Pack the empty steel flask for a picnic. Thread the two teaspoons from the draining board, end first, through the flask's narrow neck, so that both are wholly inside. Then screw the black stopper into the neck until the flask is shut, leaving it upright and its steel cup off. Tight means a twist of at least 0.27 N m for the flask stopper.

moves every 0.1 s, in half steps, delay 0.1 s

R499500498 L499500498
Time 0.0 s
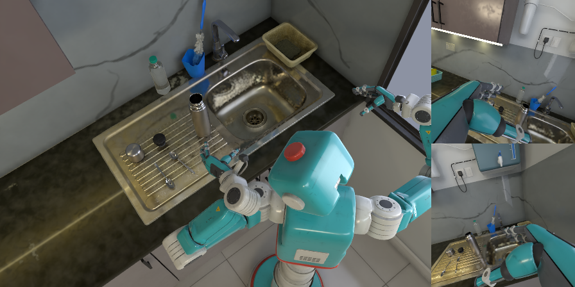C560 R575709393409542495494498600063t510492581i514569582m503570583r492570580l481569568e624735345 L483692354520539590597504476063t510508581i514431582m503430583r492430580l481431568e459714300

hold
Lr500507501l500501501
R500498496 Li501500500m501500500r500528496l501516505
Li502500500r501542478l504536497
L500498496m501500500r502534465l505541479
Lm501500500r501515471l503526470
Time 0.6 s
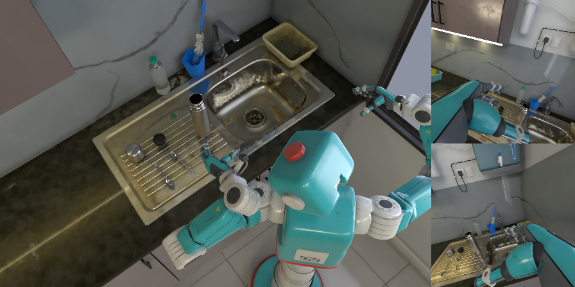C560 R575709393409542495494498600063t510492581i514569582m503570583r492570580l481569568e624735345 L483692354520539590597504476063t510508581i515431582m503430583r492466568l484458570e459714300

Lr500503486l501508475
Lr500500497l500500490
Lr500500498l500499496
L499500498l500499498
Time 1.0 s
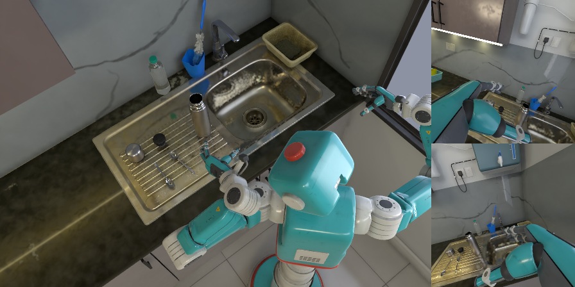C560 R575709393409542495494498600063t510492581i514569582m503570583r492570580l481569568e624735345 L483692353520539590597504476063t510508581i516431582m504430583r493474547l486475541e459714300

L498496505
L494490516500502500500r500500499e492486521
L491484528498502501500r500500499e485480534
L489482543498502501500r500500499e483474543
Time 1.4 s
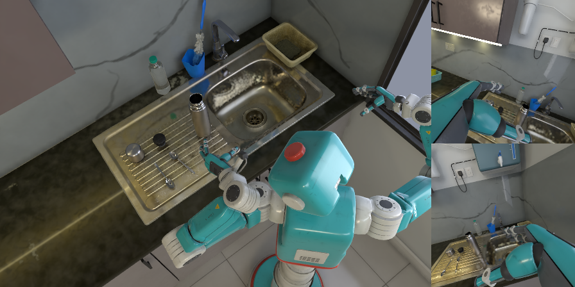C560 R575709393409542495494498600063t510492581i514569582m503570583r492570580l481569568e624735345 L482690356521540589597504475063t510508581i516431582m504430583r493474545l486474540e457711304

L486482560498502501500e481474555
L483486572497502499500e479478569
L479496587496500495500e480486580
L473510599494498492500e481498588
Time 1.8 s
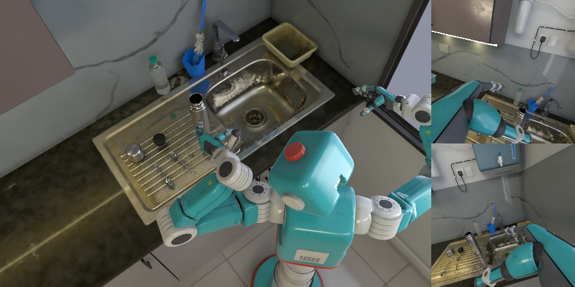C560 R575709393409542495494498600063t510492581i514569582m503570583r492570580l481569568e624735345 L479687371522542588597503474063t510508581i516431582m504430583r493474544l486474539e453706318

L468528607490494489500e485510591
L465550609487488486500e489524589
L459576605485482487500e493542585
L454598596483478488500e497558574
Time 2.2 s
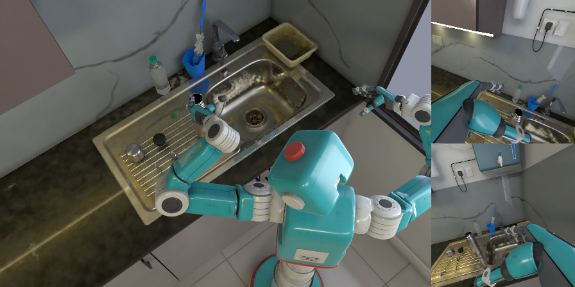C560 R575709393409542495494498600063t510492581i514569582m503570583r492570580l481569568e624735344 L472696395521548585598493480063t510508581i516431582m504430583r493474544l486474539e450712337

L451618580480474490500e500570557
L448634559477470493500e502574543
L447640538477468498500e507576523
L449638515476468500500e505570506
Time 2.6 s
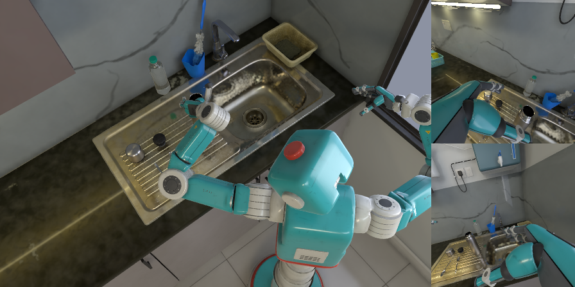C560 R575709393409542495494498600063t510492581i514569582m503570583r492570580l481569568e624735345 L460723412508560580599484502063t510508581i516431582m504430583r493474544l486474539e451728347

L453630493477470502500e506560493
L460614481478474506500e508554488
L468594475481480507500
L477570473485484505500
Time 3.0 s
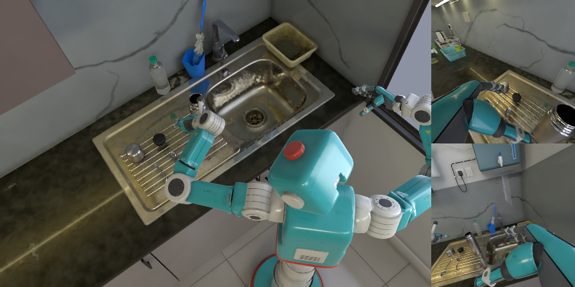C560 R575709393409542495494498600063t510492581i514569582m503570583r492570580l481569568e624735344 L450750411491572568596489525063t510508581i516431582m504430583r493474544l486474539e452741345

L485546478491490504500
L492522488495496503500
L499504494498498501500
L500498496
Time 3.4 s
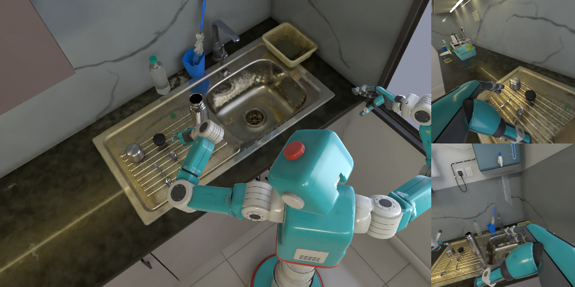C560 R575709393409542495494498600063t510492581i514569582m503570583r492570580l481569568e624735344 L447759408485576563595493531063t510508581i516431582m504430583r493474544l486474539e453743343

hold
hold
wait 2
L501496493
hold
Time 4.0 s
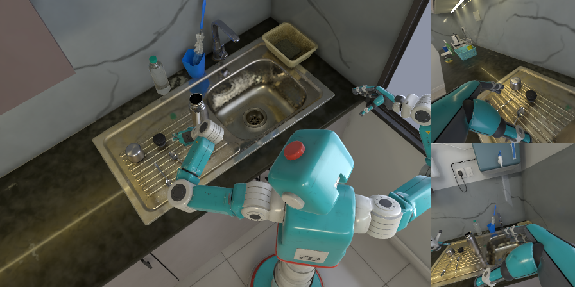C560 R575709393409542495494498600063t510492581i514569582m503570583r492570580l481569568e624735344 L447758407484576563595493532063t510508581i516431582m504430583r493474544l486474539e453743343

L501498493
hold
hold
L495512489500498500500t500497501i500502501m500502500
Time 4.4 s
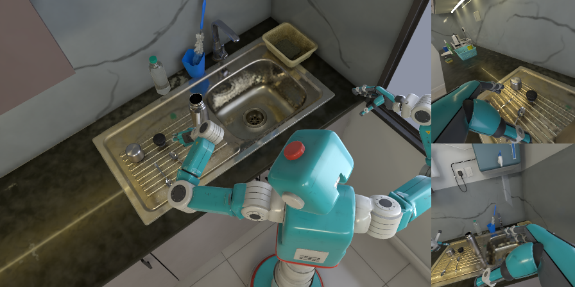C560 R575709393409542495494498600063t510492581i514569582m503570583r492570580l481569568e624735344 L447758407484576563595493532063t510508581i516431582m504430583r493474544l486474539e453743343

L487530482498494501500t500493501i500507501m500512500
L479552474499488503500i500508501
L473568466499484503500i500504500m500505500
L469578462499482503500t500497500i500503500m500503500
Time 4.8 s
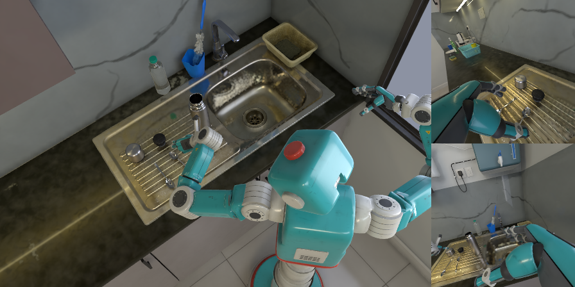C560 R575709393409542495494498600063t510492581i514569582m503570583r492570580l481569568e624735344 L443769402478577561592495539051t510501582i516438583m504441583r493474544l486474539e454749338

L468582460497482504500t500497500i500503500e510526473
L468582460497482504500t500496500e510522478
L465580459499482503500t500496500i500503500e513524481
L463578458499484503500t500489500i500504500m500506499r500500499l501500499e522534481
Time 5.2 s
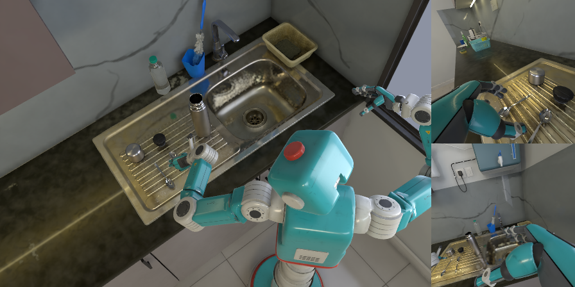C560 R575709393409542495494498600063t510492581i514569582m503570583r492570580l481569568e624735344 L435787394469577556586497551045t510497582i516441583m504442583r493474544l486474539e457755332

L463578458499486503500t500499500i500501500m500500499l501500500e527538483
L466576461499486503500t501488499i499505500m500506499l500500499e528536489
L472570464499488503500t500504500i500499500m500497501l500500501e530534497
L483554477e526528503
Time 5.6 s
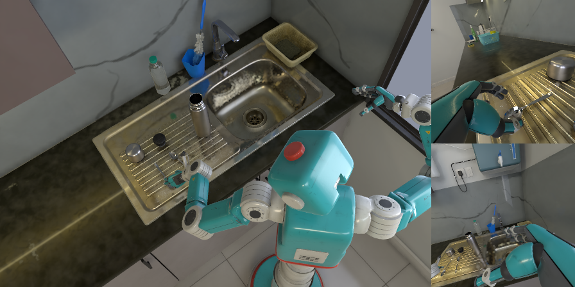C560 R575709393409542495494498600063t510492581i514569582m503570583r492570580l481569568e624735344 L427804386462576552580499560033t511489582i515445583m504446582r493474543l486474539e463762329

L495538489498498501500e518518509
L500518496
L501504497
hold
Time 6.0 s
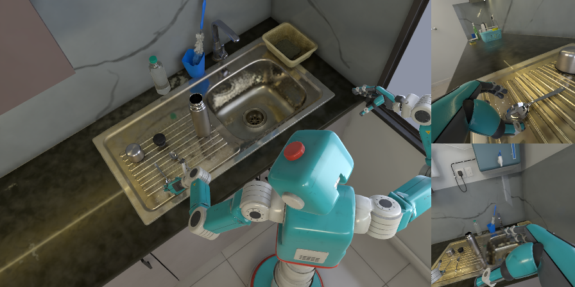C560 R575709393409542495494498600063t510492581i514569582m503570583r492570580l481569568e624735344 L426809385461577551580500560043t510496583i516443583m504443583r493474543l486474540e465765330

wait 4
L500498500
hold
hold
hold
L495506503
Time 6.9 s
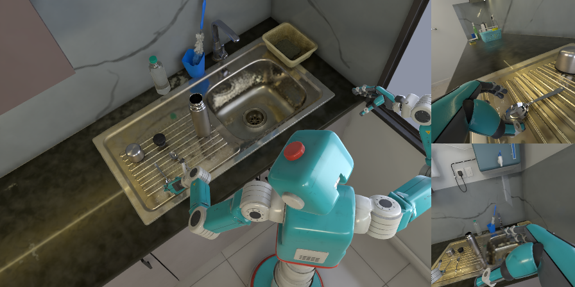C560 R575709393409542495494498600063t510492581i514569582m503570583r492570580l481569568e624735344 L426809385461577551580500560043t510496583i516443583m504443583r493474543l486474540e465765330

L489514510502502499500
L487520510502504499500
L489522510
L494520505
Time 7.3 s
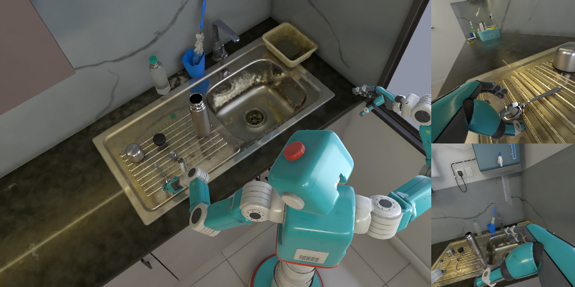C560 R575709393409542495494498600063t510492581i514569582m503570583r492570580l481569568e624735344 L424813387462577552581499559043t510496583i516443583m504443583r493474543l486474540e466766334

L498516501500502500500
hold
L501500497
hold
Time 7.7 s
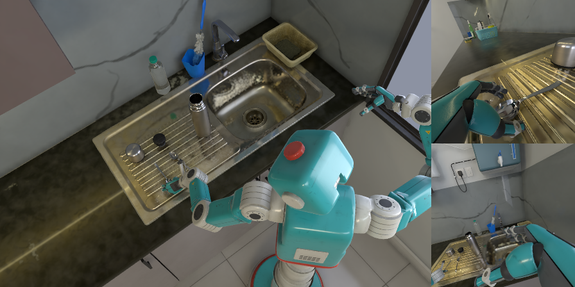C560 R575709393409542495494498600063t510492581i514569582m503570583r492570580l481569568e624735344 L423816388463577552581500558043t510496583i516443583m504443583r493474543l486474540e467766336

hold
L501500497
L501504497
L501508497
L501508497501500502500
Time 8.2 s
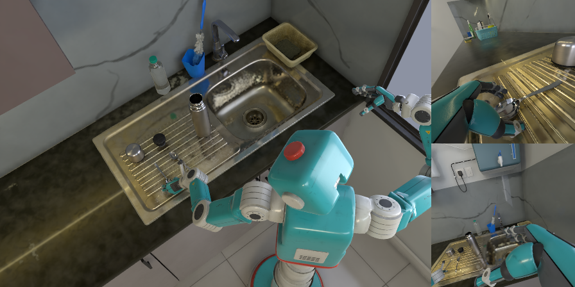C560 R575709393409542495494498600063t510492581i514569582m503570583r492570580l481569568e624735344 L423817388463577552581500558043t510496583i516443583m505443583r493474543l486474540e468767337

L501498497500500500500
Lm499500500
hold
hold
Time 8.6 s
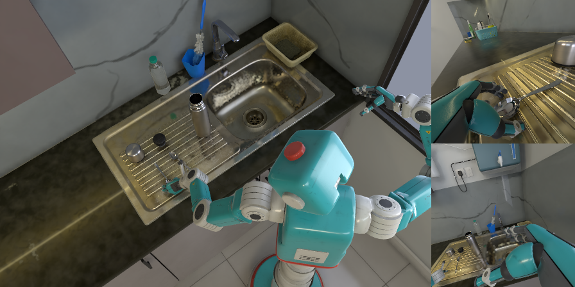C560 R575709393409542495494498600063t510492581i514569582m503570583r492570580l481569568e624735344 L423817388463577552581500558043t510496583i516443583m504443583r493474543l486474540e468767337

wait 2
L501498497501498502500m500502500
Lt500498499i500503499m500505500
hold
Lt500496500i500504500m500505500
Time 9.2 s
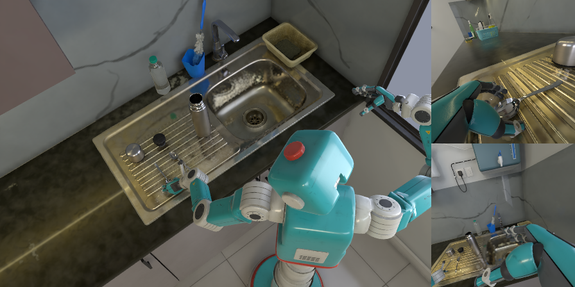C560 R575709393409542495494498600063t510492581i514569582m503570583r492570580l481569568e624735344 L423817388462576552581500559040t510495582i516444583m504446583r493474543l486474540e468767337

Lt500495500i500505500m500505500
Lt500495500i500505500m500505500
Lt500495500i500505500m500505500
Lt500496500i500505500m500505500
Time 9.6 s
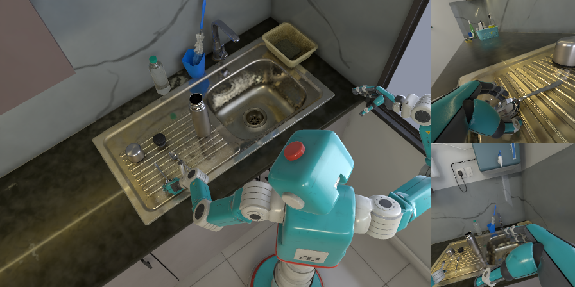C560 R575709393409542495494498600063t510492581i514569582m503570583r492570580l481569568e624735344 L423817388462576552581500559029t510490582i516450583m504452583r493474543l486474540e468767337

Lt500496500i500505500m500505500
Lt500496500i500505500m500505500
Lt500496500i500505500m500505500
Lt500495500i500505500m500505500
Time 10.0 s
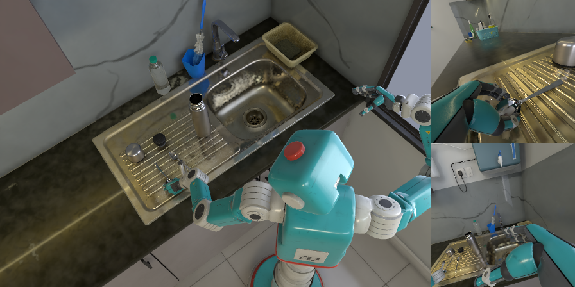C560 R575709393409542495494498600063t510492581i514569582m503570583r492570580l481569568e624735344 L423817388462576552581500559019t510485582i516456583m504457583r493474543l486474540e468767337

L501496497t500495500i500505500m500505500
L501494497t499500500i500505500m500506500
L502494499t500501500i500501500
L502494499t502483495i498508497m499507496l500500499
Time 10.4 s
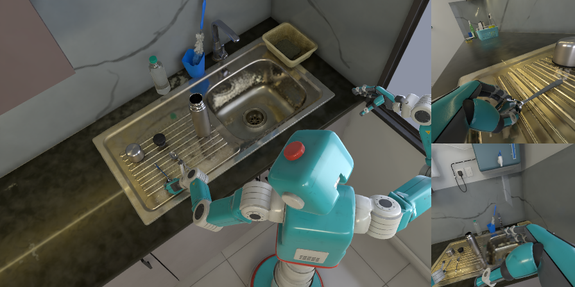C560 R575709393409542495494498600063t510492581i514569582m503570583r492570580l481569568e624735344 L423816388462576552581500559013t510485583i516461583m504463584r493474543l486474540e468767336

L501494497t504467484i497514493m499513491r500500498l500500498
Lt506460473i496519489m498517486
L501496497t505469477i497516490m499516488r500500498l501500498
Lt504472479i498518489m499515489r500500498
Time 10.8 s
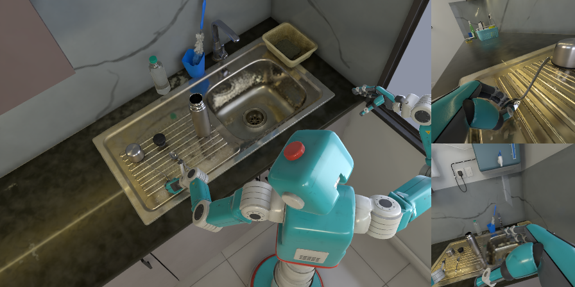C560 R575709393409542495494498600063t510492581i514569582m503570583r492570580l481569568e624735344 L423816388462576552581500559000t512473580i515465581m504467580r493474542l486474538e467766336

Ll501500498
Lr500500498
Li497518489m499514490
hold
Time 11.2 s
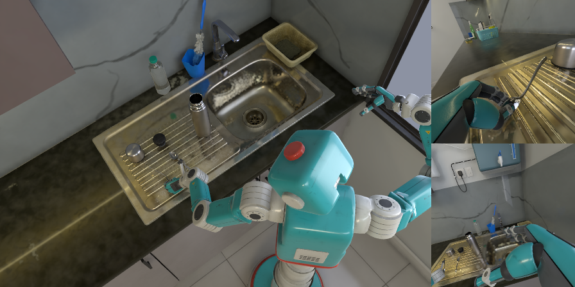C560 R575709393409542495494498600063t510492581i514569582m503570583r492570580l481569568e624735344 L423815388462576552581500559000t512473580i514465581m504468580r493474539l486474536e467766336

L501496497r500499498l500500498
L501486497
L502474499498502501500
L503466501495504503500
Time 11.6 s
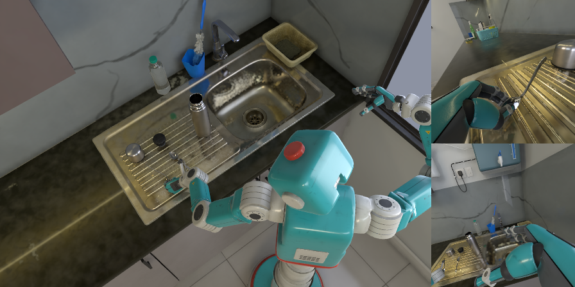C560 R575709393409542495494498600063t510492581i514569582m503570583r492570580l481569568e624735344 L423814388462576552581500559000t512473580i515465581m504468580r493473538l486474534e466766335

L504462503492508506500
L505462506483514510500
L508462512475520514500
L512456516468526517500
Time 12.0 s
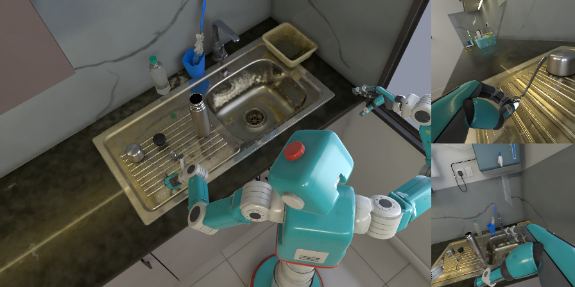C560 R575709393409542495494498600063t510492581i514569582m503570583r492570580l481569568e624735344 L424806390462579547585511551000t512473580i515465581m504468580r493473537l486474534e463763334

L513450518465530521500t502472479i497519488r500499500l500499500
L513448518464530521500e475468512
L513446518462530522500
L513446518461532520500
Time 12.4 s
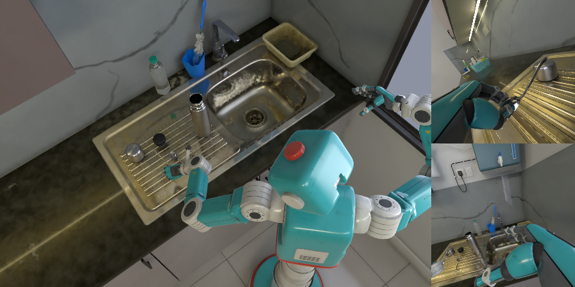C560 R575709393409542495494498600063t510492581i514569582m503570583r492570580l481569568e624735345 L426796394458584534590535526000t512473580i515465581m504468580r494472537l486473534e458756336

L514446520463532520500
L515446522464532521500t501473480r500499499
L515444524464532521500
L515442524462530522500
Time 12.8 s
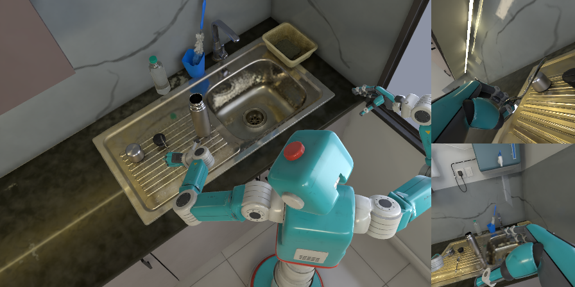C560 R575709393409542495494498600063t510492581i514569582m503570583r492570580l481569568e624735345 L429784399451585520585551492000t512473580i514465581m504468580r494472537l486473534e454748339

L518440525462530522500
L520438528464532521500
L520438528463532520500
L521436530461530520500
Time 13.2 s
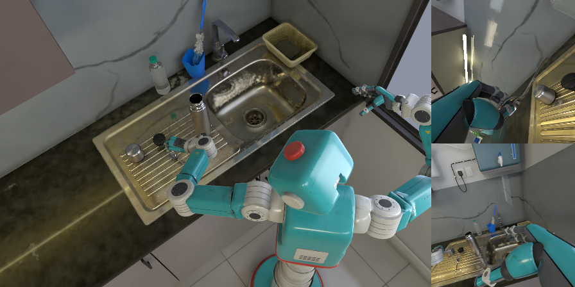C560 R575709393409542495494498600063t510492581i514569582m503570583r492570580l481569568e624735344 L433771405441580509570557457000t512473580i514465581m504468580r494471537l486473534e452740344

L521434532462530522500
L521434532464532521500
L523434531464532521500
L523434531462532522500
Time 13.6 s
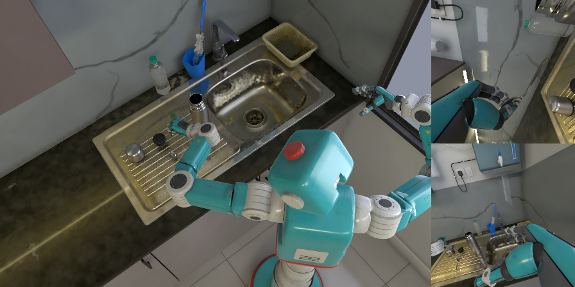C560 R575709393409542495494498600063t510492581i514569582m503570583r492570580l481569568e624735344 L437757413430572502548549428000t512473580i514465581m504468580r494471537l486473534e452737348

L521436532462532522500
L521436532461532520500
L524436533462532522500
L525442535462530522500
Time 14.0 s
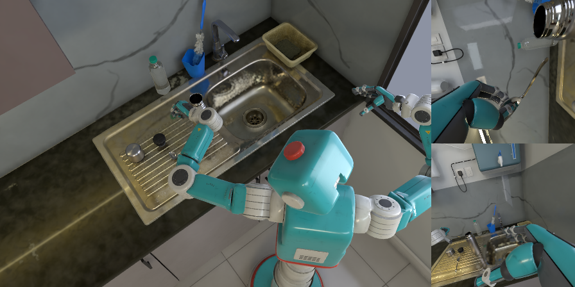C560 R575709393409542495494498600063t510492581i514569582m503570583r492570580l481569568e624735344 L441743420420560501522531407000t512473580i514465581m504468580r494471537l486473534e455737355

L527450538462530522500t500473480i497519487m499514490
L529460544462532522500
L533470551462532522500
L537482556464532521500
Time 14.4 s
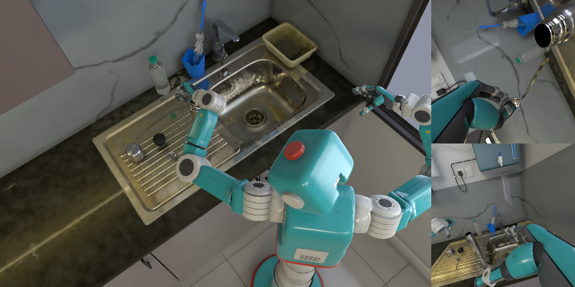C560 R575709393409542495494498600063t510492581i514569582m503570583r492570580l481569568e624735344 L447733430412547505496504400000t511473580i515465581m504467581r494471537l486473534e463737366

L538492557464530521500
L533496553467528520500
L529498544474522514500
L522500529483516510500
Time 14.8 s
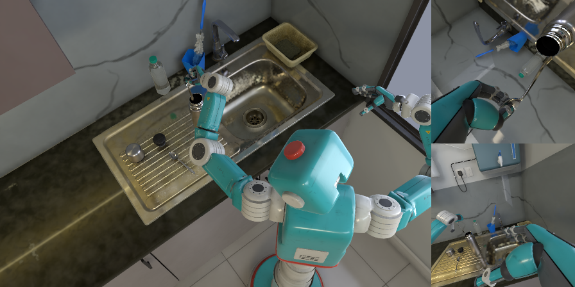C560 R575709394409542495494498600063t510492581i514569582m503570583r492570580l481569568e624735344 L454732443408536514477477406000t510473580i515465581m504467581r494471537l486473534e472733375

L515500517488510508500
L507498506493506503500
Lt502473481m499515489
hold
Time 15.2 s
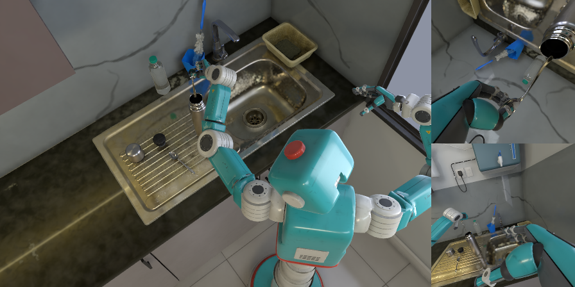C560 R575709393409542495494498600063t510492581i514569582m503570583r492570580l481569568e624735344 L457732448407533517472468410000t510473580i515465581m504467581r494471537l486473534e475732378

hold
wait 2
L499500494
hold
hold
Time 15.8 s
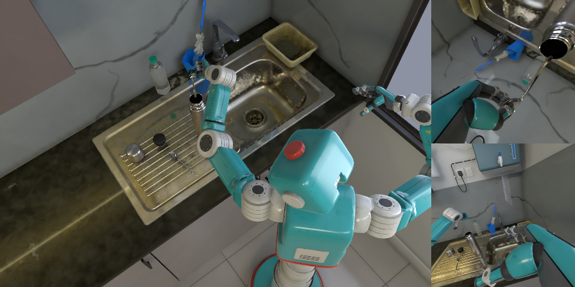C560 R575709393409542495494498600063t510492581i514569582m503570583r492570580l481569568e624735344 L457732447407534517472468410000t510473580i515465581m504467581r494471537l486473534e475732377

L502500495
hold
L502500495503500501500
L501506493507500501500
L501516493511500499500
L499540494510500498500
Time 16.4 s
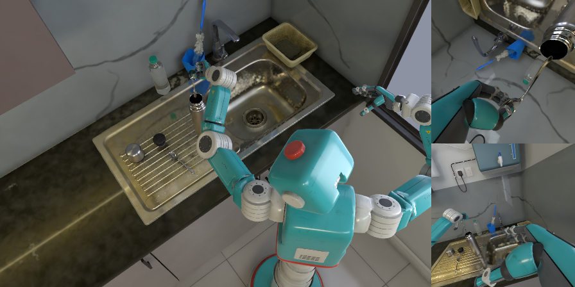C560 R575709393409542495494498600063t510492581i514569582m503570583r492570580l481569568e624735344 L457733447407533518472471409000t510473580i515465581m504467581r494471537l486473534e473734376

L499562494506500499500
L500576496
L500578496
L503568496
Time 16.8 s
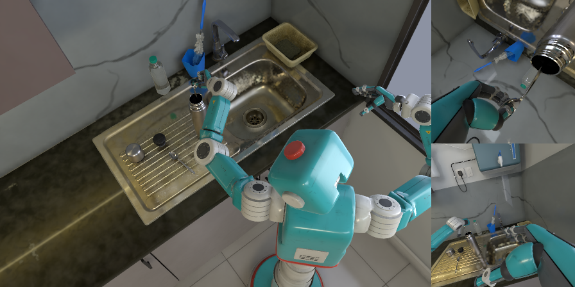C560 R575709393409542495494498600063t510492581i514569582m503570583r492570580l481569568e624735344 L457747447407532520472475407000t510473580i515465581m504467581r494471537l486473534e472741373

L503554496
L500540496t503473482i496519487m499515488
L500528496t501479488i497515491m499512492
L500512496t500492497i499505498m500504498
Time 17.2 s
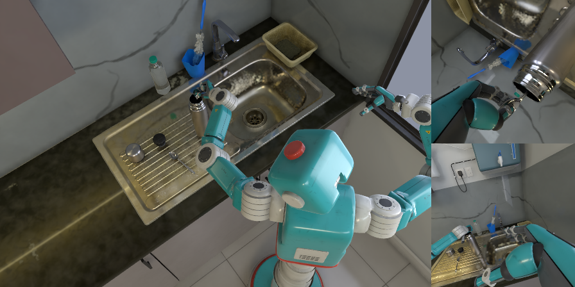C560 R575709393409542495494498600063t510492581i514569582m503570583r492570580l481569568e624735344 L457758447407532520472475407000t510473580i515466581m504468581r494471537l486473534e472745372

Lt500501500i500499500m500499500
Lt500502499i500496500m500497500
Lt499504499i500495500m500495500
Lt499509501i501489501m500487501r500501503l500500501
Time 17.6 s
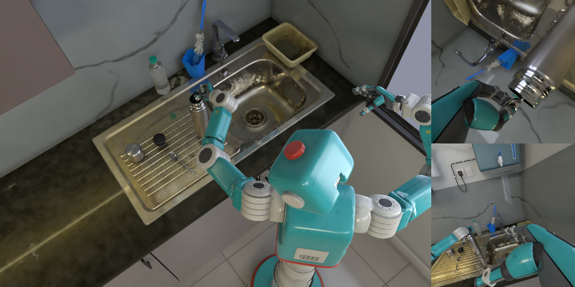C560 R575709393409542495494498600063t510492581i514569582m503570583r492570580l481569568e624735344 L457759447407532519472475407002t511476580i515463581m504465581r494471537l486473534e472745372

Lt499509502i500491501m500489501r500501502l500501504
Lr500502504l500500503
Lt500502501i500499501r500501502l500500501
Lr500502503l501501502
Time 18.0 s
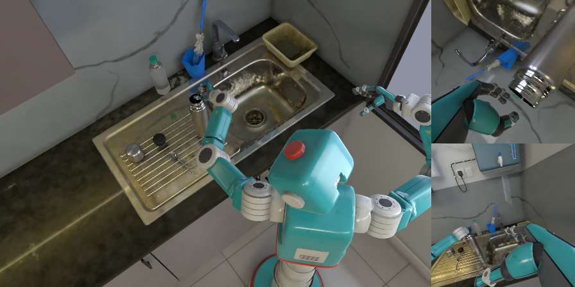C560 R575709393409542495494498600063t510492581i514569582m503570583r492570580l481569568e624735344 L457759447407532519472475407021t510485582i515453582m504454582r494473540l485473537e472745372

Lr500501502
Lm500500501
Lr500500501l500500501
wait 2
L494486487502498499500t500511500i500489500m500489500r500499501
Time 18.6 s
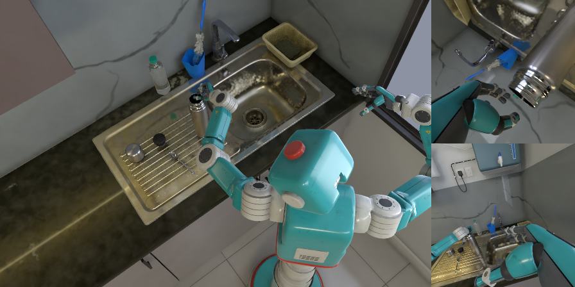C560 R575709393409542495494498600063t510492581i514569582m503570583r492570580l481569568e624735344 L457759447407532519472475408021t510485582i516454583m504453583r494474543l486475539e472745372

L486474480505496497500
L483478477515488493500
L484490479522480490500
L483496477529472486500
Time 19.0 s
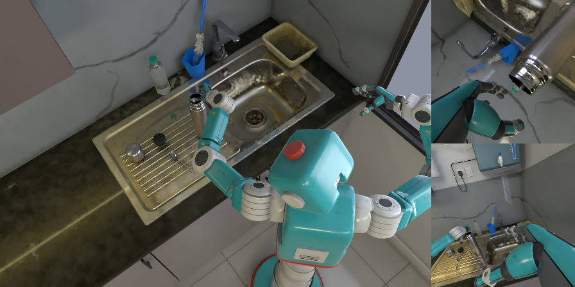C560 R575709393409542495494498600063t510492581i514569582m503570583r492570580l481569568e624735344 L454756443408535515479485403042t510495582i516443583m504443583r494473544l486474539e469745369

L479496474536466483500e497506493
L478496471540464481500
L476496467542462481500
L477494469542460481500
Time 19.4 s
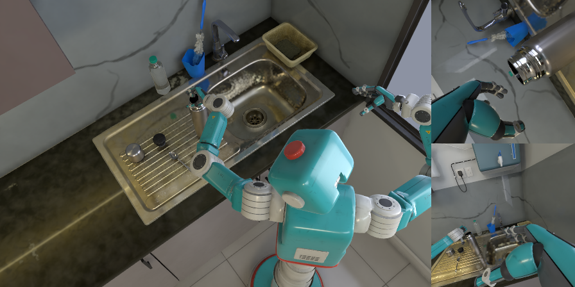C560 R575709393409542495494498600063t510492581i514569582m503570583r492570580l481569568e624735344 L449755437411545502505515401043t510496582i516443583m504442583r494473544l486474539e468747367

L475494470542460481500
L478496471542462481500
L478498471543462482500
L478498473543462482500
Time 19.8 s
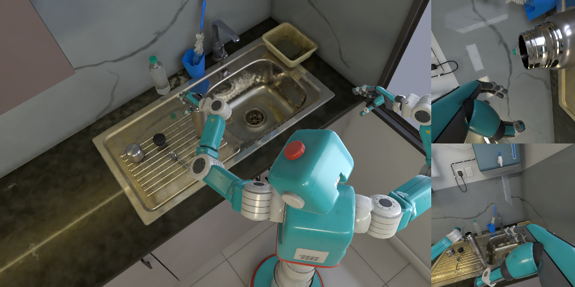C560 R575709393409542495494498600063t510492581i514569582m503570583r492570580l481569568e624735344 L443755431419559493537541416043t510496582i516443583m504442583r494473544l486474539e468749366

L481500474542462481500
L482502475542462481500
L483502477542460481500
L485504478542460481500
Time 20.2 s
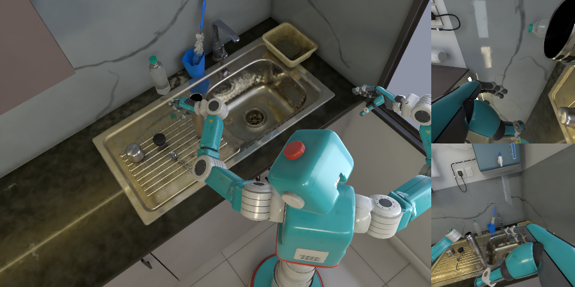C560 R575709393409542495494498600063t510492581i514569582m503570583r492570580l481569568e624735344 L439756427431572492564555447043t510496582i516443583m504442583r494473544l486474539e470750366

L485504478542462481500
L485504478542462481500
L485504478542462481500
L486506480542462481500
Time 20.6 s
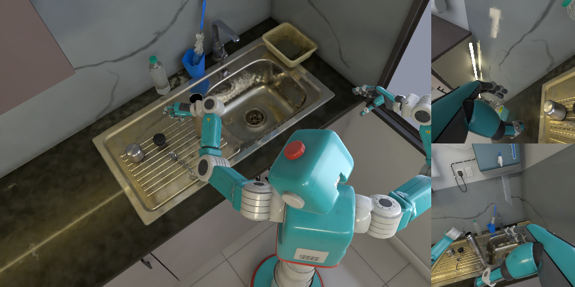C560 R575709393409542495494498600063t510492581i514569582m503570583r492570580l481569568e624735344 L436758423444583499583555487043t510496582i516443583m504442583r494473544l486474539e472751368

L485506478542462481500
L485506478542462481500e503492507
L485506478542462481500
L485506478542462481500
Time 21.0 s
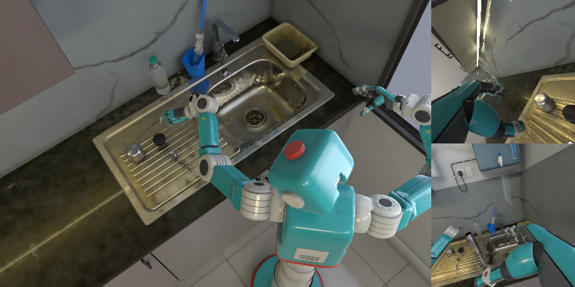C560 R575709393409542495494498600063t510492581i514569582m503570583r492570580l481569568e624735344 L433759419456589512588540527043t510496582i516443583m504442583r494473544l486474539e473750369

L487506477540462481500
L488506479538462482500
L488506479536466483500
L492504482533472485500
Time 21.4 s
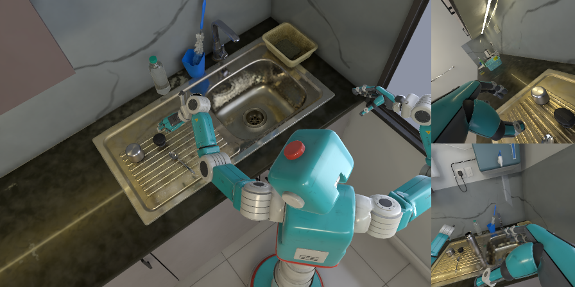C560 R575709393409542495494498600063t510492581i514569582m503570583r492570580l481569568e624735344 L430761416463589527580515559043t510496582i516443583m504442583r494473544l486474539e473751369

L492504484525476488500
L495502489518484492500
L498500492511490495500
L499500494505494497500
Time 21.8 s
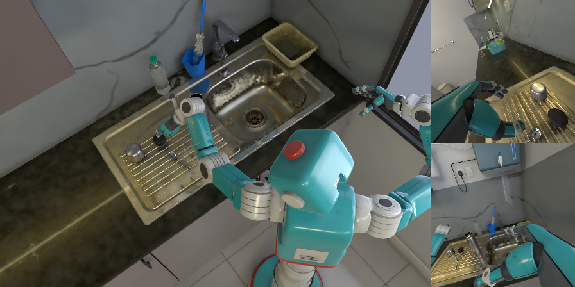C560 R575709393409542495494498600063t510492581i514569582m503570583r492570580l481569568e624735344 L429762414465587535571500570043t510496582i516443583m504442583r494473544l486474539e473751369

hold
hold
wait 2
R501502497 L503500496
R501510497e498512505 L503510496e504512505
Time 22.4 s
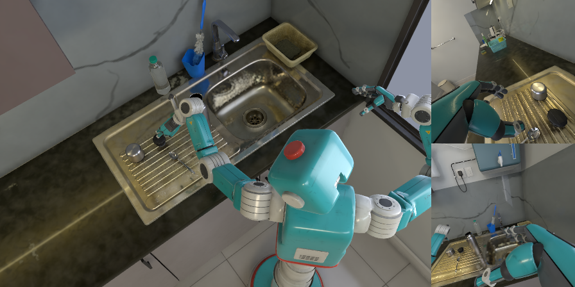C560 R575709393409542495494498600063t510492581i514569582m503570583r492570580l481569568e624735344 L429762414465587536571500571043t510496582i516443583m504442583r494473544l486474539e473751369

R501522497e498526505 L503522496e508526507
R501532497e497536508 L501530497e511536508
R501542497e498544505 L501540497e511542508
R501552497e500550500 L500550496e511548506
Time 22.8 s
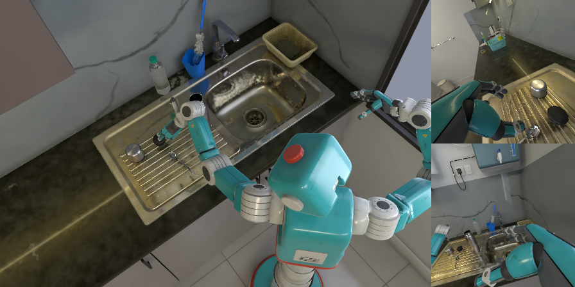C560 R575716394409542495494499600063t510492581i514569582m503570583r492570580l481569568e624742345 L429769414465587536571499571043t510496582i516443583m504442583r494473544l486474539e475759370

R502550495e500548500 L502548495e510548507
R502544495e500546504 L503546496e508546507
R501546497e498548505 L501546497e508546507
R501544497e498546505 L501544497e507544506
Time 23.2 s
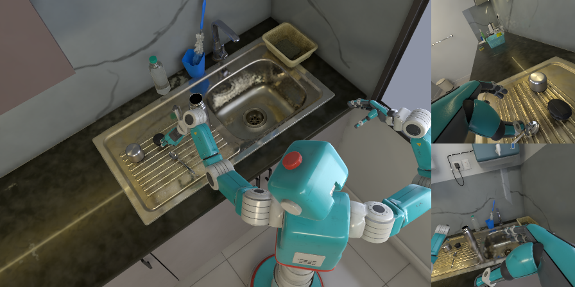C560 R575727394409542495494498600063t510492581i514569582m503570583r492570580l481569568e625753344 L429780414465587536571500571043t510496582i516443583m504442583r494473544l486474539e476770370

R501540497e499542507 L500538496e505542506
R500540496e499542507 L502538495e505542506
R500540496e498542505 L503540496e505542506
R501538497e499540507 L501538497e506540508
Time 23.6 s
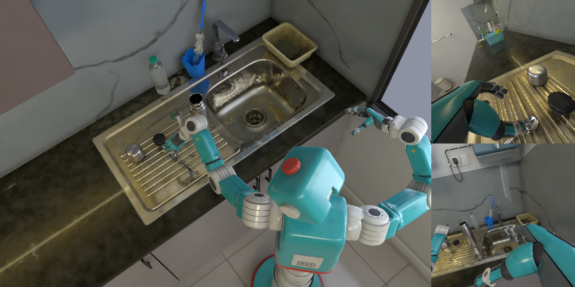C560 R575736394409542495494499600063t510492581i514569582m503570583r492570580l481569568e625762345 L429789414465587536571500571043t510496582i516443583m504442583r494473544l486474539e477779371

R501538497e499542507 L501536497e506540508
R501542497e500544504 L501540497e505542506
R500540496e501542506 L501540497e505542506
R500540496e499544507 L502540495e508544507
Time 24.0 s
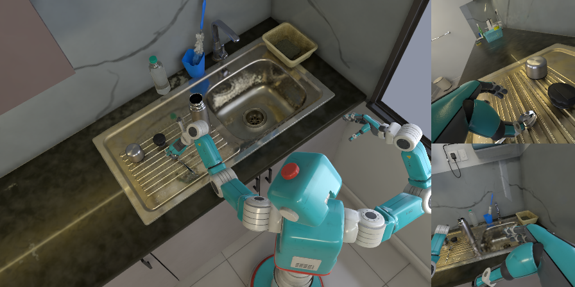C560 R575745394409542495494498600063t510492581i514569582m503570583r492570580l481569568e625771345 L429798414465587536571500571043t510496582i516443583m504442583r494473544l486474539e478789372

R501538497e499542507 L502538495e508542507
R501538497e501540506 L501536497e508540507
R500534496e499540507 L501534497e507540510
R500528496e499536512 L501528497e508538512
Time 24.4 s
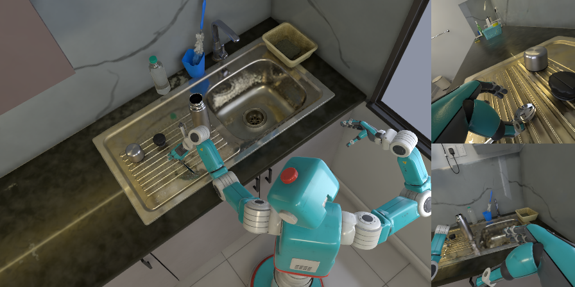C560 R575754394409542495494498600063t510492581i514569582m503570583r492570580l481569568e625780346 L429807414465587536571500571043t510496582i516443583m504442583r494473544l486474539e480799373

R500518496e498524510 L501516497e508524512
Re498510505 Le506508508
hold
hold
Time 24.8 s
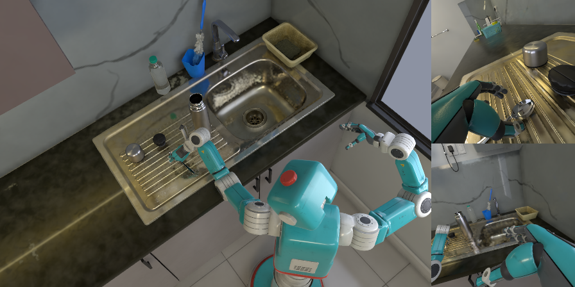C560 R575756393409542495494498600063t510492581i514569582m503570583r492570580l481569568e626783347 L429809414465587536571500571043t510496582i516443583m504442583r494473544l486474539e481802375

R501500497
hold
L499502498
L495510503497498499500
L493518508496496495500
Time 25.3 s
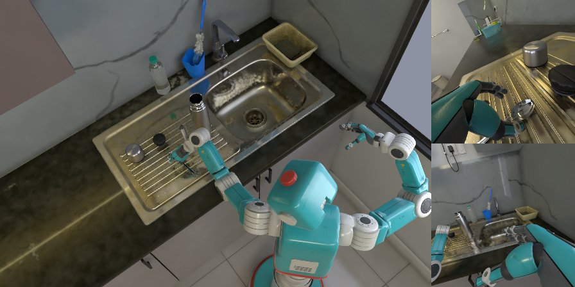C560 R575756393409542495494498600063t510492581i514569582m503570583r492570580l481569568e626783347 L428810415465587535570500571043t510496582i516443583m504442583r494473544l486474539e480801375

L491522509496494495500
L493524508496496495500
L497522504
L499516498
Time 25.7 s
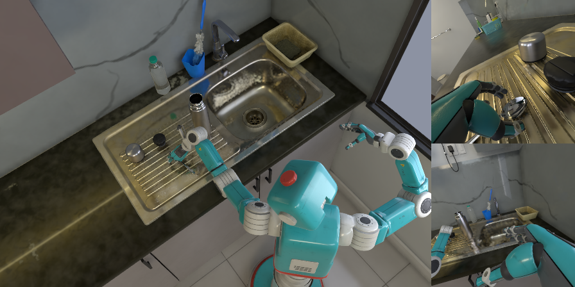C560 R575756393409542495494498600063t510492581i514569582m503570583r492570580l481569568e626783347 L427815417467589531568500573043t510496582i516443583m504442583r494473544l486474539e480798377

hold
hold
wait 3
L504498498
hold
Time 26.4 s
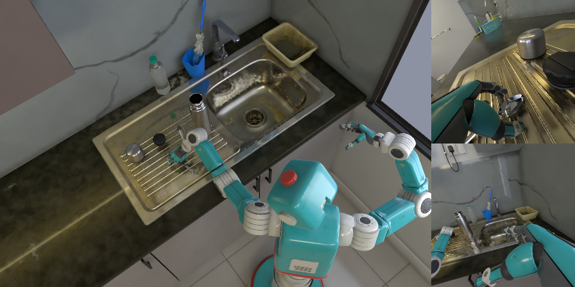C560 R575756393409542495494498600063t510492581i514569582m503570583r492570580l481569568e626783347 L427816417467589531568500573043t510496582i516443583m504442583r494473544l486474539e480799376

L501498497
hold
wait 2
L502502495
L502506495500498500500
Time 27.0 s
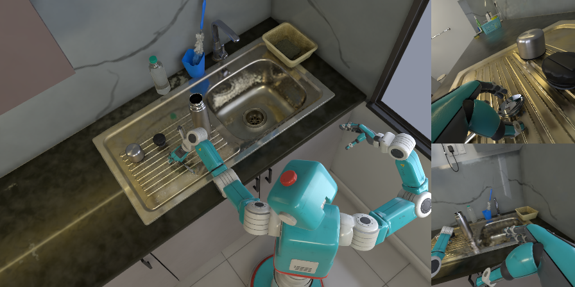C560 R575756393409542495494498600063t510492581i514569582m503570583r492570580l481569568e626783347 L427816417467589531568500573043t510496582i516443583m504442583r494473544l486474539e480799376

L502508495
L503506496
L501498497
Lm499500500
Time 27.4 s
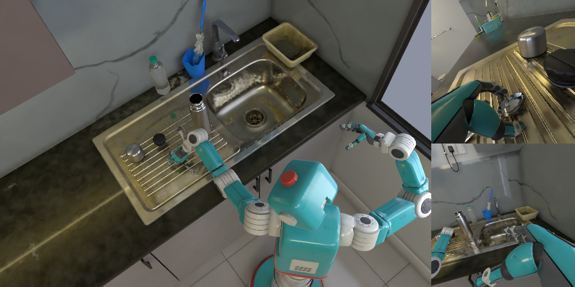C560 R575756393409542495494498600063t510492581i514569582m503570583r492570580l481569568e626783347 L427817417467589531568500574043t510496582i516443583m505442583r494473544l486474539e480799376

Lm499500500
hold
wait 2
Lt500495500i500503499m500505500
hold
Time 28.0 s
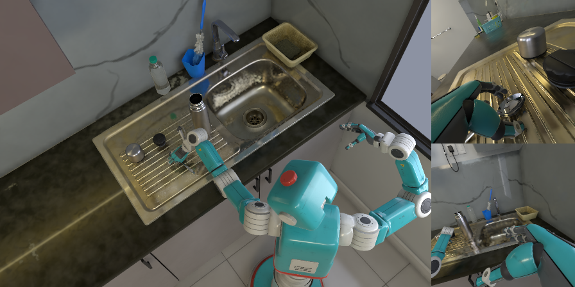C560 R575756393409542495494498600063t510492581i514569582m503570583r492570580l481569568e626783347 L427817417467589531568500574042t510495582i516444583m504443583r494473544l486474539e480799376

L503498496t500495500i500504500m500505500
Lt500495500i500505500m500505500
L501498497501502502500t500496500i500505500m500505500
Lt500496500i500505500m500505500
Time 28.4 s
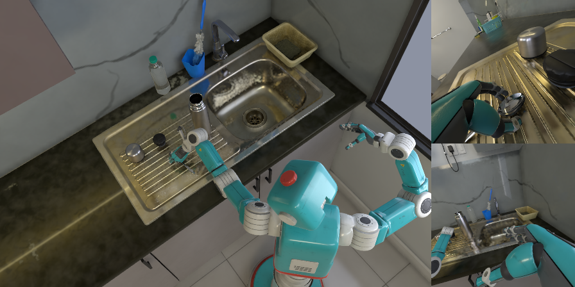C560 R575756393409542495494498600063t510492581i514569582m503570583r492570580l481569568e626783347 L427817417466589531568500573029t510489582i516450583m504450583r494473544l486474539e480799376

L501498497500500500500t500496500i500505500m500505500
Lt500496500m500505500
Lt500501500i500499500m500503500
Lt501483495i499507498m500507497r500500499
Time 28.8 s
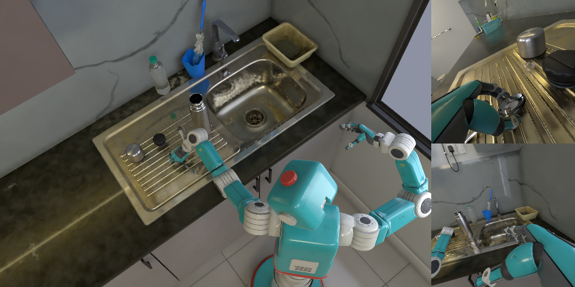C560 R575756393409542495494498600063t510492581i514569582m503570583r492570580l481569568e626783347 L427817417467589531568500573025t510488582i516452583m504454583r494473544l486474539e480799376

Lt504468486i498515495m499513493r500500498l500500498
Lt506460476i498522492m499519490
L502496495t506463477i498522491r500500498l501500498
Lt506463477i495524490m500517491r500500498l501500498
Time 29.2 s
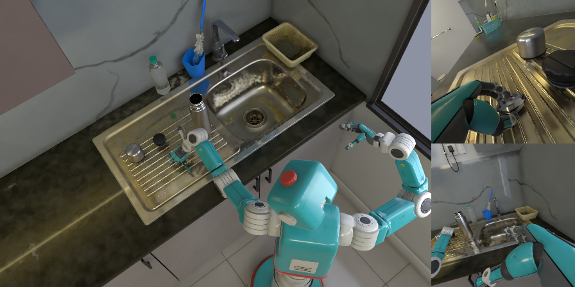C560 R575756393409542495494498600063t510492581i514569582m503570583r492570580l481569568e626783347 L427817417466589531568500573018t508483581i520453583m504456582r494473542l486474537e480799376

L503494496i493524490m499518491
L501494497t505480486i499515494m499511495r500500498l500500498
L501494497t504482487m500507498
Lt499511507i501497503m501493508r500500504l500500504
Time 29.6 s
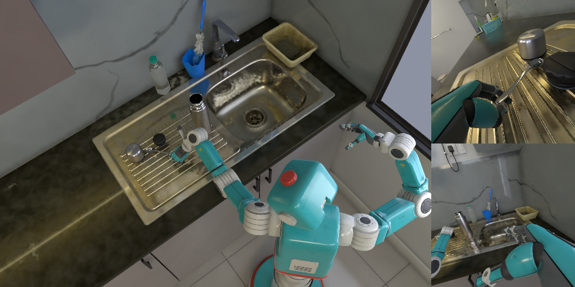C560 R575756393409542495494498600063t510492581i514569582m503570583r492570580l481569568e626783347 L427816417467589531568500573000t511462574i515466580m503473575r494473539l486474535e480799376

Lt499510508i500498503m501494508
Lt499509507i500499502m501495507
Lt499505504i499504500
Lt499499501i499506499m500499501
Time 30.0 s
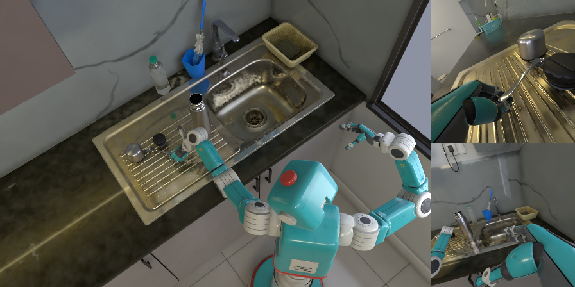C560 R575756393409542495494498600063t510492581i514569582m503570583r492570580l481569568e626783347 L427816417467589531568500573000t511466580i516463583m504471581r494473544l486474540e480799376

Lt501486491i497513494m499507495r500500498l500500499
Lt502482489i496514493m499508494l500500498
Lt501488492i496510495m499506496
L506498495499500498500t501492496i497505498m500503499r500500498l500500498
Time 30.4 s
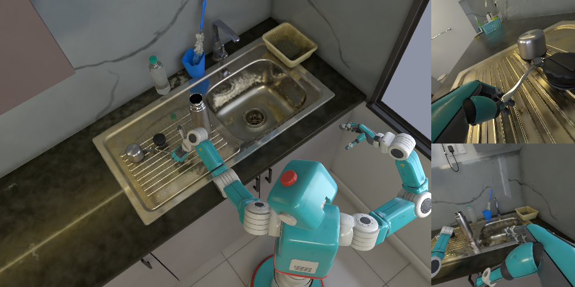C560 R575756393409542495494498600063t510492581i514569582m503570583r492570580l481569568e626783347 L427816417467589531568500573000t511458577i516470581m503475578r494473542l486474538e480799376

L514498491498500496500t501493496i498505498m500503499
L517498490496500495500t502489492i497508496m499504497r500500498l500500498
L514498491t503485488i496511494m499507495
Lt504483485i496512493m499508494r499500498
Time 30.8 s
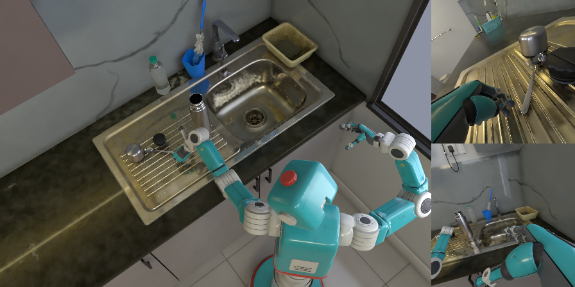C560 R575756393409542495494498600063t510492581i514569582m503570583r492570580l481569568e626783347 L430816416469591529568500573000t510456576i515470581m503476577r494473540l486474536e481800376

Lt505482483i496513491m499508494l500499498
Lt506482482i496513490m499508493r500500498
L496490497501504502500t506483484i497512491m499506494r500499499
L491478500501508506500t505485486i497510493m499505495r500499499l500499499
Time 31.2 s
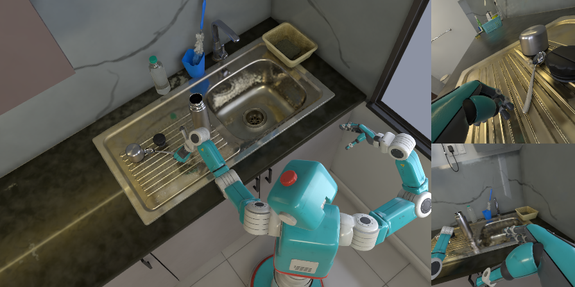C560 R575756393409542495494498600063t510492581i514569582m503570583r492570580l481569568e626783347 L429815416469590529569500572000t510452572i513474578m503480575r494473538l486473534e481800376

L484472503501516513500t505486487i498509495m499504497
L476472505503524516500t505487487r500499499
L467482509503530521500i497510493
L457494511505536524500i497512492m499505496
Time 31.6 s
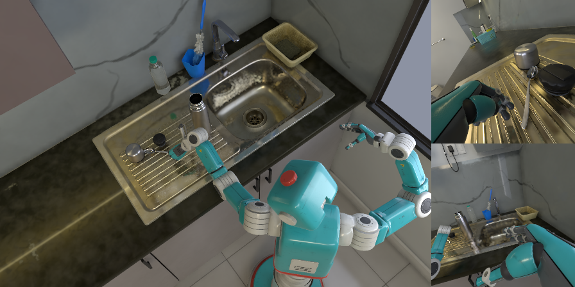C560 R575756393409542495494498600063t510492581i514569582m503570583r492570580l481569568e626783347 L424810418464586536579508560000t510452572i514473579m503480575r493472537l486473534e478801374

L450500512505540529500
L447502514505542529500i497510493
L445504515505540529500
L445506515506540528500
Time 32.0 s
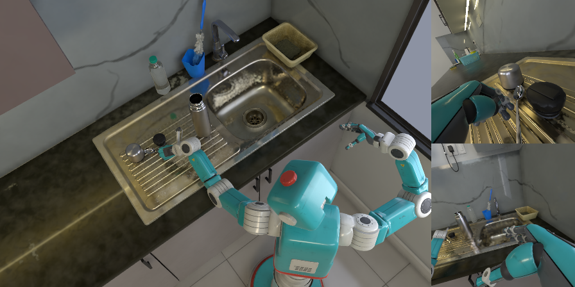C560 R575756393409542495494498600063t510492581i514569582m503570583r492570580l481569568e626783347 L412810422460576550590525535000t510451572i513474578m503480575r494472537l486473533e472803368

L451506514505536524500
L459504510503530521500t505487488
L468502508503522516500
L479500503502514510500
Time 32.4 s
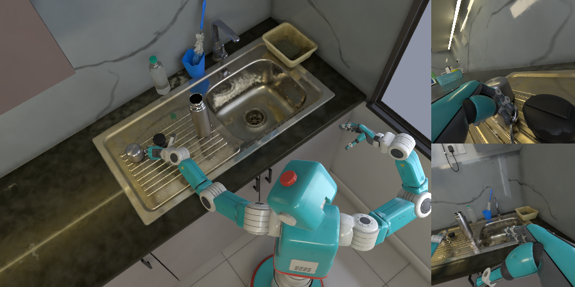C560 R575756393409542495494498600063t510492581i514569582m503570583r492570580l481569568e626783347 L402812425461569561591538514000t510452572i513474578m503480575r494472537l486473533e467800365

L491500500503508505500t505487487
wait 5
L503496496
hold
hold
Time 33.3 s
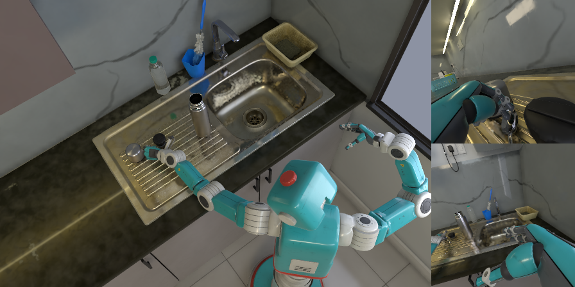C560 R575756393409542495494498600063t510492581i514569582m503570583r492570580l481569568e626783347 L401812426462567563591540512000t510451572i513474578m503480575r494472537l486473533e466798365

hold
L503500496497500504500
L503502496494502507500
L503504496493504508500
L502506495493504508500
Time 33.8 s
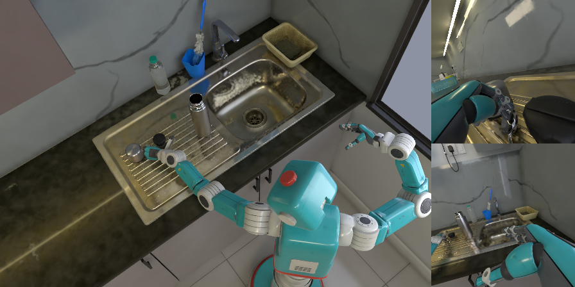C560 R575756393409542495494498600063t510492581i514569582m503570583r492570580l481569568e626783347 L401813426460568562590543510000t510451572i513474578m503480575r494472537l486473533e466798365

L502506495493504510500
L503506496493504510500
L503506496
L503506496497500504500
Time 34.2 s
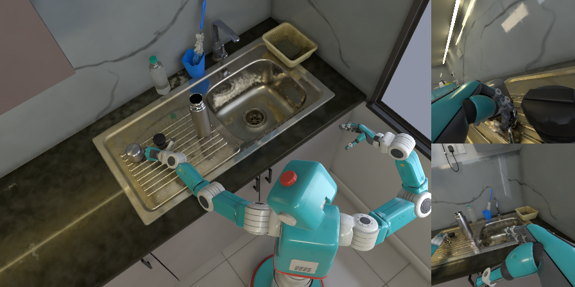C560 R575756393409542495494498600063t510492581i514569582m503570583r492570580l481569568e626783347 L401815426458568559587550505000t510451572i513474578m503480575r494472537l486473533e466799365

L503506496
L503504496500500500500
L503496496t504490491i498507495m500503498
Lt503495496i499505498m500501500
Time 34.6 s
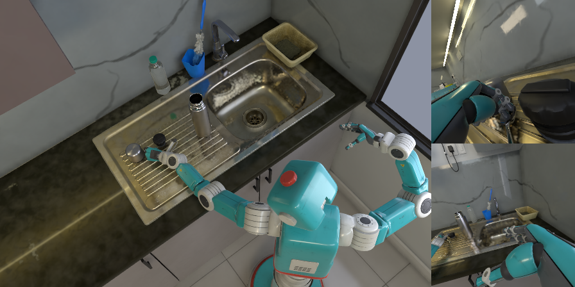C560 R575756393409542495494498600063t510492581i514569582m503570583r492570580l481569568e626783347 L401816426457568559586550504000t510451572i513474578m503479575r494472537l486473533e466799365

Lt503497499i499503499m500500501r500500501l500500501
hold
Lt502500501i499503499m500498502r500500501
Lt501505503i499500500m500495503r500501502l501501501
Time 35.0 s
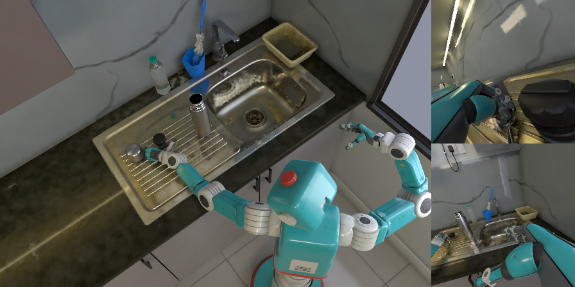C560 R575756393409542495494498600063t510492581i514569582m503570583r492570580l481569568e626783347 L401816426457569559586550504000t510454575i515471580m503478577r494472538l485473534e466799365

L502498495t501503502i499501499m500496502l501501502
L505498491496506497500t502501501i499504498m500498501
L510498489495512494500t502500500l500500501
L514500487491518491500t503499499i499504498m499500500
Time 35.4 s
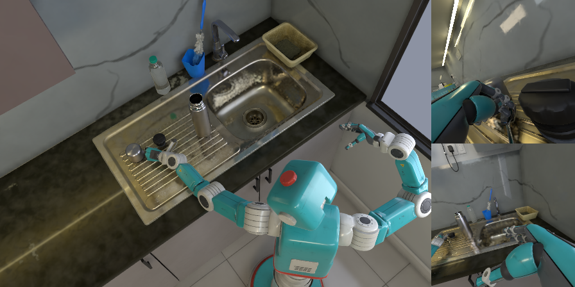C560 R575756393409542495494498600063t510492581i514569582m503570583r492570580l481569568e626783347 L401816425460570559587549501000t509455575i514470581m503476578r494473540l486474536e465800363

L515500484486522489500t502498498i499505497m500501499
L514500482485526487500t501500500i499504498m500500501
L511500482485526487500t501503502i499502499m500499501
L509502481483526488500t500508505i500499501m500496503
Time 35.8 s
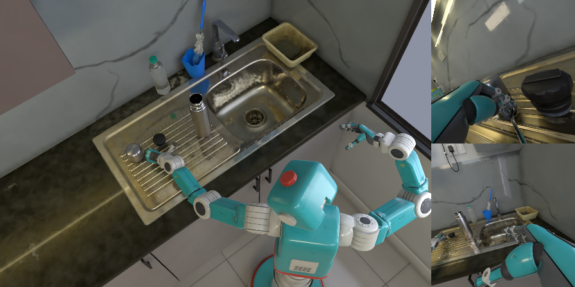C560 R575756393409542495494498600063t510492581i514569582m503570583r492570580l481569568e626783347 L404816422476578557589541482000t510455575i514471580m503476578r494473540l486474536e460799355

L508502479484526490500r500500501l500500501
L510502478487526491500t500507504m500498501
L510502478489528492500t501504502i500501499
L511502475491530495500t501503502i499502499m500499500
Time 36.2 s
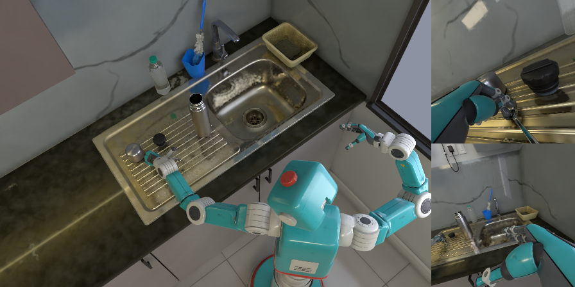C560 R575756393409542495494498600063t510492581i514569582m503570583r492570580l481569568e625783347 L406816418493586551586531460000t510456576i515470581m503474579r494473540l486474537e456795349

L511502475495530498500t501502501m500500501
L511502475497532499500t501501501i499503499m500501500
L510502473497532499500t502500500l500500499
L510504473497530499500t502499499i499504498m500502498r500500499
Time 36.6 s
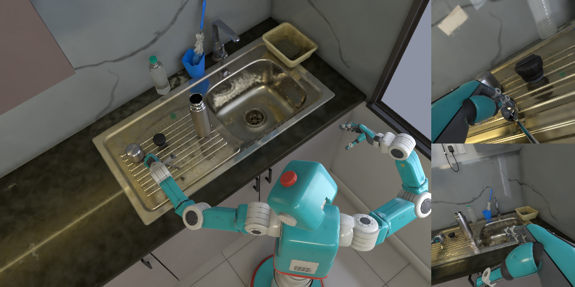C560 R575756393409542495494498600063t510492581i514569582m503570583r492570580l481569568e625783347 L409816414506588548575528440000t510455575i514471581m503475579r494473541l486474537e454794345

L511502475497530499500t502498499i499504498
L512502474497532499500t502497498m500502498
L511502475497530499500t502496498i498505498
L508502479497524499500t502495497m499502499
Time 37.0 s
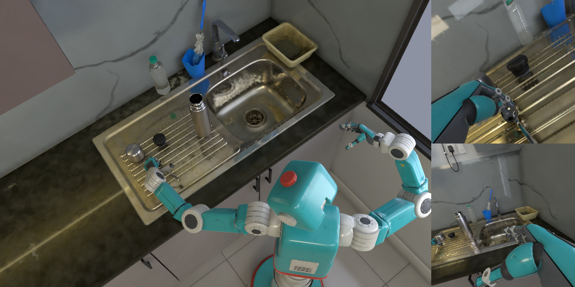C560 R575756393409542495494498600063t510492581i514569582m503570583r492570580l481569568e625783347 L411817409517589543558527423000t510454575i515472580m503476578r494473540l486474536e454793344

L506502484498516501500t502494496m499503499
L505502491498508501500t502493495i497505497m499503498l500500499
Lt502492494r500499499
L503502496t502492493i497506496m500504497
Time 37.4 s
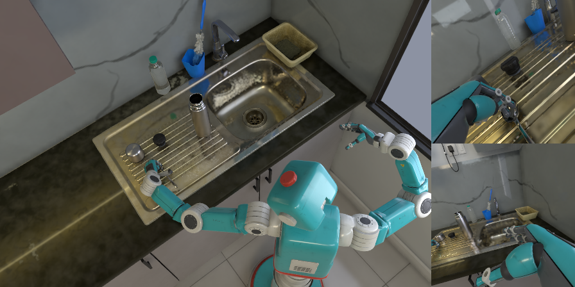C560 R575756393409542495494498600063t510492581i514569582m503570583r492570580l481569568e625783347 L412816406521589540550526417000t511454574i515472580m503476578r494473540l486474536e454793344

Lt503491493i497507496
Lt503491493i497507496m499505497
L501502497502500499500t503491492i497508495m499505496r500500499l500499500
L501502497502498499500t504490491i497509494
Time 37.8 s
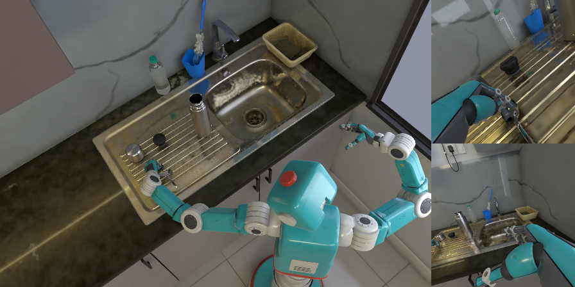C560 R575756393409542495494498600063t510492581i514569582m503570583r492570580l481569568e625783347 L412817406521589540550526417000t510452573i514473580m503477577r494472539l485474535e454793344

L501502497499492498500t504489490m499506495l500499499
L502502495499484498500
L502502495500476500500t504489490i497509495
L502500495500468500500t505488489m499506495
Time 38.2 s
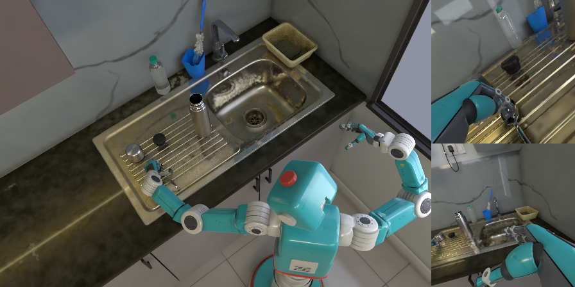C560 R575756393409542495494498600063t510492581i514569582m503570583r492570580l481569568e625783347 L412817406518589541556525421000t510451572i513475578m503478576r494472538l485472534e454795341

L503500496500466500500t505488488i498508494m499506495r500500499
L503502496500464500500t505487487i497509493
L503500496500464500500t505488489
L503500496500464500500t505488489i498508495
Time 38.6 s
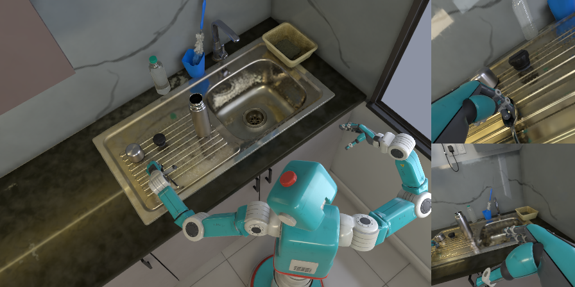C560 R575756393409542495494498600063t510492581i514569582m503570583r492570580l481569568e625783347 L412817406507589544574525437000t510450571i513476577m503479575r494472537l485472534e455798337

L501498497502464499500
L501498497502466499500t505488488
L503500496501466502500
L503500496501464502500t505490491i498507495m499504497
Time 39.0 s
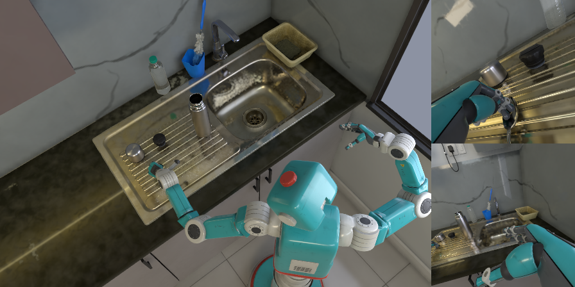C560 R575756393409542495494498600063t510492581i514569582m503570583r492570580l481569568e625783347 L412817406496589545588525459000t510450572i513475578m503479575r494472537l485472534e457801337

L503498496500464500500t504495496i499504497m500502500e505506515
L503498496500466500500t503500500i500502499m500499502r500500501
L503500496500466500500t502505503i500499501m500497503l501501501
L503500496500464500500t501509506i501497502m501495504r500500502
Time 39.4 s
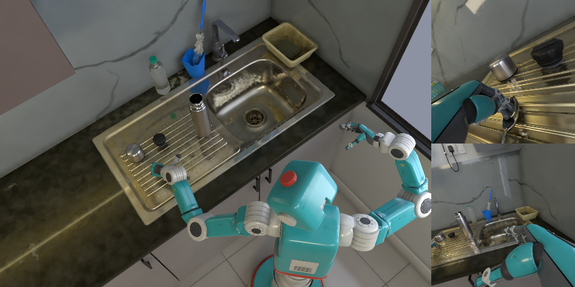C560 R575756393409542495494498600063t510492581i514569582m503570583r492570580l481569568e625783347 L412817405484589542595525483000t509452573i513473579m503478576r494472537l485472534e458802341

L504500498500464500500t501510506i501498501m501494504r500501502l501501502
L504500498500466500500m501494504r500501502
L501502497500466500500r500501502l500500502
L501502497500466500500
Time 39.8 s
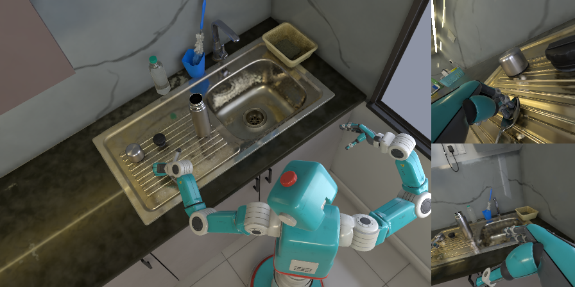C560 R575756393409542495494498600063t510492581i514569582m503570583r492570580l481569568e625783347 L412817405473589536596525508000t510454575i514470581m503477577r494473540l486474536e460803346

L504500498500466500500l500500501
L503500496499466498500
L503500496499466498500m500496503
L503500496500468500500
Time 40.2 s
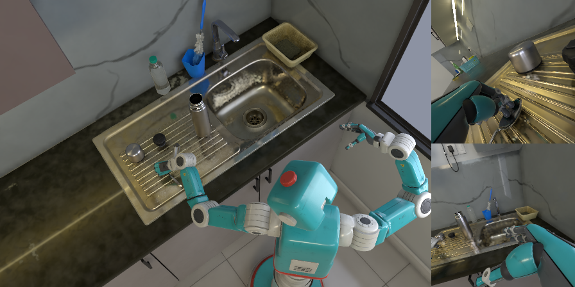C560 R575756393409542495494498600063t510492581i514569582m503570583r492570580l481569568e625783347 L412817405465590528591525533000t510454575i514470581m503476578r494473541l486474537e461802353

L503500496500476500500
L503500496500486500500
L501500497500494500500t501508505
L501500497t501507504i500501500m500498502
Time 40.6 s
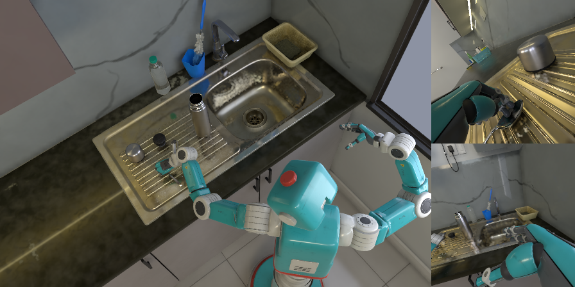C560 R575756393409542495494498600063t510492581i514569582m503570583r492570580l481569568e626783347 L412817405461589522585525546000t510454575i514470581m503476578r494473541l486474537e463801357

Lt501506504
Lt501504502i500502499m500499501
L501498497
L501486497t501512505i500497501m500493503e493490499
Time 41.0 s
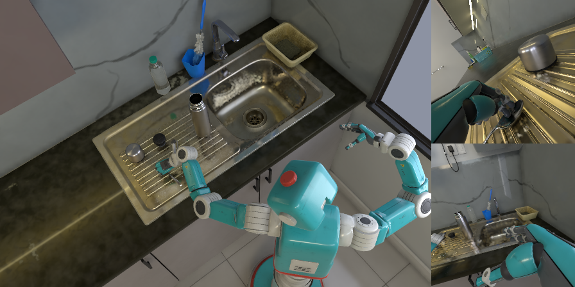C560 R575756393409542495494498600063t510492581i514569582m503570583r492570580l481569568e626783347 L412817405461589522585525547000t510454575i515470581m503476578r494473541l486474537e463801357

L502476495501504497500t500524508i501488502m501484504r500500501l500500501
L504478489499514494500t500530508i501484502m501477505r500500502
L507486486498524490500t500530507i502485501m501479504
L509490482496534486500t499530508i502484503m501479506r500500502l500501501
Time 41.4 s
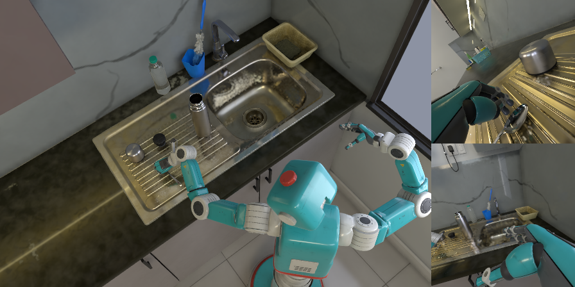C560 R575756393409542495494498600063t510492581i514569582m503570583r492570580l481569568e626783347 L413813404466591524589523541000t511457574i515468580m503472577r494473542l486474538e460800353

L512492479495542485500i502483504
L513492476494546483500i500490502l500500501
L514492474492550482500
L514492474492550482500
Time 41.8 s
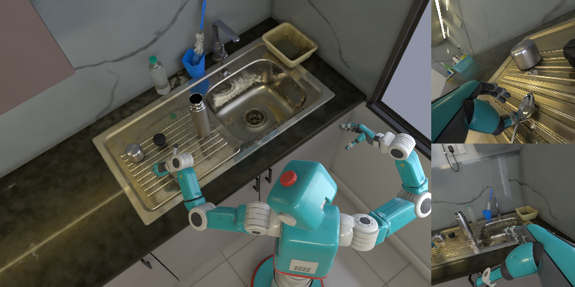C560 R575756393409542495494498600063t510492581i514569582m503570583r492570580l481569568e626783347 L416812400486595528599512510023t510486582i516452583m504452583r494473544l486474539e458802345

L513492476493550485500
L514496478493552490500
L516500477491554495500
L518500476489554501500
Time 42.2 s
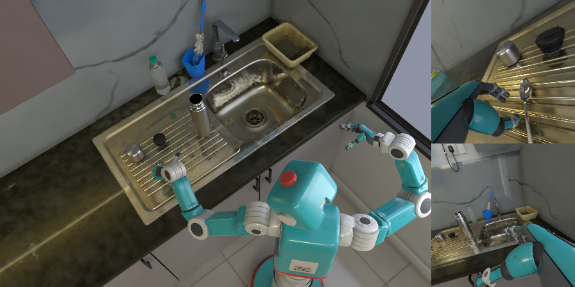C560 R575756393409542495494498600063t510492581i514569582m503570583r492570580l481569568e625783347 L419811395505597524596502471025t510487582i516452583m504452583r494473544l486474539e458803339

L517500475489552505500
L516502477490552507500
L517502479492550506500
L515502480493544503500
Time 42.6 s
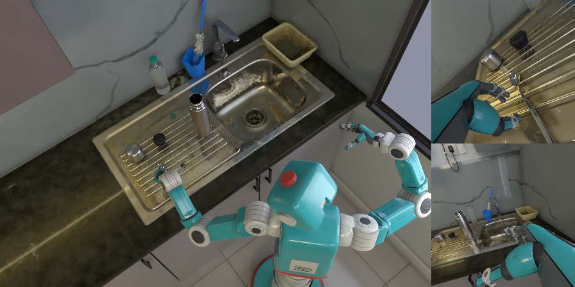C560 R575756393409542495494498600063t510492581i514569582m503570583r492570580l481569568e625783347 L422812390509599513577502436025t510487582i516452583m504452583r494473544l486474539e458803334

L512500483493536503500
L509500487495526504500
L507500490499518503500
hold
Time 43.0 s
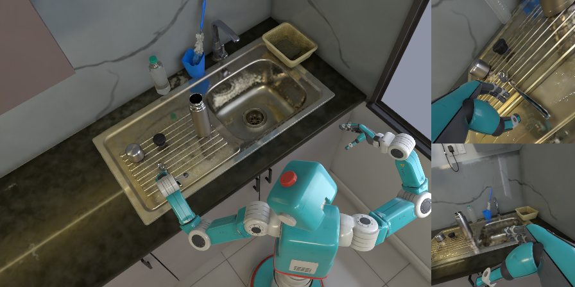C560 R575756393409542495494498600063t510492581i514569582m503570583r492570580l481569568e625783347 L425812387509599507559501419025t510487582i516452583m504452583r494473544l486474539e458803332

hold
hold
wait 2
L500500500
L500500500498500501500
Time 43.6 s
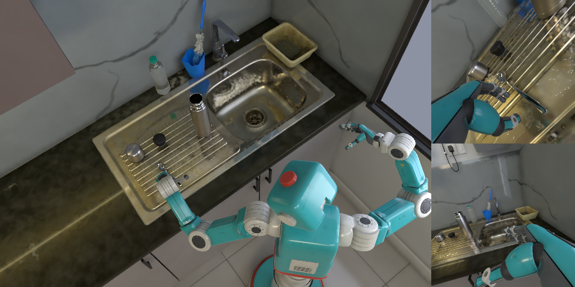C560 R575756393409542495494498600063t510492581i514569582m503570583r492570580l481569568e625783347 L425812387509599507557501418025t510487582i516452583m504452583r494473544l486474539e458803332

hold
L501498497500500500500
hold
L501500497
L503508496
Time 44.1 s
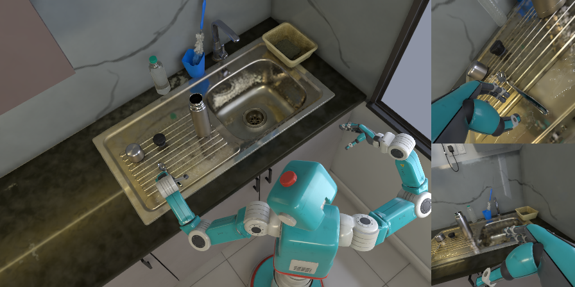C560 R575756393409542495494498600063t510492581i514569582m503570583r492570580l481569568e625783347 L424813387509599506557500418025t510487582i516452583m504452583r494473544l486474539e458803332

L505518496
L509518500
L515512508
L521506512
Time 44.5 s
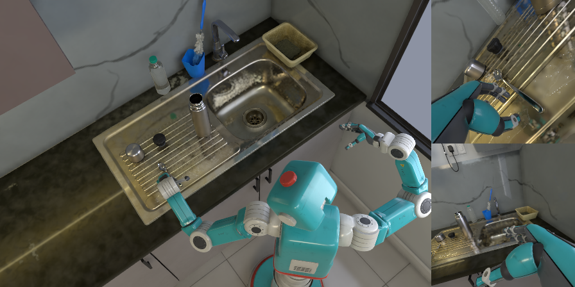C560 R575756393409542495494498600063t510492581i514569582m503570583r492570580l481569568e625783347 L426816387509599506557500418025t510487582i516452583m504452583r494473544l486474539e460805332

L523502516
L523498520
L522496523
L519498522
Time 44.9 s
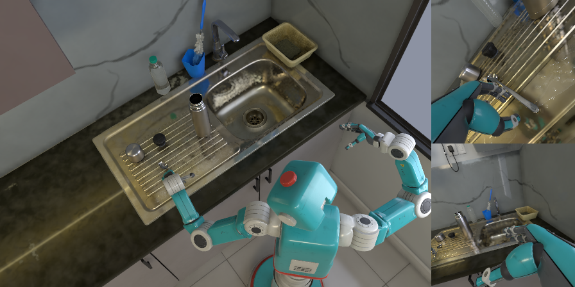C560 R575756393409542495494498600063t510492581i514569582m503570583r492570580l481569568e625783347 L430817392509599506557500418025t510487582i516452583m504452583r494473544l486474539e460806334

L515498524
L513498527
L511498528e491486518
L506498528
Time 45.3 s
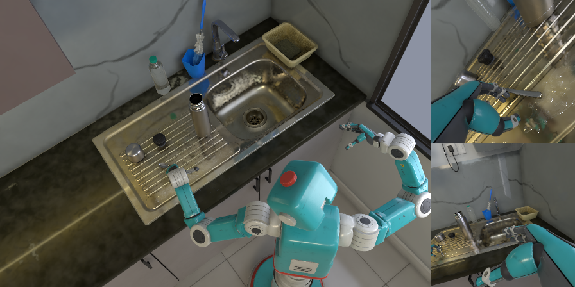C560 R575756393409542495494498600063t510492581i514569582m503570583r492570580l481569568e625783347 L433817398509599506557500418025t510487582i516452583m504452583r494473544l486474539e459804337

L502498528
L498498529
L497498528
L495498522
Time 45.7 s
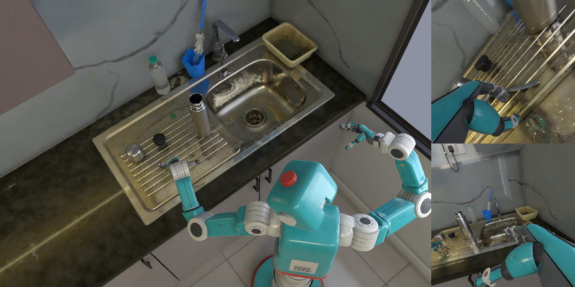C560 R575756393409542495494498600063t510492581i514569582m503570583r492570580l481569568e625783347 L433817405509599506557500418025t510487582i516452583m504452583r494473544l486474539e457801342

L494496516t500506500i500493500m500493500
L498482505t500509500i500491500m500491500
L496470497502502499500i500492500
L476470491505502496500
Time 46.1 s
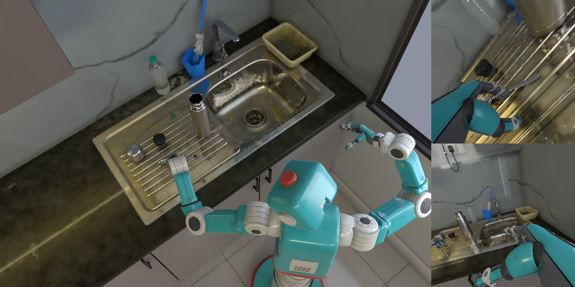C560 R575756393409542495494498600063t510492581i514569582m503570583r492570580l481569568e625783347 L432814408509599506557500418038t510493582i516445583m504445583r494473544l486474539e456798344

L454476486505504491500
L440484486507506490500
L437490487507506490500
L446494488506504493500
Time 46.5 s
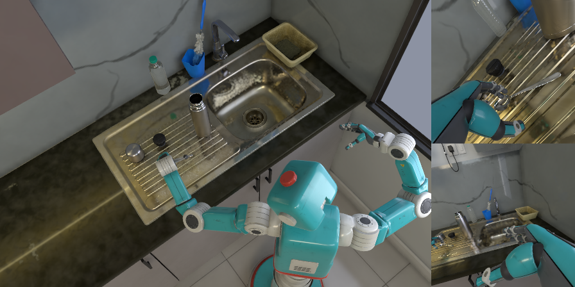C560 R575756393409542495494498600063t510492581i514569582m503570583r492570580l481569568e625783347 L422810406516598510554500416043t510495582i516443583m504443583r494473544l486474539e454792347

L460496490504502494500
L480496494
hold
hold
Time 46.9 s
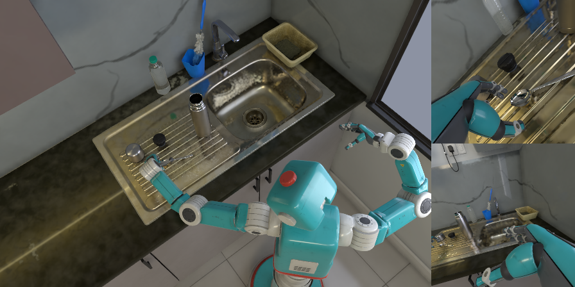C560 R575756393409542495494498600063t510492581i514569582m503570583r492570580l481569568e626783347 L414810405520597512553499415043t510496582i516443583m504443583r494473544l486474539e453787349

L503498496
hold
hold
L505498496
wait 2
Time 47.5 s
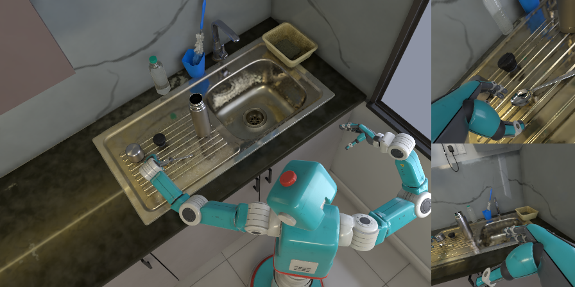C560 R575756393409542495494498600063t510492581i514569582m503570583r492570580l481569568e626783347 L415810405519597512553500415043t510496582i516443583m504443583r494473544l486474539e453788349

L503500496500502500500
L505502502501508502500
L509502509501514502500
L512506516499522503500
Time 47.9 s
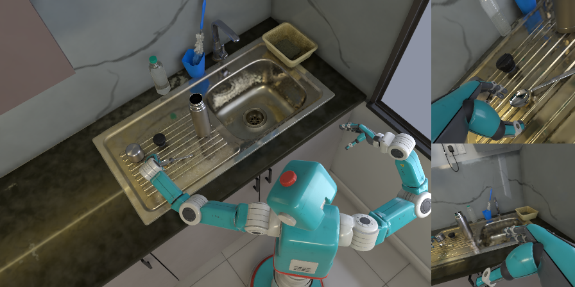C560 R575756393409542495494498600063t510492581i514569582m503570583r492570580l481569568e626783347 L415810406519597511548500412043t510496582i516443583m504443583r494473544l486474539e453787350

L514510520498526505500
L511514515500520504500
L510516507501514502500
L507518501501508502500
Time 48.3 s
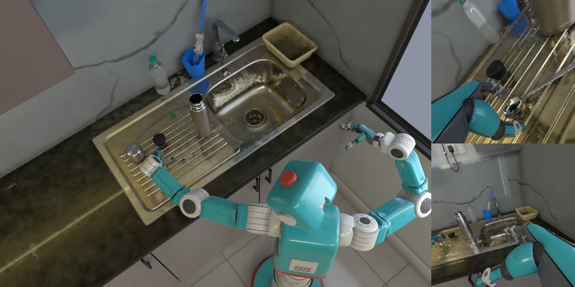C560 R575756393409542495494498600063t510492581i514569582m503570583r492570580l481569568e626783347 L417814410518598507534500406043t510496582i516443583m504443583r494473544l486474539e454784355

L504518498
L503512496
hold
hold
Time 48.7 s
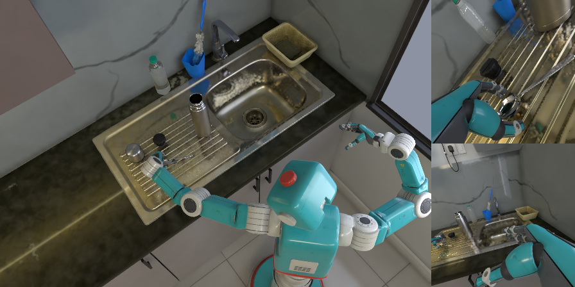C560 R575756393409542495494498600063t510492581i514569582m503570583r492570580l481569568e626783347 L417816410518598507533501406043t510496582i516443583m504443583r494473544l486474539e454785355

hold
L505500496
L505504496
L505506496497500499500
L503506496
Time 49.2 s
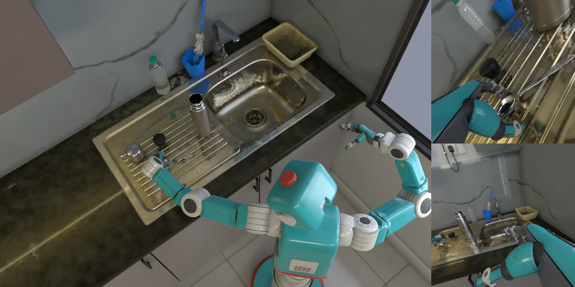C560 R575756393409542495494498600063t510492581i514569582m503570583r492570580l481569568e626783347 L417817410518598507533501406043t510496582i516443583m504443583r494473544l486474539e455786355

L503504496
hold
L503498496m500499500
hold
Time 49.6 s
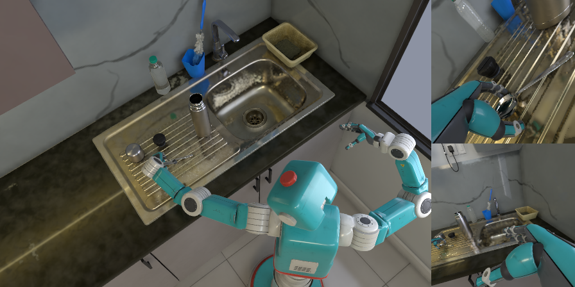C560 R575756393409542495494498600063t510492581i514569582m503570583r492570580l481569568e625783347 L417818410518598506533500406043t510495582i516443583m504443583r494473544l486474539e455785356

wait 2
Lm499499500
hold
L505496496t500495500i500504500m500505500
hold
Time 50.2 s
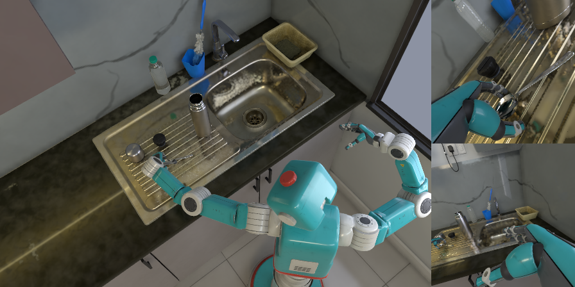C560 R575756393409542495494498600063t510492581i514569582m503570583r492570580l481569568e626783347 L417818410518598506533500406042t510495582i516443583m504443582r494473544l486474539e455785356

L503496496503500501500t500495500
L503496496t500495500i500505500m500501500
Lt500496500i500505500m500499500
Lt500496500i500505500
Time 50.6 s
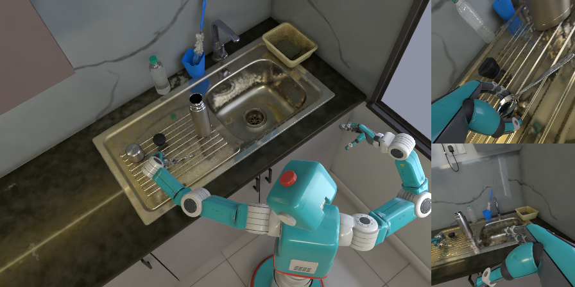C560 R575756393409542495494498600063t510492581i514569582m503570583r492570580l481569568e626783347 L417817410518598507533501406031t510489582i516449583m504445583r494473544l486474539e455786355

Lt500496500i500506500
Lt500496500i500506500
Lt499500500i500503500
Lt501490497i499506498m500505499r500500499
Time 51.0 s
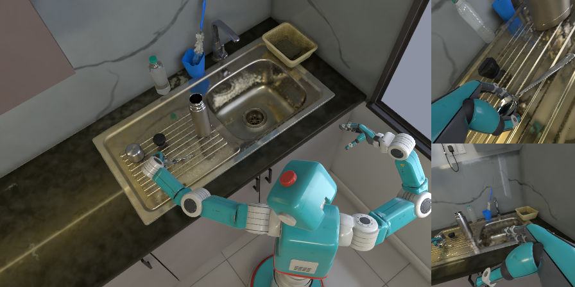C560 R575756393409542495494498600063t510492581i514569582m503570583r492570580l481569568e626783347 L417817410518598507533501406028t510487582i516453584m504444583r494473544l486474539e455786355

Lt502479493i498510497m500511498r500500498l500500498
Lt504472488i498514495m499514496
Lt502483494i499509497m500508498r500500498l501500498
L503496496t501489496i499508498m500506499r500500498l501500498
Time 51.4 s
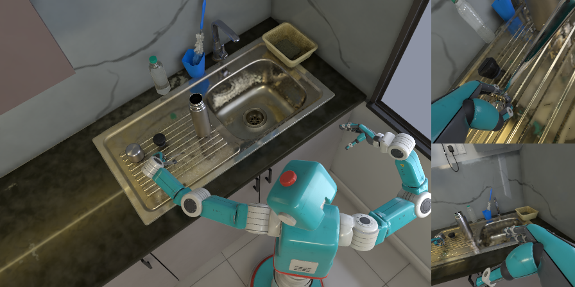C560 R575756393409542495494498600063t510492581i514569582m503570583r492570580l481569568e626783347 L417817410518598507533501406000t512467576i515463581m504457579r494473542l486474537e455786355

L503494496t501493497i499509497m500505499
L505494496t501492497i499510497m500506499r500500498
L505494496t500497499i499508498m500501500l500500498
L503494496t499509506i500499502m500497504r499500503l500500502
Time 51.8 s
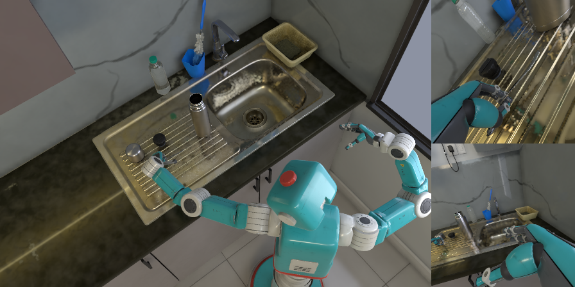C560 R575756393409542495494498600063t510492581i514569582m503570583r492570580l481569568e626783347 L418817410518598507533501406000t511466577i516464581m504462579r494474540l486474536e454786355

L503494496t499507505i500502501m500499503l500500504
Lt500504504i500503501
Lt500498501i500505500m500504501
Lm500504500
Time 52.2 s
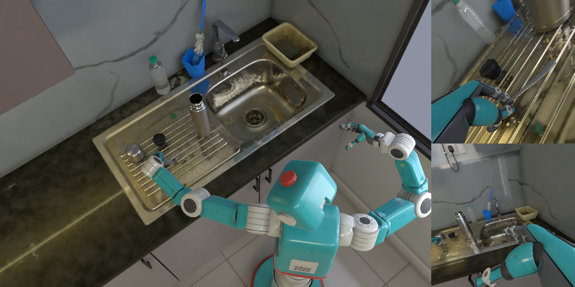C560 R575756393409542495494498600063t510492581i514569582m503570583r492570580l481569568e626783347 L418816410518598507533501406000t510473583i516465583m504461583r493473543l486474539e454785355

Lt500499499i500502499m500505500
Lm500506500
Lt501495498i499503499m500502499
L503494496t502485494i498507497m500504496r500500499l500500499
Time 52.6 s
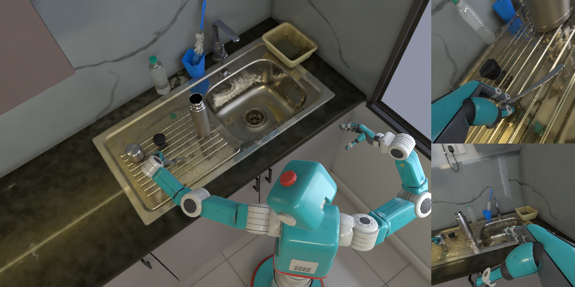C560 R575756393409542495494498600063t510492581i514569582m503570583r492570580l481569568e626783347 L418816410518598507533501406000t509473582i516467583m504466583r493473543l486474539e454785355

L503486496t503479491i497510496m499506495r500500498l500500498
L505480496497500504500t502484493m499505497
L505478496495500509500t502488495i497506497m500504498r500500498l501500498
L506478495495500513500t502490496r500500498
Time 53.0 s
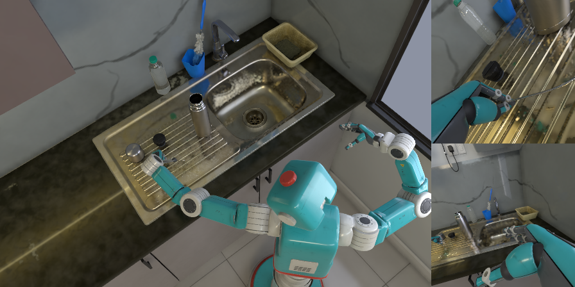C560 R575756393409542495494498600063t510492581i514569582m503570583r492570580l481569568e626783347 L418813410515599505533500406000t509467581i517469582m503466581r493473541l486474537e454785354

L508478494493500519500t502491497i497505498l500500498
L508480494494500520500t502492497m500504499r500500498
L508484494494500516500
L506490495496500511500t501492497r500500498l500500498
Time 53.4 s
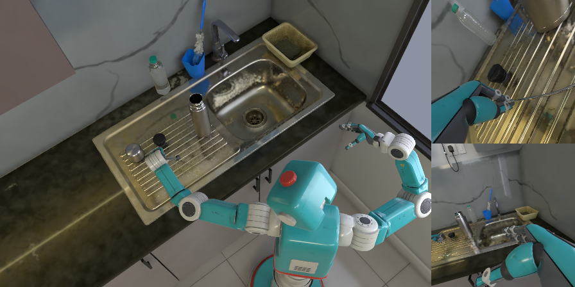C560 R575756393409542495494498600063t510492581i514569582m503570583r492570580l481569568e626783347 L418809410502600500533500406000t509468582i515468583m504465582r493474539l486474535e453785351

Li499505498m499504498r500499499
Ll500499499
Lm500503498
Lr500499499
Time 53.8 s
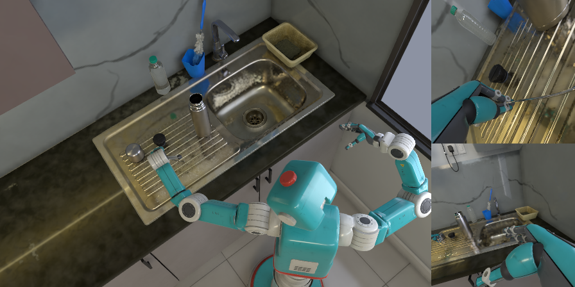C560 R575756393409542495494498600063t510492581i514569582m503570583r492570580l481569568e626783347 L418809410500600500533500406000t509468582i516468583m504465582r493473538l485473534e453786350

L503494496501500502500
L505486497503502507500
L508476498506504513500
L508466498508504516500
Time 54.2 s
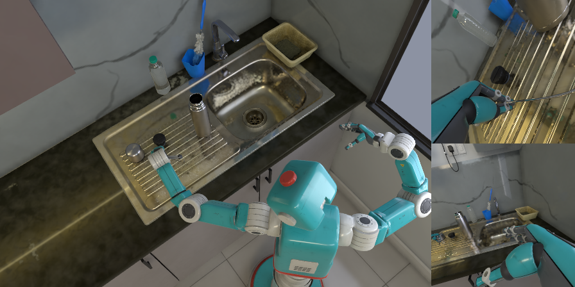C560 R575756393409542495494498600063t510492581i514569582m503570583r492570580l481569568e626783347 L419806410495600502531503405000t509469582i516468583m504465582r493472537l485473534e453786349

L509454500510506522500
L512446503513508527500
L515440504514508531500
L515436504517510532500
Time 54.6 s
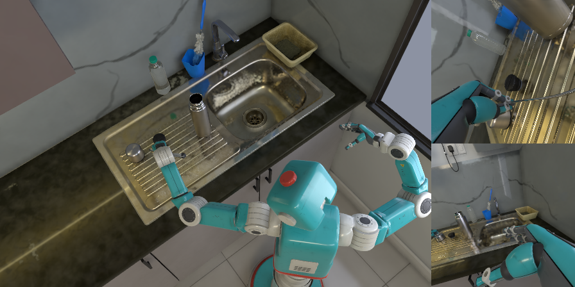C560 R575756393409542495494498600063t510492581i514569582m503570583r492570580l481569568e626783347 L421795412476596511525517405000t509469582i516468583m504465582r493472537l485473534e453788348

L513436505516510534500t502491496
L514436507516510534500
L517434508516510534500
L519432509516510534500
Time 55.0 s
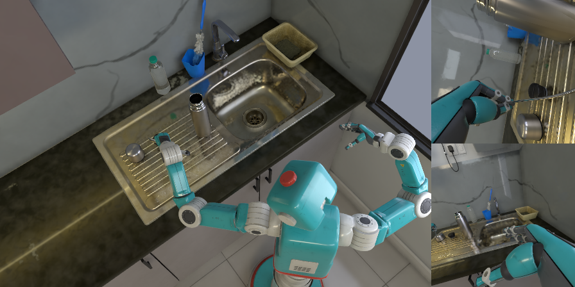C560 R575756393409542495494498600063t510492581i514569582m503570583r492570580l481569568e625783347 L423781414454585525511533406000t509468582i516468583m504465582r493472537l485473534e452787347

L520432510517510532500
L522432514517510532500
L524432518515508533500i498504499
L525434519515508533500
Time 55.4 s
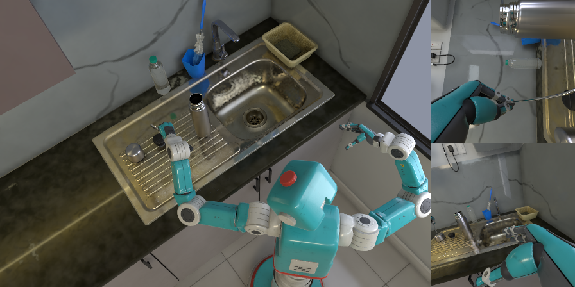C560 R575756393409542495494498600063t510492581i514569582m503570583r492570580l481569568e625783347 L427766418437568538495545411000t509468582i516468583m504465582r493472537l485473534e451783348

L526434519514510531500
L527434520514510529500t502492497
L527436520514508529500t501493497
L528436522514508529500i499505498
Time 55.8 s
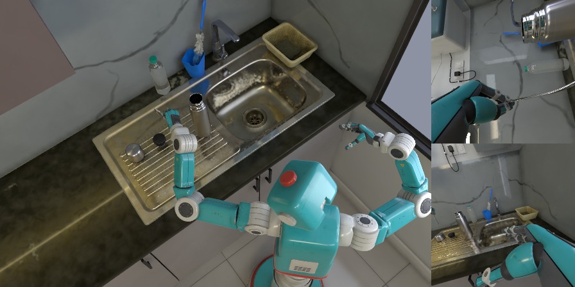C560 R575756393409542495494498600063t510492581i514569582m503570583r492570580l481569568e626783347 L432751423427548548478551417000t509468581i516468583m504465582r493472537l485473534e451775349

L529438524514508529500
L532444527515508528500
L538454533515508528500
L541468536512508525500
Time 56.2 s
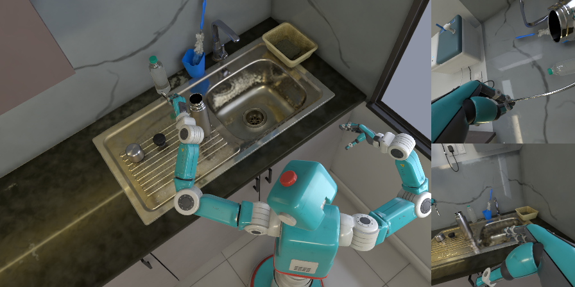C560 R575756393409542495494498600063t510492581i514569582m503570583r492570580l481569568e626783347 L439739431422526557462553424000t510468581i516469582m504465582r493472537l485473534e452763350

L543482540511508524500
L544494541509506520500
L545502541508506518500
L545504539508506516500
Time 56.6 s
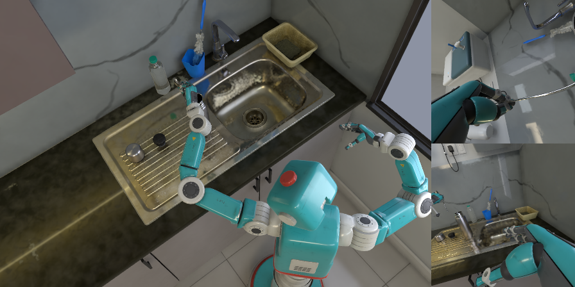C560 R575756393409542495494498600063t510492581i514569582m503570583r492570580l481569568e626783347 L448737440422510562451551429000t510468581i516469582m504465582r493472537l485473534e455756355

L538504535507504515500
L529504524505504511500
L519502513503502507500
hold
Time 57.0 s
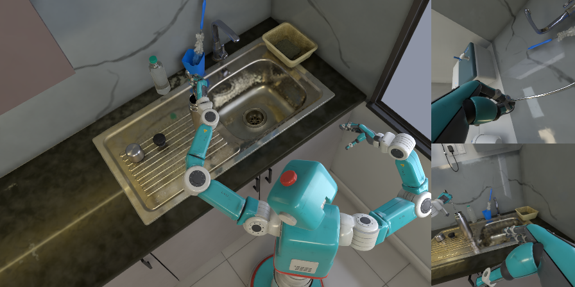C560 R575756393409542495494498600063t510492581i514569582m503570583r492570580l481569568e626783347 L454738447423501564445549433000t510468581i516469582m504465582r493472537l485473534e459753360

hold
L501498497
hold
hold
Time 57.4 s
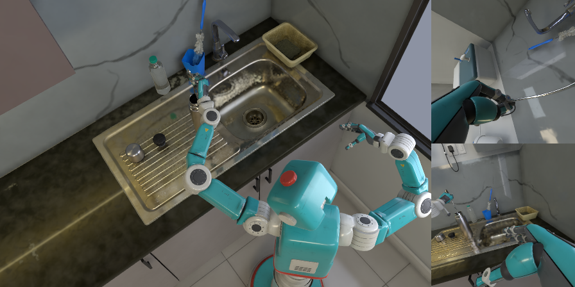C560 R575756393409542495494498600063t510492581i514569582m503570583r492570580l481569568e626783347 L455738447423500564445549433000t510468581i516469582m504465582r493472537l485473534e459753360

L500514496
L500530496
L500540496
L501546497
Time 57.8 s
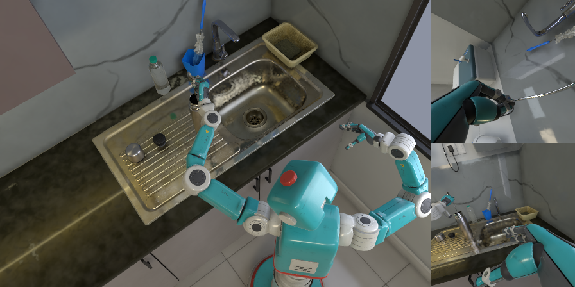C560 R575756393409542495494498600063t510492581i514569582m503570583r492570580l481569568e626783347 L454744447423500564445549433000t510468581i516469582m504465582r493472537l485473534e458756360

L501548497
L501546497
L501536497
L500528496
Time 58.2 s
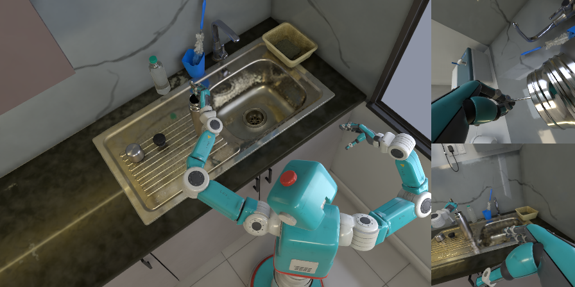C560 R575756393409542495494498600063t510492581i514569582m503570583r492570580l481569568e626783347 L454754448423500564445549433000t510468581i516469582m504465582r493472537l485473534e457760361

L500522496500502500500
L501516497t501495498i498503499m500503499
L501508497t500498500i499501500m500501500
Lt500501500i500499500m500499500
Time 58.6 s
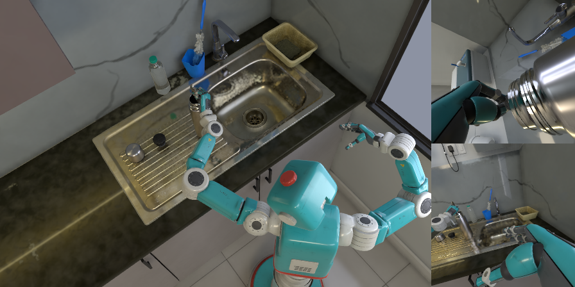C560 R575756393409542495494498600063t510492581i514569582m503570583r492570580l481569568e626783347 L454758448423500564444549433000t509469582i516468583m505465583r493472537l485473534e456761361

Lt500503500i500497500m500497500
Lt500505499i501495500m500495499
Lt501517500i501481499m500484500r500500501l500500501
Lt501517500i500478498m500487500r500501504l501501504
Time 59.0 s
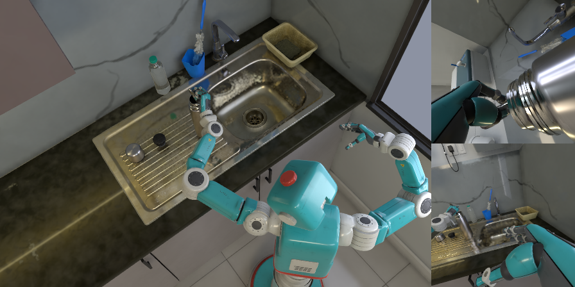C560 R575756393409542495494498600063t510492581i514569582m503570583r492570580l481569568e626783347 L454758448423500564444549433005t509475582i517463584m505458582r493472537l485473534e456761360

Li500484499r500500503
Lt500507500i499495499r500500502l500500501
Lr500500501l500500501
Li499502500r500500501l500501502
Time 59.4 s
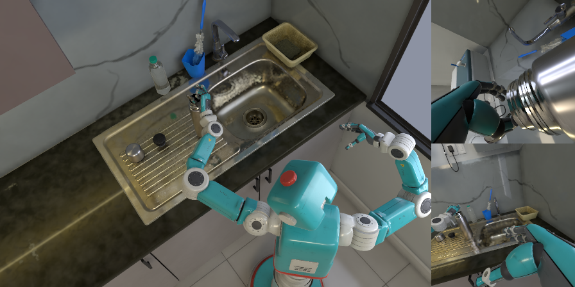C560 R575756393409542495494498600063t510492581i514569582m503570583r492570580l481569568e626783347 L454758448423500564444549433030t510489582i516448582m505449582r493472541l486474537e456761360

hold
Lr500500501l500500501
Lr500500501
hold
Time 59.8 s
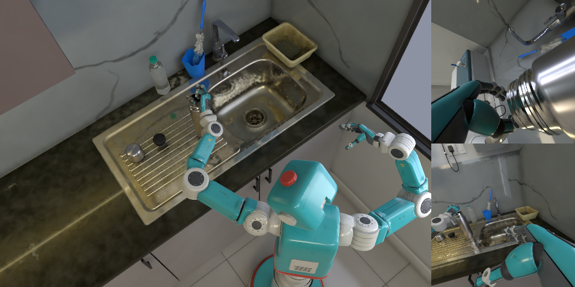C560 R575756393409542495494498600063t510492581i514569582m503570583r492570580l481569568e626783347 L454758448423500564444549433031t510490582i516449583m505449582r493473542l486474539e456761360

Lr500500501
hold
hold
Lr500501501
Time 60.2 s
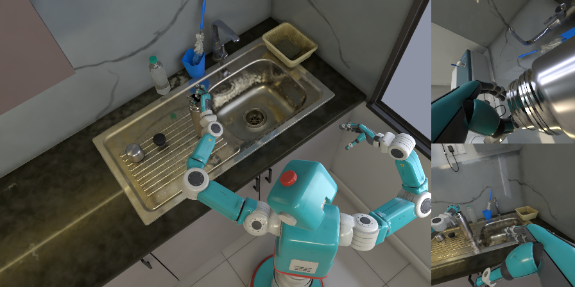C560 R575756393409542495494498600063t510492581i514569582m503570583r492570580l481569568e626783347 L454758448423500564444549433031t510490582i516449583m505449582r493473543l486474539e456761360

hold
hold
hold
hold
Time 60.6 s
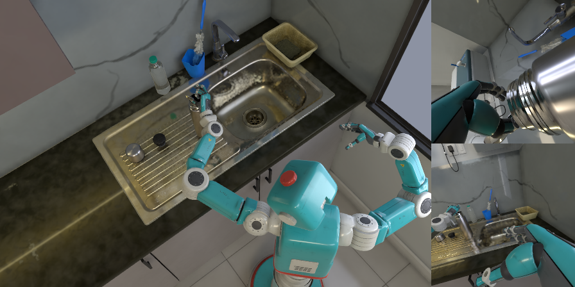C560 R575756393409542495494498600063t510492581i514569582m503570583r492570580l481569568e626783347 L454758448423500564444549433031t510490582i516449583m505449582r493473544l486474539e456761360

L503498496495500504500t500501500i500498500m500498500
L504500498491500509500
L505500502486500513500
L507500501481500516500t500501500
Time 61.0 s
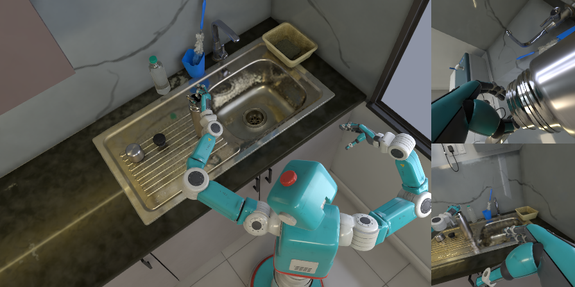C560 R575756393409542495494498600063t510492581i514569582m503570583r492570580l481569568e626783347 L455758448423500564441541430033t510491582i516447583m505447582r493473544l486474539e457760361

L507502501478500519500e506492508
L507500501478500519500
L506502504479500516500
L505500502481500516500
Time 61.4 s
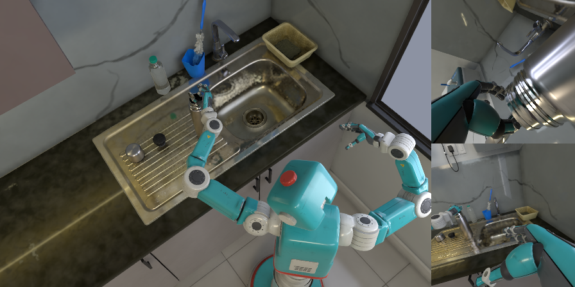C560 R575756393409542495494498600063t510492581i514569582m503570583r492570580l481569568e626783347 L456759450423500564437521425034t510491582i516447583m505447582r493473544l486474539e458758361

L504500500484500514500
L504498498489500510500
L503498496494500505500
L503498496
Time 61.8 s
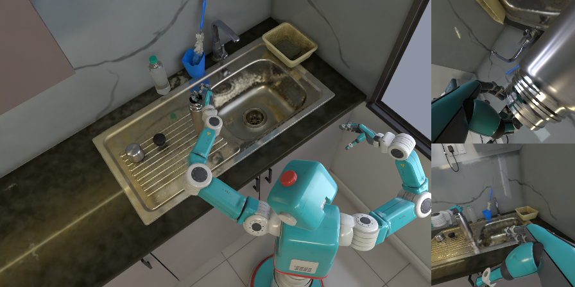C560 R575756393409542495494498600063t510492581i514569582m503570583r492570580l481569568e626783347 L456759450423500564436510424034t510491582i516447583m505447582r493473544l486474539e459755361

hold
hold
hold
hold
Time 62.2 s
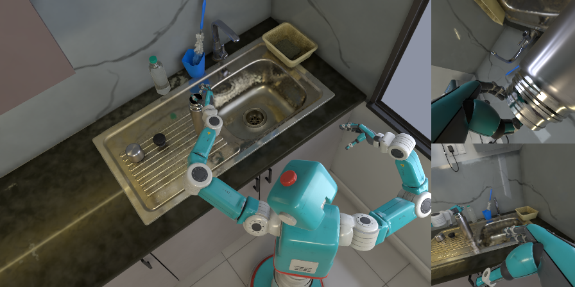C560 R575756393409542495494498600063t510492581i514569582m503570583r492570580l481569568e626783347 L457759450423500564436509424034t510491582i516447583m505447582r493473544l486474539e459755362

hold
hold
L505484491501498497500t500506500i500494500m500494500
L504470485504496494500t500517499i500483499m500483500
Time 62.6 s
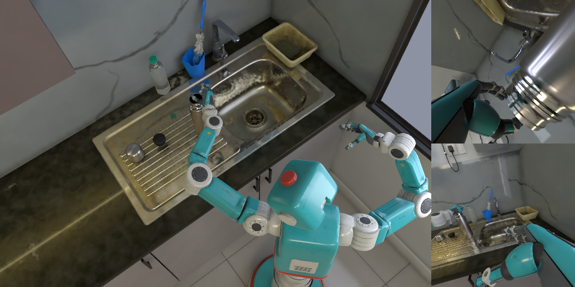C560 R575756393409542495494498600063t510492581i514569582m503570583r492570580l481569568e626783347 L457758450423501564437510423036t510492582i516446583m505446582r493473544l486474539e459755361

L492476482508494485500
L477488480514490474500i500490499
L463494477521486464500
L458496476523484460500
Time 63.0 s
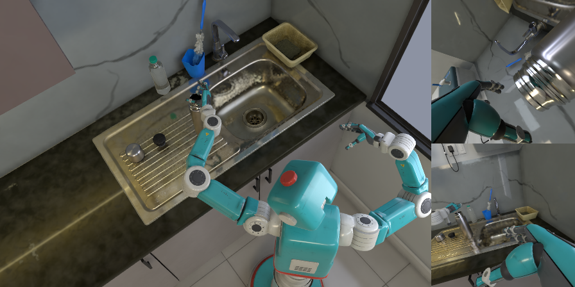C560 R575756393409542495494498600063t510492581i514569582m503570583r492570580l481569568e626783347 L452755446420509559446529421063t510508581i516430582m505430582r493473544l486474539e457757359

L455498475524482458500
L455496475525482455500
L454496473525482455500
L454496473524482456500
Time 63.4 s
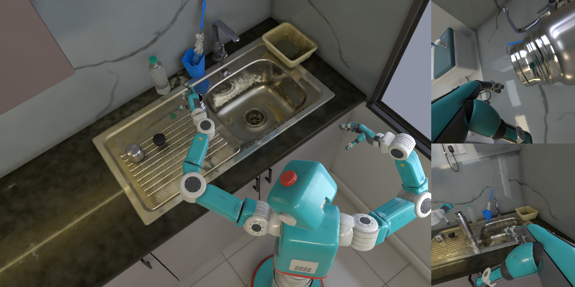C560 R575756393409542495494498600063t510492581i514569582m503570583r492570580l481569568e626783347 L442755441418526551471557424063t510508581i516430582m505430582r493473544l486474539e454761356

L455496475524484456500
L455498475524484458500
L458502476524482458500
L463506477524482456500
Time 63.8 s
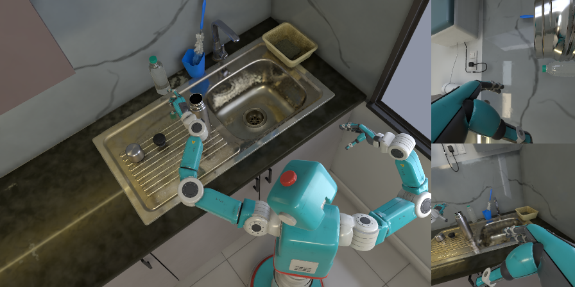C560 R575756393409542495494498600063t510492581i514569582m503570583r492570580l481569568e626783347 L432756436424544547502575434063t510508581i516430582m505430582r493473544l486474539e453764354

L466512478524482456500
L468516479524482456500
L472520482525482455500
L476526482525482455500
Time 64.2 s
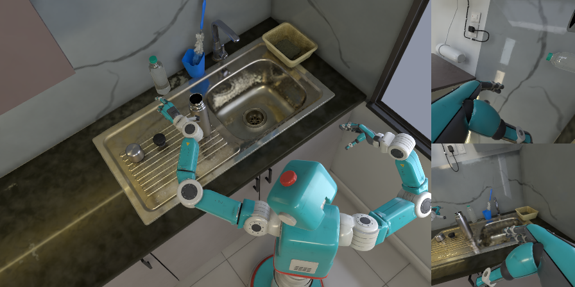C560 R575756393409542495494498600063t510492581i514569582m503570583r492570580l481569568e626783347 L425760433435560547537579451063t510508581i516430582m505430582r493473544l486474539e453765354

L480532485524482458500
L482534486524484458500
L483536488524484456500
L485538487524482456500
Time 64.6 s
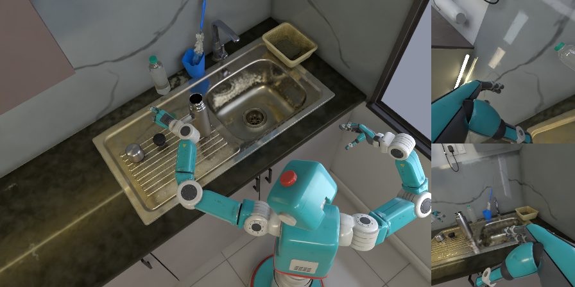C560 R575756393409542495494498600063t510492581i514569582m503570583r492570580l481569568e626783347 L421768431450570552567569471063t510508581i516430582m505430582r493473544l486474539e452767353

L484538485524482456500
L484538485524482456500
L485540487524482456500
L485540487524484456500
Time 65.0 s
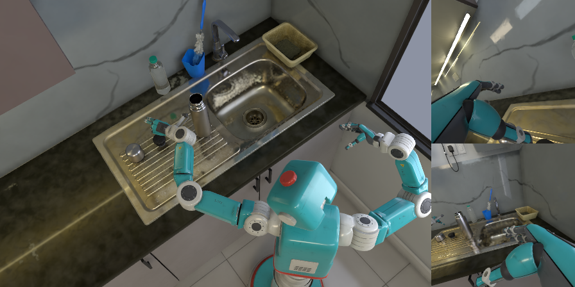C560 R575756393409542495494498600063t510492581i514569582m503570583r492570580l481569568e626783347 L417777429467574559589546493063t510508581i516430582m505430582r493473544l486474539e452768353

L484540485524484456500
L484540485524482458500
L485538487523484460500
L489538490521486464500
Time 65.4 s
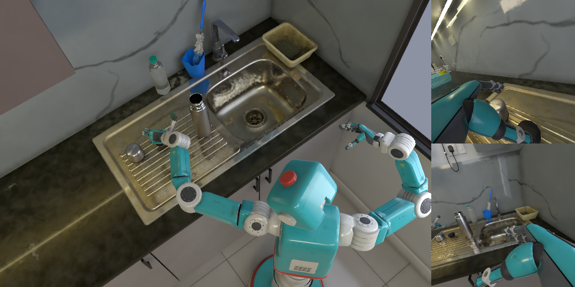C560 R575756393409542495494498600063t510492581i514569582m503570583r492570580l481569568e626783347 L414786427482570569598515510063t510508581i516430582m505430582r493473544l486474539e452770352

L491550491514490474500
L497560493508494485500
L499554494504498494500
L502540495501500497500
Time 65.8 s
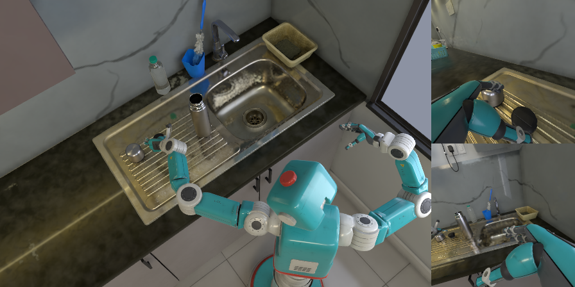C560 R575756393409542495494498600063t510492581i514569582m503570583r492570580l481569568e626783347 L413798426488567574599500516063t510508581i516430582m505430582r493473544l486474539e452771352

L503522496
hold
hold
hold
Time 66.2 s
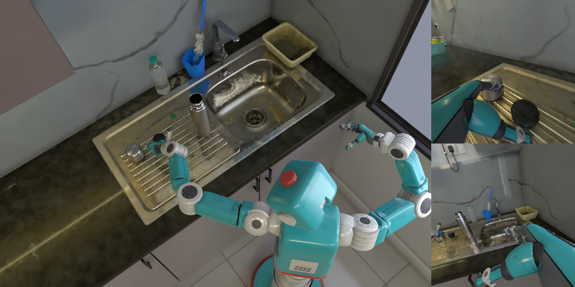C560 R575756393409542495494498600063t510492581i514569582m503570583r492570580l481569568e626783347 L413801426489567574599500516063t510508581i516430582m505430582r493473544l486474539e452772352

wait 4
L500508504
L499522512
L500528515
L499524516
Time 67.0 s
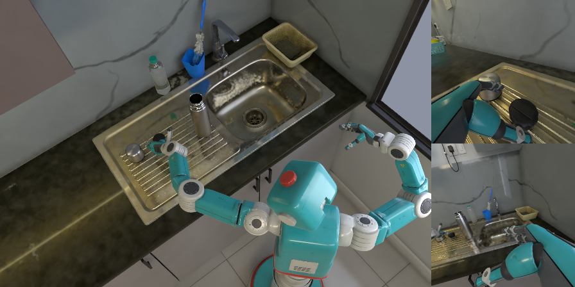C560 R575756393409542495494498600063t510492581i514569582m503570583r492570580l481569568e626783347 L412805428489567574599500515063t510508581i516430582m505430582r493473544l486474539e454770357

L499520516
L499518516
L500516513498498501500e528502546
L501510511e529502544
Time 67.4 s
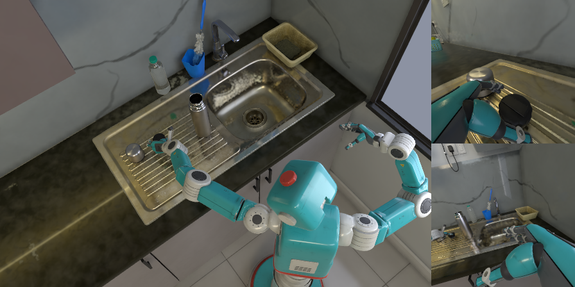C560 R575756393409542495494498600063t510492581i514569582m503570583r492570580l481569568e626783347 L411810433489567573599500516063t510508581i516430582m505430582r493473544l486474539e459770366

L503500505501500502500
hold
L502498495
Lt500493501i500506501m500506500
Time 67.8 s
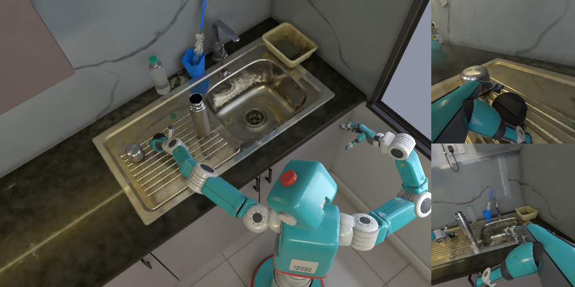C560 R575756393409542495494498600063t510492581i514569582m503570583r492570580l481569568e626783347 L411811434488567573599500516063t510508581i516430582m505430582r493474544l486474539e461770369

Lt500492501i500508501
Lt500492501i500507501m500506501
Lt500495500i500505500m500506500
Lt500495500i500505500m500505500
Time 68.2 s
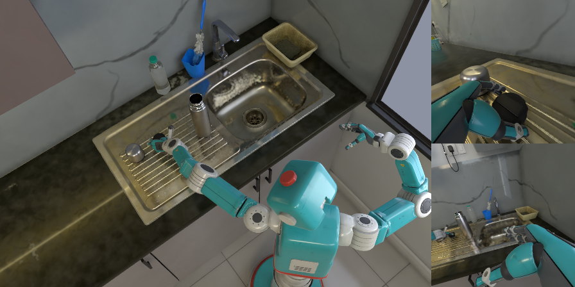C560 R575756393409542495494498600063t510492581i514569582m503570583r492570580l481569568e626783347 L411811434488567573599501516053t510500582i516438583m505437583r493474544l486474539e461770369

Lt500495500m500505500
Lt500498500i500501500m500501500
Lt500491500i500503500m500504500r500500499
Lt500484499i499507500m499507499r500500498l501500498
Lt501479498i499509500m499510499
Lt501481498i499509500r500500498
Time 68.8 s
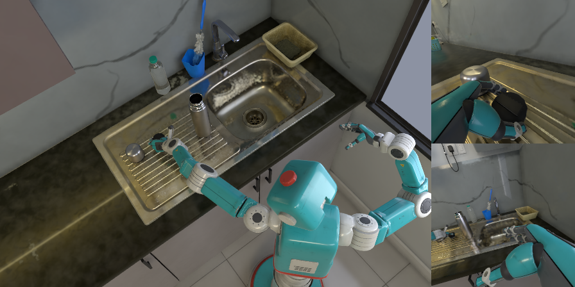C560 R575756393409542495494498600063t510492581i514569582m503570583r492570580l481569568e626783347 L411811434488567573599501516047t510497582i515441583m504440583r493474542l486474538e461770369

Lt501480498i500511500m500511499r500500498l500500498
hold
Lr500500498
hold
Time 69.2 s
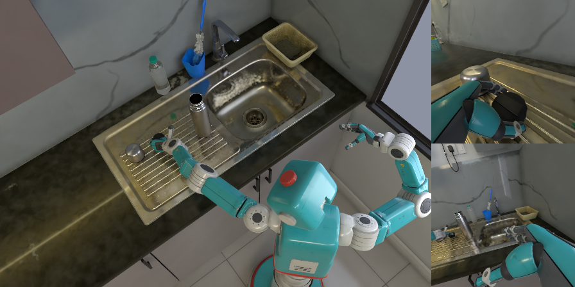C560 R575756393409542495494498600063t510492581i514569582m503570583r492570580l481569568e626783347 L411811434488567573599501516046t510497582i516441583m504441583r494474540l486474536e461770369

L505498496r500500498l500499499
hold
hold
L506480493
L507460492
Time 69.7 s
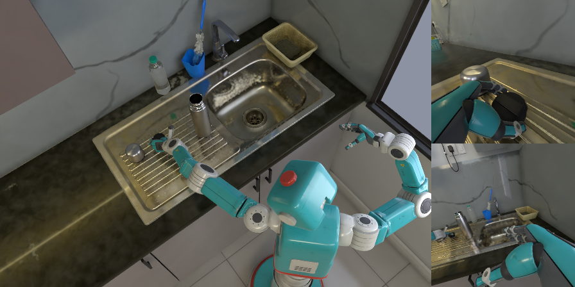C560 R575756393409542495494498600063t510492581i514569582m503570583r492570580l481569568e626783347 L411811434488567573599501516046t510497582i516441583m504441583r494474538l486473535e460769368

L513438485
L519428478
L520436477
L518452483
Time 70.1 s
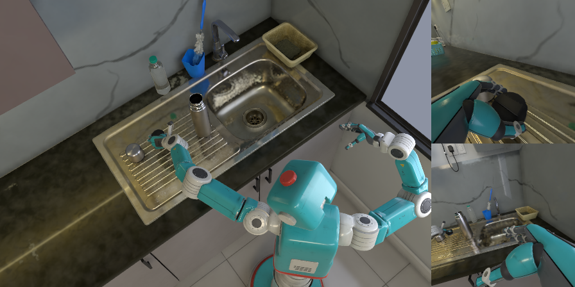C560 R575756393409542495494498600063t510492581i514569582m503570583r492570580l481569568e626783347 L414798431488567573599501516046t510497582i516441583m504441583r494474538l486473535e455763359

L511472490
hold
hold
hold
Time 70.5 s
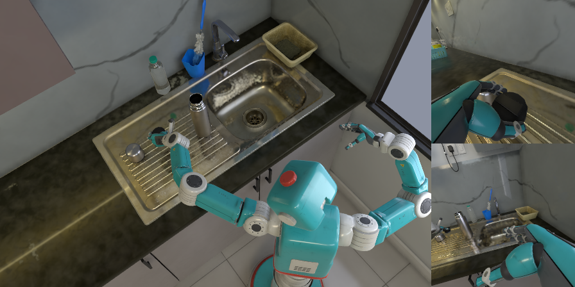C560 R575756393409542495494498600063t510492581i514569582m503570583r492570580l481569568e626783347 L415794430488567573599501516046t510497582i516441583m504441583r494474538l486473535e454763357

hold
hold
hold
L502496495
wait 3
L499496494
L498494492t502479498i498510500r500499499l500499499
L497488488502498499500
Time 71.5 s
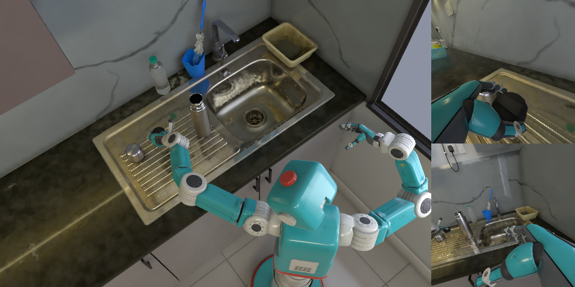C560 R575756393409542495494498600063t510492581i514569582m503570583r492570580l481569568e626783347 L415794430488567573599501516046t510497582i516441583m504441583r494474538l486473535e454763357

L492484484500496500500
L489482481500496500500e500490496
L488480479500496500500e498494492
L489478476500494500500e495502489
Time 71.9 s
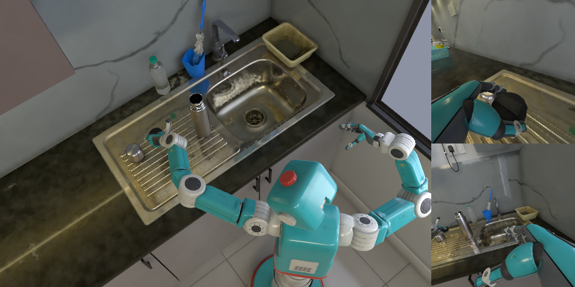C560 R575756393409542495494498600063t510492581i514569582m503570583r492570580l481569568e626783347 L412791428486567573598500518046t511497582i515441583m504441583r494473537l486472534e453763354

L488480475500494500500e494506487
L488482475500494500500t500480497r500499500e496506486
L493486475e493514485
L496488478501498502500e493516485
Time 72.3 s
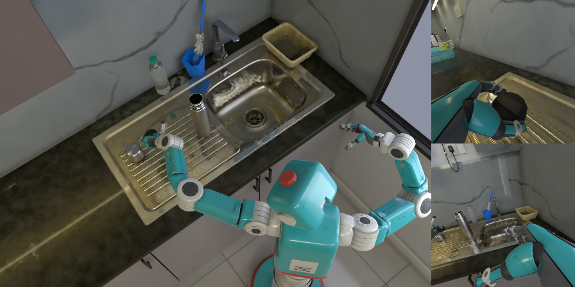C560 R575756393409542495494498600063t510492581i514569582m503570583r492570580l481569568e626783347 L409787423484567572597500522046t511497582i515441583m504441583r494472537l486472534e452765351

L498490481e495514489
L501492484e496510495
L507492486e497506493
L513490490500502500500e499486494
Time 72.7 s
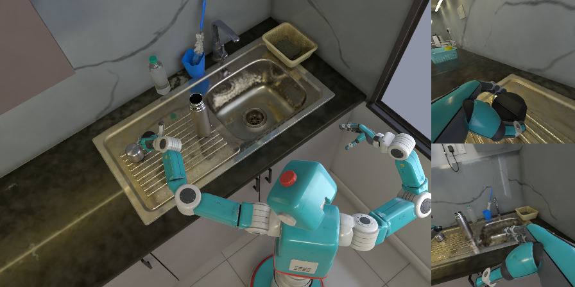C560 R575756393409542495494498600063t510492581i514569582m503570583r492570580l481569568e626783347 L409785421483567572597500523046t510497582i515441583m504441583r494472537l486472534e451767349

L523482498500508500500e502478490
L535476504500514500500e498502496
L537472509500516500500e496528506
L537468514500516500500t499480498m501510499e500536513
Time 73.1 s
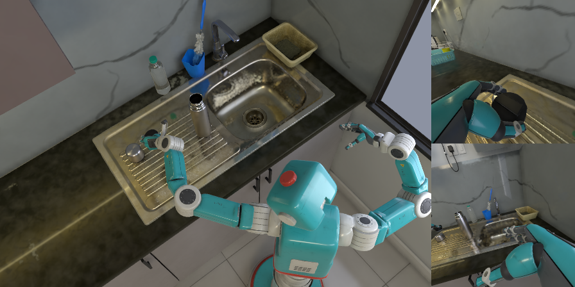C560 R575756393409542495494498600063t510492581i514569582m503570583r492570580l481569568e626783347 L414781422488567573599500516046t510497582i515441583m504441583r494472537l486472534e451766348

L538464515500516500500e503534521
L539460513502518499500e507528523
Re499500503 L538456511502518499500e507516525
L537454509500516500500t503479498e507512530
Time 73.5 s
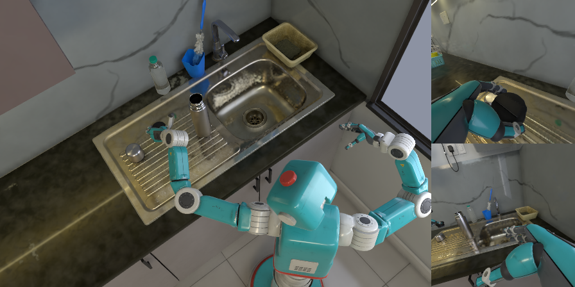C560 R575756393409542495494498600063t510492581i514569582m503570583r492570580l481569568e626783347 L422774426497567574600500504046t508497582i515442583m505440583r494472537l486472534e452771352

L536450507500514500500e511506533
L533450505500514500500e512498530
Re499498503 L529450502500514500500e513492527
L528452498502512499500
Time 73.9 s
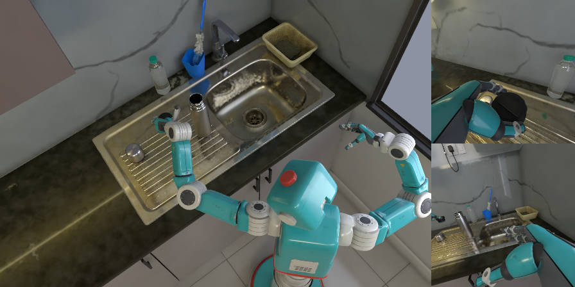C560 R575756393409542495494498600063t510492581i514569582m503570583r492570580l481569568e626783347 L429763428506567574600500492046t510497582i515441583m505440583r494472537l486472534e454771358

L525456497502510499500
L522460496500508500500
L519466493500506500500e512484516
L515472493501506502500e507486510
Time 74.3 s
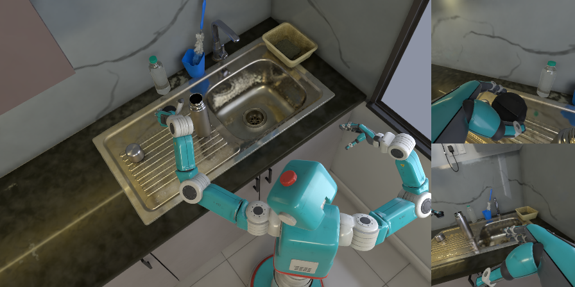C560 R575756393409542495494498600063t510492581i514569582m503570583r492570580l481569568e626783347 L434754428511567573599500485046t510497582i515441583m505441583r494472537l486472534e456768362

L513478494e507490510
L509484496502502499500e506492508
L505490496502502499500
L503496496
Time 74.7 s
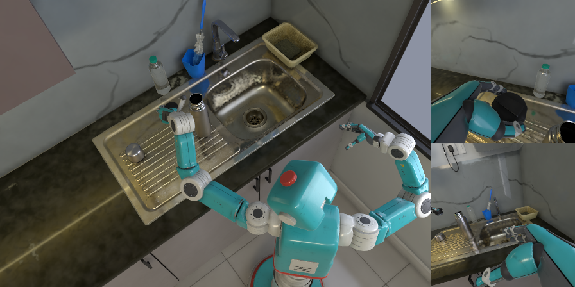C560 R575756393409542495494498600063t510492581i514569582m503570583r492570580l481569568e626783347 L436750427513567573599500483046t510497582i515441583m505441583r494472537l486472534e457767362

L503498496500500500500t503479497i500510499m499510498
hold
hold
hold
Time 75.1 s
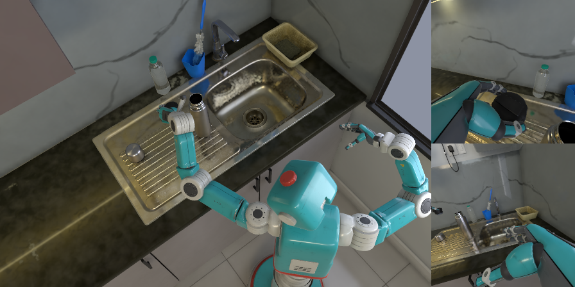C560 R575756393409542495494498600063t510492581i514569582m503570583r492570580l481569568e626783347 L436750427513567573598500483046t511497582i515441583m504441582r494472537l486472534e457767363

Lt500479498
L501500497
hold
hold
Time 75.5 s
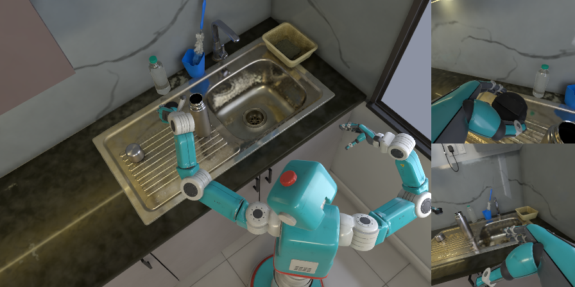C560 R575756393409542495494498600063t510492581i514569582m503570583r492570580l481569568e626783347 L436750427513567573598500483046t511497582i515441583m504441582r494472537l486472534e457767363

hold
L516500510
L530502526
L540504534
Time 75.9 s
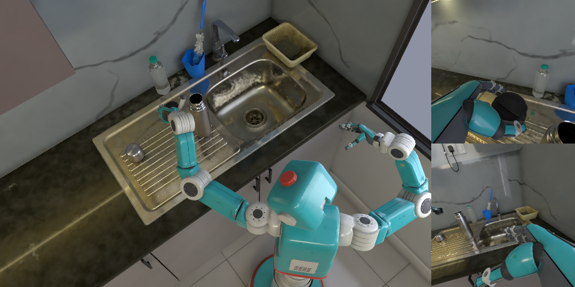C560 R575756393409542495494498600063t510492581i514569582m503570583r492570580l481569568e626783347 L438751429513567573598500483046t511497582i515441582m504441582r494472537l486472534e458767365

L543504535
L544504537
L544502537t500479497m500510499
L544502537
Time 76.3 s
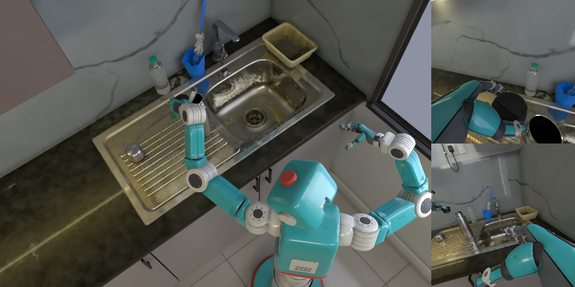C560 R575756393409542495494498600063t510492581i514569582m503570583r492570580l481569568e626783347 L447752438513567573598500483046t511497582i515442582m504441582r494472537l486472534e463766372

L541504536
L532510525
L518514511
L508510503
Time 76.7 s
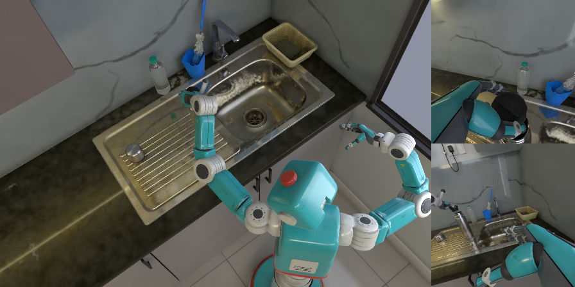C560 R575756393409542495494498600063t510492581i514569582m503570583r492570580l481569568e626783347 L454754445513567573598500483046t510497582i516441582m505441582r494472537l486472534e468766376

hold
hold
hold
L500504496
L500508496
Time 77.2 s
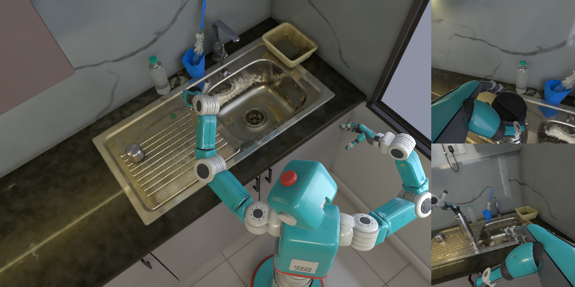C560 R575756393409542495494498600063t510492581i514569582m503570583r492570580l481569568e626783347 L455755446513567573598500483046t510497582i516441582m505441582r494472537l486472534e468767376

L501508497
L501508497
L502508495
L502508495
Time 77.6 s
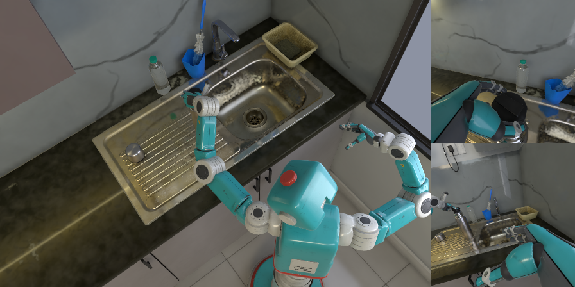C560 R575756393409542495494498600063t510492581i514569582m503570583r492570580l481569568e626783347 L455757446513567573598500483046t510497582i516441582m505441582r494472537l486472534e467768375

L500508496
L500508496
L501510497
L501510497
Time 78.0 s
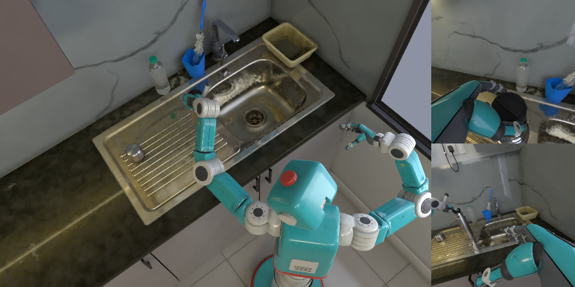C560 R575756393409542495494498600063t510492581i514569582m503570583r492570580l481569568e626783347 L455759446513567573598500483046t510497582i516442582m505441582r494472537l486472534e466770374

L502508495
L501498497
hold
hold
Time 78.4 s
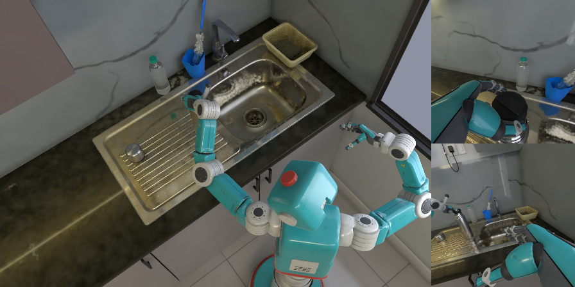C560 R575756393409542495494498600063t510492581i514569582m503570583r492570580l481569568e626783347 L455759446513567573598500483046t510497582i516441582m505440582r494472537l486472534e466770374

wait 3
Lt501486499i499507500m499507499
Lt500496500i500502500m500502500
Lt500501500i500499500m500499500
Lt500503500i500497500m500497500
Lt500506500i500495500m500495500
Lt500511498i500490499m500490500r500501503l500500502
Lt500508499m500493500l500501503
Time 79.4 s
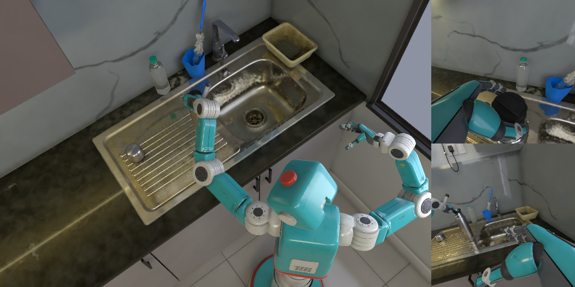C560 R575756393409542495494498600063t510492581i514569582m503570583r492570580l481569568e626783347 L455760446513567573598500483056t510502582i516437582m505436583r494472537l486472534e466770374

Li500495500l501502504
Lt500500501r500501504l501502503
hold
Lr500501502l500500501
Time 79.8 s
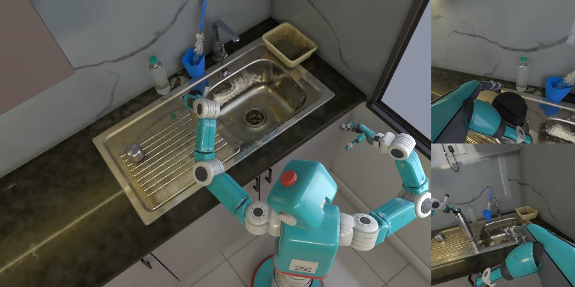C560 R575756393409542495494498600063t510492581i514569582m503570583r492570580l481569568e626783347 L455760446513567573598500483063t510509581i516430582m505430583r494474542l486474538e466770374

Lr500500501l500500501
hold
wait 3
L501496493
L500490485
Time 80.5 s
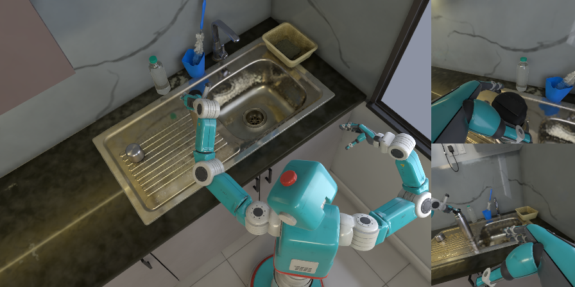C560 R575756393409542495494498600063t510492581i514569582m503570583r492570580l481569568e626783347 L455759445513567573598500483063t510508581i516430582m505430583r494474544l486474539e466770374

L497484475502500499500
L496486467508500498500
L494494463516500497500
L493502461522502496500
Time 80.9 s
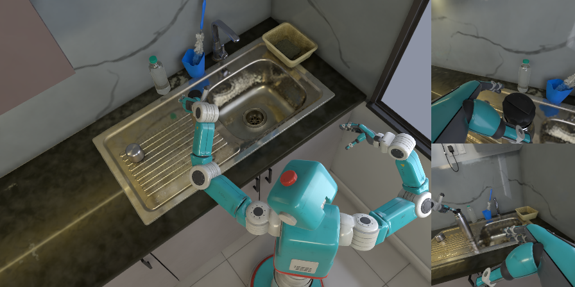C560 R575756393409542495494498600063t510492581i514569582m503570583r492570580l481569568e626783347 L454757440514562577598500483063t510508581i516430582m505430583r494474544l486474539e461771369

L494506463522502496500
L497506470518502496500
L499504478513502499500
L501502488506500499500
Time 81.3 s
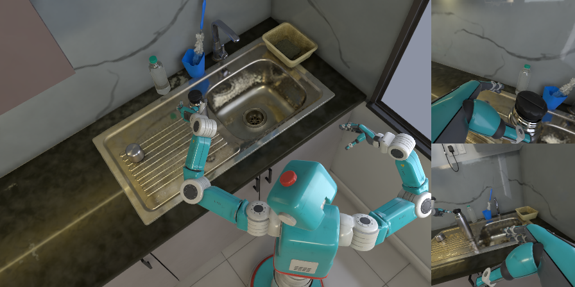C560 R575756393409542495494498600063t510492581i514569582m503570583r492570580l481569568e626783347 L452758434516551585598500481063t510508581i516430582m505430583r494474544l486474539e455773359

hold
hold
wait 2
L500498496t500503499i499497499m499498500r500500501
Lt500508496i499491495m499493497r499498512l500500505
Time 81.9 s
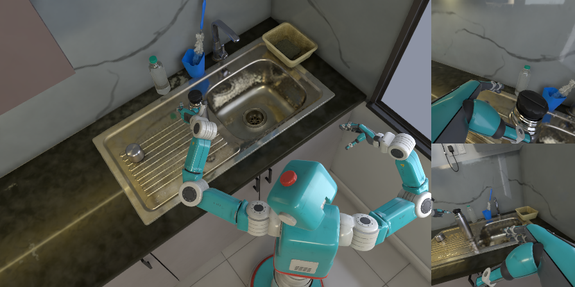C560 R575756393409542495494498600063t510492581i514569582m503570583r492570580l481569568e626783347 L453758434516550585598500482063t510508581i516430582m505430583r494474544l486474539e454773359

Lt500514492i498486491m499487493r498481529l499493521
Lt499514490i499486490m499488492r497455529l496469529
Lt500510492i499490492m499488491r498445514l494445511
Li500494494m499493494r500459499l494450495
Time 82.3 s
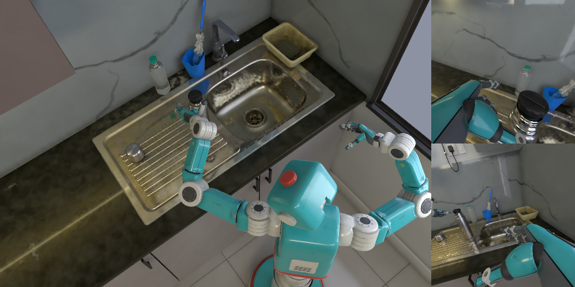C560 R575756393409542495494498600063t510492581i514569582m503570583r492570580l481569568e626783347 L452758434516550585598500482063t510522573i514417575m503418576r491446576l484458567e454773359

Li500497496r501481494l497471485
Li500497496r501490494
Li500498497l500497496
Li500498497
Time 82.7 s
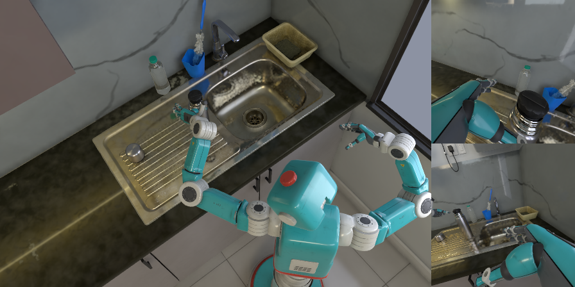C560 R575756393409542495494498600063t510492581i514569582m503570583r492570580l481569568e626783347 L452758434516550585598500482063t510525570i514414573m503412571r492414570l480418555e454773359

Li500498497
Li500498497
Li500498497
Li500499497
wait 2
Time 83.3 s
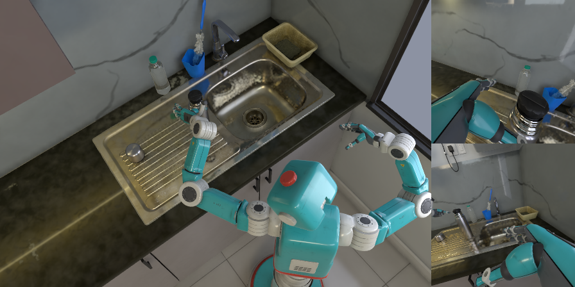C560 R575756393409542495494498600063t510492581i514569582m503570583r492570580l481569568e626783347 L452758434516550585598500482063t510525570i513413572m503412571r492412568l480417554e454773359

L501516497506500499500
L500538500513500499500
L500556500518502496500
L501566502521502497500
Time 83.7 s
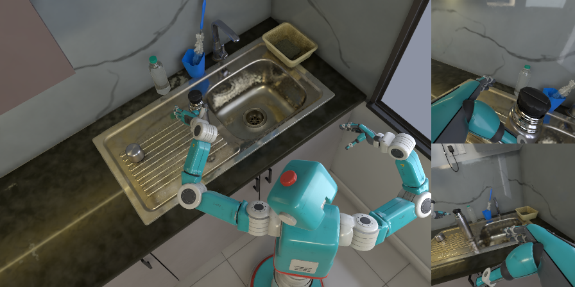C560 R575756393409542495494498600063t510492581i514569582m503570583r492570580l481569568e626783347 L452764434516544588598500482063t510525570i514413570m503412571r492412568l480417554e452771352

L503570505518502496500
L504568509515502495500
L506560517512502497500
L507550523
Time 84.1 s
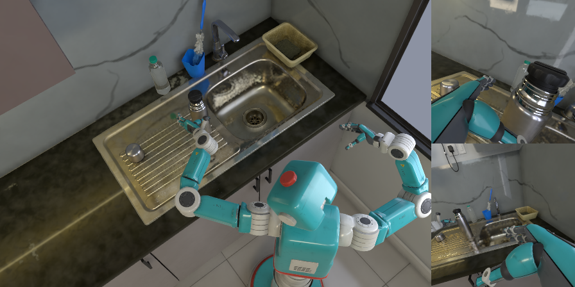C560 R575756393409542495494498600063t510492581i514569582m503570583r492570580l481569568e626783347 L453778437519532593598500480063t510525570i514413570m503412571r492412568l480417554e451772350

L506540526
L507532525
L507520523
L505510520
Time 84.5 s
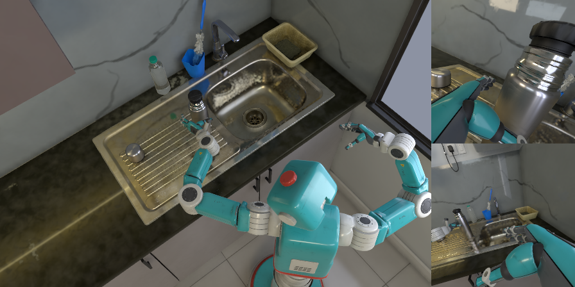C560 R575756393409542495494498600063t510492581i514569582m503570583r492570580l481569568e626783347 L454787443519531593598500480063t510525570i514413570m503412571r492412568l480417554e453778356

L506504517
L507502515
L503500507
hold
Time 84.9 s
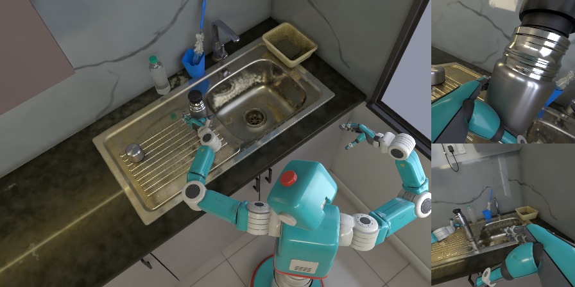C560 R575756393409542495494498600063t510492581i514569582m503570583r492570580l481569568e626783347 L455788447519531593598500480063t510525570i514413570m503412571r492412568l480417554e455781359

L501498497t498500500
Lt500500499i500504504m500505504r500505504l501504505
hold
Li500504504m500505504r500505504l501504505
Li500505504m500505504r500505504l501504504
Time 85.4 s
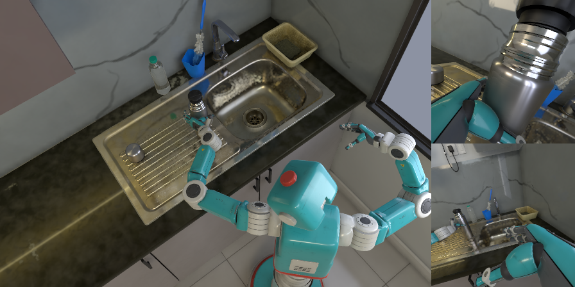C560 R575756393409542495494498600063t510492581i514569582m503570583r492570580l481569568e626783347 L455788447519531593598500480063t510525569i513416573m503416574r492416571l480420559e455781359

Li500506504m500505503r500505503l501504504
Li500507504m500506503r500505503l501504504
Li500507504m500506503r500505503l500504503
Li500506503m500505503r500504503l500504503
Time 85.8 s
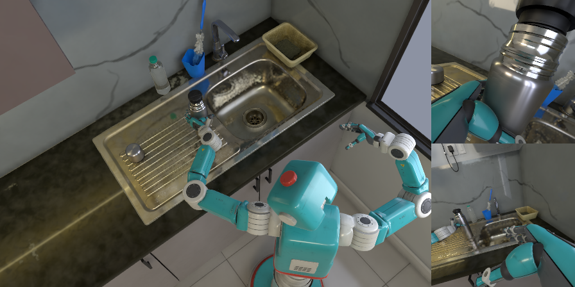C560 R575756393409542495494498600063t510492581i514569582m503570583r492570580l481569568e626783347 L455788447519531593598500480063t510525569i513423578m503423578r492422575l482425563e455781359

Li500505503m500504503r500504503l500507505
Li500505503m500504503r500505503l500504503
Li501499499m500505502r500505503l500504503
Lm500506501r500506502l500503502
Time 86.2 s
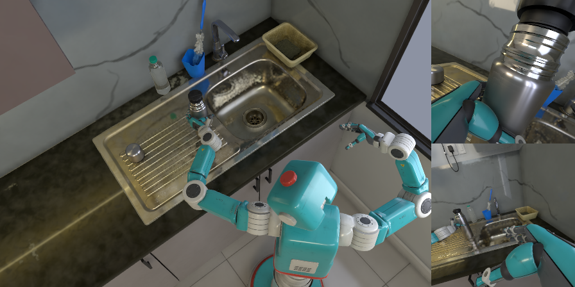C560 R575756393409542495494498600063t510492581i514569582m503570583r492570580l481569568e626783347 L455788447519531593598500480063t510525569i514428581m503428582r492427579l481431568e455781359

Lm500506501r500506501l500503502
Lm500506500r500505500l500504502
Lm500505500r500504500l500504502
Lm500504500r500504500l500504502
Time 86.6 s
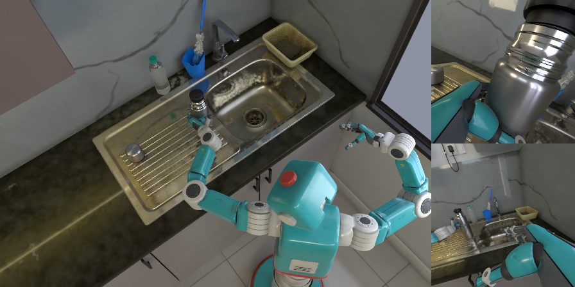C560 R575756393409542495494498600063t510492581i514569582m503570583r492570580l481569568e626783347 L455788447519531593598500480063t510525569i514427581m503435583r492434580l481436570e455781359

Lt500495504i499507502m500502500r500504500l500501501
Lt500482511i499517504m500507500
Lt501468513i499524503m500512499r500505501
Lt502464512i499523502m500513499r500507500
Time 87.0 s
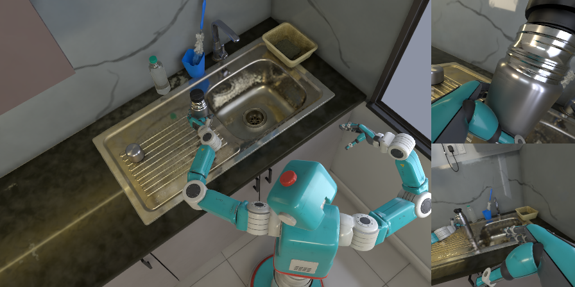C560 R575756393409542495494498600063t510492581i514569582m503570583r492570580l481569568e626783347 L455788447519531593598500480063t510521573i514434583m503438583r492437580l481438571e455781359

Lt502464510i499523501m500515498r500508500l500501500
hold
Lt502466508i500523501r500508500
Lt502467505i500523500m500515497r500509500
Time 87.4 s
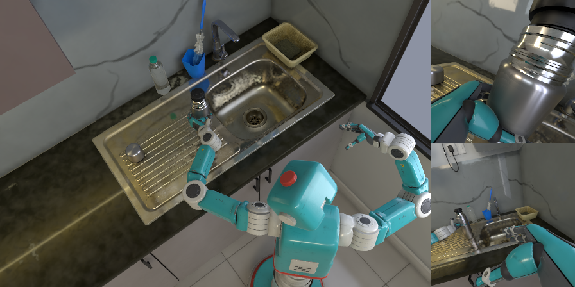C560 R575756393409542495494498600063t510492581i514569582m503570583r492570580l481569568e626783347 L455788447519531593598500480063t511514579i514436584m503440583r492439580l482441572e455781359

hold
Lt499469504i499523500r500509500
hold
hold
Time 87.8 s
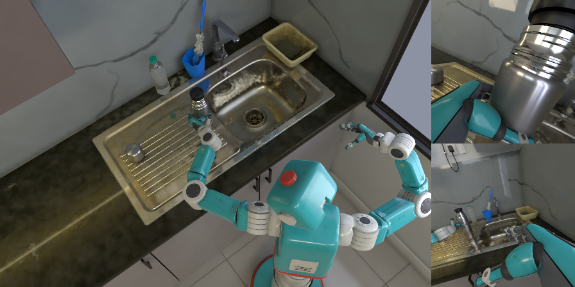C560 R575756393409542495494498600063t510492581i514569582m503570583r492570580l481569568e626783347 L455788447519531593598500480063t512513579i514437584m503440583r492440581l482441572e455781359

hold
L500496496
hold
Lt498470504i500523500m501515498r501509500
hold
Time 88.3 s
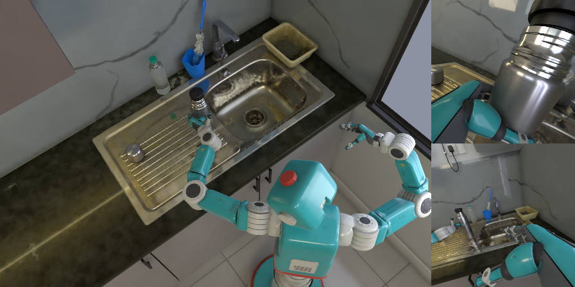C560 R575756393409542495494498600063t510492581i514569582m503570583r492570580l481569568e626783347 L455788447519531593598500480063t512513579i513437584m502440583r491441581l482440572e455781359

hold
R503496496 L502492495
R502484495e497486504 L502480495e504496505
R500468496e495470503 L500464496e509490505
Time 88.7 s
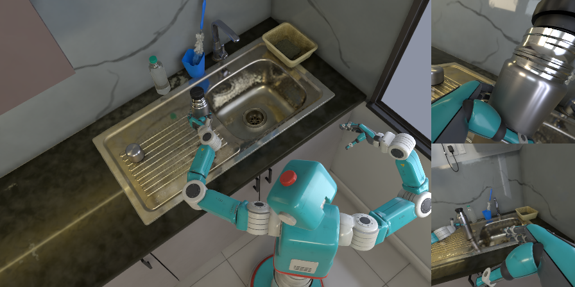C560 R575754393409542495494499600063t510492581i514569582m503570583r492570580l481569568e626781347 L455786447519531593598500480063t511513579i514437584m503441584r492441581l482440572e455780359

R500454496e493458503 L500454496e511486506
R502446495e494452505 L502444495e514484507
R503446496e494450507 L503442496502500499500e515484508
R502454499e495456504 L503452496e515484508
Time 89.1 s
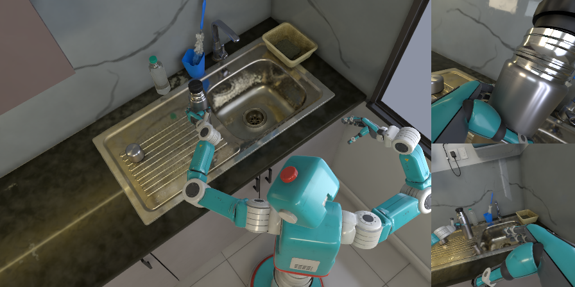C560 R575743393409542495494498600063t510492581i514569582m503570583r492570580l481569568e625771347 L455775447519531593598500480063t511513579i514438584m503441584r492441581l482440572e457776359

R501458497e495460503 L503456496e517486508
R503458496e496460500 L500456496e519486509
R503458496e496458500 L500456496e523488511
R501458497e496458502 L503456496e528492513
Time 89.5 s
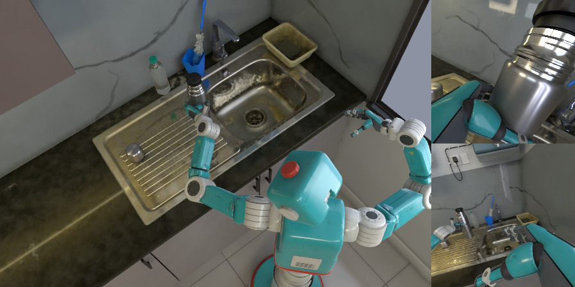C560 R575734393409542495494498600063t510492581i514569582m503570583r492570580l481569568e624762347 L454766447519530593598500480063t511513579i514438584m503441584r492441581l482440572e461773360

R501466497e497464499 L503464496e533496513
R504482498e498476496 L503480496e535506514
Le530514512
hold
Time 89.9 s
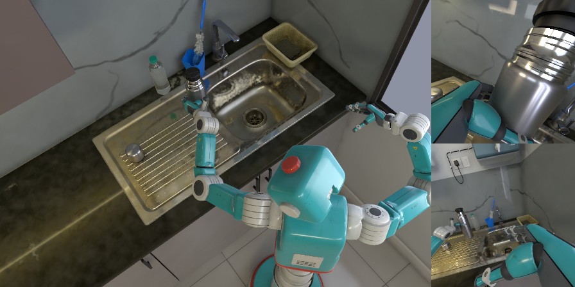C560 R575730393409542495494498600063t510492581i514569582m503570583r492570580l481569568e624756346 L455762447519530593598500480063t511513579i514438584m503441584r492441581l482440572e467774362

hold
hold
R500498496
hold
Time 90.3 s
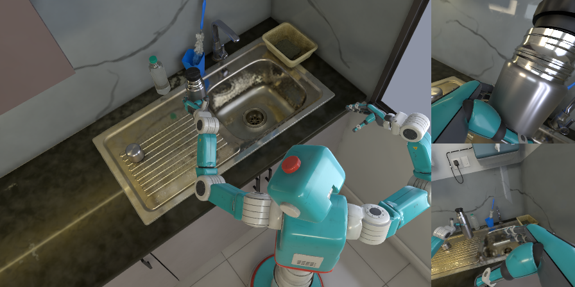C560 R575730393409542495494498600063t510492581i514569582m503570583r492570580l481569568e624757346 L455762447519530593598500480063t511513579i514438584m503441584r492441581l482440572e467774362

Rr500495501l500499501
Ri501500500m501500500r500475497l501487504
Ri502500500r501459480l504466499
Rm501500500r502465467l505459481
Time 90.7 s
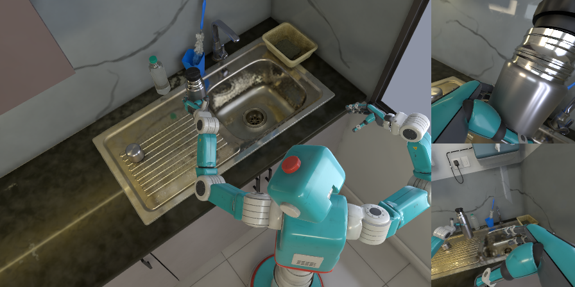C560 R575730393409542495494498600063t510492581i515569582m503570583r492544576l483553572e624757346 L455762447519530593598500480063t511513579i514438584m503441584r492441581l482440572e467774362

Rm501500500r501482470l503472469
Rl501490475 L502498495498500501500
Rl500500487
Rl500500497
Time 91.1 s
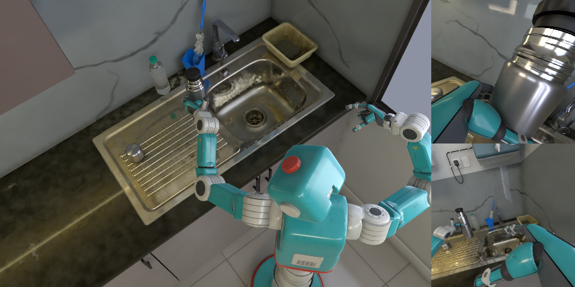C560 R575730393409542495494498600063t510492581i516569582m504570583r493526547l486525542e624757346 L455762447519531593598500480063t511513579i514438584m503441584r492441581l482440572e467774362

R500496496499500503500r500500498
R487492491494494511500l500500499
R466482483486486526500e495498509
R443468473473478546500r500500499e494496511 L501496497
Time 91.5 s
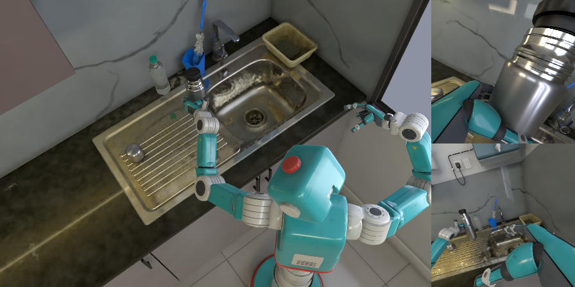C560 R571728392406532489489503599063t510492581i516569582m504570583r493526545l485525540e624756347 L455762447519531593598500480063t511513579i514438584m503441584r492441581l482440572e467774362

R429454462454472563500r500500499e489498518
R424444456432464576500e486498522
R430440458409458584500e489494518
R440442471383454585500e486492522
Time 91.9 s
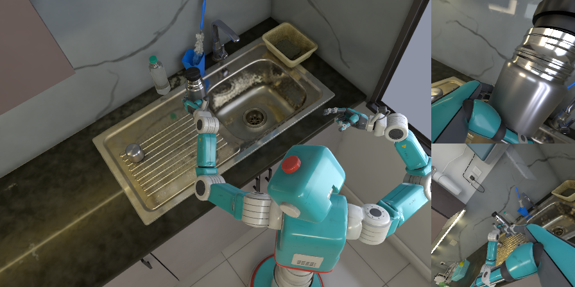C560 R555715383412468465454534582063t510492581i516569582m504570583r493526544l485525540e622755350 L455762447519531593598500480063t511513579i514438584m503441584r492441581l482440572e467774362

R452454491361454580500e484492523
R457476518344456573500e484492523
R459508539337462563500
R459544550336470550500
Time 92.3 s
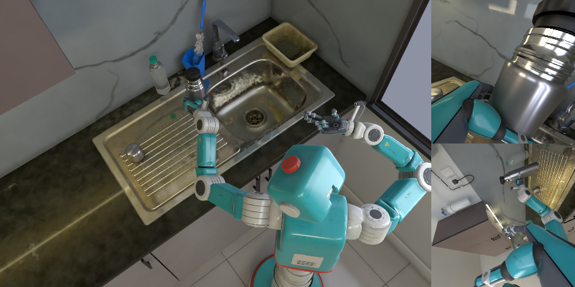C560 R546708388454414519413548505063t510492581i516569582m504570583r493526544l485525540e618753355 L455762447519531593598500480063t511513579i514438584m503441584r492441581l482440572e467774362

R461574549343480538500
R467592538358490526500
R474594521380498516500
R485582509407504508500 Li501521500m500514498r501508500
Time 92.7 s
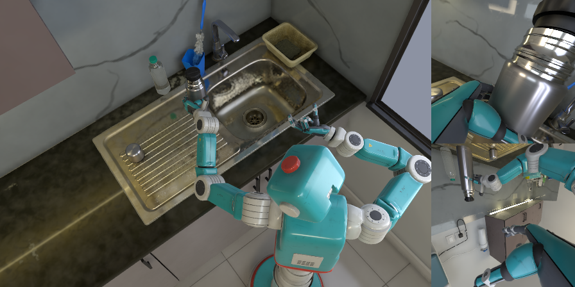C560 R538728399464466587407507464063t510492581i516569582m504570583r493526544l485525540e616751358 L455762447519531593598500480063t511513579i514438584m503441584r492441581l482440572e467774362

R492560502437504503500
R496532497468502502500
hold
hold
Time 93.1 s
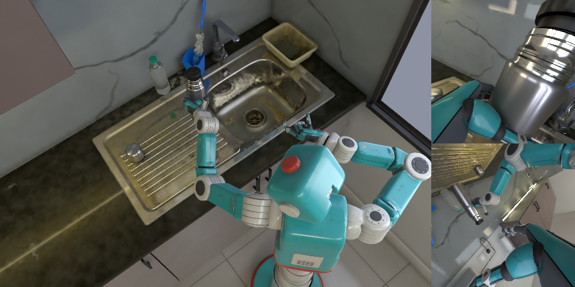C560 R537737400466493594406494466063t510492581i516569582m504570583r493526544l485525540e615750359 L455762447519531593598500480063t510513579i516438584m503440584r492440581l482440572e467774362

hold
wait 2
R504498494
hold
hold
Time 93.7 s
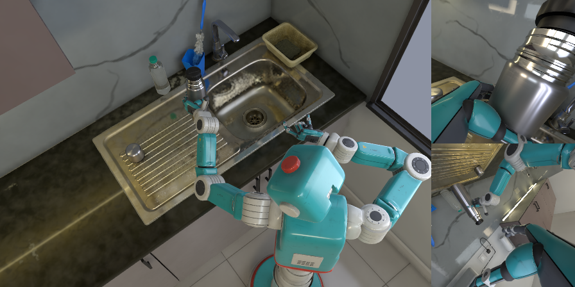C560 R537737399466493594406494466063t510492581i516569582m504570583r493526544l485525540e615750358 L455762447519531593598500480063t510513579i516438584m503440584r492440581l482440572e467774362

hold
R502498495494504501500 L511500490502504499500t501469505i498522500
R502496495487506500500 L521502484502510499500
R502494495476508500500 L533506476500516500500
R501496493468510502500 L542510472502522499500t501469505i499521500m500513498
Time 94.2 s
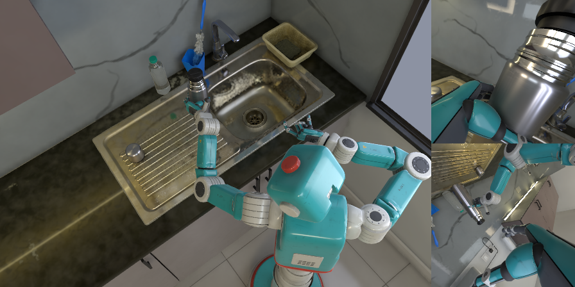C560 R537737399469499595405492469063t510492581i516569582m504570583r493526544l485525540e615747359 L458763446524531592597500475063t510515578i515438584m503441584r492441581l482440572e466775359

R501496493461514502500 L553514467502526499500
R502494495455516503500 L561518461502530499500
R500492496451518503500 L566518458502534499500
R500492496450518501500 L568518457502536499500e485504463
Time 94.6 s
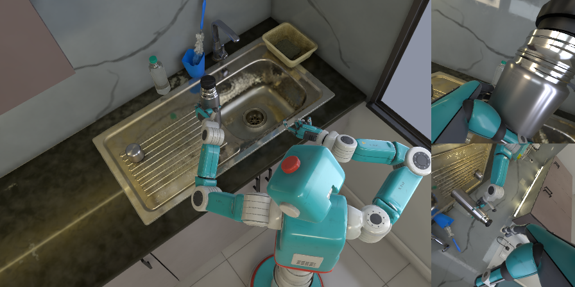C560 R537737399479529594403483484063t510492581i516569582m504570583r493526544l485525540e612739361 L470767438542529586590500456063t511514579i514438584m502441584r492441581l482440572e464779351

R502494495450518501500 L570518456502538499500e486500465
R503494496451518503500 L570518456502538499500e487500468
R503494496451518503500 L571516458502538499500e490496474
R501494497451518503500 L573516457502538499500e490494478
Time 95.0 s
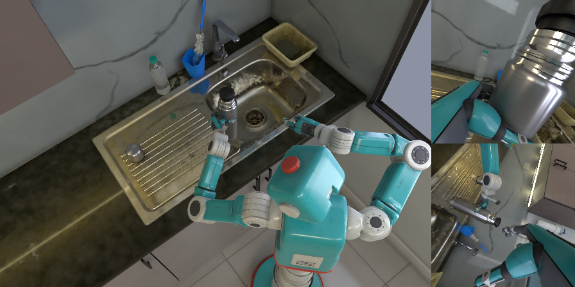C560 R537737398490561578402479504063t510492581i516569582m504570583r493526544l485525540e608731362 L485771429564528571574500433063t511514579i514438584m502441584r492441581l482440572e461779343

R501496497451518503500 L573514457501536497500e489490485
R502496499451518503500 L573512457501536497500
R504496498451518503500 L573508457502538499500
R504496498451518503500 L573508457500538500500
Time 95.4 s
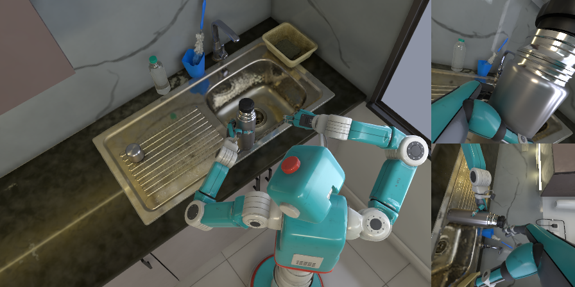C560 R537736398498586551405483525063t510492581i516569582m504570583r493526544l485525540e603727364 L501774420581526552554500416063t511514579i514439584m502441584r492441581l482440572e459777340

R502496499451516503500e473486508 L573506457500538500500
R502496499453516502500 L573504457502538499500
R504498498459514502500 L573502457502538499500
R504500498468512502500 L573502457499538498500
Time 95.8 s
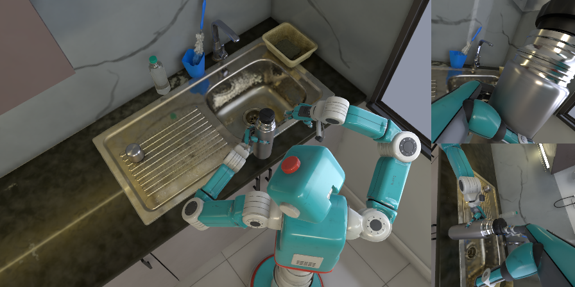C560 R538736397501599517409494541063t510492581i516569582m504570583r493526544l485525540e598725365 L517776411593526527528501404063t511514579i514439584m502441584r492441581l482440572e458775342

R504500498476510500500 L569502459500536500500
R504498498485506500500 L564502462500534500500
R503498496492502502500 L555500468500528500500
L545500473500522500500
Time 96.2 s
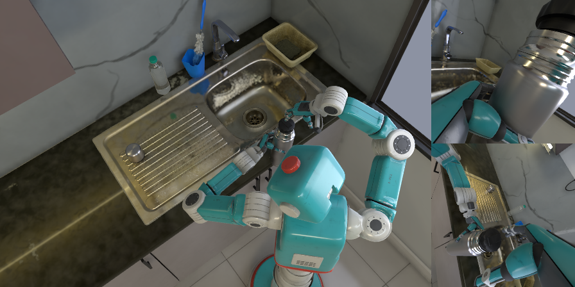C560 R538736397500600500412500547063t510492581i516569582m504570583r493526544l485525540e596725366 L531776403597525503503501400063t511514579i514439584m502441584r492441581l482440572e459774348

L534498478500518500500
L524498485500512500500
hold
L505498496
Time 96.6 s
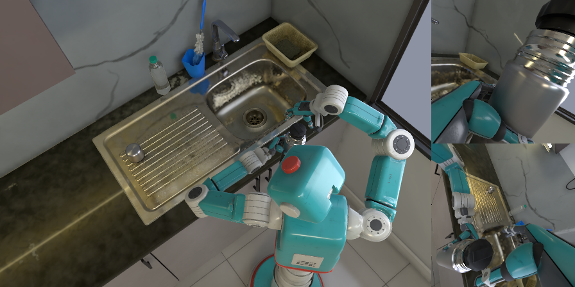C560 R538736397500600500412500547063t510492581i516569582m504570583r493526544l485525540e596725366 L537777399597525492492501400063t511514579i514439584m502441584r492441581l482440572e460774351

hold
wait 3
L503500496
hold
hold
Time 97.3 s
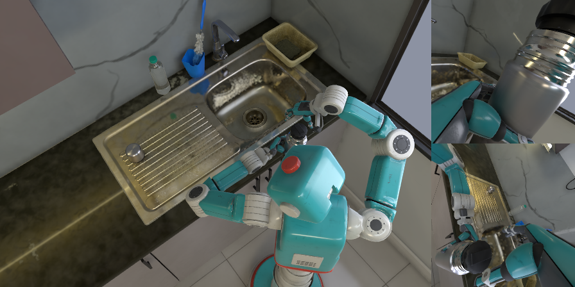C560 R538736397500600500412500547063t510492581i516569582m504570583r493526544l485525540e596725366 L538777399597525492492500400063t511514579i514439584m502441584r492441581l482440572e460774351

hold
R505512497501500502500
R508526498502500504500
R510532498503500505500
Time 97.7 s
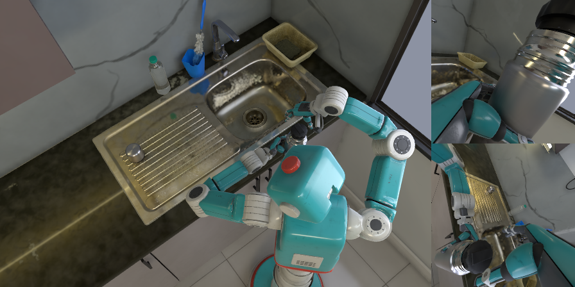C560 R539739397499600500412499547063t510492581i516569582m504570583r493526544l485525540e597727366 L538777399597525492492500400063t511514579i514439584m502441584r492441581l482440572e460774351

R507534497503500505500
R505532496
R503526496499500503500
R501522497
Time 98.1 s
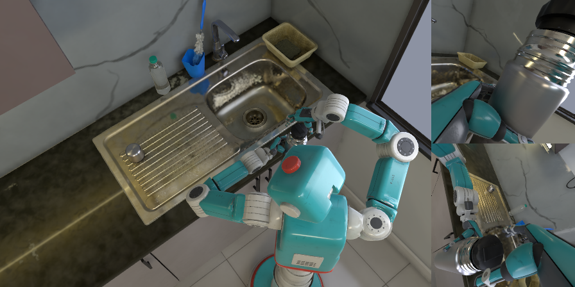C560 R539746397496600501412496547063t510492581i516569582m504570583r493526544l485525540e601731367 L538777399597525492492500400063t511514579i514439584m502441584r492441581l482440572e460774351

R501518497
R501510497
hold
hold
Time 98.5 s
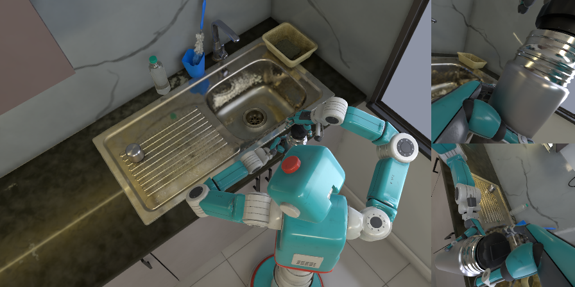C560 R539749397496600501412496547063t510492581i516569582m504570583r493526544l485525540e601733367 L538777399597525492492500400063t511514579i514439584m502441584r492441581l482440572e460774351

Rt500507501i500495501m500495500
Ri500493501
Rt500506500m500495500
Rt500504500i500496500m500495500
Rt500505500i500497500m500495500
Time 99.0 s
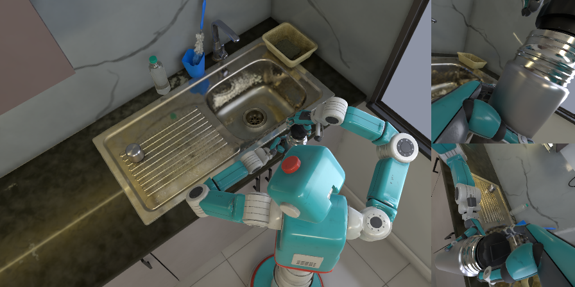C560 R539748397496600501412496547054t510499582i516563583m504564583r493526544l485525540e601733367 L538777399597525492492500400063t511514579i514439584m502441584r492441581l482440572e460774351

Rt500505500i500497500m500495500
Rt500505500i500497500m500495500
Rt500499500i500499500m500495500
Rt500505500m500498500r500500499
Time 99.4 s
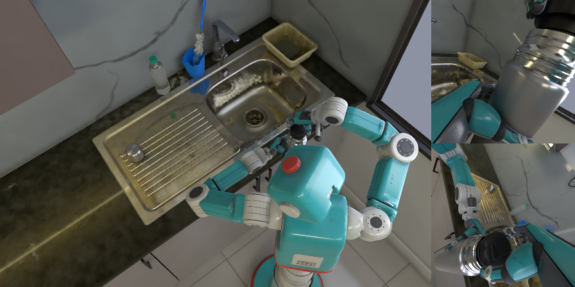C560 R539748397496600501412496547048t510502582i516560583m504560583r493526544l485525540e601733367 L538777399597525492492500400063t511514579i514439584m502441584r492441581l482440572e460774351

Rt500512500i499497500m500497500r500500498l501501499
Rt501519499i499494500m500495499l501500498
Rt501516499m500493499r500500498l501500498 Lt499469505i500521500m501513498r500507500
Rt501516499i500492500m500491499r500500498l501500498
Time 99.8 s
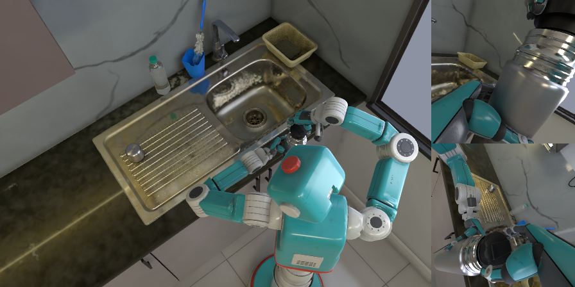C560 R539748397496600501412496547046t510504582i516560583m504560583r493526542l486526538e601733367 L538777399597525492492500400063t511514579i514439584m502441584r492441581l482440572e460774351

hold
Rr500500498l500500498
Ri499493500
hold
Rr500500498l500500499
hold
R503498496500508500500
R503500496500544500500
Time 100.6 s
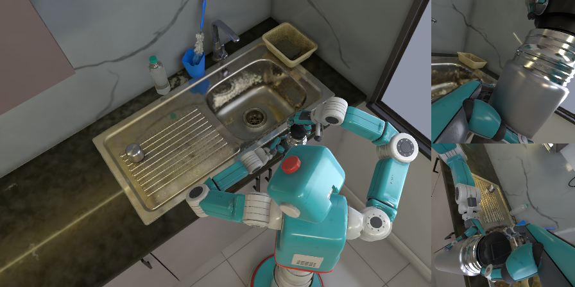C560 R539748397496600501412496548046t510504582i516559583m504559583r493526538l486526535e601733367 L538777399597525492492500400063t511514579i515439584m503441584r492441581l482440572e460774351

R503500496498582501500e499460487
R503498496496602502500
R500498496496606502500
R499500498496606502500
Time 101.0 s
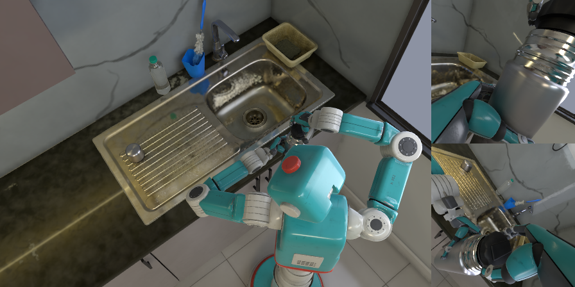C560 R539749397497600501455498589046t509503582i516559583m505559583r493526538l486526535e598723365 L538777399597525492492500400063t511514579i515439584m503441584r492441581l482440572e460774351

R502500499496604502500
R503498496497604504500e434468500
R503498496497598504500t503516499r500501499l500501499
R503498496498562501500
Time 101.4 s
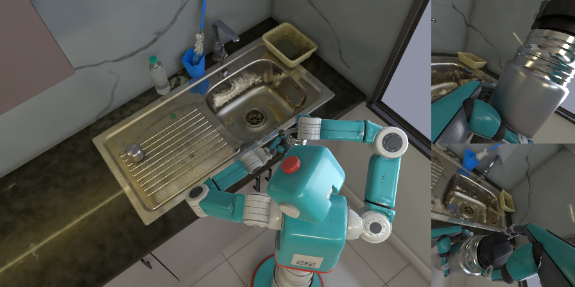C560 R539749397496600501530500595046t509503582i516559583m505559583r493526538l486526535e585716365 L538777399597525492492500400063t511514579i515439584m503441584r492441581l482440572e460774352

R503498496500522500500
hold
hold
Rt503512499i499495500m499494499r500501500l500501500
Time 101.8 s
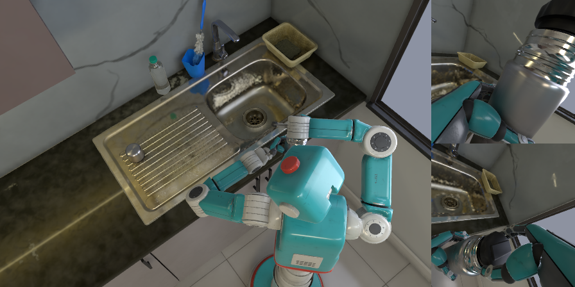C560 R539749397496600501547501588046t509503582i516559583m504559583r493527537l485527534e583716365 L538777399597525492492500400063t511514579i515439584m503441584r492441581l482440572e461774352

Rt501504500i500498500m500498500l500501500
Rt500499500i500501500m500501500r500499500l500499500
R501500497500494500500t500497500i500504500m500504500r500499500l500499500
R503500496502458499500t500496500i500506500m500505500
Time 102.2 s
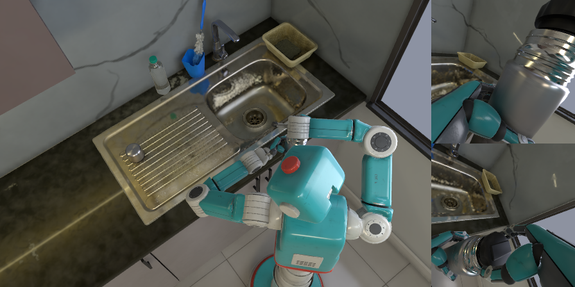C560 R539749397496600501546501589049t510501582i516560583m504560583r494527537l485527534e583716365 L538777399597525492492500400063t511514579i515439584m503441584r492441581l482440572e460774352

R503498496503418501500t500495500m500505500r500500502l501500502
R503498496504400500500
R503500496504398500500r500500504l501499504e559532499
R503500496504398498500
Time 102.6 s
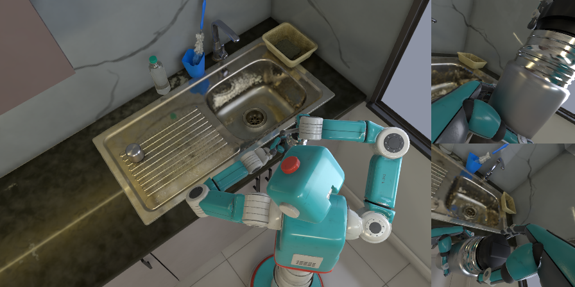C560 R539749397496600501489499599059t510496582i516565583m504565583r494526539l486526536e596722364 L538777399597525492492500400063t510514579i515439584m503441584r492441581l482440572e461774352

R500498496505398497500
R501498497506396499500r500500501l500500502
R501500497504396498500r500500501l500500501
R504500498504398498500r500500501 Lt501469505i498521500
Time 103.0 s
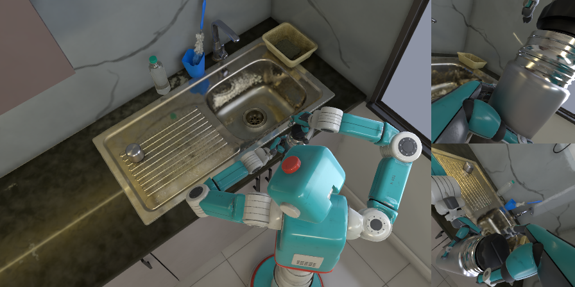C560 R539749397496600501423496563060t509496582i516566583m504565583r494526542l486525539e601731366 L538777399597525492492500400063t510514579i515439584m503441584r492441581l482440572e460774351

R503500496504398500500t500505500i499495500m500495500r500500501
R502500495506396499500
R500500496506396499500t500505500i500495500m500495500
R501500497505396497500t500505500i500496500m500495500
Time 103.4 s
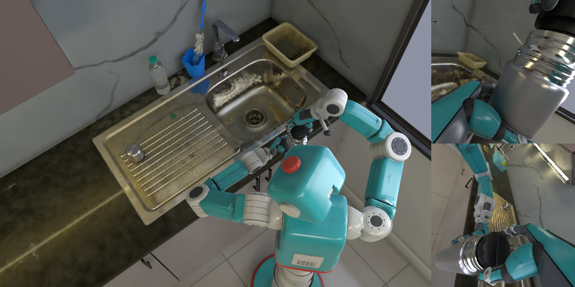C560 R539749397496600501400496492051t510500582i515561583m504561583r494526543l486525539e593736371 L538777399597525492492500400063t510514579i513439584m502441584r491441581l482440572e460774351

R503500496504402498500t500505500i500495500m500495500e423482509
R502498495503440501500t500501500i500500499m500495500
R502498495503480501500t499506500i500498500m500498499
Rt499512500i500496500m500496499r500501499l500501499
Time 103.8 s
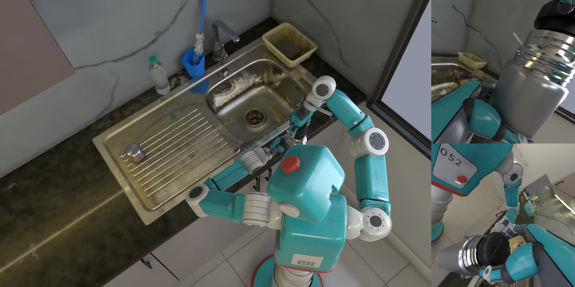C560 R539749397496600500420497440048t511501582i516559582m504558583r494526543l486525539e583734372 L537777399597525492492500400063t511514579i513439584m502441584r491441581l482440572e461774351

R505500496502508499500t498518499i500493501m500494499r500500498l500500498
R503500496500544500500t498516499e537500494
R503500496498582501500t499516499i499491500m500491499r500500498l501500498
R504498494496598502500t502515499m500490499r500500498
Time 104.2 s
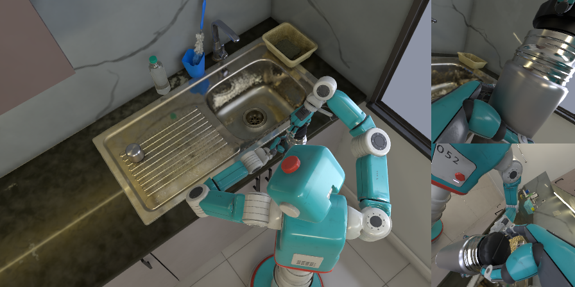C560 R539749398496600501409497459046t508504582i516559583m504560583r494526541l486525537e591734371 L538777399597525492492500400063t511514579i513439584m502441584r491441581l482440572e461775352

R502498495496602502500t503515499l501500498
R501500497496604502500
R501500497495604503500t503516499r500500498
R500500496495602503500
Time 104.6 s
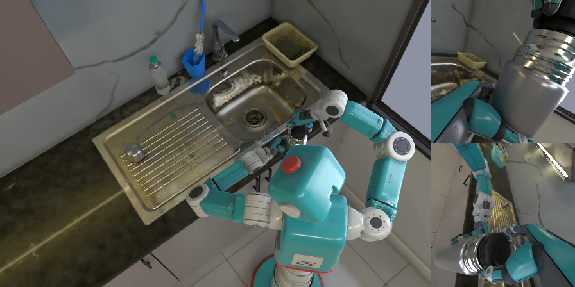C560 R539749397497600501406497534045t509503582i516558583m504559583r494526540l487526535e601730366 L538777399597525492492500400063t511514579i513439584m502441584r491441581l482440572e460774352

R503498496496602502500
R503498496496604502500
R501500497495604504500
R501500497497604504500t503517499r500501499l500501499
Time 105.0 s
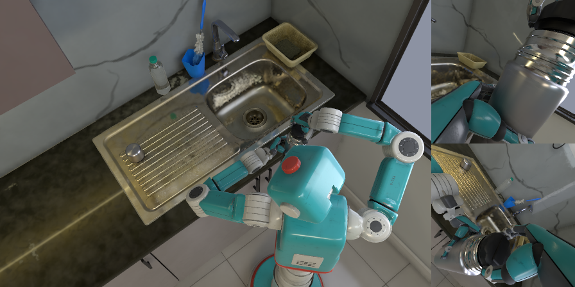C560 R539749397497600501456498590045t509503582i516558583m504559583r494526538l487526535e598720363 L538777399597525492492500400063t511514579i513439584m502441584r491441581l482440572e460774352

R501498497496604502500
R501498497496604502500 Lt499469505i500521500r501507500
R503498496496598502500e430472497
R503498496499562503500
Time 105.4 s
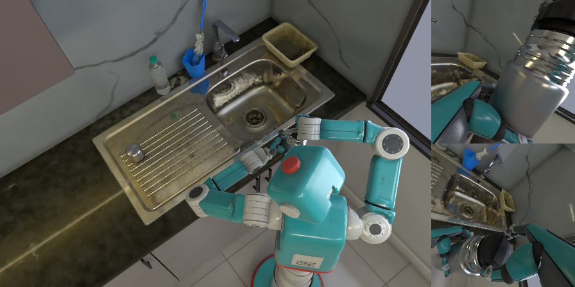C560 R539749397496600500530501595045t510503582i516558583m504558583r494527537l486526534e584713362 L538777399597525492492500400063t511514579i514439584m502441584r492441581l482440572e460774352

hold
hold
R503498496500500500500
Rt504517499i498493500m500492499r499501499l499501500
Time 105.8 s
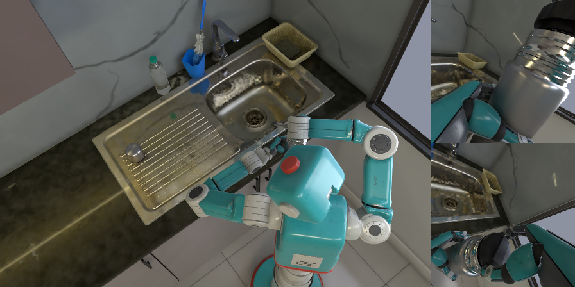C560 R539749397495600501547501588045t510503582i516558583m504558583r494527537l486526534e583712362 L538777399597525492492500400063t511514579i514439584m502441584r492441581l482440572e461774352

Rt503513500i499494500m500494500r500501500l500501500
Rt501504500i500498500m500498500r500500501l501500500
Rt499499500i500501500m500501500r500499500l501499500
Rt499497500i500503500m500503500
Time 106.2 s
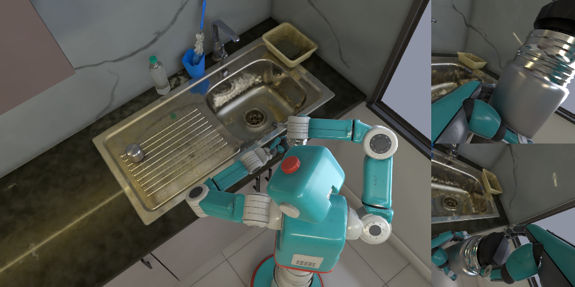C560 R539749397496600501547501588048t510501582i516559583m504559583r494527538l487527534e582712362 L538777399597525492492500400063t510514579i514439584m503441584r492441581l482440572e461774352

R503500496500492500500t499495500i500505500m500505500
R501500497502456499500t500494500i500506500m500506500r500500503l500499501
R503500496504418498500t500497500l500499503e555514499
R505498496504402500500r500501504
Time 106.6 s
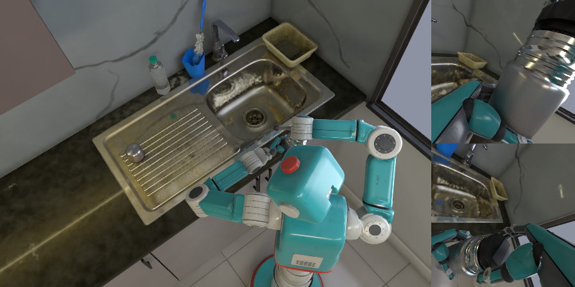C560 R539749397496600501517500599060t510495582i516565583m504565583r494527539l486526535e589714362 L538777399597525492492500400063t510514579i514439584m503441584r492441581l482440572e461774352

R503498496504398500500r500500503
R501500497504398498500r500499503l500501503
R501500497504398498500r500499502
R501498497506396499500l500500502
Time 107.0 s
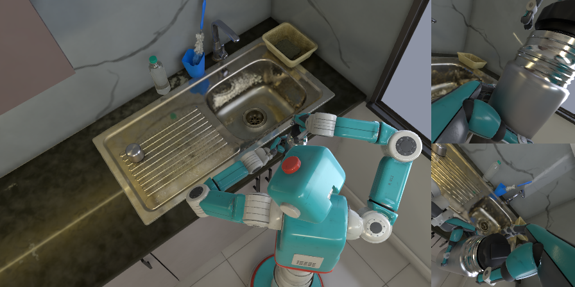C560 R539749397496600500444498583060t510496582i516566583m504566583r494526543l486526538e600723363 L538777399597525492492500400063t510514579i514439584m503441584r492441581l482440572e460774352

R503498496506396499500
R503500496504398498500
R501500497504396498500t500505500i500495500m500496500
R501500497506396499500e458522524
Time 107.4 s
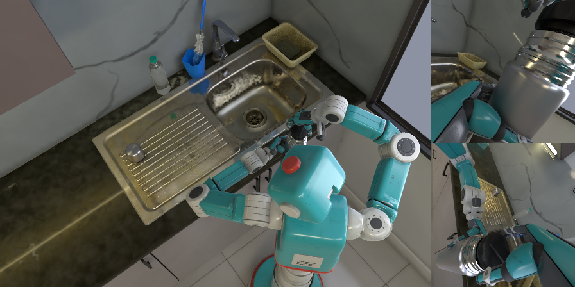C560 R539749397496600500402496521058t510497582i516564583m504565583r494526543l486526539e599733368 L538777399597525492492500400063t510514579i514439584m503441584r492441581l482440572e460774351

R502500495506396499500i500496500m500496500
R502498495506396499500t500504500i500496500m500496500
R502500495504404500500t500504500i500496500m500496500
R502500495502440499500t500505500i500496500m500495500
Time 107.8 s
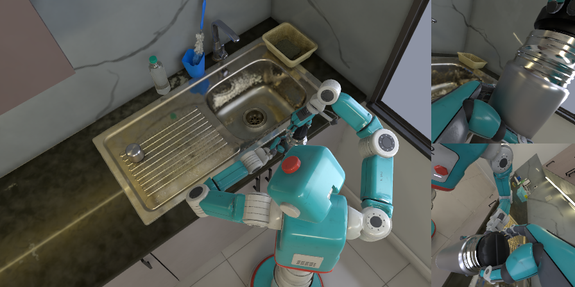C560 R539749397495600501415496448048t511501582i516560583m504560583r494526543l486526539e586734372 L538777399597525492492500400063t510514579i514439584m503441584r492441581l482440572e460774351

R503500496502478499500t499500500i500501500m500495500 Lt501469505
Rt499503500i500499500m500499499
R505500496502508499500t499509500i500496500m500497499
R502500495500544500500t499516499i500493500m500495499r500500498l500500498
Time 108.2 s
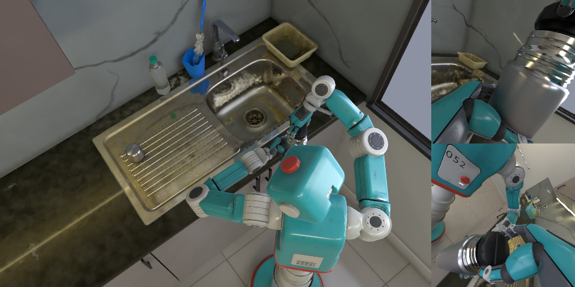C560 R539749397496600501419497441047t511502582i516559583m504559583r494526543l486526539e584734372 L538777399597525492492500400063t510514579i514439584m502441584r492441581l482440572e461775351

R502500495498582501500t500517499i499492500m500493499
R503500496496600502500t502516499i499491500m500491499l501500498e572496480
R503500496495604503500t504516499r500500498l501500498
R502498495496604502500t505516499
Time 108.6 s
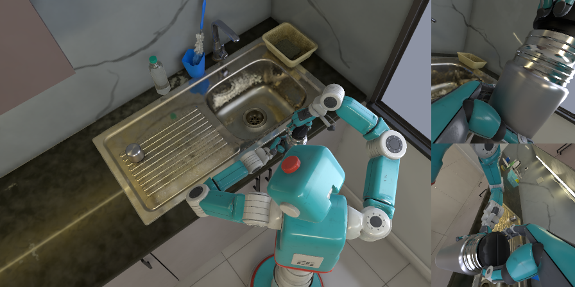C560 R539749397496600501400496506045t509503582i516559583m504558583r494526541l486526537e598733368 L538777399597525492492500400063t510514579i514439584m502441584r492441581l482440572e460774351

R500498496496602502500r500500498
R500500496495602503500
R501500497495604503500r500500498l500500499e497450479
R501498497497604504500
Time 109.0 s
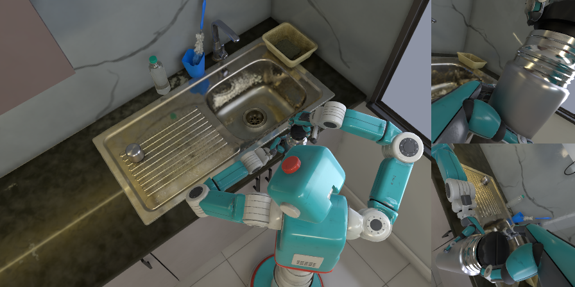C560 R539749397497600501432497573045t510503582i516558583m504558583r494526539l487526536e601724363 L538777399597525492492501400063t510514579i514439584m503441584r492441581l482440572e460774351

R501498497497604504500
R501498497495604503500
R501500497495604503500e437460498
R503500496496604502500
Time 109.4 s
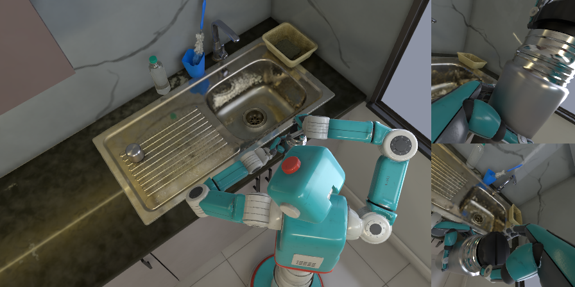C560 R539749397496600500503500600045t511503582i516558583m504558583r494526538l486526535e591714362 L538777399597525492492500400063t510514579i514439584m503441584r492441581l482440572e460774352

R503498496498596501500
R503498496501560502500
R503498496501522502500
hold
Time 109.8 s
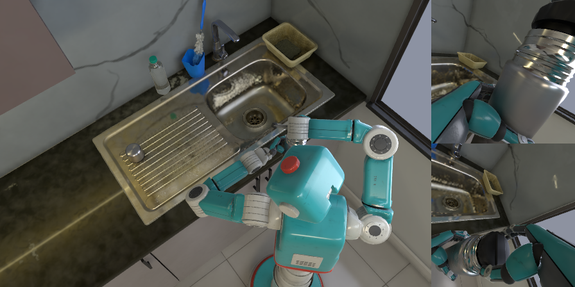C560 R539749397496600501547501588045t511503582i516558583m504558583r494526538l486526535e582711362 L538777399597525492492500400063t511514579i514439584m503441584r492441581l482440572e461774352

R503500496500500500500
Rt503513500i499494500m500494500
Rt501504500i499498500m500498500
Rt500499500i500501500m500501500
R500498496t500497500i500503500m500503500
R500498496500492500500t500495500i500505500m500505500
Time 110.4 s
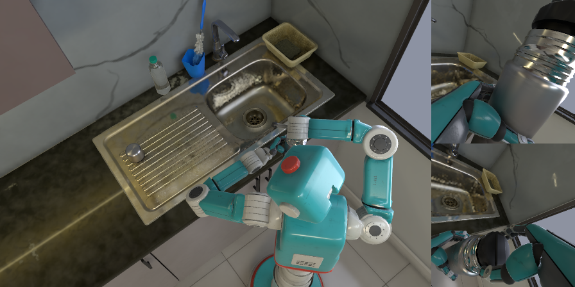C560 R539749397496600501547501588048t511501582i516559583m504559583r494526538l486526535e582711362 L538777399597525492492500400063t511514579i514439584m503441584r492441581l482440572e461774351

R500500496502456499500t500494500i500506500m500507500r500500502l500500501
R501500497504416500500t500497500l500500503
R503498496504398500500m500503500r499501504e569528501
R505498496504396498500t499501500
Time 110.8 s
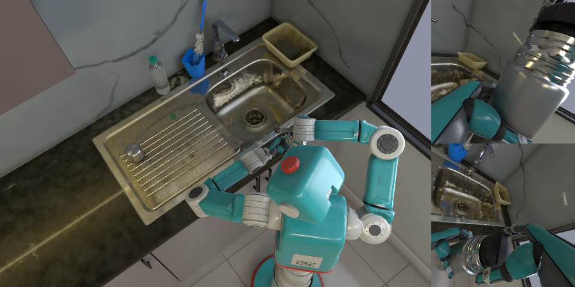C560 R539749397496600501507499600060t511495582i516566583m504566583r494526540l486525537e593715362 L538777399597525492492500400063t511514579i514439584m503441584r492441581l482440572e461774352

R503498496504396498500l500500501
R501500497504394500500r500500501l500500501
R501500497504394500500r500500501l500500501
R502500499506394499500
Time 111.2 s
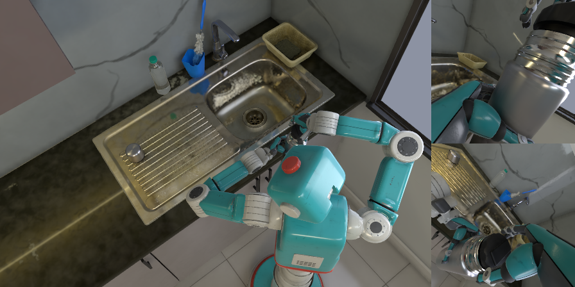C560 R539749397496600500434497575060t510496582i516566583m504566583r493527543l486526538e602726364 L538777399597525492492500400063t511514579i514439584m503441584r492441581l482440572e460774351

R501500497506394499500
R503500496505394497500t500505500i500495500m500496500
R503498496505394497500e451522527
R500500496506394499500t500505500i500496500m500496500
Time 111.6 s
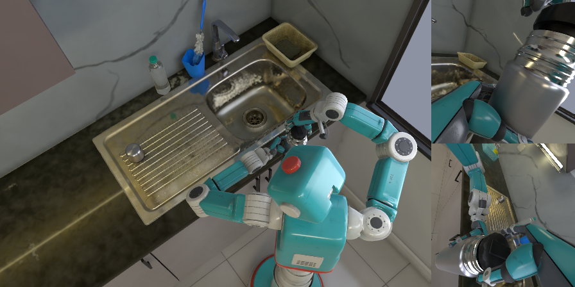C560 R539749397496600500400496506055t510499582i516563583m504564583r493527543l486526539e596734369 L538777399597525492492500400063t511514579i514439584m503441584r492441581l482440572e460774351

R500500496506394499500t500505500i500496500m500495500
R502500495504400500500t500503500i500495500
R502498495502438499500t500499500m500495500
R504498494502478499500t499503500i499500500m500499500
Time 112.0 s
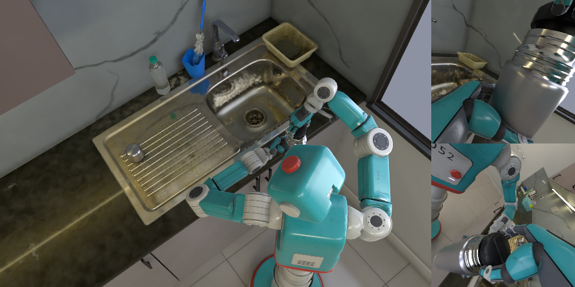C560 R539749397495600500422497438048t511501582i516559583m504560583r493527543l486526539e581734372 L538777399597525492492500400063t511514579i514439584m503441584r492441581l482440572e460774351

Rt498511500i500499500m500498499
R505500496502508499500t498517499i500496500m500496499r500500498l501500498
R503500496500546500500t498517499i500493500m500494499
R501500497498584501500i499491500m500491499e571504487
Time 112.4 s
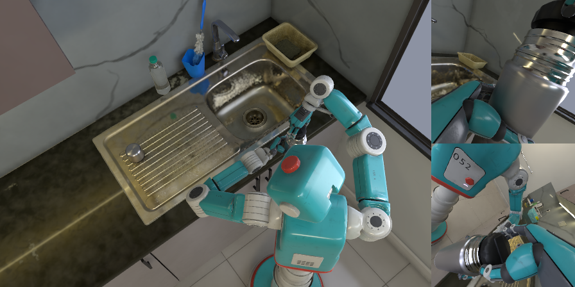C560 R539749397496600501420498440046t510504582i516559583m504560583r493527542l486526538e585734372 L538777399597525492492500400063t511514579i514439584m503441584r492441581l482440572e461774351

R503500496496602502500t502515499m500490499r500500498l500500498
R504500494495606503500
R502500495495606503500t504516499r500500498 Lt498468505i501522500r501506500
R500500496496606502500e534462473
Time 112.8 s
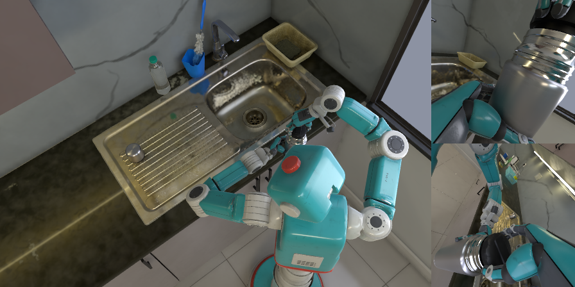C560 R539749397497600501401496510045t509504582i516558583m505560583r493527540l486526536e600732367 L538777399597525492492500400063t511514579i513439584m502441584r492441581l482440572e460774351

R501500497496606502500m499491499r500500498l500501499
R501500497495606504500
R501500497495606504500
R501500497495606503500e462448489
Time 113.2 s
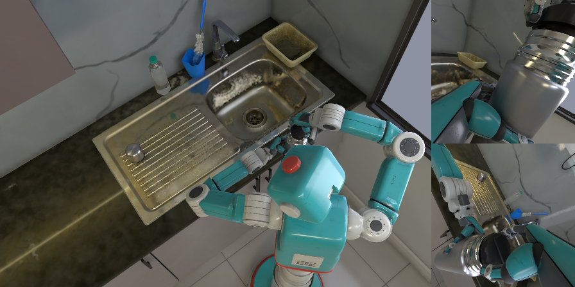C560 R539750397496600501437497578045t511503582i516558583m504559583r493526538l486527535e600721362 L538777399597525492492500400063t511514579i515439584m503441584r492441581l482440572e460774351

R501500497495606503500
R501498497496606502500
R501498497496606502500
R503500496496600502500e428480498
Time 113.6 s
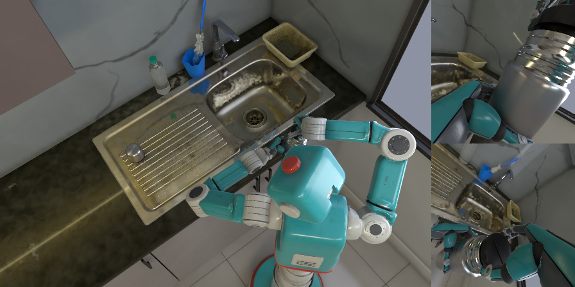C560 R539750397496600500511500599045t510503582i516558583m504559583r493526538l486527535e587712361 L538777399597525492492500400063t510514579i515439584m503441584r492441581l482440572e460774352

R503500496498564501500
hold
hold
hold
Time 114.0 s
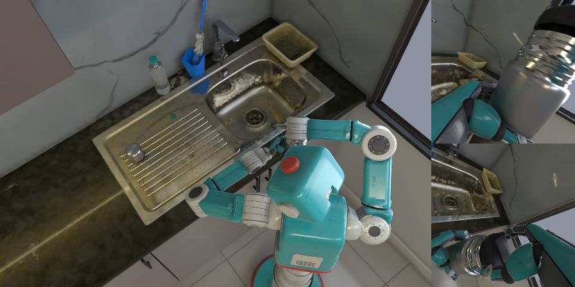C560 R539750397496600501547501588045t510503582i516558583m504559583r493526538l486527535e582711361 L538777399597525492492500400063t510514579i515439584m503441584r492441581l482440572e461775352

Rt501513499i499495500m500494499r500501499l500500499
Rt500504500i500498500m500498500r500501500 Lt501469505i499521499r500506500
Rt500499500i500501500m500501500r500499500l500500501
R503498496501492502500t500497500i500503500m500503500r500499500l500500501
R505500496503456501500t500495500i500505500m500505500
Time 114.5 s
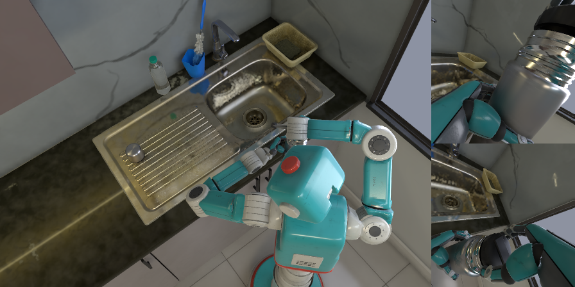C560 R539750397496600501546501589048t510501582i516559583m504560583r493526538l485527535e582711361 L538777399597525492492500400063t510514579i515439584m503441584r492441581l482440572e461774352

R505500496504418498500t500494500i500506500m500506500r500500502l500500501
R503498496504398498500t500496500m500504500
R501498497504394500500r500500505l501499502e564538505
R501500497504394500500r500501503l501499502
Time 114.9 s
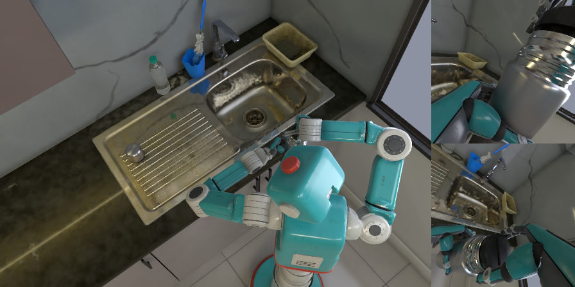C560 R539750397496600500487499599060t510496582i516566583m504566583r494526540l485526536e596716361 L538777399597525492492500400063t510514579i515439584m503441584r492441581l482440572e461774352

R503500496505394497500r500500502l500500501
R503500496505396497500r500500501l500500501
R501500497504396500500r500500501l500500501
R501498497504394500500
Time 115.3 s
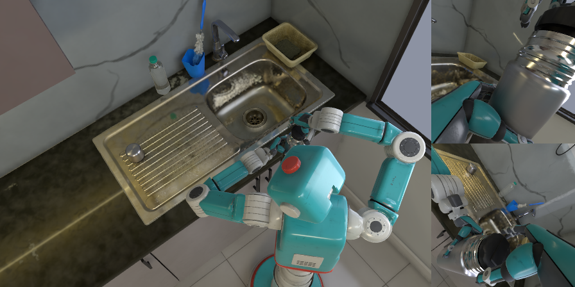C560 R539750397496600501421497561060t510496582i516566583m504566583r494526543l486526538e602728364 L538777399597525492492500400063t510514579i515439584m503441584r492441581l482440572e460774351

R503498496506394499500t500505500i500495500m501495500l500500502
R503500496505394497500l500500501
R501500497505392497500t500505500i500496500m500495500e435514526
R500500496506392499500t500504500i500496500m500495500
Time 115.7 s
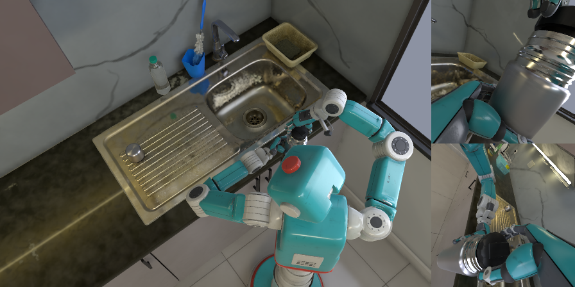C560 R539750397496600501401497487052t510500582i516561583m504562583r494526543l486526539e593734370 L538777399597525492492500400063t510514579i515439584m503441584r492441581l482440572e460774351

R502500495504400500500t500505500i500495500m500495500
R502500495503438501500t499500500m500495500
Rt499501500i500499500m500499500
R505498496502498499500t499508500i500498500m500498500 Lt502469505i498521499
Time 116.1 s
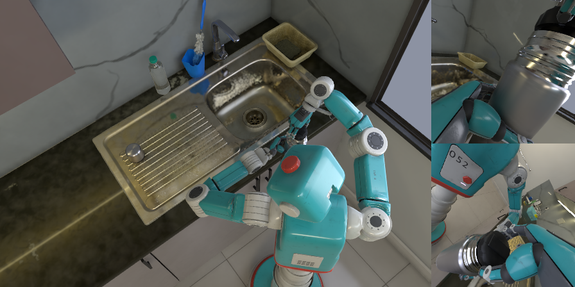C560 R539750397495600500424497435048t511500582i516559583m504557583r494526543l486526539e582734372 L537777399597525492492500400063t510514579i515439584m503441584r492441581l482440572e461774351

R505498496502508499500t499516500i500496500m500496499r500500498l501500498
R503500496500544500500t499518499i500493500m500494499
R502500495497584499500t500516499m500493499e569504488
R504500494496602502500t503516499i499491500m500491499r500500498l500500498
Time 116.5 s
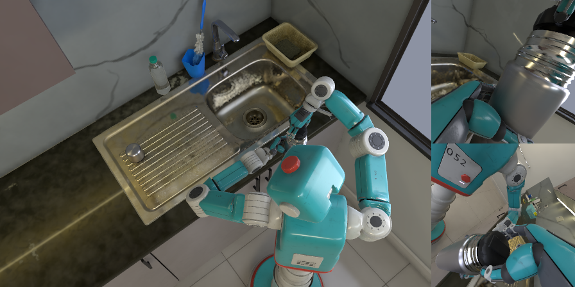C560 R539750397496600502412497453046t508503582i516559583m504558583r494526542l486526538e590734371 L538777399597525492492501400063t510514579i514439584m503441584r492441581l482440572e461774351

R504500494495606503500t505515499
R502500495495606503500t506515499r500500498e551474472
R500500496496606502500
R501500497496606502500t505516499i499492500r500500498l500500498
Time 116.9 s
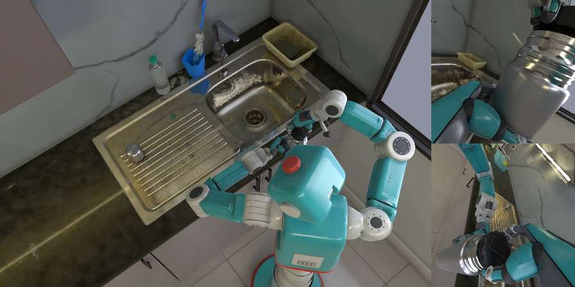C560 R539750397497600501405497530045t509502582i516558583m504557583r494526540l486526536e602729365 L538777399597525492492501400063t509514579i514439584m503441584r492441581l482440572e460774351

R501498497495606503500
R501498497495606503500
R500500496497606504500e461446487
R500500496497606504500
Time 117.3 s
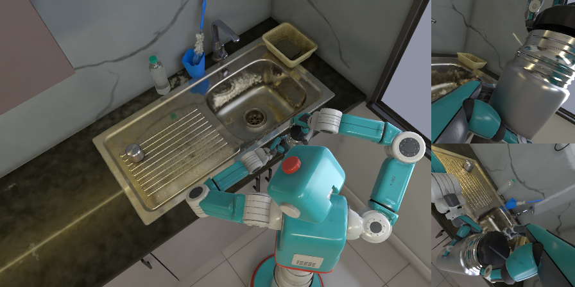C560 R539750397497600501453498588045t511503582i516558583m504557583r494526538l486526534e598717361 L538777399597525492492501400063t509514579i514439584m503441584r492441581l482440572e460774351

R501500497495608503500
R501500497495608503500
R503500496496600502500e425478500
R503500496498564501500
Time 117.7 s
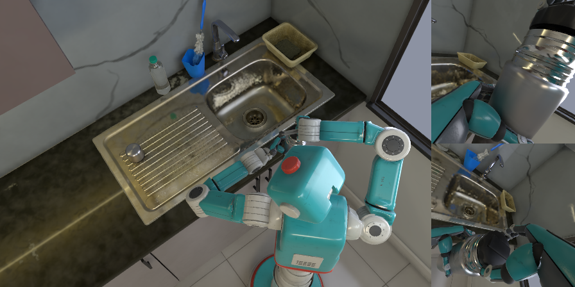C560 R539750397495600501530500596045t511502582i516558583m504557583r494526538l486526534e584710360 L538777399597525492492501400063t510514579i513439584m503441584r492441581l482440572e460774352

R502498495
hold
hold
hold
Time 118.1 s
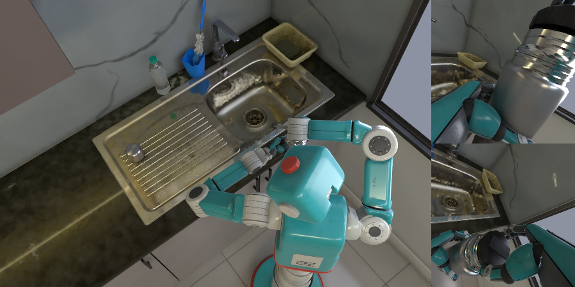C560 R539750397495600501547501588045t511503582i516558583m504557583r494526538l486526534e582710360 L538777399597525492492501400063t511514579i513439584m503441584r492441581l482440572e461774352

hold
R498500496
hold
R501502497
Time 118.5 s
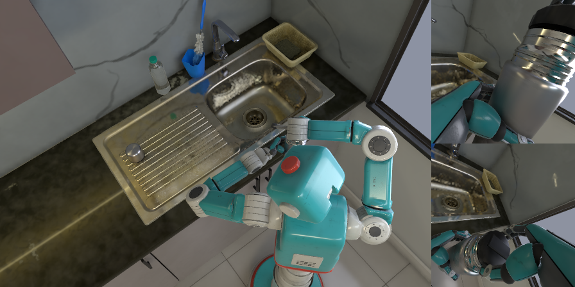C560 R539750397496600501547501588045t511503582i516559583m504557583r494526538l486526534e581710360 L538777399597525492492501400063t510514579i513439584m503441584r492441581l482440572e460774351

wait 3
Rt501508500i499496500m500496500
Rt500499500i500499500m500499500
Rt500498500i500502500m500502500
R500500496500494500500t501496500i500504500m500504500
R500500496502456499500t500494500i500507500m500508500r500500501l500500501 Lt501469505i500522499m500513497
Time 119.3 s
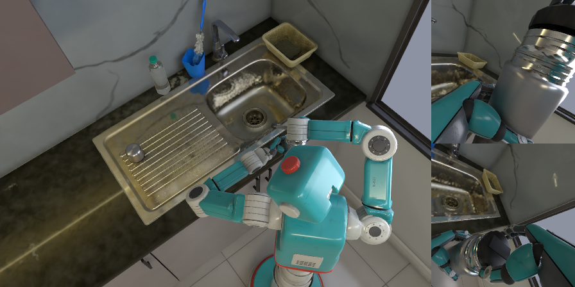C560 R539751397496600501546501589049t511500582i516560583m504559583r494526538l486526534e582710360 L538777399597525492492501400063t510514579i513439584m503441584r492441581l482440572e461774351

R503500496504416498500t499496500i500506500m500508500l500500502
R505500496504398498500i500502500m500505500r500500503l500501503
R503498496504396498500m500501500l500500503
R501498497504396500500m500499500r500500502e555542505
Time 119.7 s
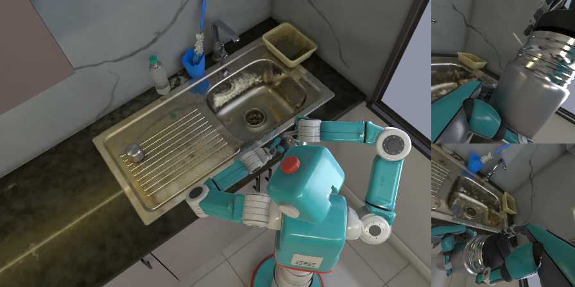C560 R539751397496600501487499599061t510496582i516566583m504567583r494526540l486526536e596716361 L538777399597525492492501400063t510514579i514439584m502441584r492441581l482440572e461774352

R501500497504394500500r500500501l501499502
R501500497505394497500r500500501l500500501
R501498497505394497500r500500501l500500501
R503500496504394500500r500500501
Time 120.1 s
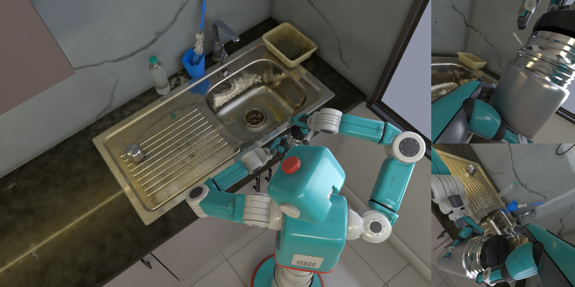C560 R539751397496600501421497561060t510496582i516565583m504566583r494526542l486526538e602727364 L538777399597525492492500400063t510514579i514439584m502441584r492441581l482440572e460774351

R503500496504394500500t500505500i500495500m500495500r500500502
R503500496506394499500
R501500497506394499500t500505500i500496500m500495500
R500500496505392497500t499499500i500496500m500495500
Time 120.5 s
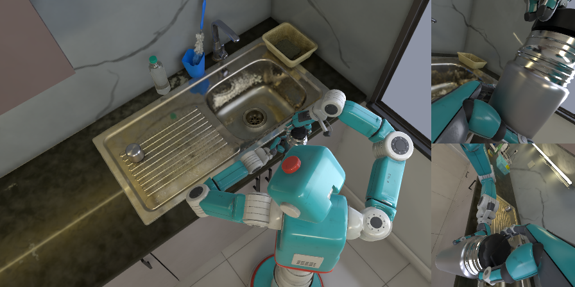C560 R539751397496600501401496487052t511500582i516561583m504562583r494526544l486526539e593735370 L538777399597525492492500400063t511514579i513439584m502441584r492441581l482440572e460774351

R502498495505400497500i500496500m500495500
R502498495504438500500i500496500m500495500
R502500495503478501500i500496500m500495500
Ri500496500m500495500
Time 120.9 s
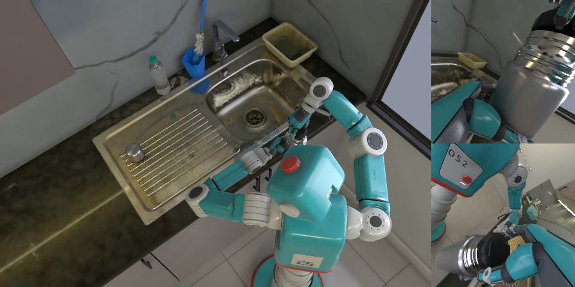C560 R538751397495600501424497435049t510497582i515557583m504556583r494526544l486526539e582734372 L537777399597525492492500400063t511514579i514439584m502441584r492441581l482440572e461775351

R505500496500508500500t500502500i500500499m500499500e504492498
R503500496499546498500t500509501i500498500m500498499r500500499
R503500496497584499500t500515501i500496500m500496499r500500498l500500499 Lt499468505i500521499
R504500494496602502500t502517501i499493500m500493499l501500498
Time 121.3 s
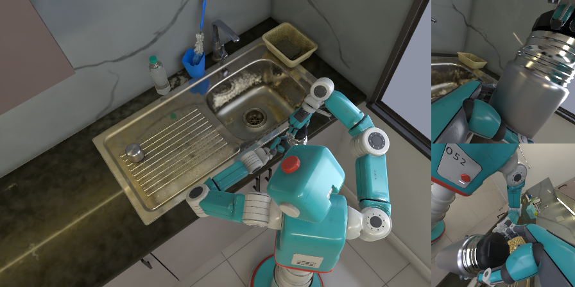C560 R538751397497600501412498453047t509499582i516556583m504555583r494526543l486526539e590734371 L538777399597525492492500400063t510514579i514439584m502441584r492441581l482440572e461774351

R502500495496606502500t503515501i499492500r500500498
R500500496496606502500t504514500i499491499m500491498r500500498e547472474
R500498496495606504500l500500498
R500498496495606504500t504515500r500500498
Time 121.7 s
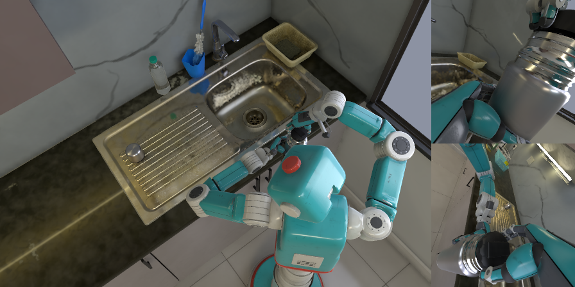C560 R539751397497600501405497530045t509500582i516556583m504555583r494526541l486526537e602729365 L538777399597525492491501400063t507514578i514439584m502441584r492440581l482440572e460774351

R501500497495606503500e495444476
R501500497495606503500 Lt504469505i499521499r500506500
R501498497496606502500t505516500m499493499r500500498l500501499
R501498497496608502500
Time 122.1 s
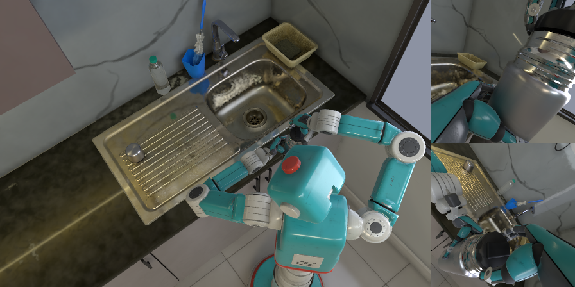C560 R539751397496600501453498588045t509500582i516555583m504554582r494526539l486526535e598717361 L538777399597525492491501400063t507514578i514439584m502441584r492440581l482440572e460774351

R503500496496608502500 Lt505469505i499522499
R503500496496608502500e424468498
R500500496496600500500
R500498496497564499500
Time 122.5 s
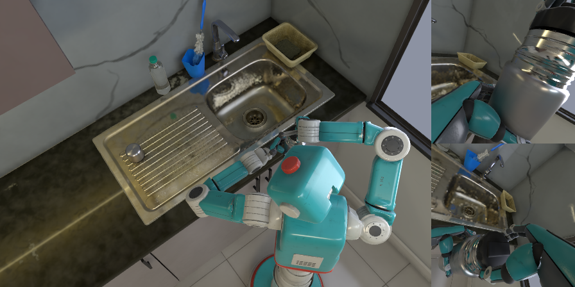C560 R539751397496600502530500595045t510500582i516556582m503555583r494526538l486527535e583710360 L538777399597524492492501400063t509514579i514439584m502441584r492441581l482440572e460774351

hold
hold
hold
Rt503511501i499493500m500494499r500501500
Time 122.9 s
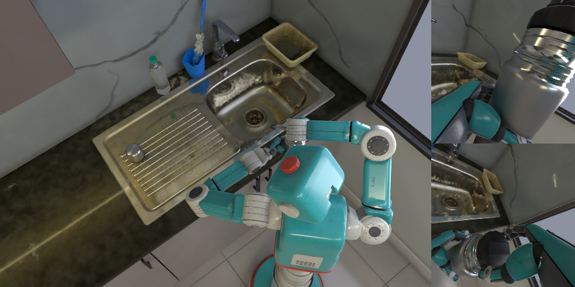C560 R539751397496600501547501588045t510500582i516556582m503555583r494526538l486527535e581710360 L538777399597524492492501400063t509514579i514439584m502441584r492441581l482440572e461774351

R500500496t501504500i500498500m500498500
Rt500499500i500501500m500501500r500499500
Rt500497500i500503500m500503500r500499500
Rt500495500i500505500m500505500
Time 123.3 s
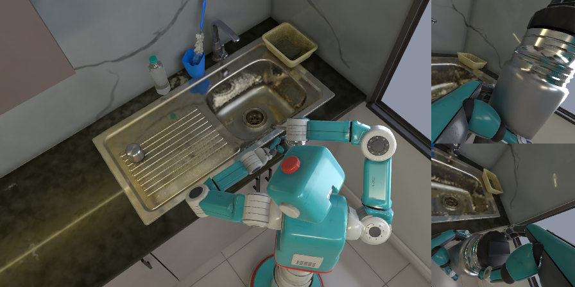C560 R539751397496600501547501588048t510499582i516558582m503556583r494526538l486527535e581710360 L538777399597524492492501400063t509514579i513439584m502441584r492441581l482440572e460774351

Rt500493499i500510500m500513500r500500502l500499502
Rt500497499i500507500m501514499
Rt500499500i500505500m501509499r499501504
Rm501501500l500500501
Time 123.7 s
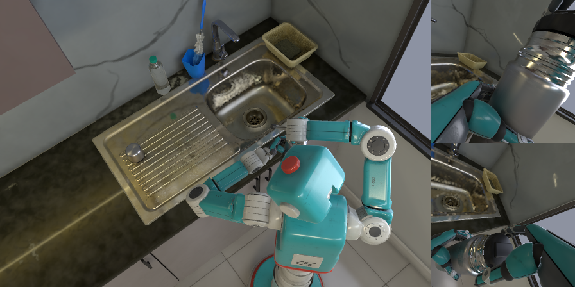C560 R539751397496600501547501588063t510494582i516567583m504570583r494526540l486526536e581710360 L538777399597525492492501400063t510514579i513439584m502441584r491441581l482440572e461774351

R503498496500494500500m500497500r500500502l500500501
R503498496500484500500r500500501
R503500496500474500500r500500501l500500501
R501500497500464500500r500500501
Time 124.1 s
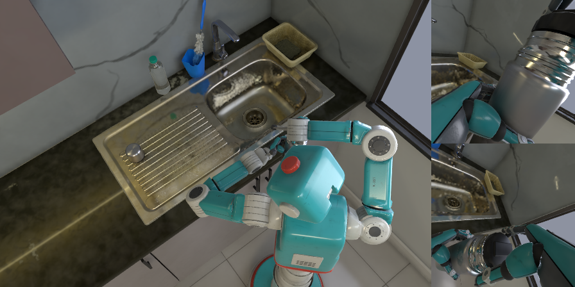C560 R539751397496600501540501592063t510494582i516569582m504568582r494526542l486526537e583710360 L538777399597525492492500400063t510514579i513439584m502441584r491441581l482440572e461774351

R500498496500454500500l500500501
R500498496502448499500r500500501
R501498497502446499500l501500501e536512501
R503500496500446500500
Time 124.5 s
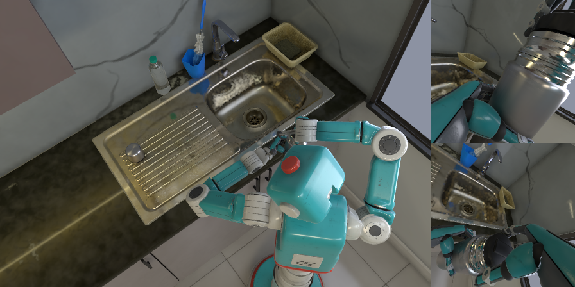C560 R538751397497600500506500600063t510494582i516569582m504568582r494526543l486526538e590712360 L538777399597525492492500400063t510514579i513439584m502441584r491441581l482440572e461774351

R503500496500446500500
R501500497500444500500
R501498497500444500500
R501498497502446499500 Lt500469505i500521499
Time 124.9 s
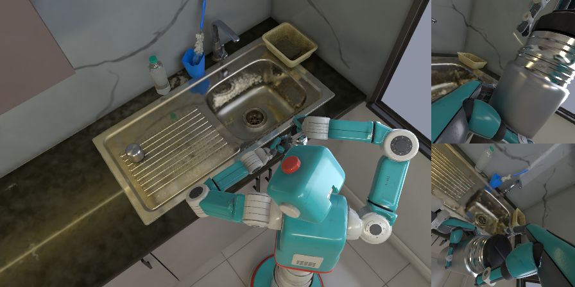C560 R538751397497600499465500593063t510494582i516569582m504568582r493526544l486526539e597717362 L538777399597525492492500400063t510514579i513439584m502441584r491441581l482440572e460774351

R500498496502446499500
R500500496500444500500
R501500497500444500500
R501498497502444499500e502524510
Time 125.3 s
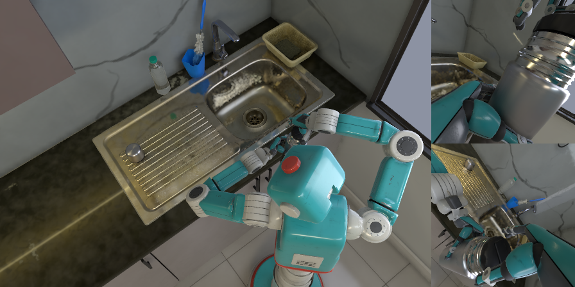C560 R538751397498600498430500571063t510494582i516569582m504568582r493526544l486526539e601724364 L538777399597525492492500400063t510514579i514439584m502441584r491441581l482440572e460774351

R502498495502444499500
R502500495502444499500
R501500497502444499500
R501500497502444499500
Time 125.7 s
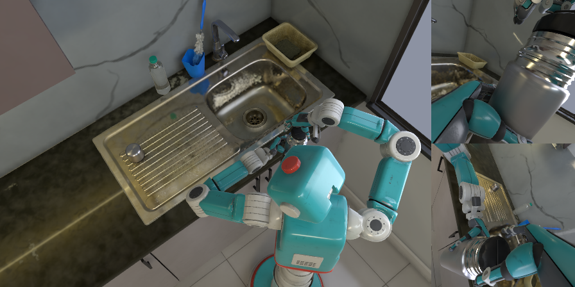C560 R538751397499600499407500537063t510494582i516569582m504568582r493526544l486526539e600729366 L538777399597525492492500400063t510514579i514439584m502441584r491441581l482440572e460774351

R500498496499444498500
R500498496501446497500
R502500495502446499500
R502500495502444499500
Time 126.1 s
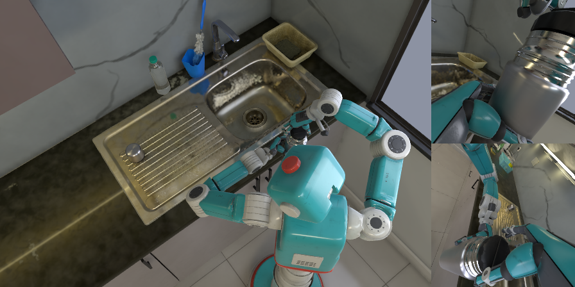C560 R538751397501600499400501496063t511493582i516569582m504568582r493526544l486526539e594733370 L538777399597525492492500400063t510514579i514439584m502441584r491441581l482440572e460774351

R500498496500444500500
R500498496500446500500t499501500
R502500495502452499500
R502500495502460499500
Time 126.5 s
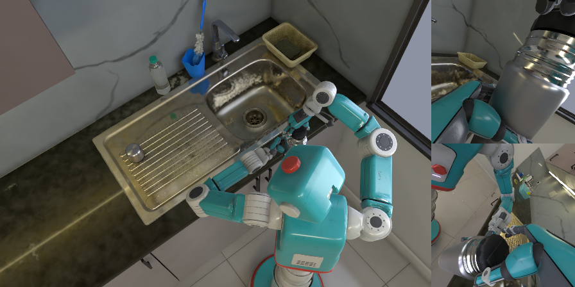C560 R538751397501600500410501457063t510494582i516569582m504568582r493526544l486526539e586734372 L538777399597525492492500400063t510514579i514439584m502441584r491441581l482440572e460774351

R502500495502472499500
R502500495500482500500
hold
Rt499501500
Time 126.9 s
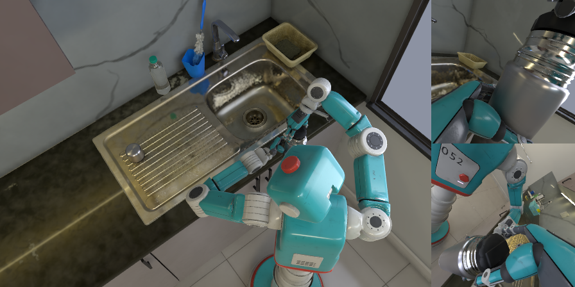C560 R538751396501600500420501440063t510494582i516569582m504568582r493526544l486526539e582734372 L538777399597525492492500400063t510514579i514439584m502441584r491441581l482440572e460774351

R503498496502500499500
hold
R502500495
Rt500499500
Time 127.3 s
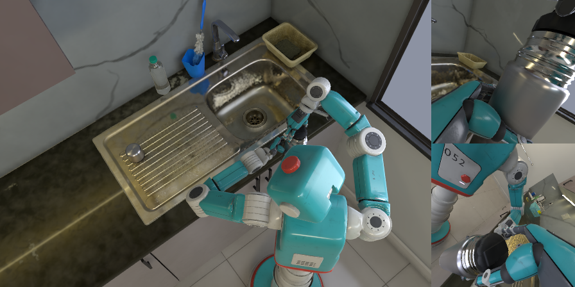C560 R538751397502600501420502440063t510494581i516569582m504568582r493526544l486526539e581733372 L538777399597525492492501400063t510514579i514440584m502441584r491441581l482440572e460774351

hold
hold
Rt500501500
R504500494
Re501494497
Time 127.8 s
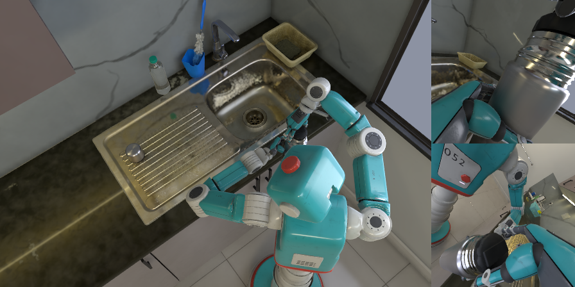C560 R538751396502600501420502440063t510493581i516569582m504568582r493526544l486526539e582733372 L538777399597525492492501400063t509514579i514440584m502441584r491441581l482440572e460774351

hold
R505498496
hold
hold
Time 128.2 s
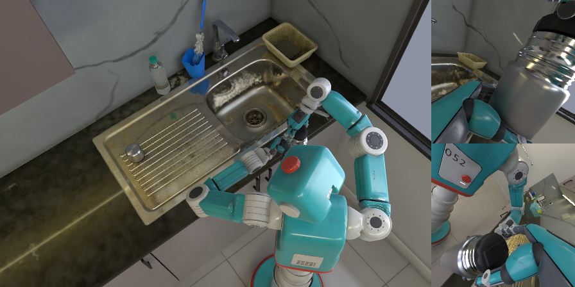C560 R538751396502600501420502440063t510494581i516569582m504568582r493526544l486526539e582732372 L538777399597525492492500400063t509514579i514440585m502441584r491441581l482440572e460774351

R505500496499502503500
R507500497499506507500
R507500497499506507500
R507498497501506506500t500506501i500495500m500494500
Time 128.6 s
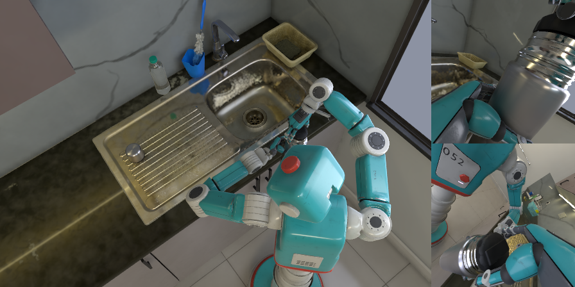C560 R539751397498600500418498443063t510494581i516569582m504568582r493526544l486526539e584733372 L538777399597525492492500400063t509514579i514440585m502441584r491441581l482440572e461774351

Rt500508501
R505500496i500495500m500494501
Rt500505500i500495500m500494500
Rt500499500i500495500m500495500
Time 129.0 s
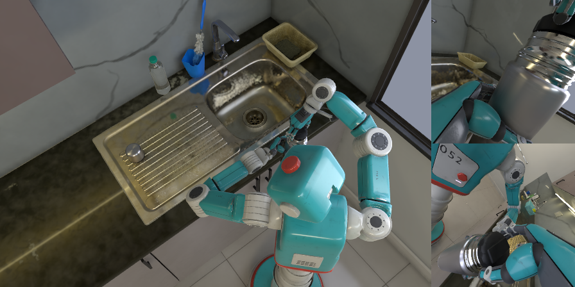C560 R539751397497600500417497444050t510501582i516562583m504561583r493526544l486526539e586734372 L538777399597525492492501400063t509514579i514440585m502441584r491441581l482440572e460774351

Rt500499500i500495500m500495500
Ri500495500m500495500
Ri500495500m500495500
Rt500506501i500498500m500498500
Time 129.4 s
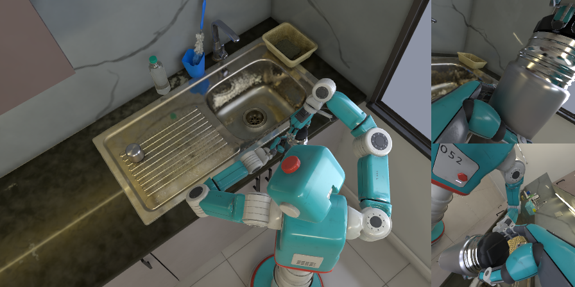C560 R539751397497600500417497444048t510498582i516557583m504556583r493526544l486526539e586734372 L538777399597525492492500400063t510514579i514440585m502441584r491441581l482440572e460774351

Rt501519500i499493500m500494499r500500499l500500499
R502500495500504500500t502530496i499488499m500489497r500500498l500500498
R502500495498522501500t502532495i499485498m500486496
R502500495498540501500i498484498m500485496r500500498
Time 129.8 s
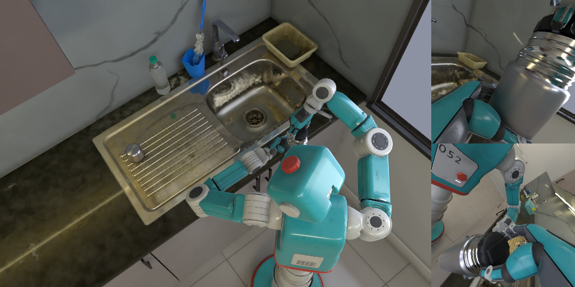C560 R539751397497600500414497450045t508502582i516557583m504557583r494526542l486526537e587734372 L538777399597525492492500400063t509514579i514440585m502441584r491441581l482440572e460774351

R503500496498550501500t504530495m500484496r500500498l501500498
R503498496498552501500i498484498
R500498496500550500500t506530494r500500498 Lt503469505i499521499
R500500496500546500500
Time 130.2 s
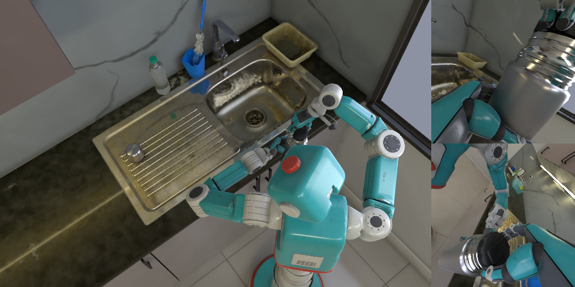C560 R539751397497600500401497485044t508502582i516557583m505556582r494526540l487526536e595734370 L538777399597525492492501400063t509514579i514439584m502441584r491441581l482440572e460774351

R500500496498530501500e515492493
hold
hold
hold
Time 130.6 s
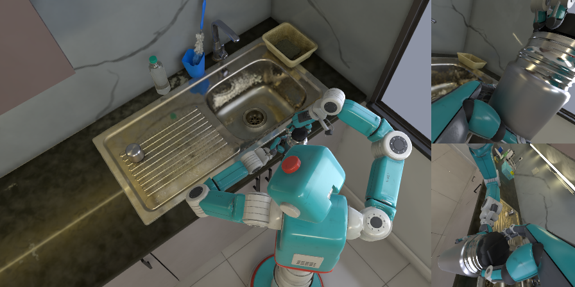C560 R539751397496600500400496498044t509502582i516556583m505556582r494526539l487526535e597733368 L538777399597525492491501400063t508514579i514439584m502441584r492441581l482440572e460774351

R503498496500516500500
R503498496500532500500
R502500495500538500500t505530495r500500498l500501499
R502500495498538501500
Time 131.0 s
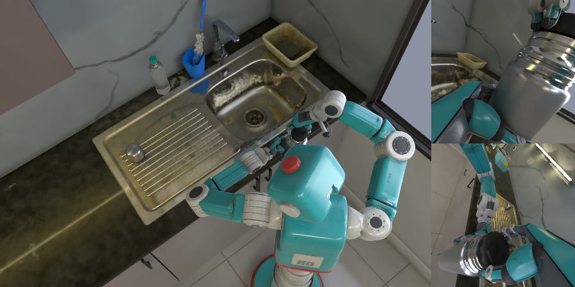C560 R539751397497600500401497517044t509502582i516556583m505556582r494526539l487526535e600731367 L538777399597525492492501400063t508514579i514439584m502441584r492441581l482440572e460774351

R503498496498536501500
R501498497500536500500
R503500496500538500500e506478489
R502500495498538501500t507530495r500501500l500501500
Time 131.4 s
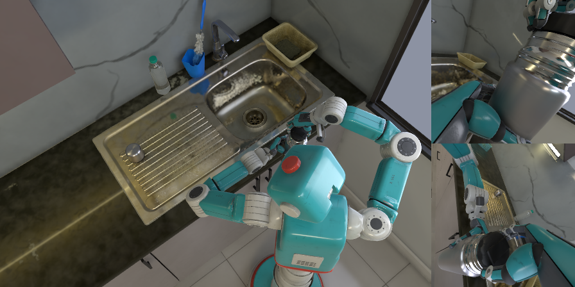C560 R539751397496600500410497543044t508502582i517556583m505556582r494526538l486527534e602728365 L538777399597525492491501400063t508514579i514439584m502441584r492441581l482440572e460774351

R502498495498538501500 Lt505469505i499521499
R501498497500538500500t510531494m498485496
R501500497500538500500
R503500496498536501500t513531494m498484496r499501499l500500499
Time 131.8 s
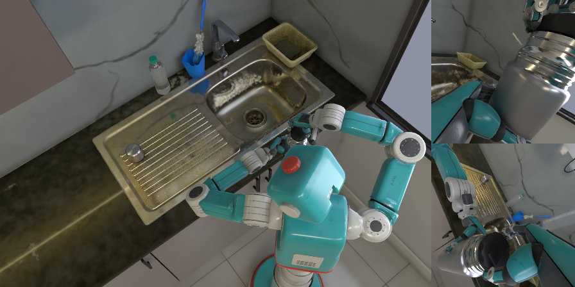C560 R539751397496600501425497566044t505502582i517556583m505557583r494527538l486527534e602724363 L538777399597525491491501400063t508514579i513439584m502441584r492441581l482440572e460774352

R503498496498522501500
R503498496500498500500t516531494i496484498 L503498496500500500500
R501500497
Rt517531494r500501500 L501498497
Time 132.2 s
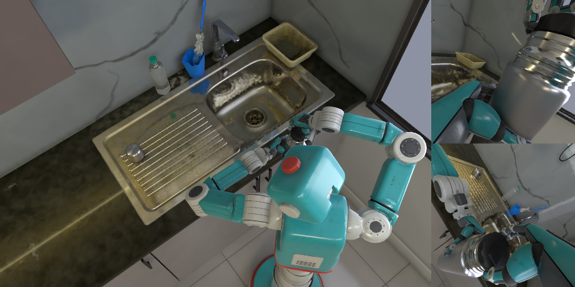C560 R539751397496600500428497569044t506502582i517556583m504556583r493528537l486527533e602723362 L538777399597524490490501401063t509514579i513439584m502441584r492441581l482440572e460773352

hold
hold
R503500496500508500500
R503500496500514500500t515538489i496480496m499482495
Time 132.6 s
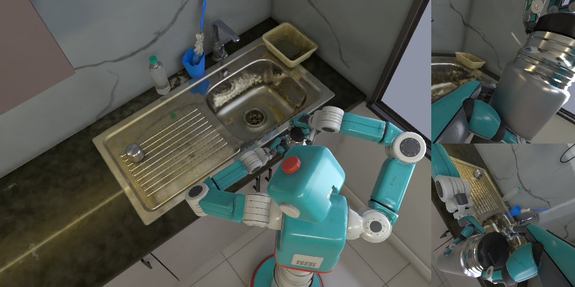C560 R539751397496600500429497570044t507502582i517556583m504556583r493528537l486527533e602723362 L538777399597524490490501401063t508514579i513440584m502441584r492441581l482440572e460773352

R503498496501512502500t515539488m499481494
R501498497i496479496
hold
Rt511540488m500483495 Li500518499m500510498r500505499
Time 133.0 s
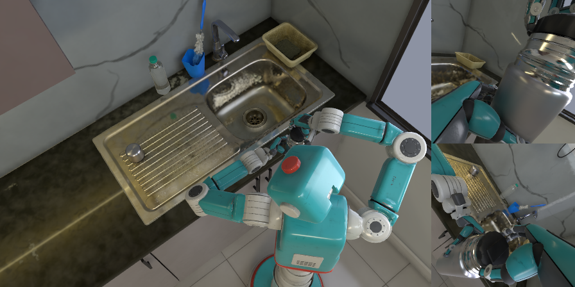C560 R539751397496600500432497573044t511501582i516556583m503555583r493529537l486527533e602722362 L538777399597524490490501401062t507514578i513441585m502443584r492442581l482440572e460773352

Rt509531494i497484498m500487497
Rt504511500i499495500m500496499
Rt500499500i500501500m500501500 Li500519499r500503500
Rt501497500i500503500m500503500
Rt502496500i500505500m500505500
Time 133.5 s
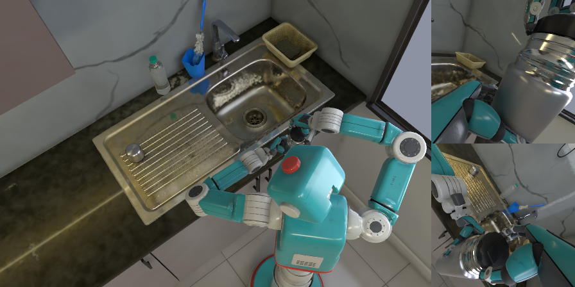C560 R539751397496600500432497573049t509498582i517558583m503557583r493529537l486527533e602722362 L538777399597524491490501400062t508514578i513441585m502443583r492443581l482440572e460774352

R503500496502502499500t502493499i499511499m500515499r500498502l500499502
Rt501493499m501512500r500499502l500499503
Rt500496499i499507499r500499504
Rt499500500l500499504 Lr500499500
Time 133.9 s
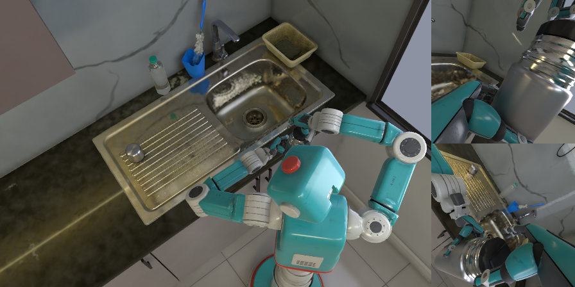C560 R539751397496600501433497574063t511491581i516569582m504570583r493527539l486526536e602722362 L538777399597524491491501400062t510515579i513442585m502443583r491443581l482440572e460774352

hold
Rr500500501 Lr500502500
Rr500500501 Li500519499m501510499r501504499
Rr500500501
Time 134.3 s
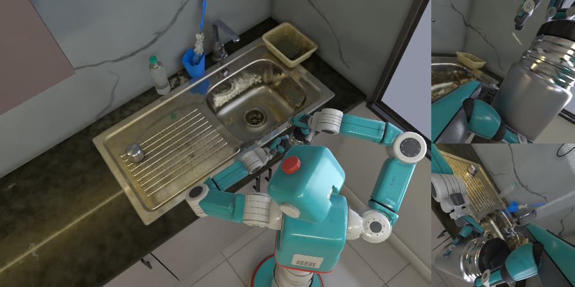C560 R539751397496600501433497574063t510492581i516570582m504570583r493527542l485526539e602722362 L538777399597524491491501400062t510514579i513442585m502443583r491443581l482440572e460774352

Rr500500501 Lt502468505r500497499
Rr500500501
hold
Li499519499r500502500
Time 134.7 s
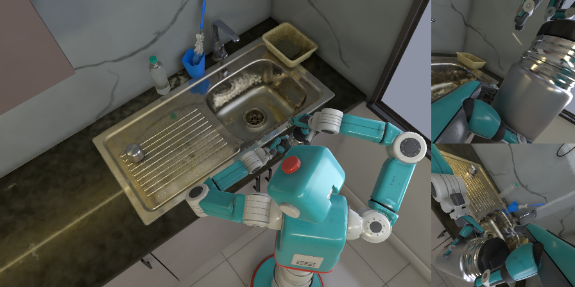C560 R539751397496600501433497574063t510492581i516570582m504570583r493527543l485526539e602722362 L538777399597524491491501400062t509514579i513442585m502443584r492441580l482440572e460774352

Li499519499r500504500
hold
Li500519499r500498500
hold
hold
Li500519499r500502500
Li500519499r500504500
hold
Li499519499r500498500
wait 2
R504486494 Li500519499r500502500
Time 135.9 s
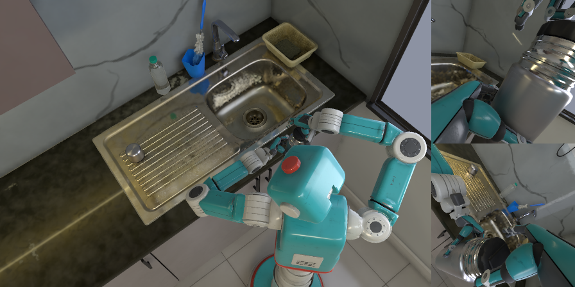C560 R539751397496600501433497574063t510492581i516570582m504570583r493527543l485526539e602722362 L538777399597524491491501400062t509514579i513441585m502443584r492441580l482440572e460774352

R507472492 Li500520499r500504500
R510462493
R510456493 Li500519499r500498500
R508460494
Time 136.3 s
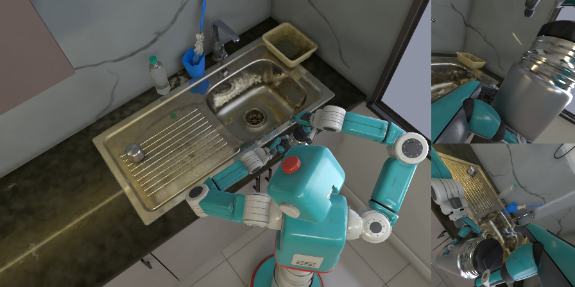C560 R540745396496600501433497574063t510492581i516570582m504570583r493527543l485526539e602720360 L538777399597524491491501400062t509514579i513442585m502443584r491442580l482440572e460774352

R506470495
R504482494 Li500519499r500502500
Lt504468505i500519499r500504500
hold
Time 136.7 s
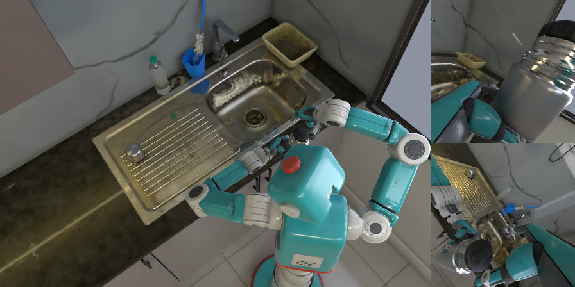C560 R541739395496600501433497574063t510492581i516570582m504570583r493527543l485526539e602718360 L538777399597524491491501400062t509514579i514442585m502443584r492442580l482440572e460774352

Li499519499r500498500
hold
hold
R502500499 Li500519499r500503500
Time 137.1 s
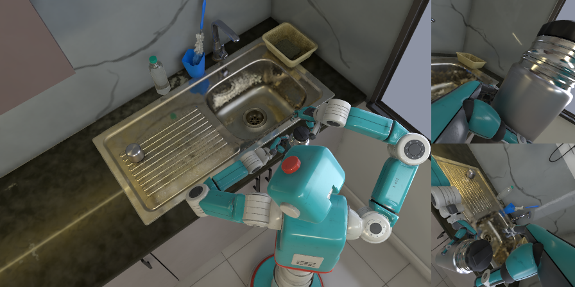C560 R541740395496600501433497574063t510492581i516570582m504570583r493527543l485526539e602718360 L538777399597524491491501400062t509514579i513441585m502443584r491440580l482440572e460774352

Li500519499r500505500
R502498499 Li500519499r500503500
Li500519499r500497500
hold
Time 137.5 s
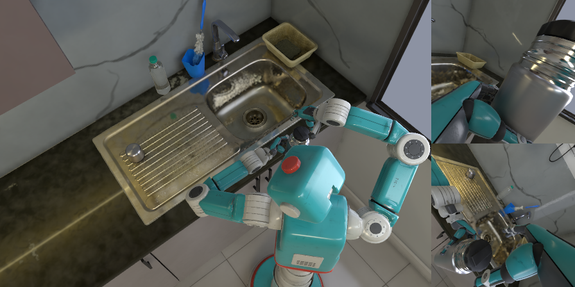C560 R541739396496600501433497574063t510492581i516570582m504570583r493527543l485526539e602718360 L538777399597524491491501400062t509514579i513442585m502443584r491442580l482440572e460774352

hold
R519492493 Li499519499r501505500
R539484489 L499498498i499519499r501507500
R560480483498506505500 L490498502500494500500i499519499r500504500
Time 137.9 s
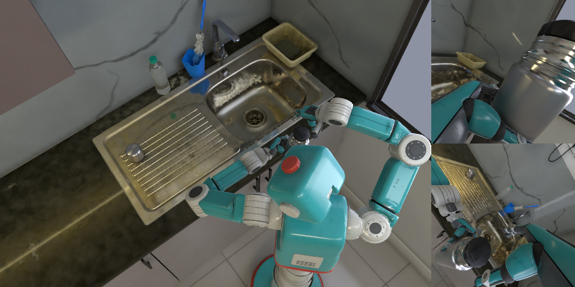C560 R545738395496600501433497574063t510492581i515570582m504570583r493527543l485526539e605719358 L538777399597524491491501400062t509514579i513442585m502443584r492443580l482440572e460774352

R571478482496514511500e549506464 L475496507500486500500i500519499r500497500
R559486484495520513500 L458496515500476500500
R539496489495526518500 L445496524501470497500
R527502492494528520500 L438498527501466497500i500519499r500504500
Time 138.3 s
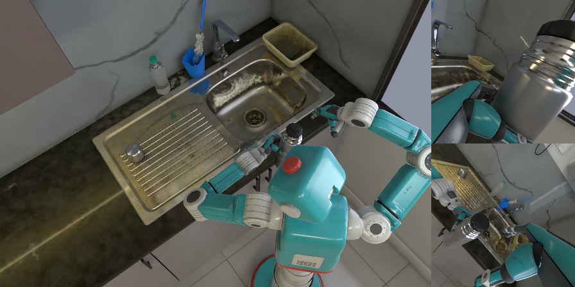C560 R557735392486599499445493583063t510492581i515570582m504570583r493527543l485526539e614720351 L529777404597524507507501400062t509514579i513442585m502443584r492440580l482440572e458774346

R525504493494528520500 L435498530499464498500i500519499r500507500
R527504492493528519500 L435498530499464498500t503467505i500521498m501516497l500501500
R527504492494528520500 L437496530501464497500t503459502i500524493m501518496r500506500l500508500
R527504492494528520500 L436496528501464497500t502458501
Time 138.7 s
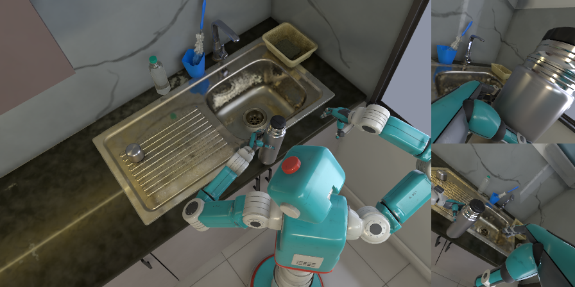C560 R562736391470595499465490593063t510492581i515570582m504570583r493527543l485526539e620724346 L515776411592522532532501405060t509514579i514444585m503444584r492444580l482443573e459778339

R527504492494530520500 L436498528501464497500
R525504493494530520500 L435500530501464497500t502458500i499520495m500519495l500501500
R525504493494528520500 L437498531501464497500i499522495m500520494l500503500
R527504492495528518500 L437498531501464497500
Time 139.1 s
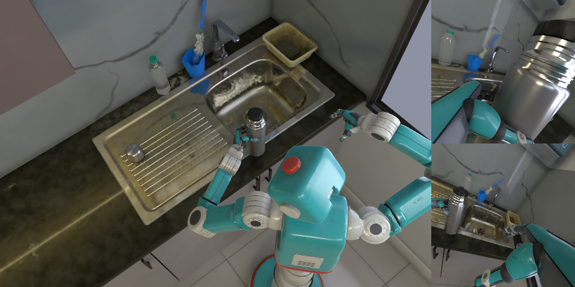C560 R567737390456590503488491599063t510492581i515570582m504570583r493527543l485526539e624727340 L500777419581521555556500417059t510512580i513442583m502443584r491443581l482448572e463783336

R526504490495528518500 L437498530501464497500
R526504490494528520500 L437498530501464497500t500459499i500525495l501500500
R524504491494528520500 L437500531501464497500
R525504493494528520500 L437500531501464497500e523516527
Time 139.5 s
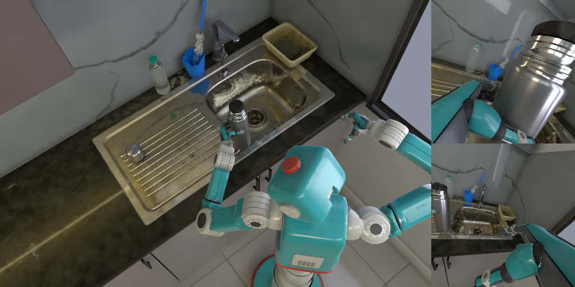C560 R572738389445583510510495599063t510492581i515570582m504570583r493527543l485526539e628730335 L486777426564519574576500435059t512512580i513442583m501443584r491443581l482448572e468788339

R523504492495524518500 L437500531501464497500t499459499l500502500e523512531
R516502492497520512500 L437500531501464497500
R513500494497514508500 L440498532501464497500
R507500497498506505500 L440500532501466497500
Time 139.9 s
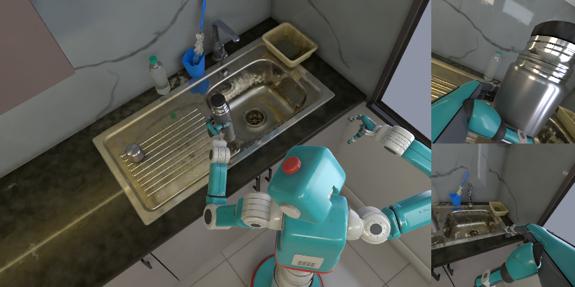C560 R575738388438577516525500597063t510492581i515570582m504570583r493527543l485526539e629732331 L471777434542518589590498457059t511512580i512442583m501443584r491443581l482449572e474790345

L440500532502466499500l499500500
L445504528502470499500
L454512524501478497500
L465522519500486500500
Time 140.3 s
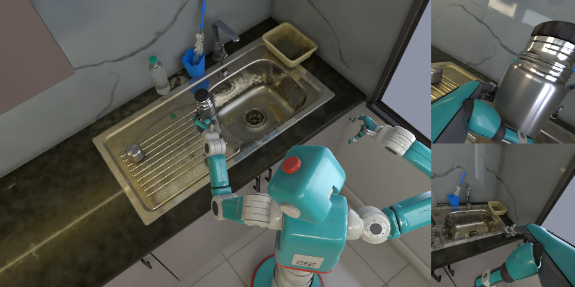C560 R576738389438577516526501597063t510492581i515570582m504570583r493527543l485526539e629732331 L459779441523517596597497477059t511512580i512442583m501443584r491443581l481448572e479790354

L471526514
L478528510502498499500
L482524508
L491514504
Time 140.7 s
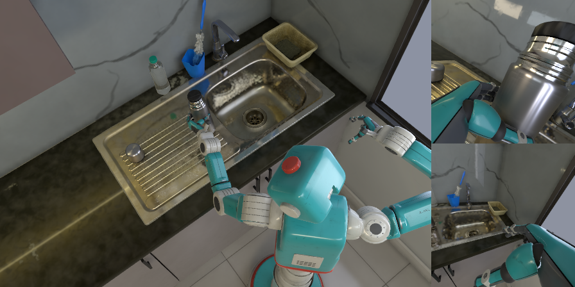C560 R576738389438577516526500597063t510492581i515570582m504570583r493527543l485526539e629732331 L453786444520517597598498480059t511512580i512442583m501443584r491443581l481448572e480789356

hold
Lt498459499i501524495l501501500
hold
hold
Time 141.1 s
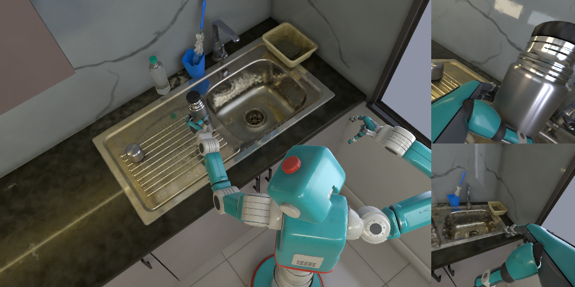C560 R576738389438577516526500597063t510492581i515570582m504570583r493527543l485526539e629732331 L453787444520517597598498480059t510512580i513442583m501443584r491443581l481448572e480789357

L500496496500500504500
L502498495501500511500
L502498495501500513500
L502500495501500511500
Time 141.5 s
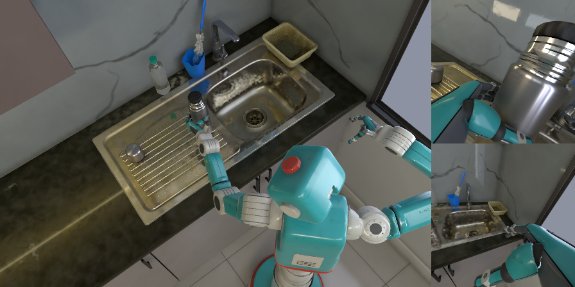C560 R576738389438577516526500597063t510492581i515570582m504570583r493527543l485526539e629732331 L453787444519518597598504480059t510512580i513442583m501443584r491443581l482448572e480790356

L500502496501500506500m502521494l499502501
L501504497
L501504497
L501506497
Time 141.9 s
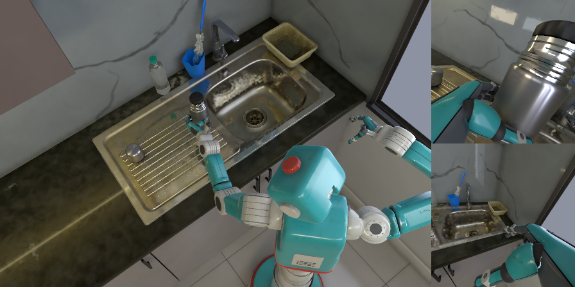C560 R576738388438577516526500597063t510492581i515570582m504570583r493527543l485526539e629732331 L453788444519518597598507480059t511512580i514442583m503442584r492443581l481448573e481790356

L501498497
Lt498459499l501501500
hold
hold
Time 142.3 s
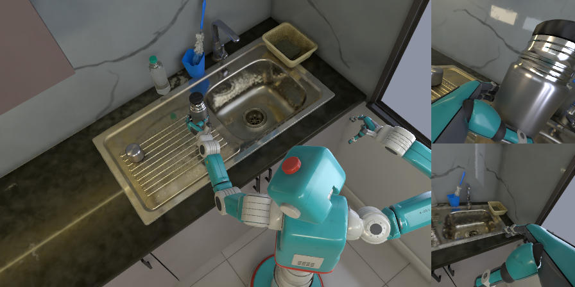C560 R576738389438577516526501597063t510492581i515570582m504570583r493527543l485526539e629732331 L453788444519518597598506480059t511512580i514442583m503442584r492443581l482448573e481790357

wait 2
Lt499461500i500523496m500518496
Lt499481503i500511499m500510498r500503500
Lt500501500i500499500m501500500r500499500l500499500
Lt500502498i500498500m501498500r500498500l500497500
Lt500504497i500497500m500496500r500496500l500495500
Lt499506496i500488497m500483496r500485497l500487496
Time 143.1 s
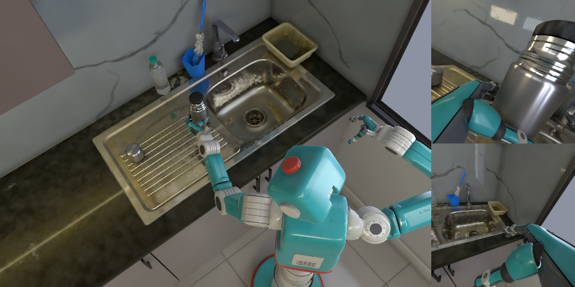C560 R576738389438577516526500597063t510492581i515570582m504570583r493527543l485526539e629732331 L453788444519518597598506480063t511516578i514438583m503439584r492440581l481444573e481790357

Lt498511491i500470484m500468483r500475490l497474484
Lt499509492i500473484m500476487l498477484
Li500485490m500488491l499486488
Lt500501498i500498498r500493495
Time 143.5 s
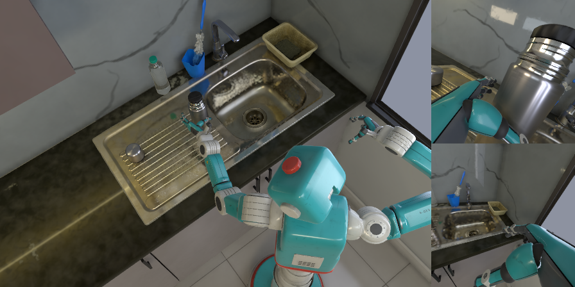C560 R576738388438577516526500597063t510492581i515570582m504570583r493527543l485526539e629732331 L453788444519518597598506480063t510525570i514410569m503411571r492416571l479419557e481790357

Ll500497497
Li500502501
hold
hold
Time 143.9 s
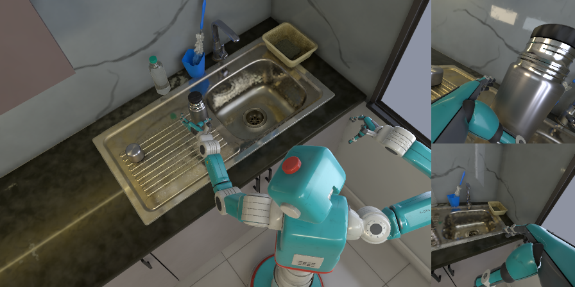C560 R576738389438577516526500597063t510492581i515570582m504570583r493527543l485526539e629732331 L453788444519518597598506480063t510525570i514413570m503412571r492412568l479418555e481790357

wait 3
L499498489
L497496475
L492494464
L492492460498500501500
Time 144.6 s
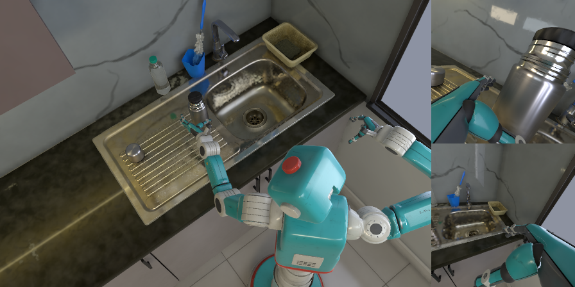C560 R576738389438577516526501597063t510492581i515570582m504570583r493527543l485526539e629732331 L452787441519518597598506480063t510525570i514413570m503412571r492412568l479418555e480791352

L491486453494500501500
L489476448488498499500
L489468443483498497500
L488464442479500497500
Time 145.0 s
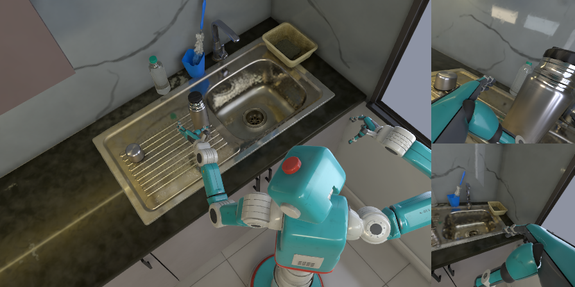C560 R576738388438577516526500597063t510492581i515570582m504570583r493527543l485526539e629732331 L450784431518524595598505481063t510525570i514413570m503412571r492412568l479418555e473791343

L492466449479500499500e454472464
L496474462484500499500
L498484477491500500500
hold
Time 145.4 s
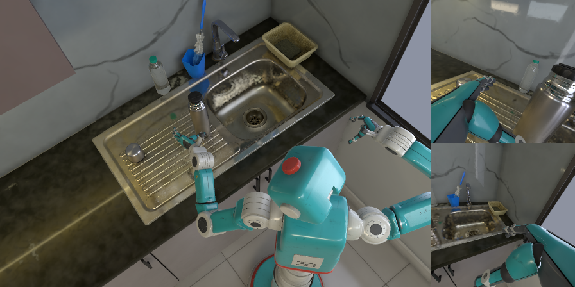C560 R576738388438577516526500597063t510492581i515570582m504570583r493527543l485526539e629732331 L448778421518536591598500480063t510525570i514413570m503412571r492412568l479418555e466786336

hold
hold
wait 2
L498498496
L496498497
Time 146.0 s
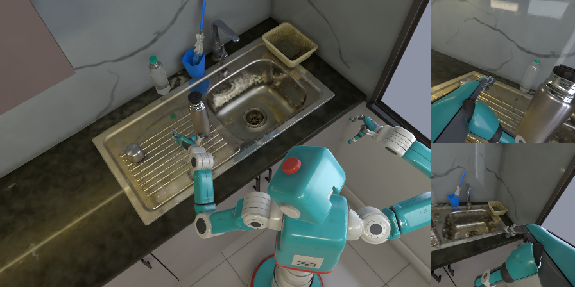C560 R576738389438577516526500597063t510492581i515570582m504570583r493527543l485526539e629732331 L448778421518537591598501480063t510525570i514413570m503412571r492412568l479418555e466786336

hold
hold
hold
hold
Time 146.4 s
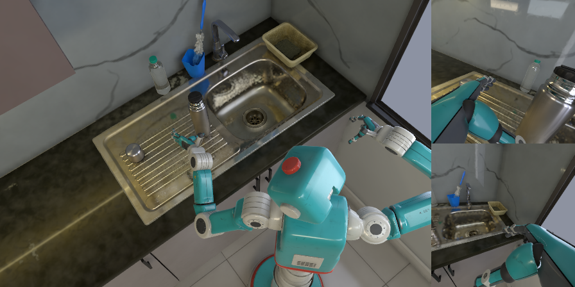C560 R576738389438577516526500597063t510492581i515570582m504570583r493527543l485526539e629732331 L448778421518537591598501480063t510525570i514413570m503412571r492412568l479418555e466786336

hold
hold
hold
hold
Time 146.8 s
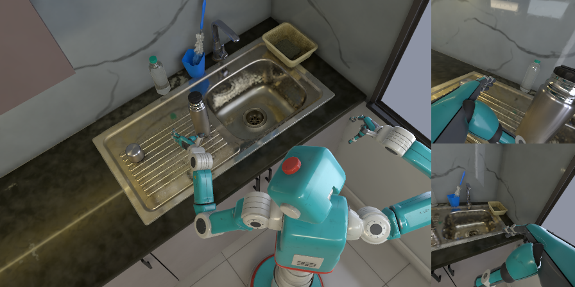C560 R576738389438577516526500597063t510492581i515570582m504570583r493527543l485526539e629732331 L448778421518537591598501480063t510525570i514413570m503412571r492412568l479418555e466786336

done
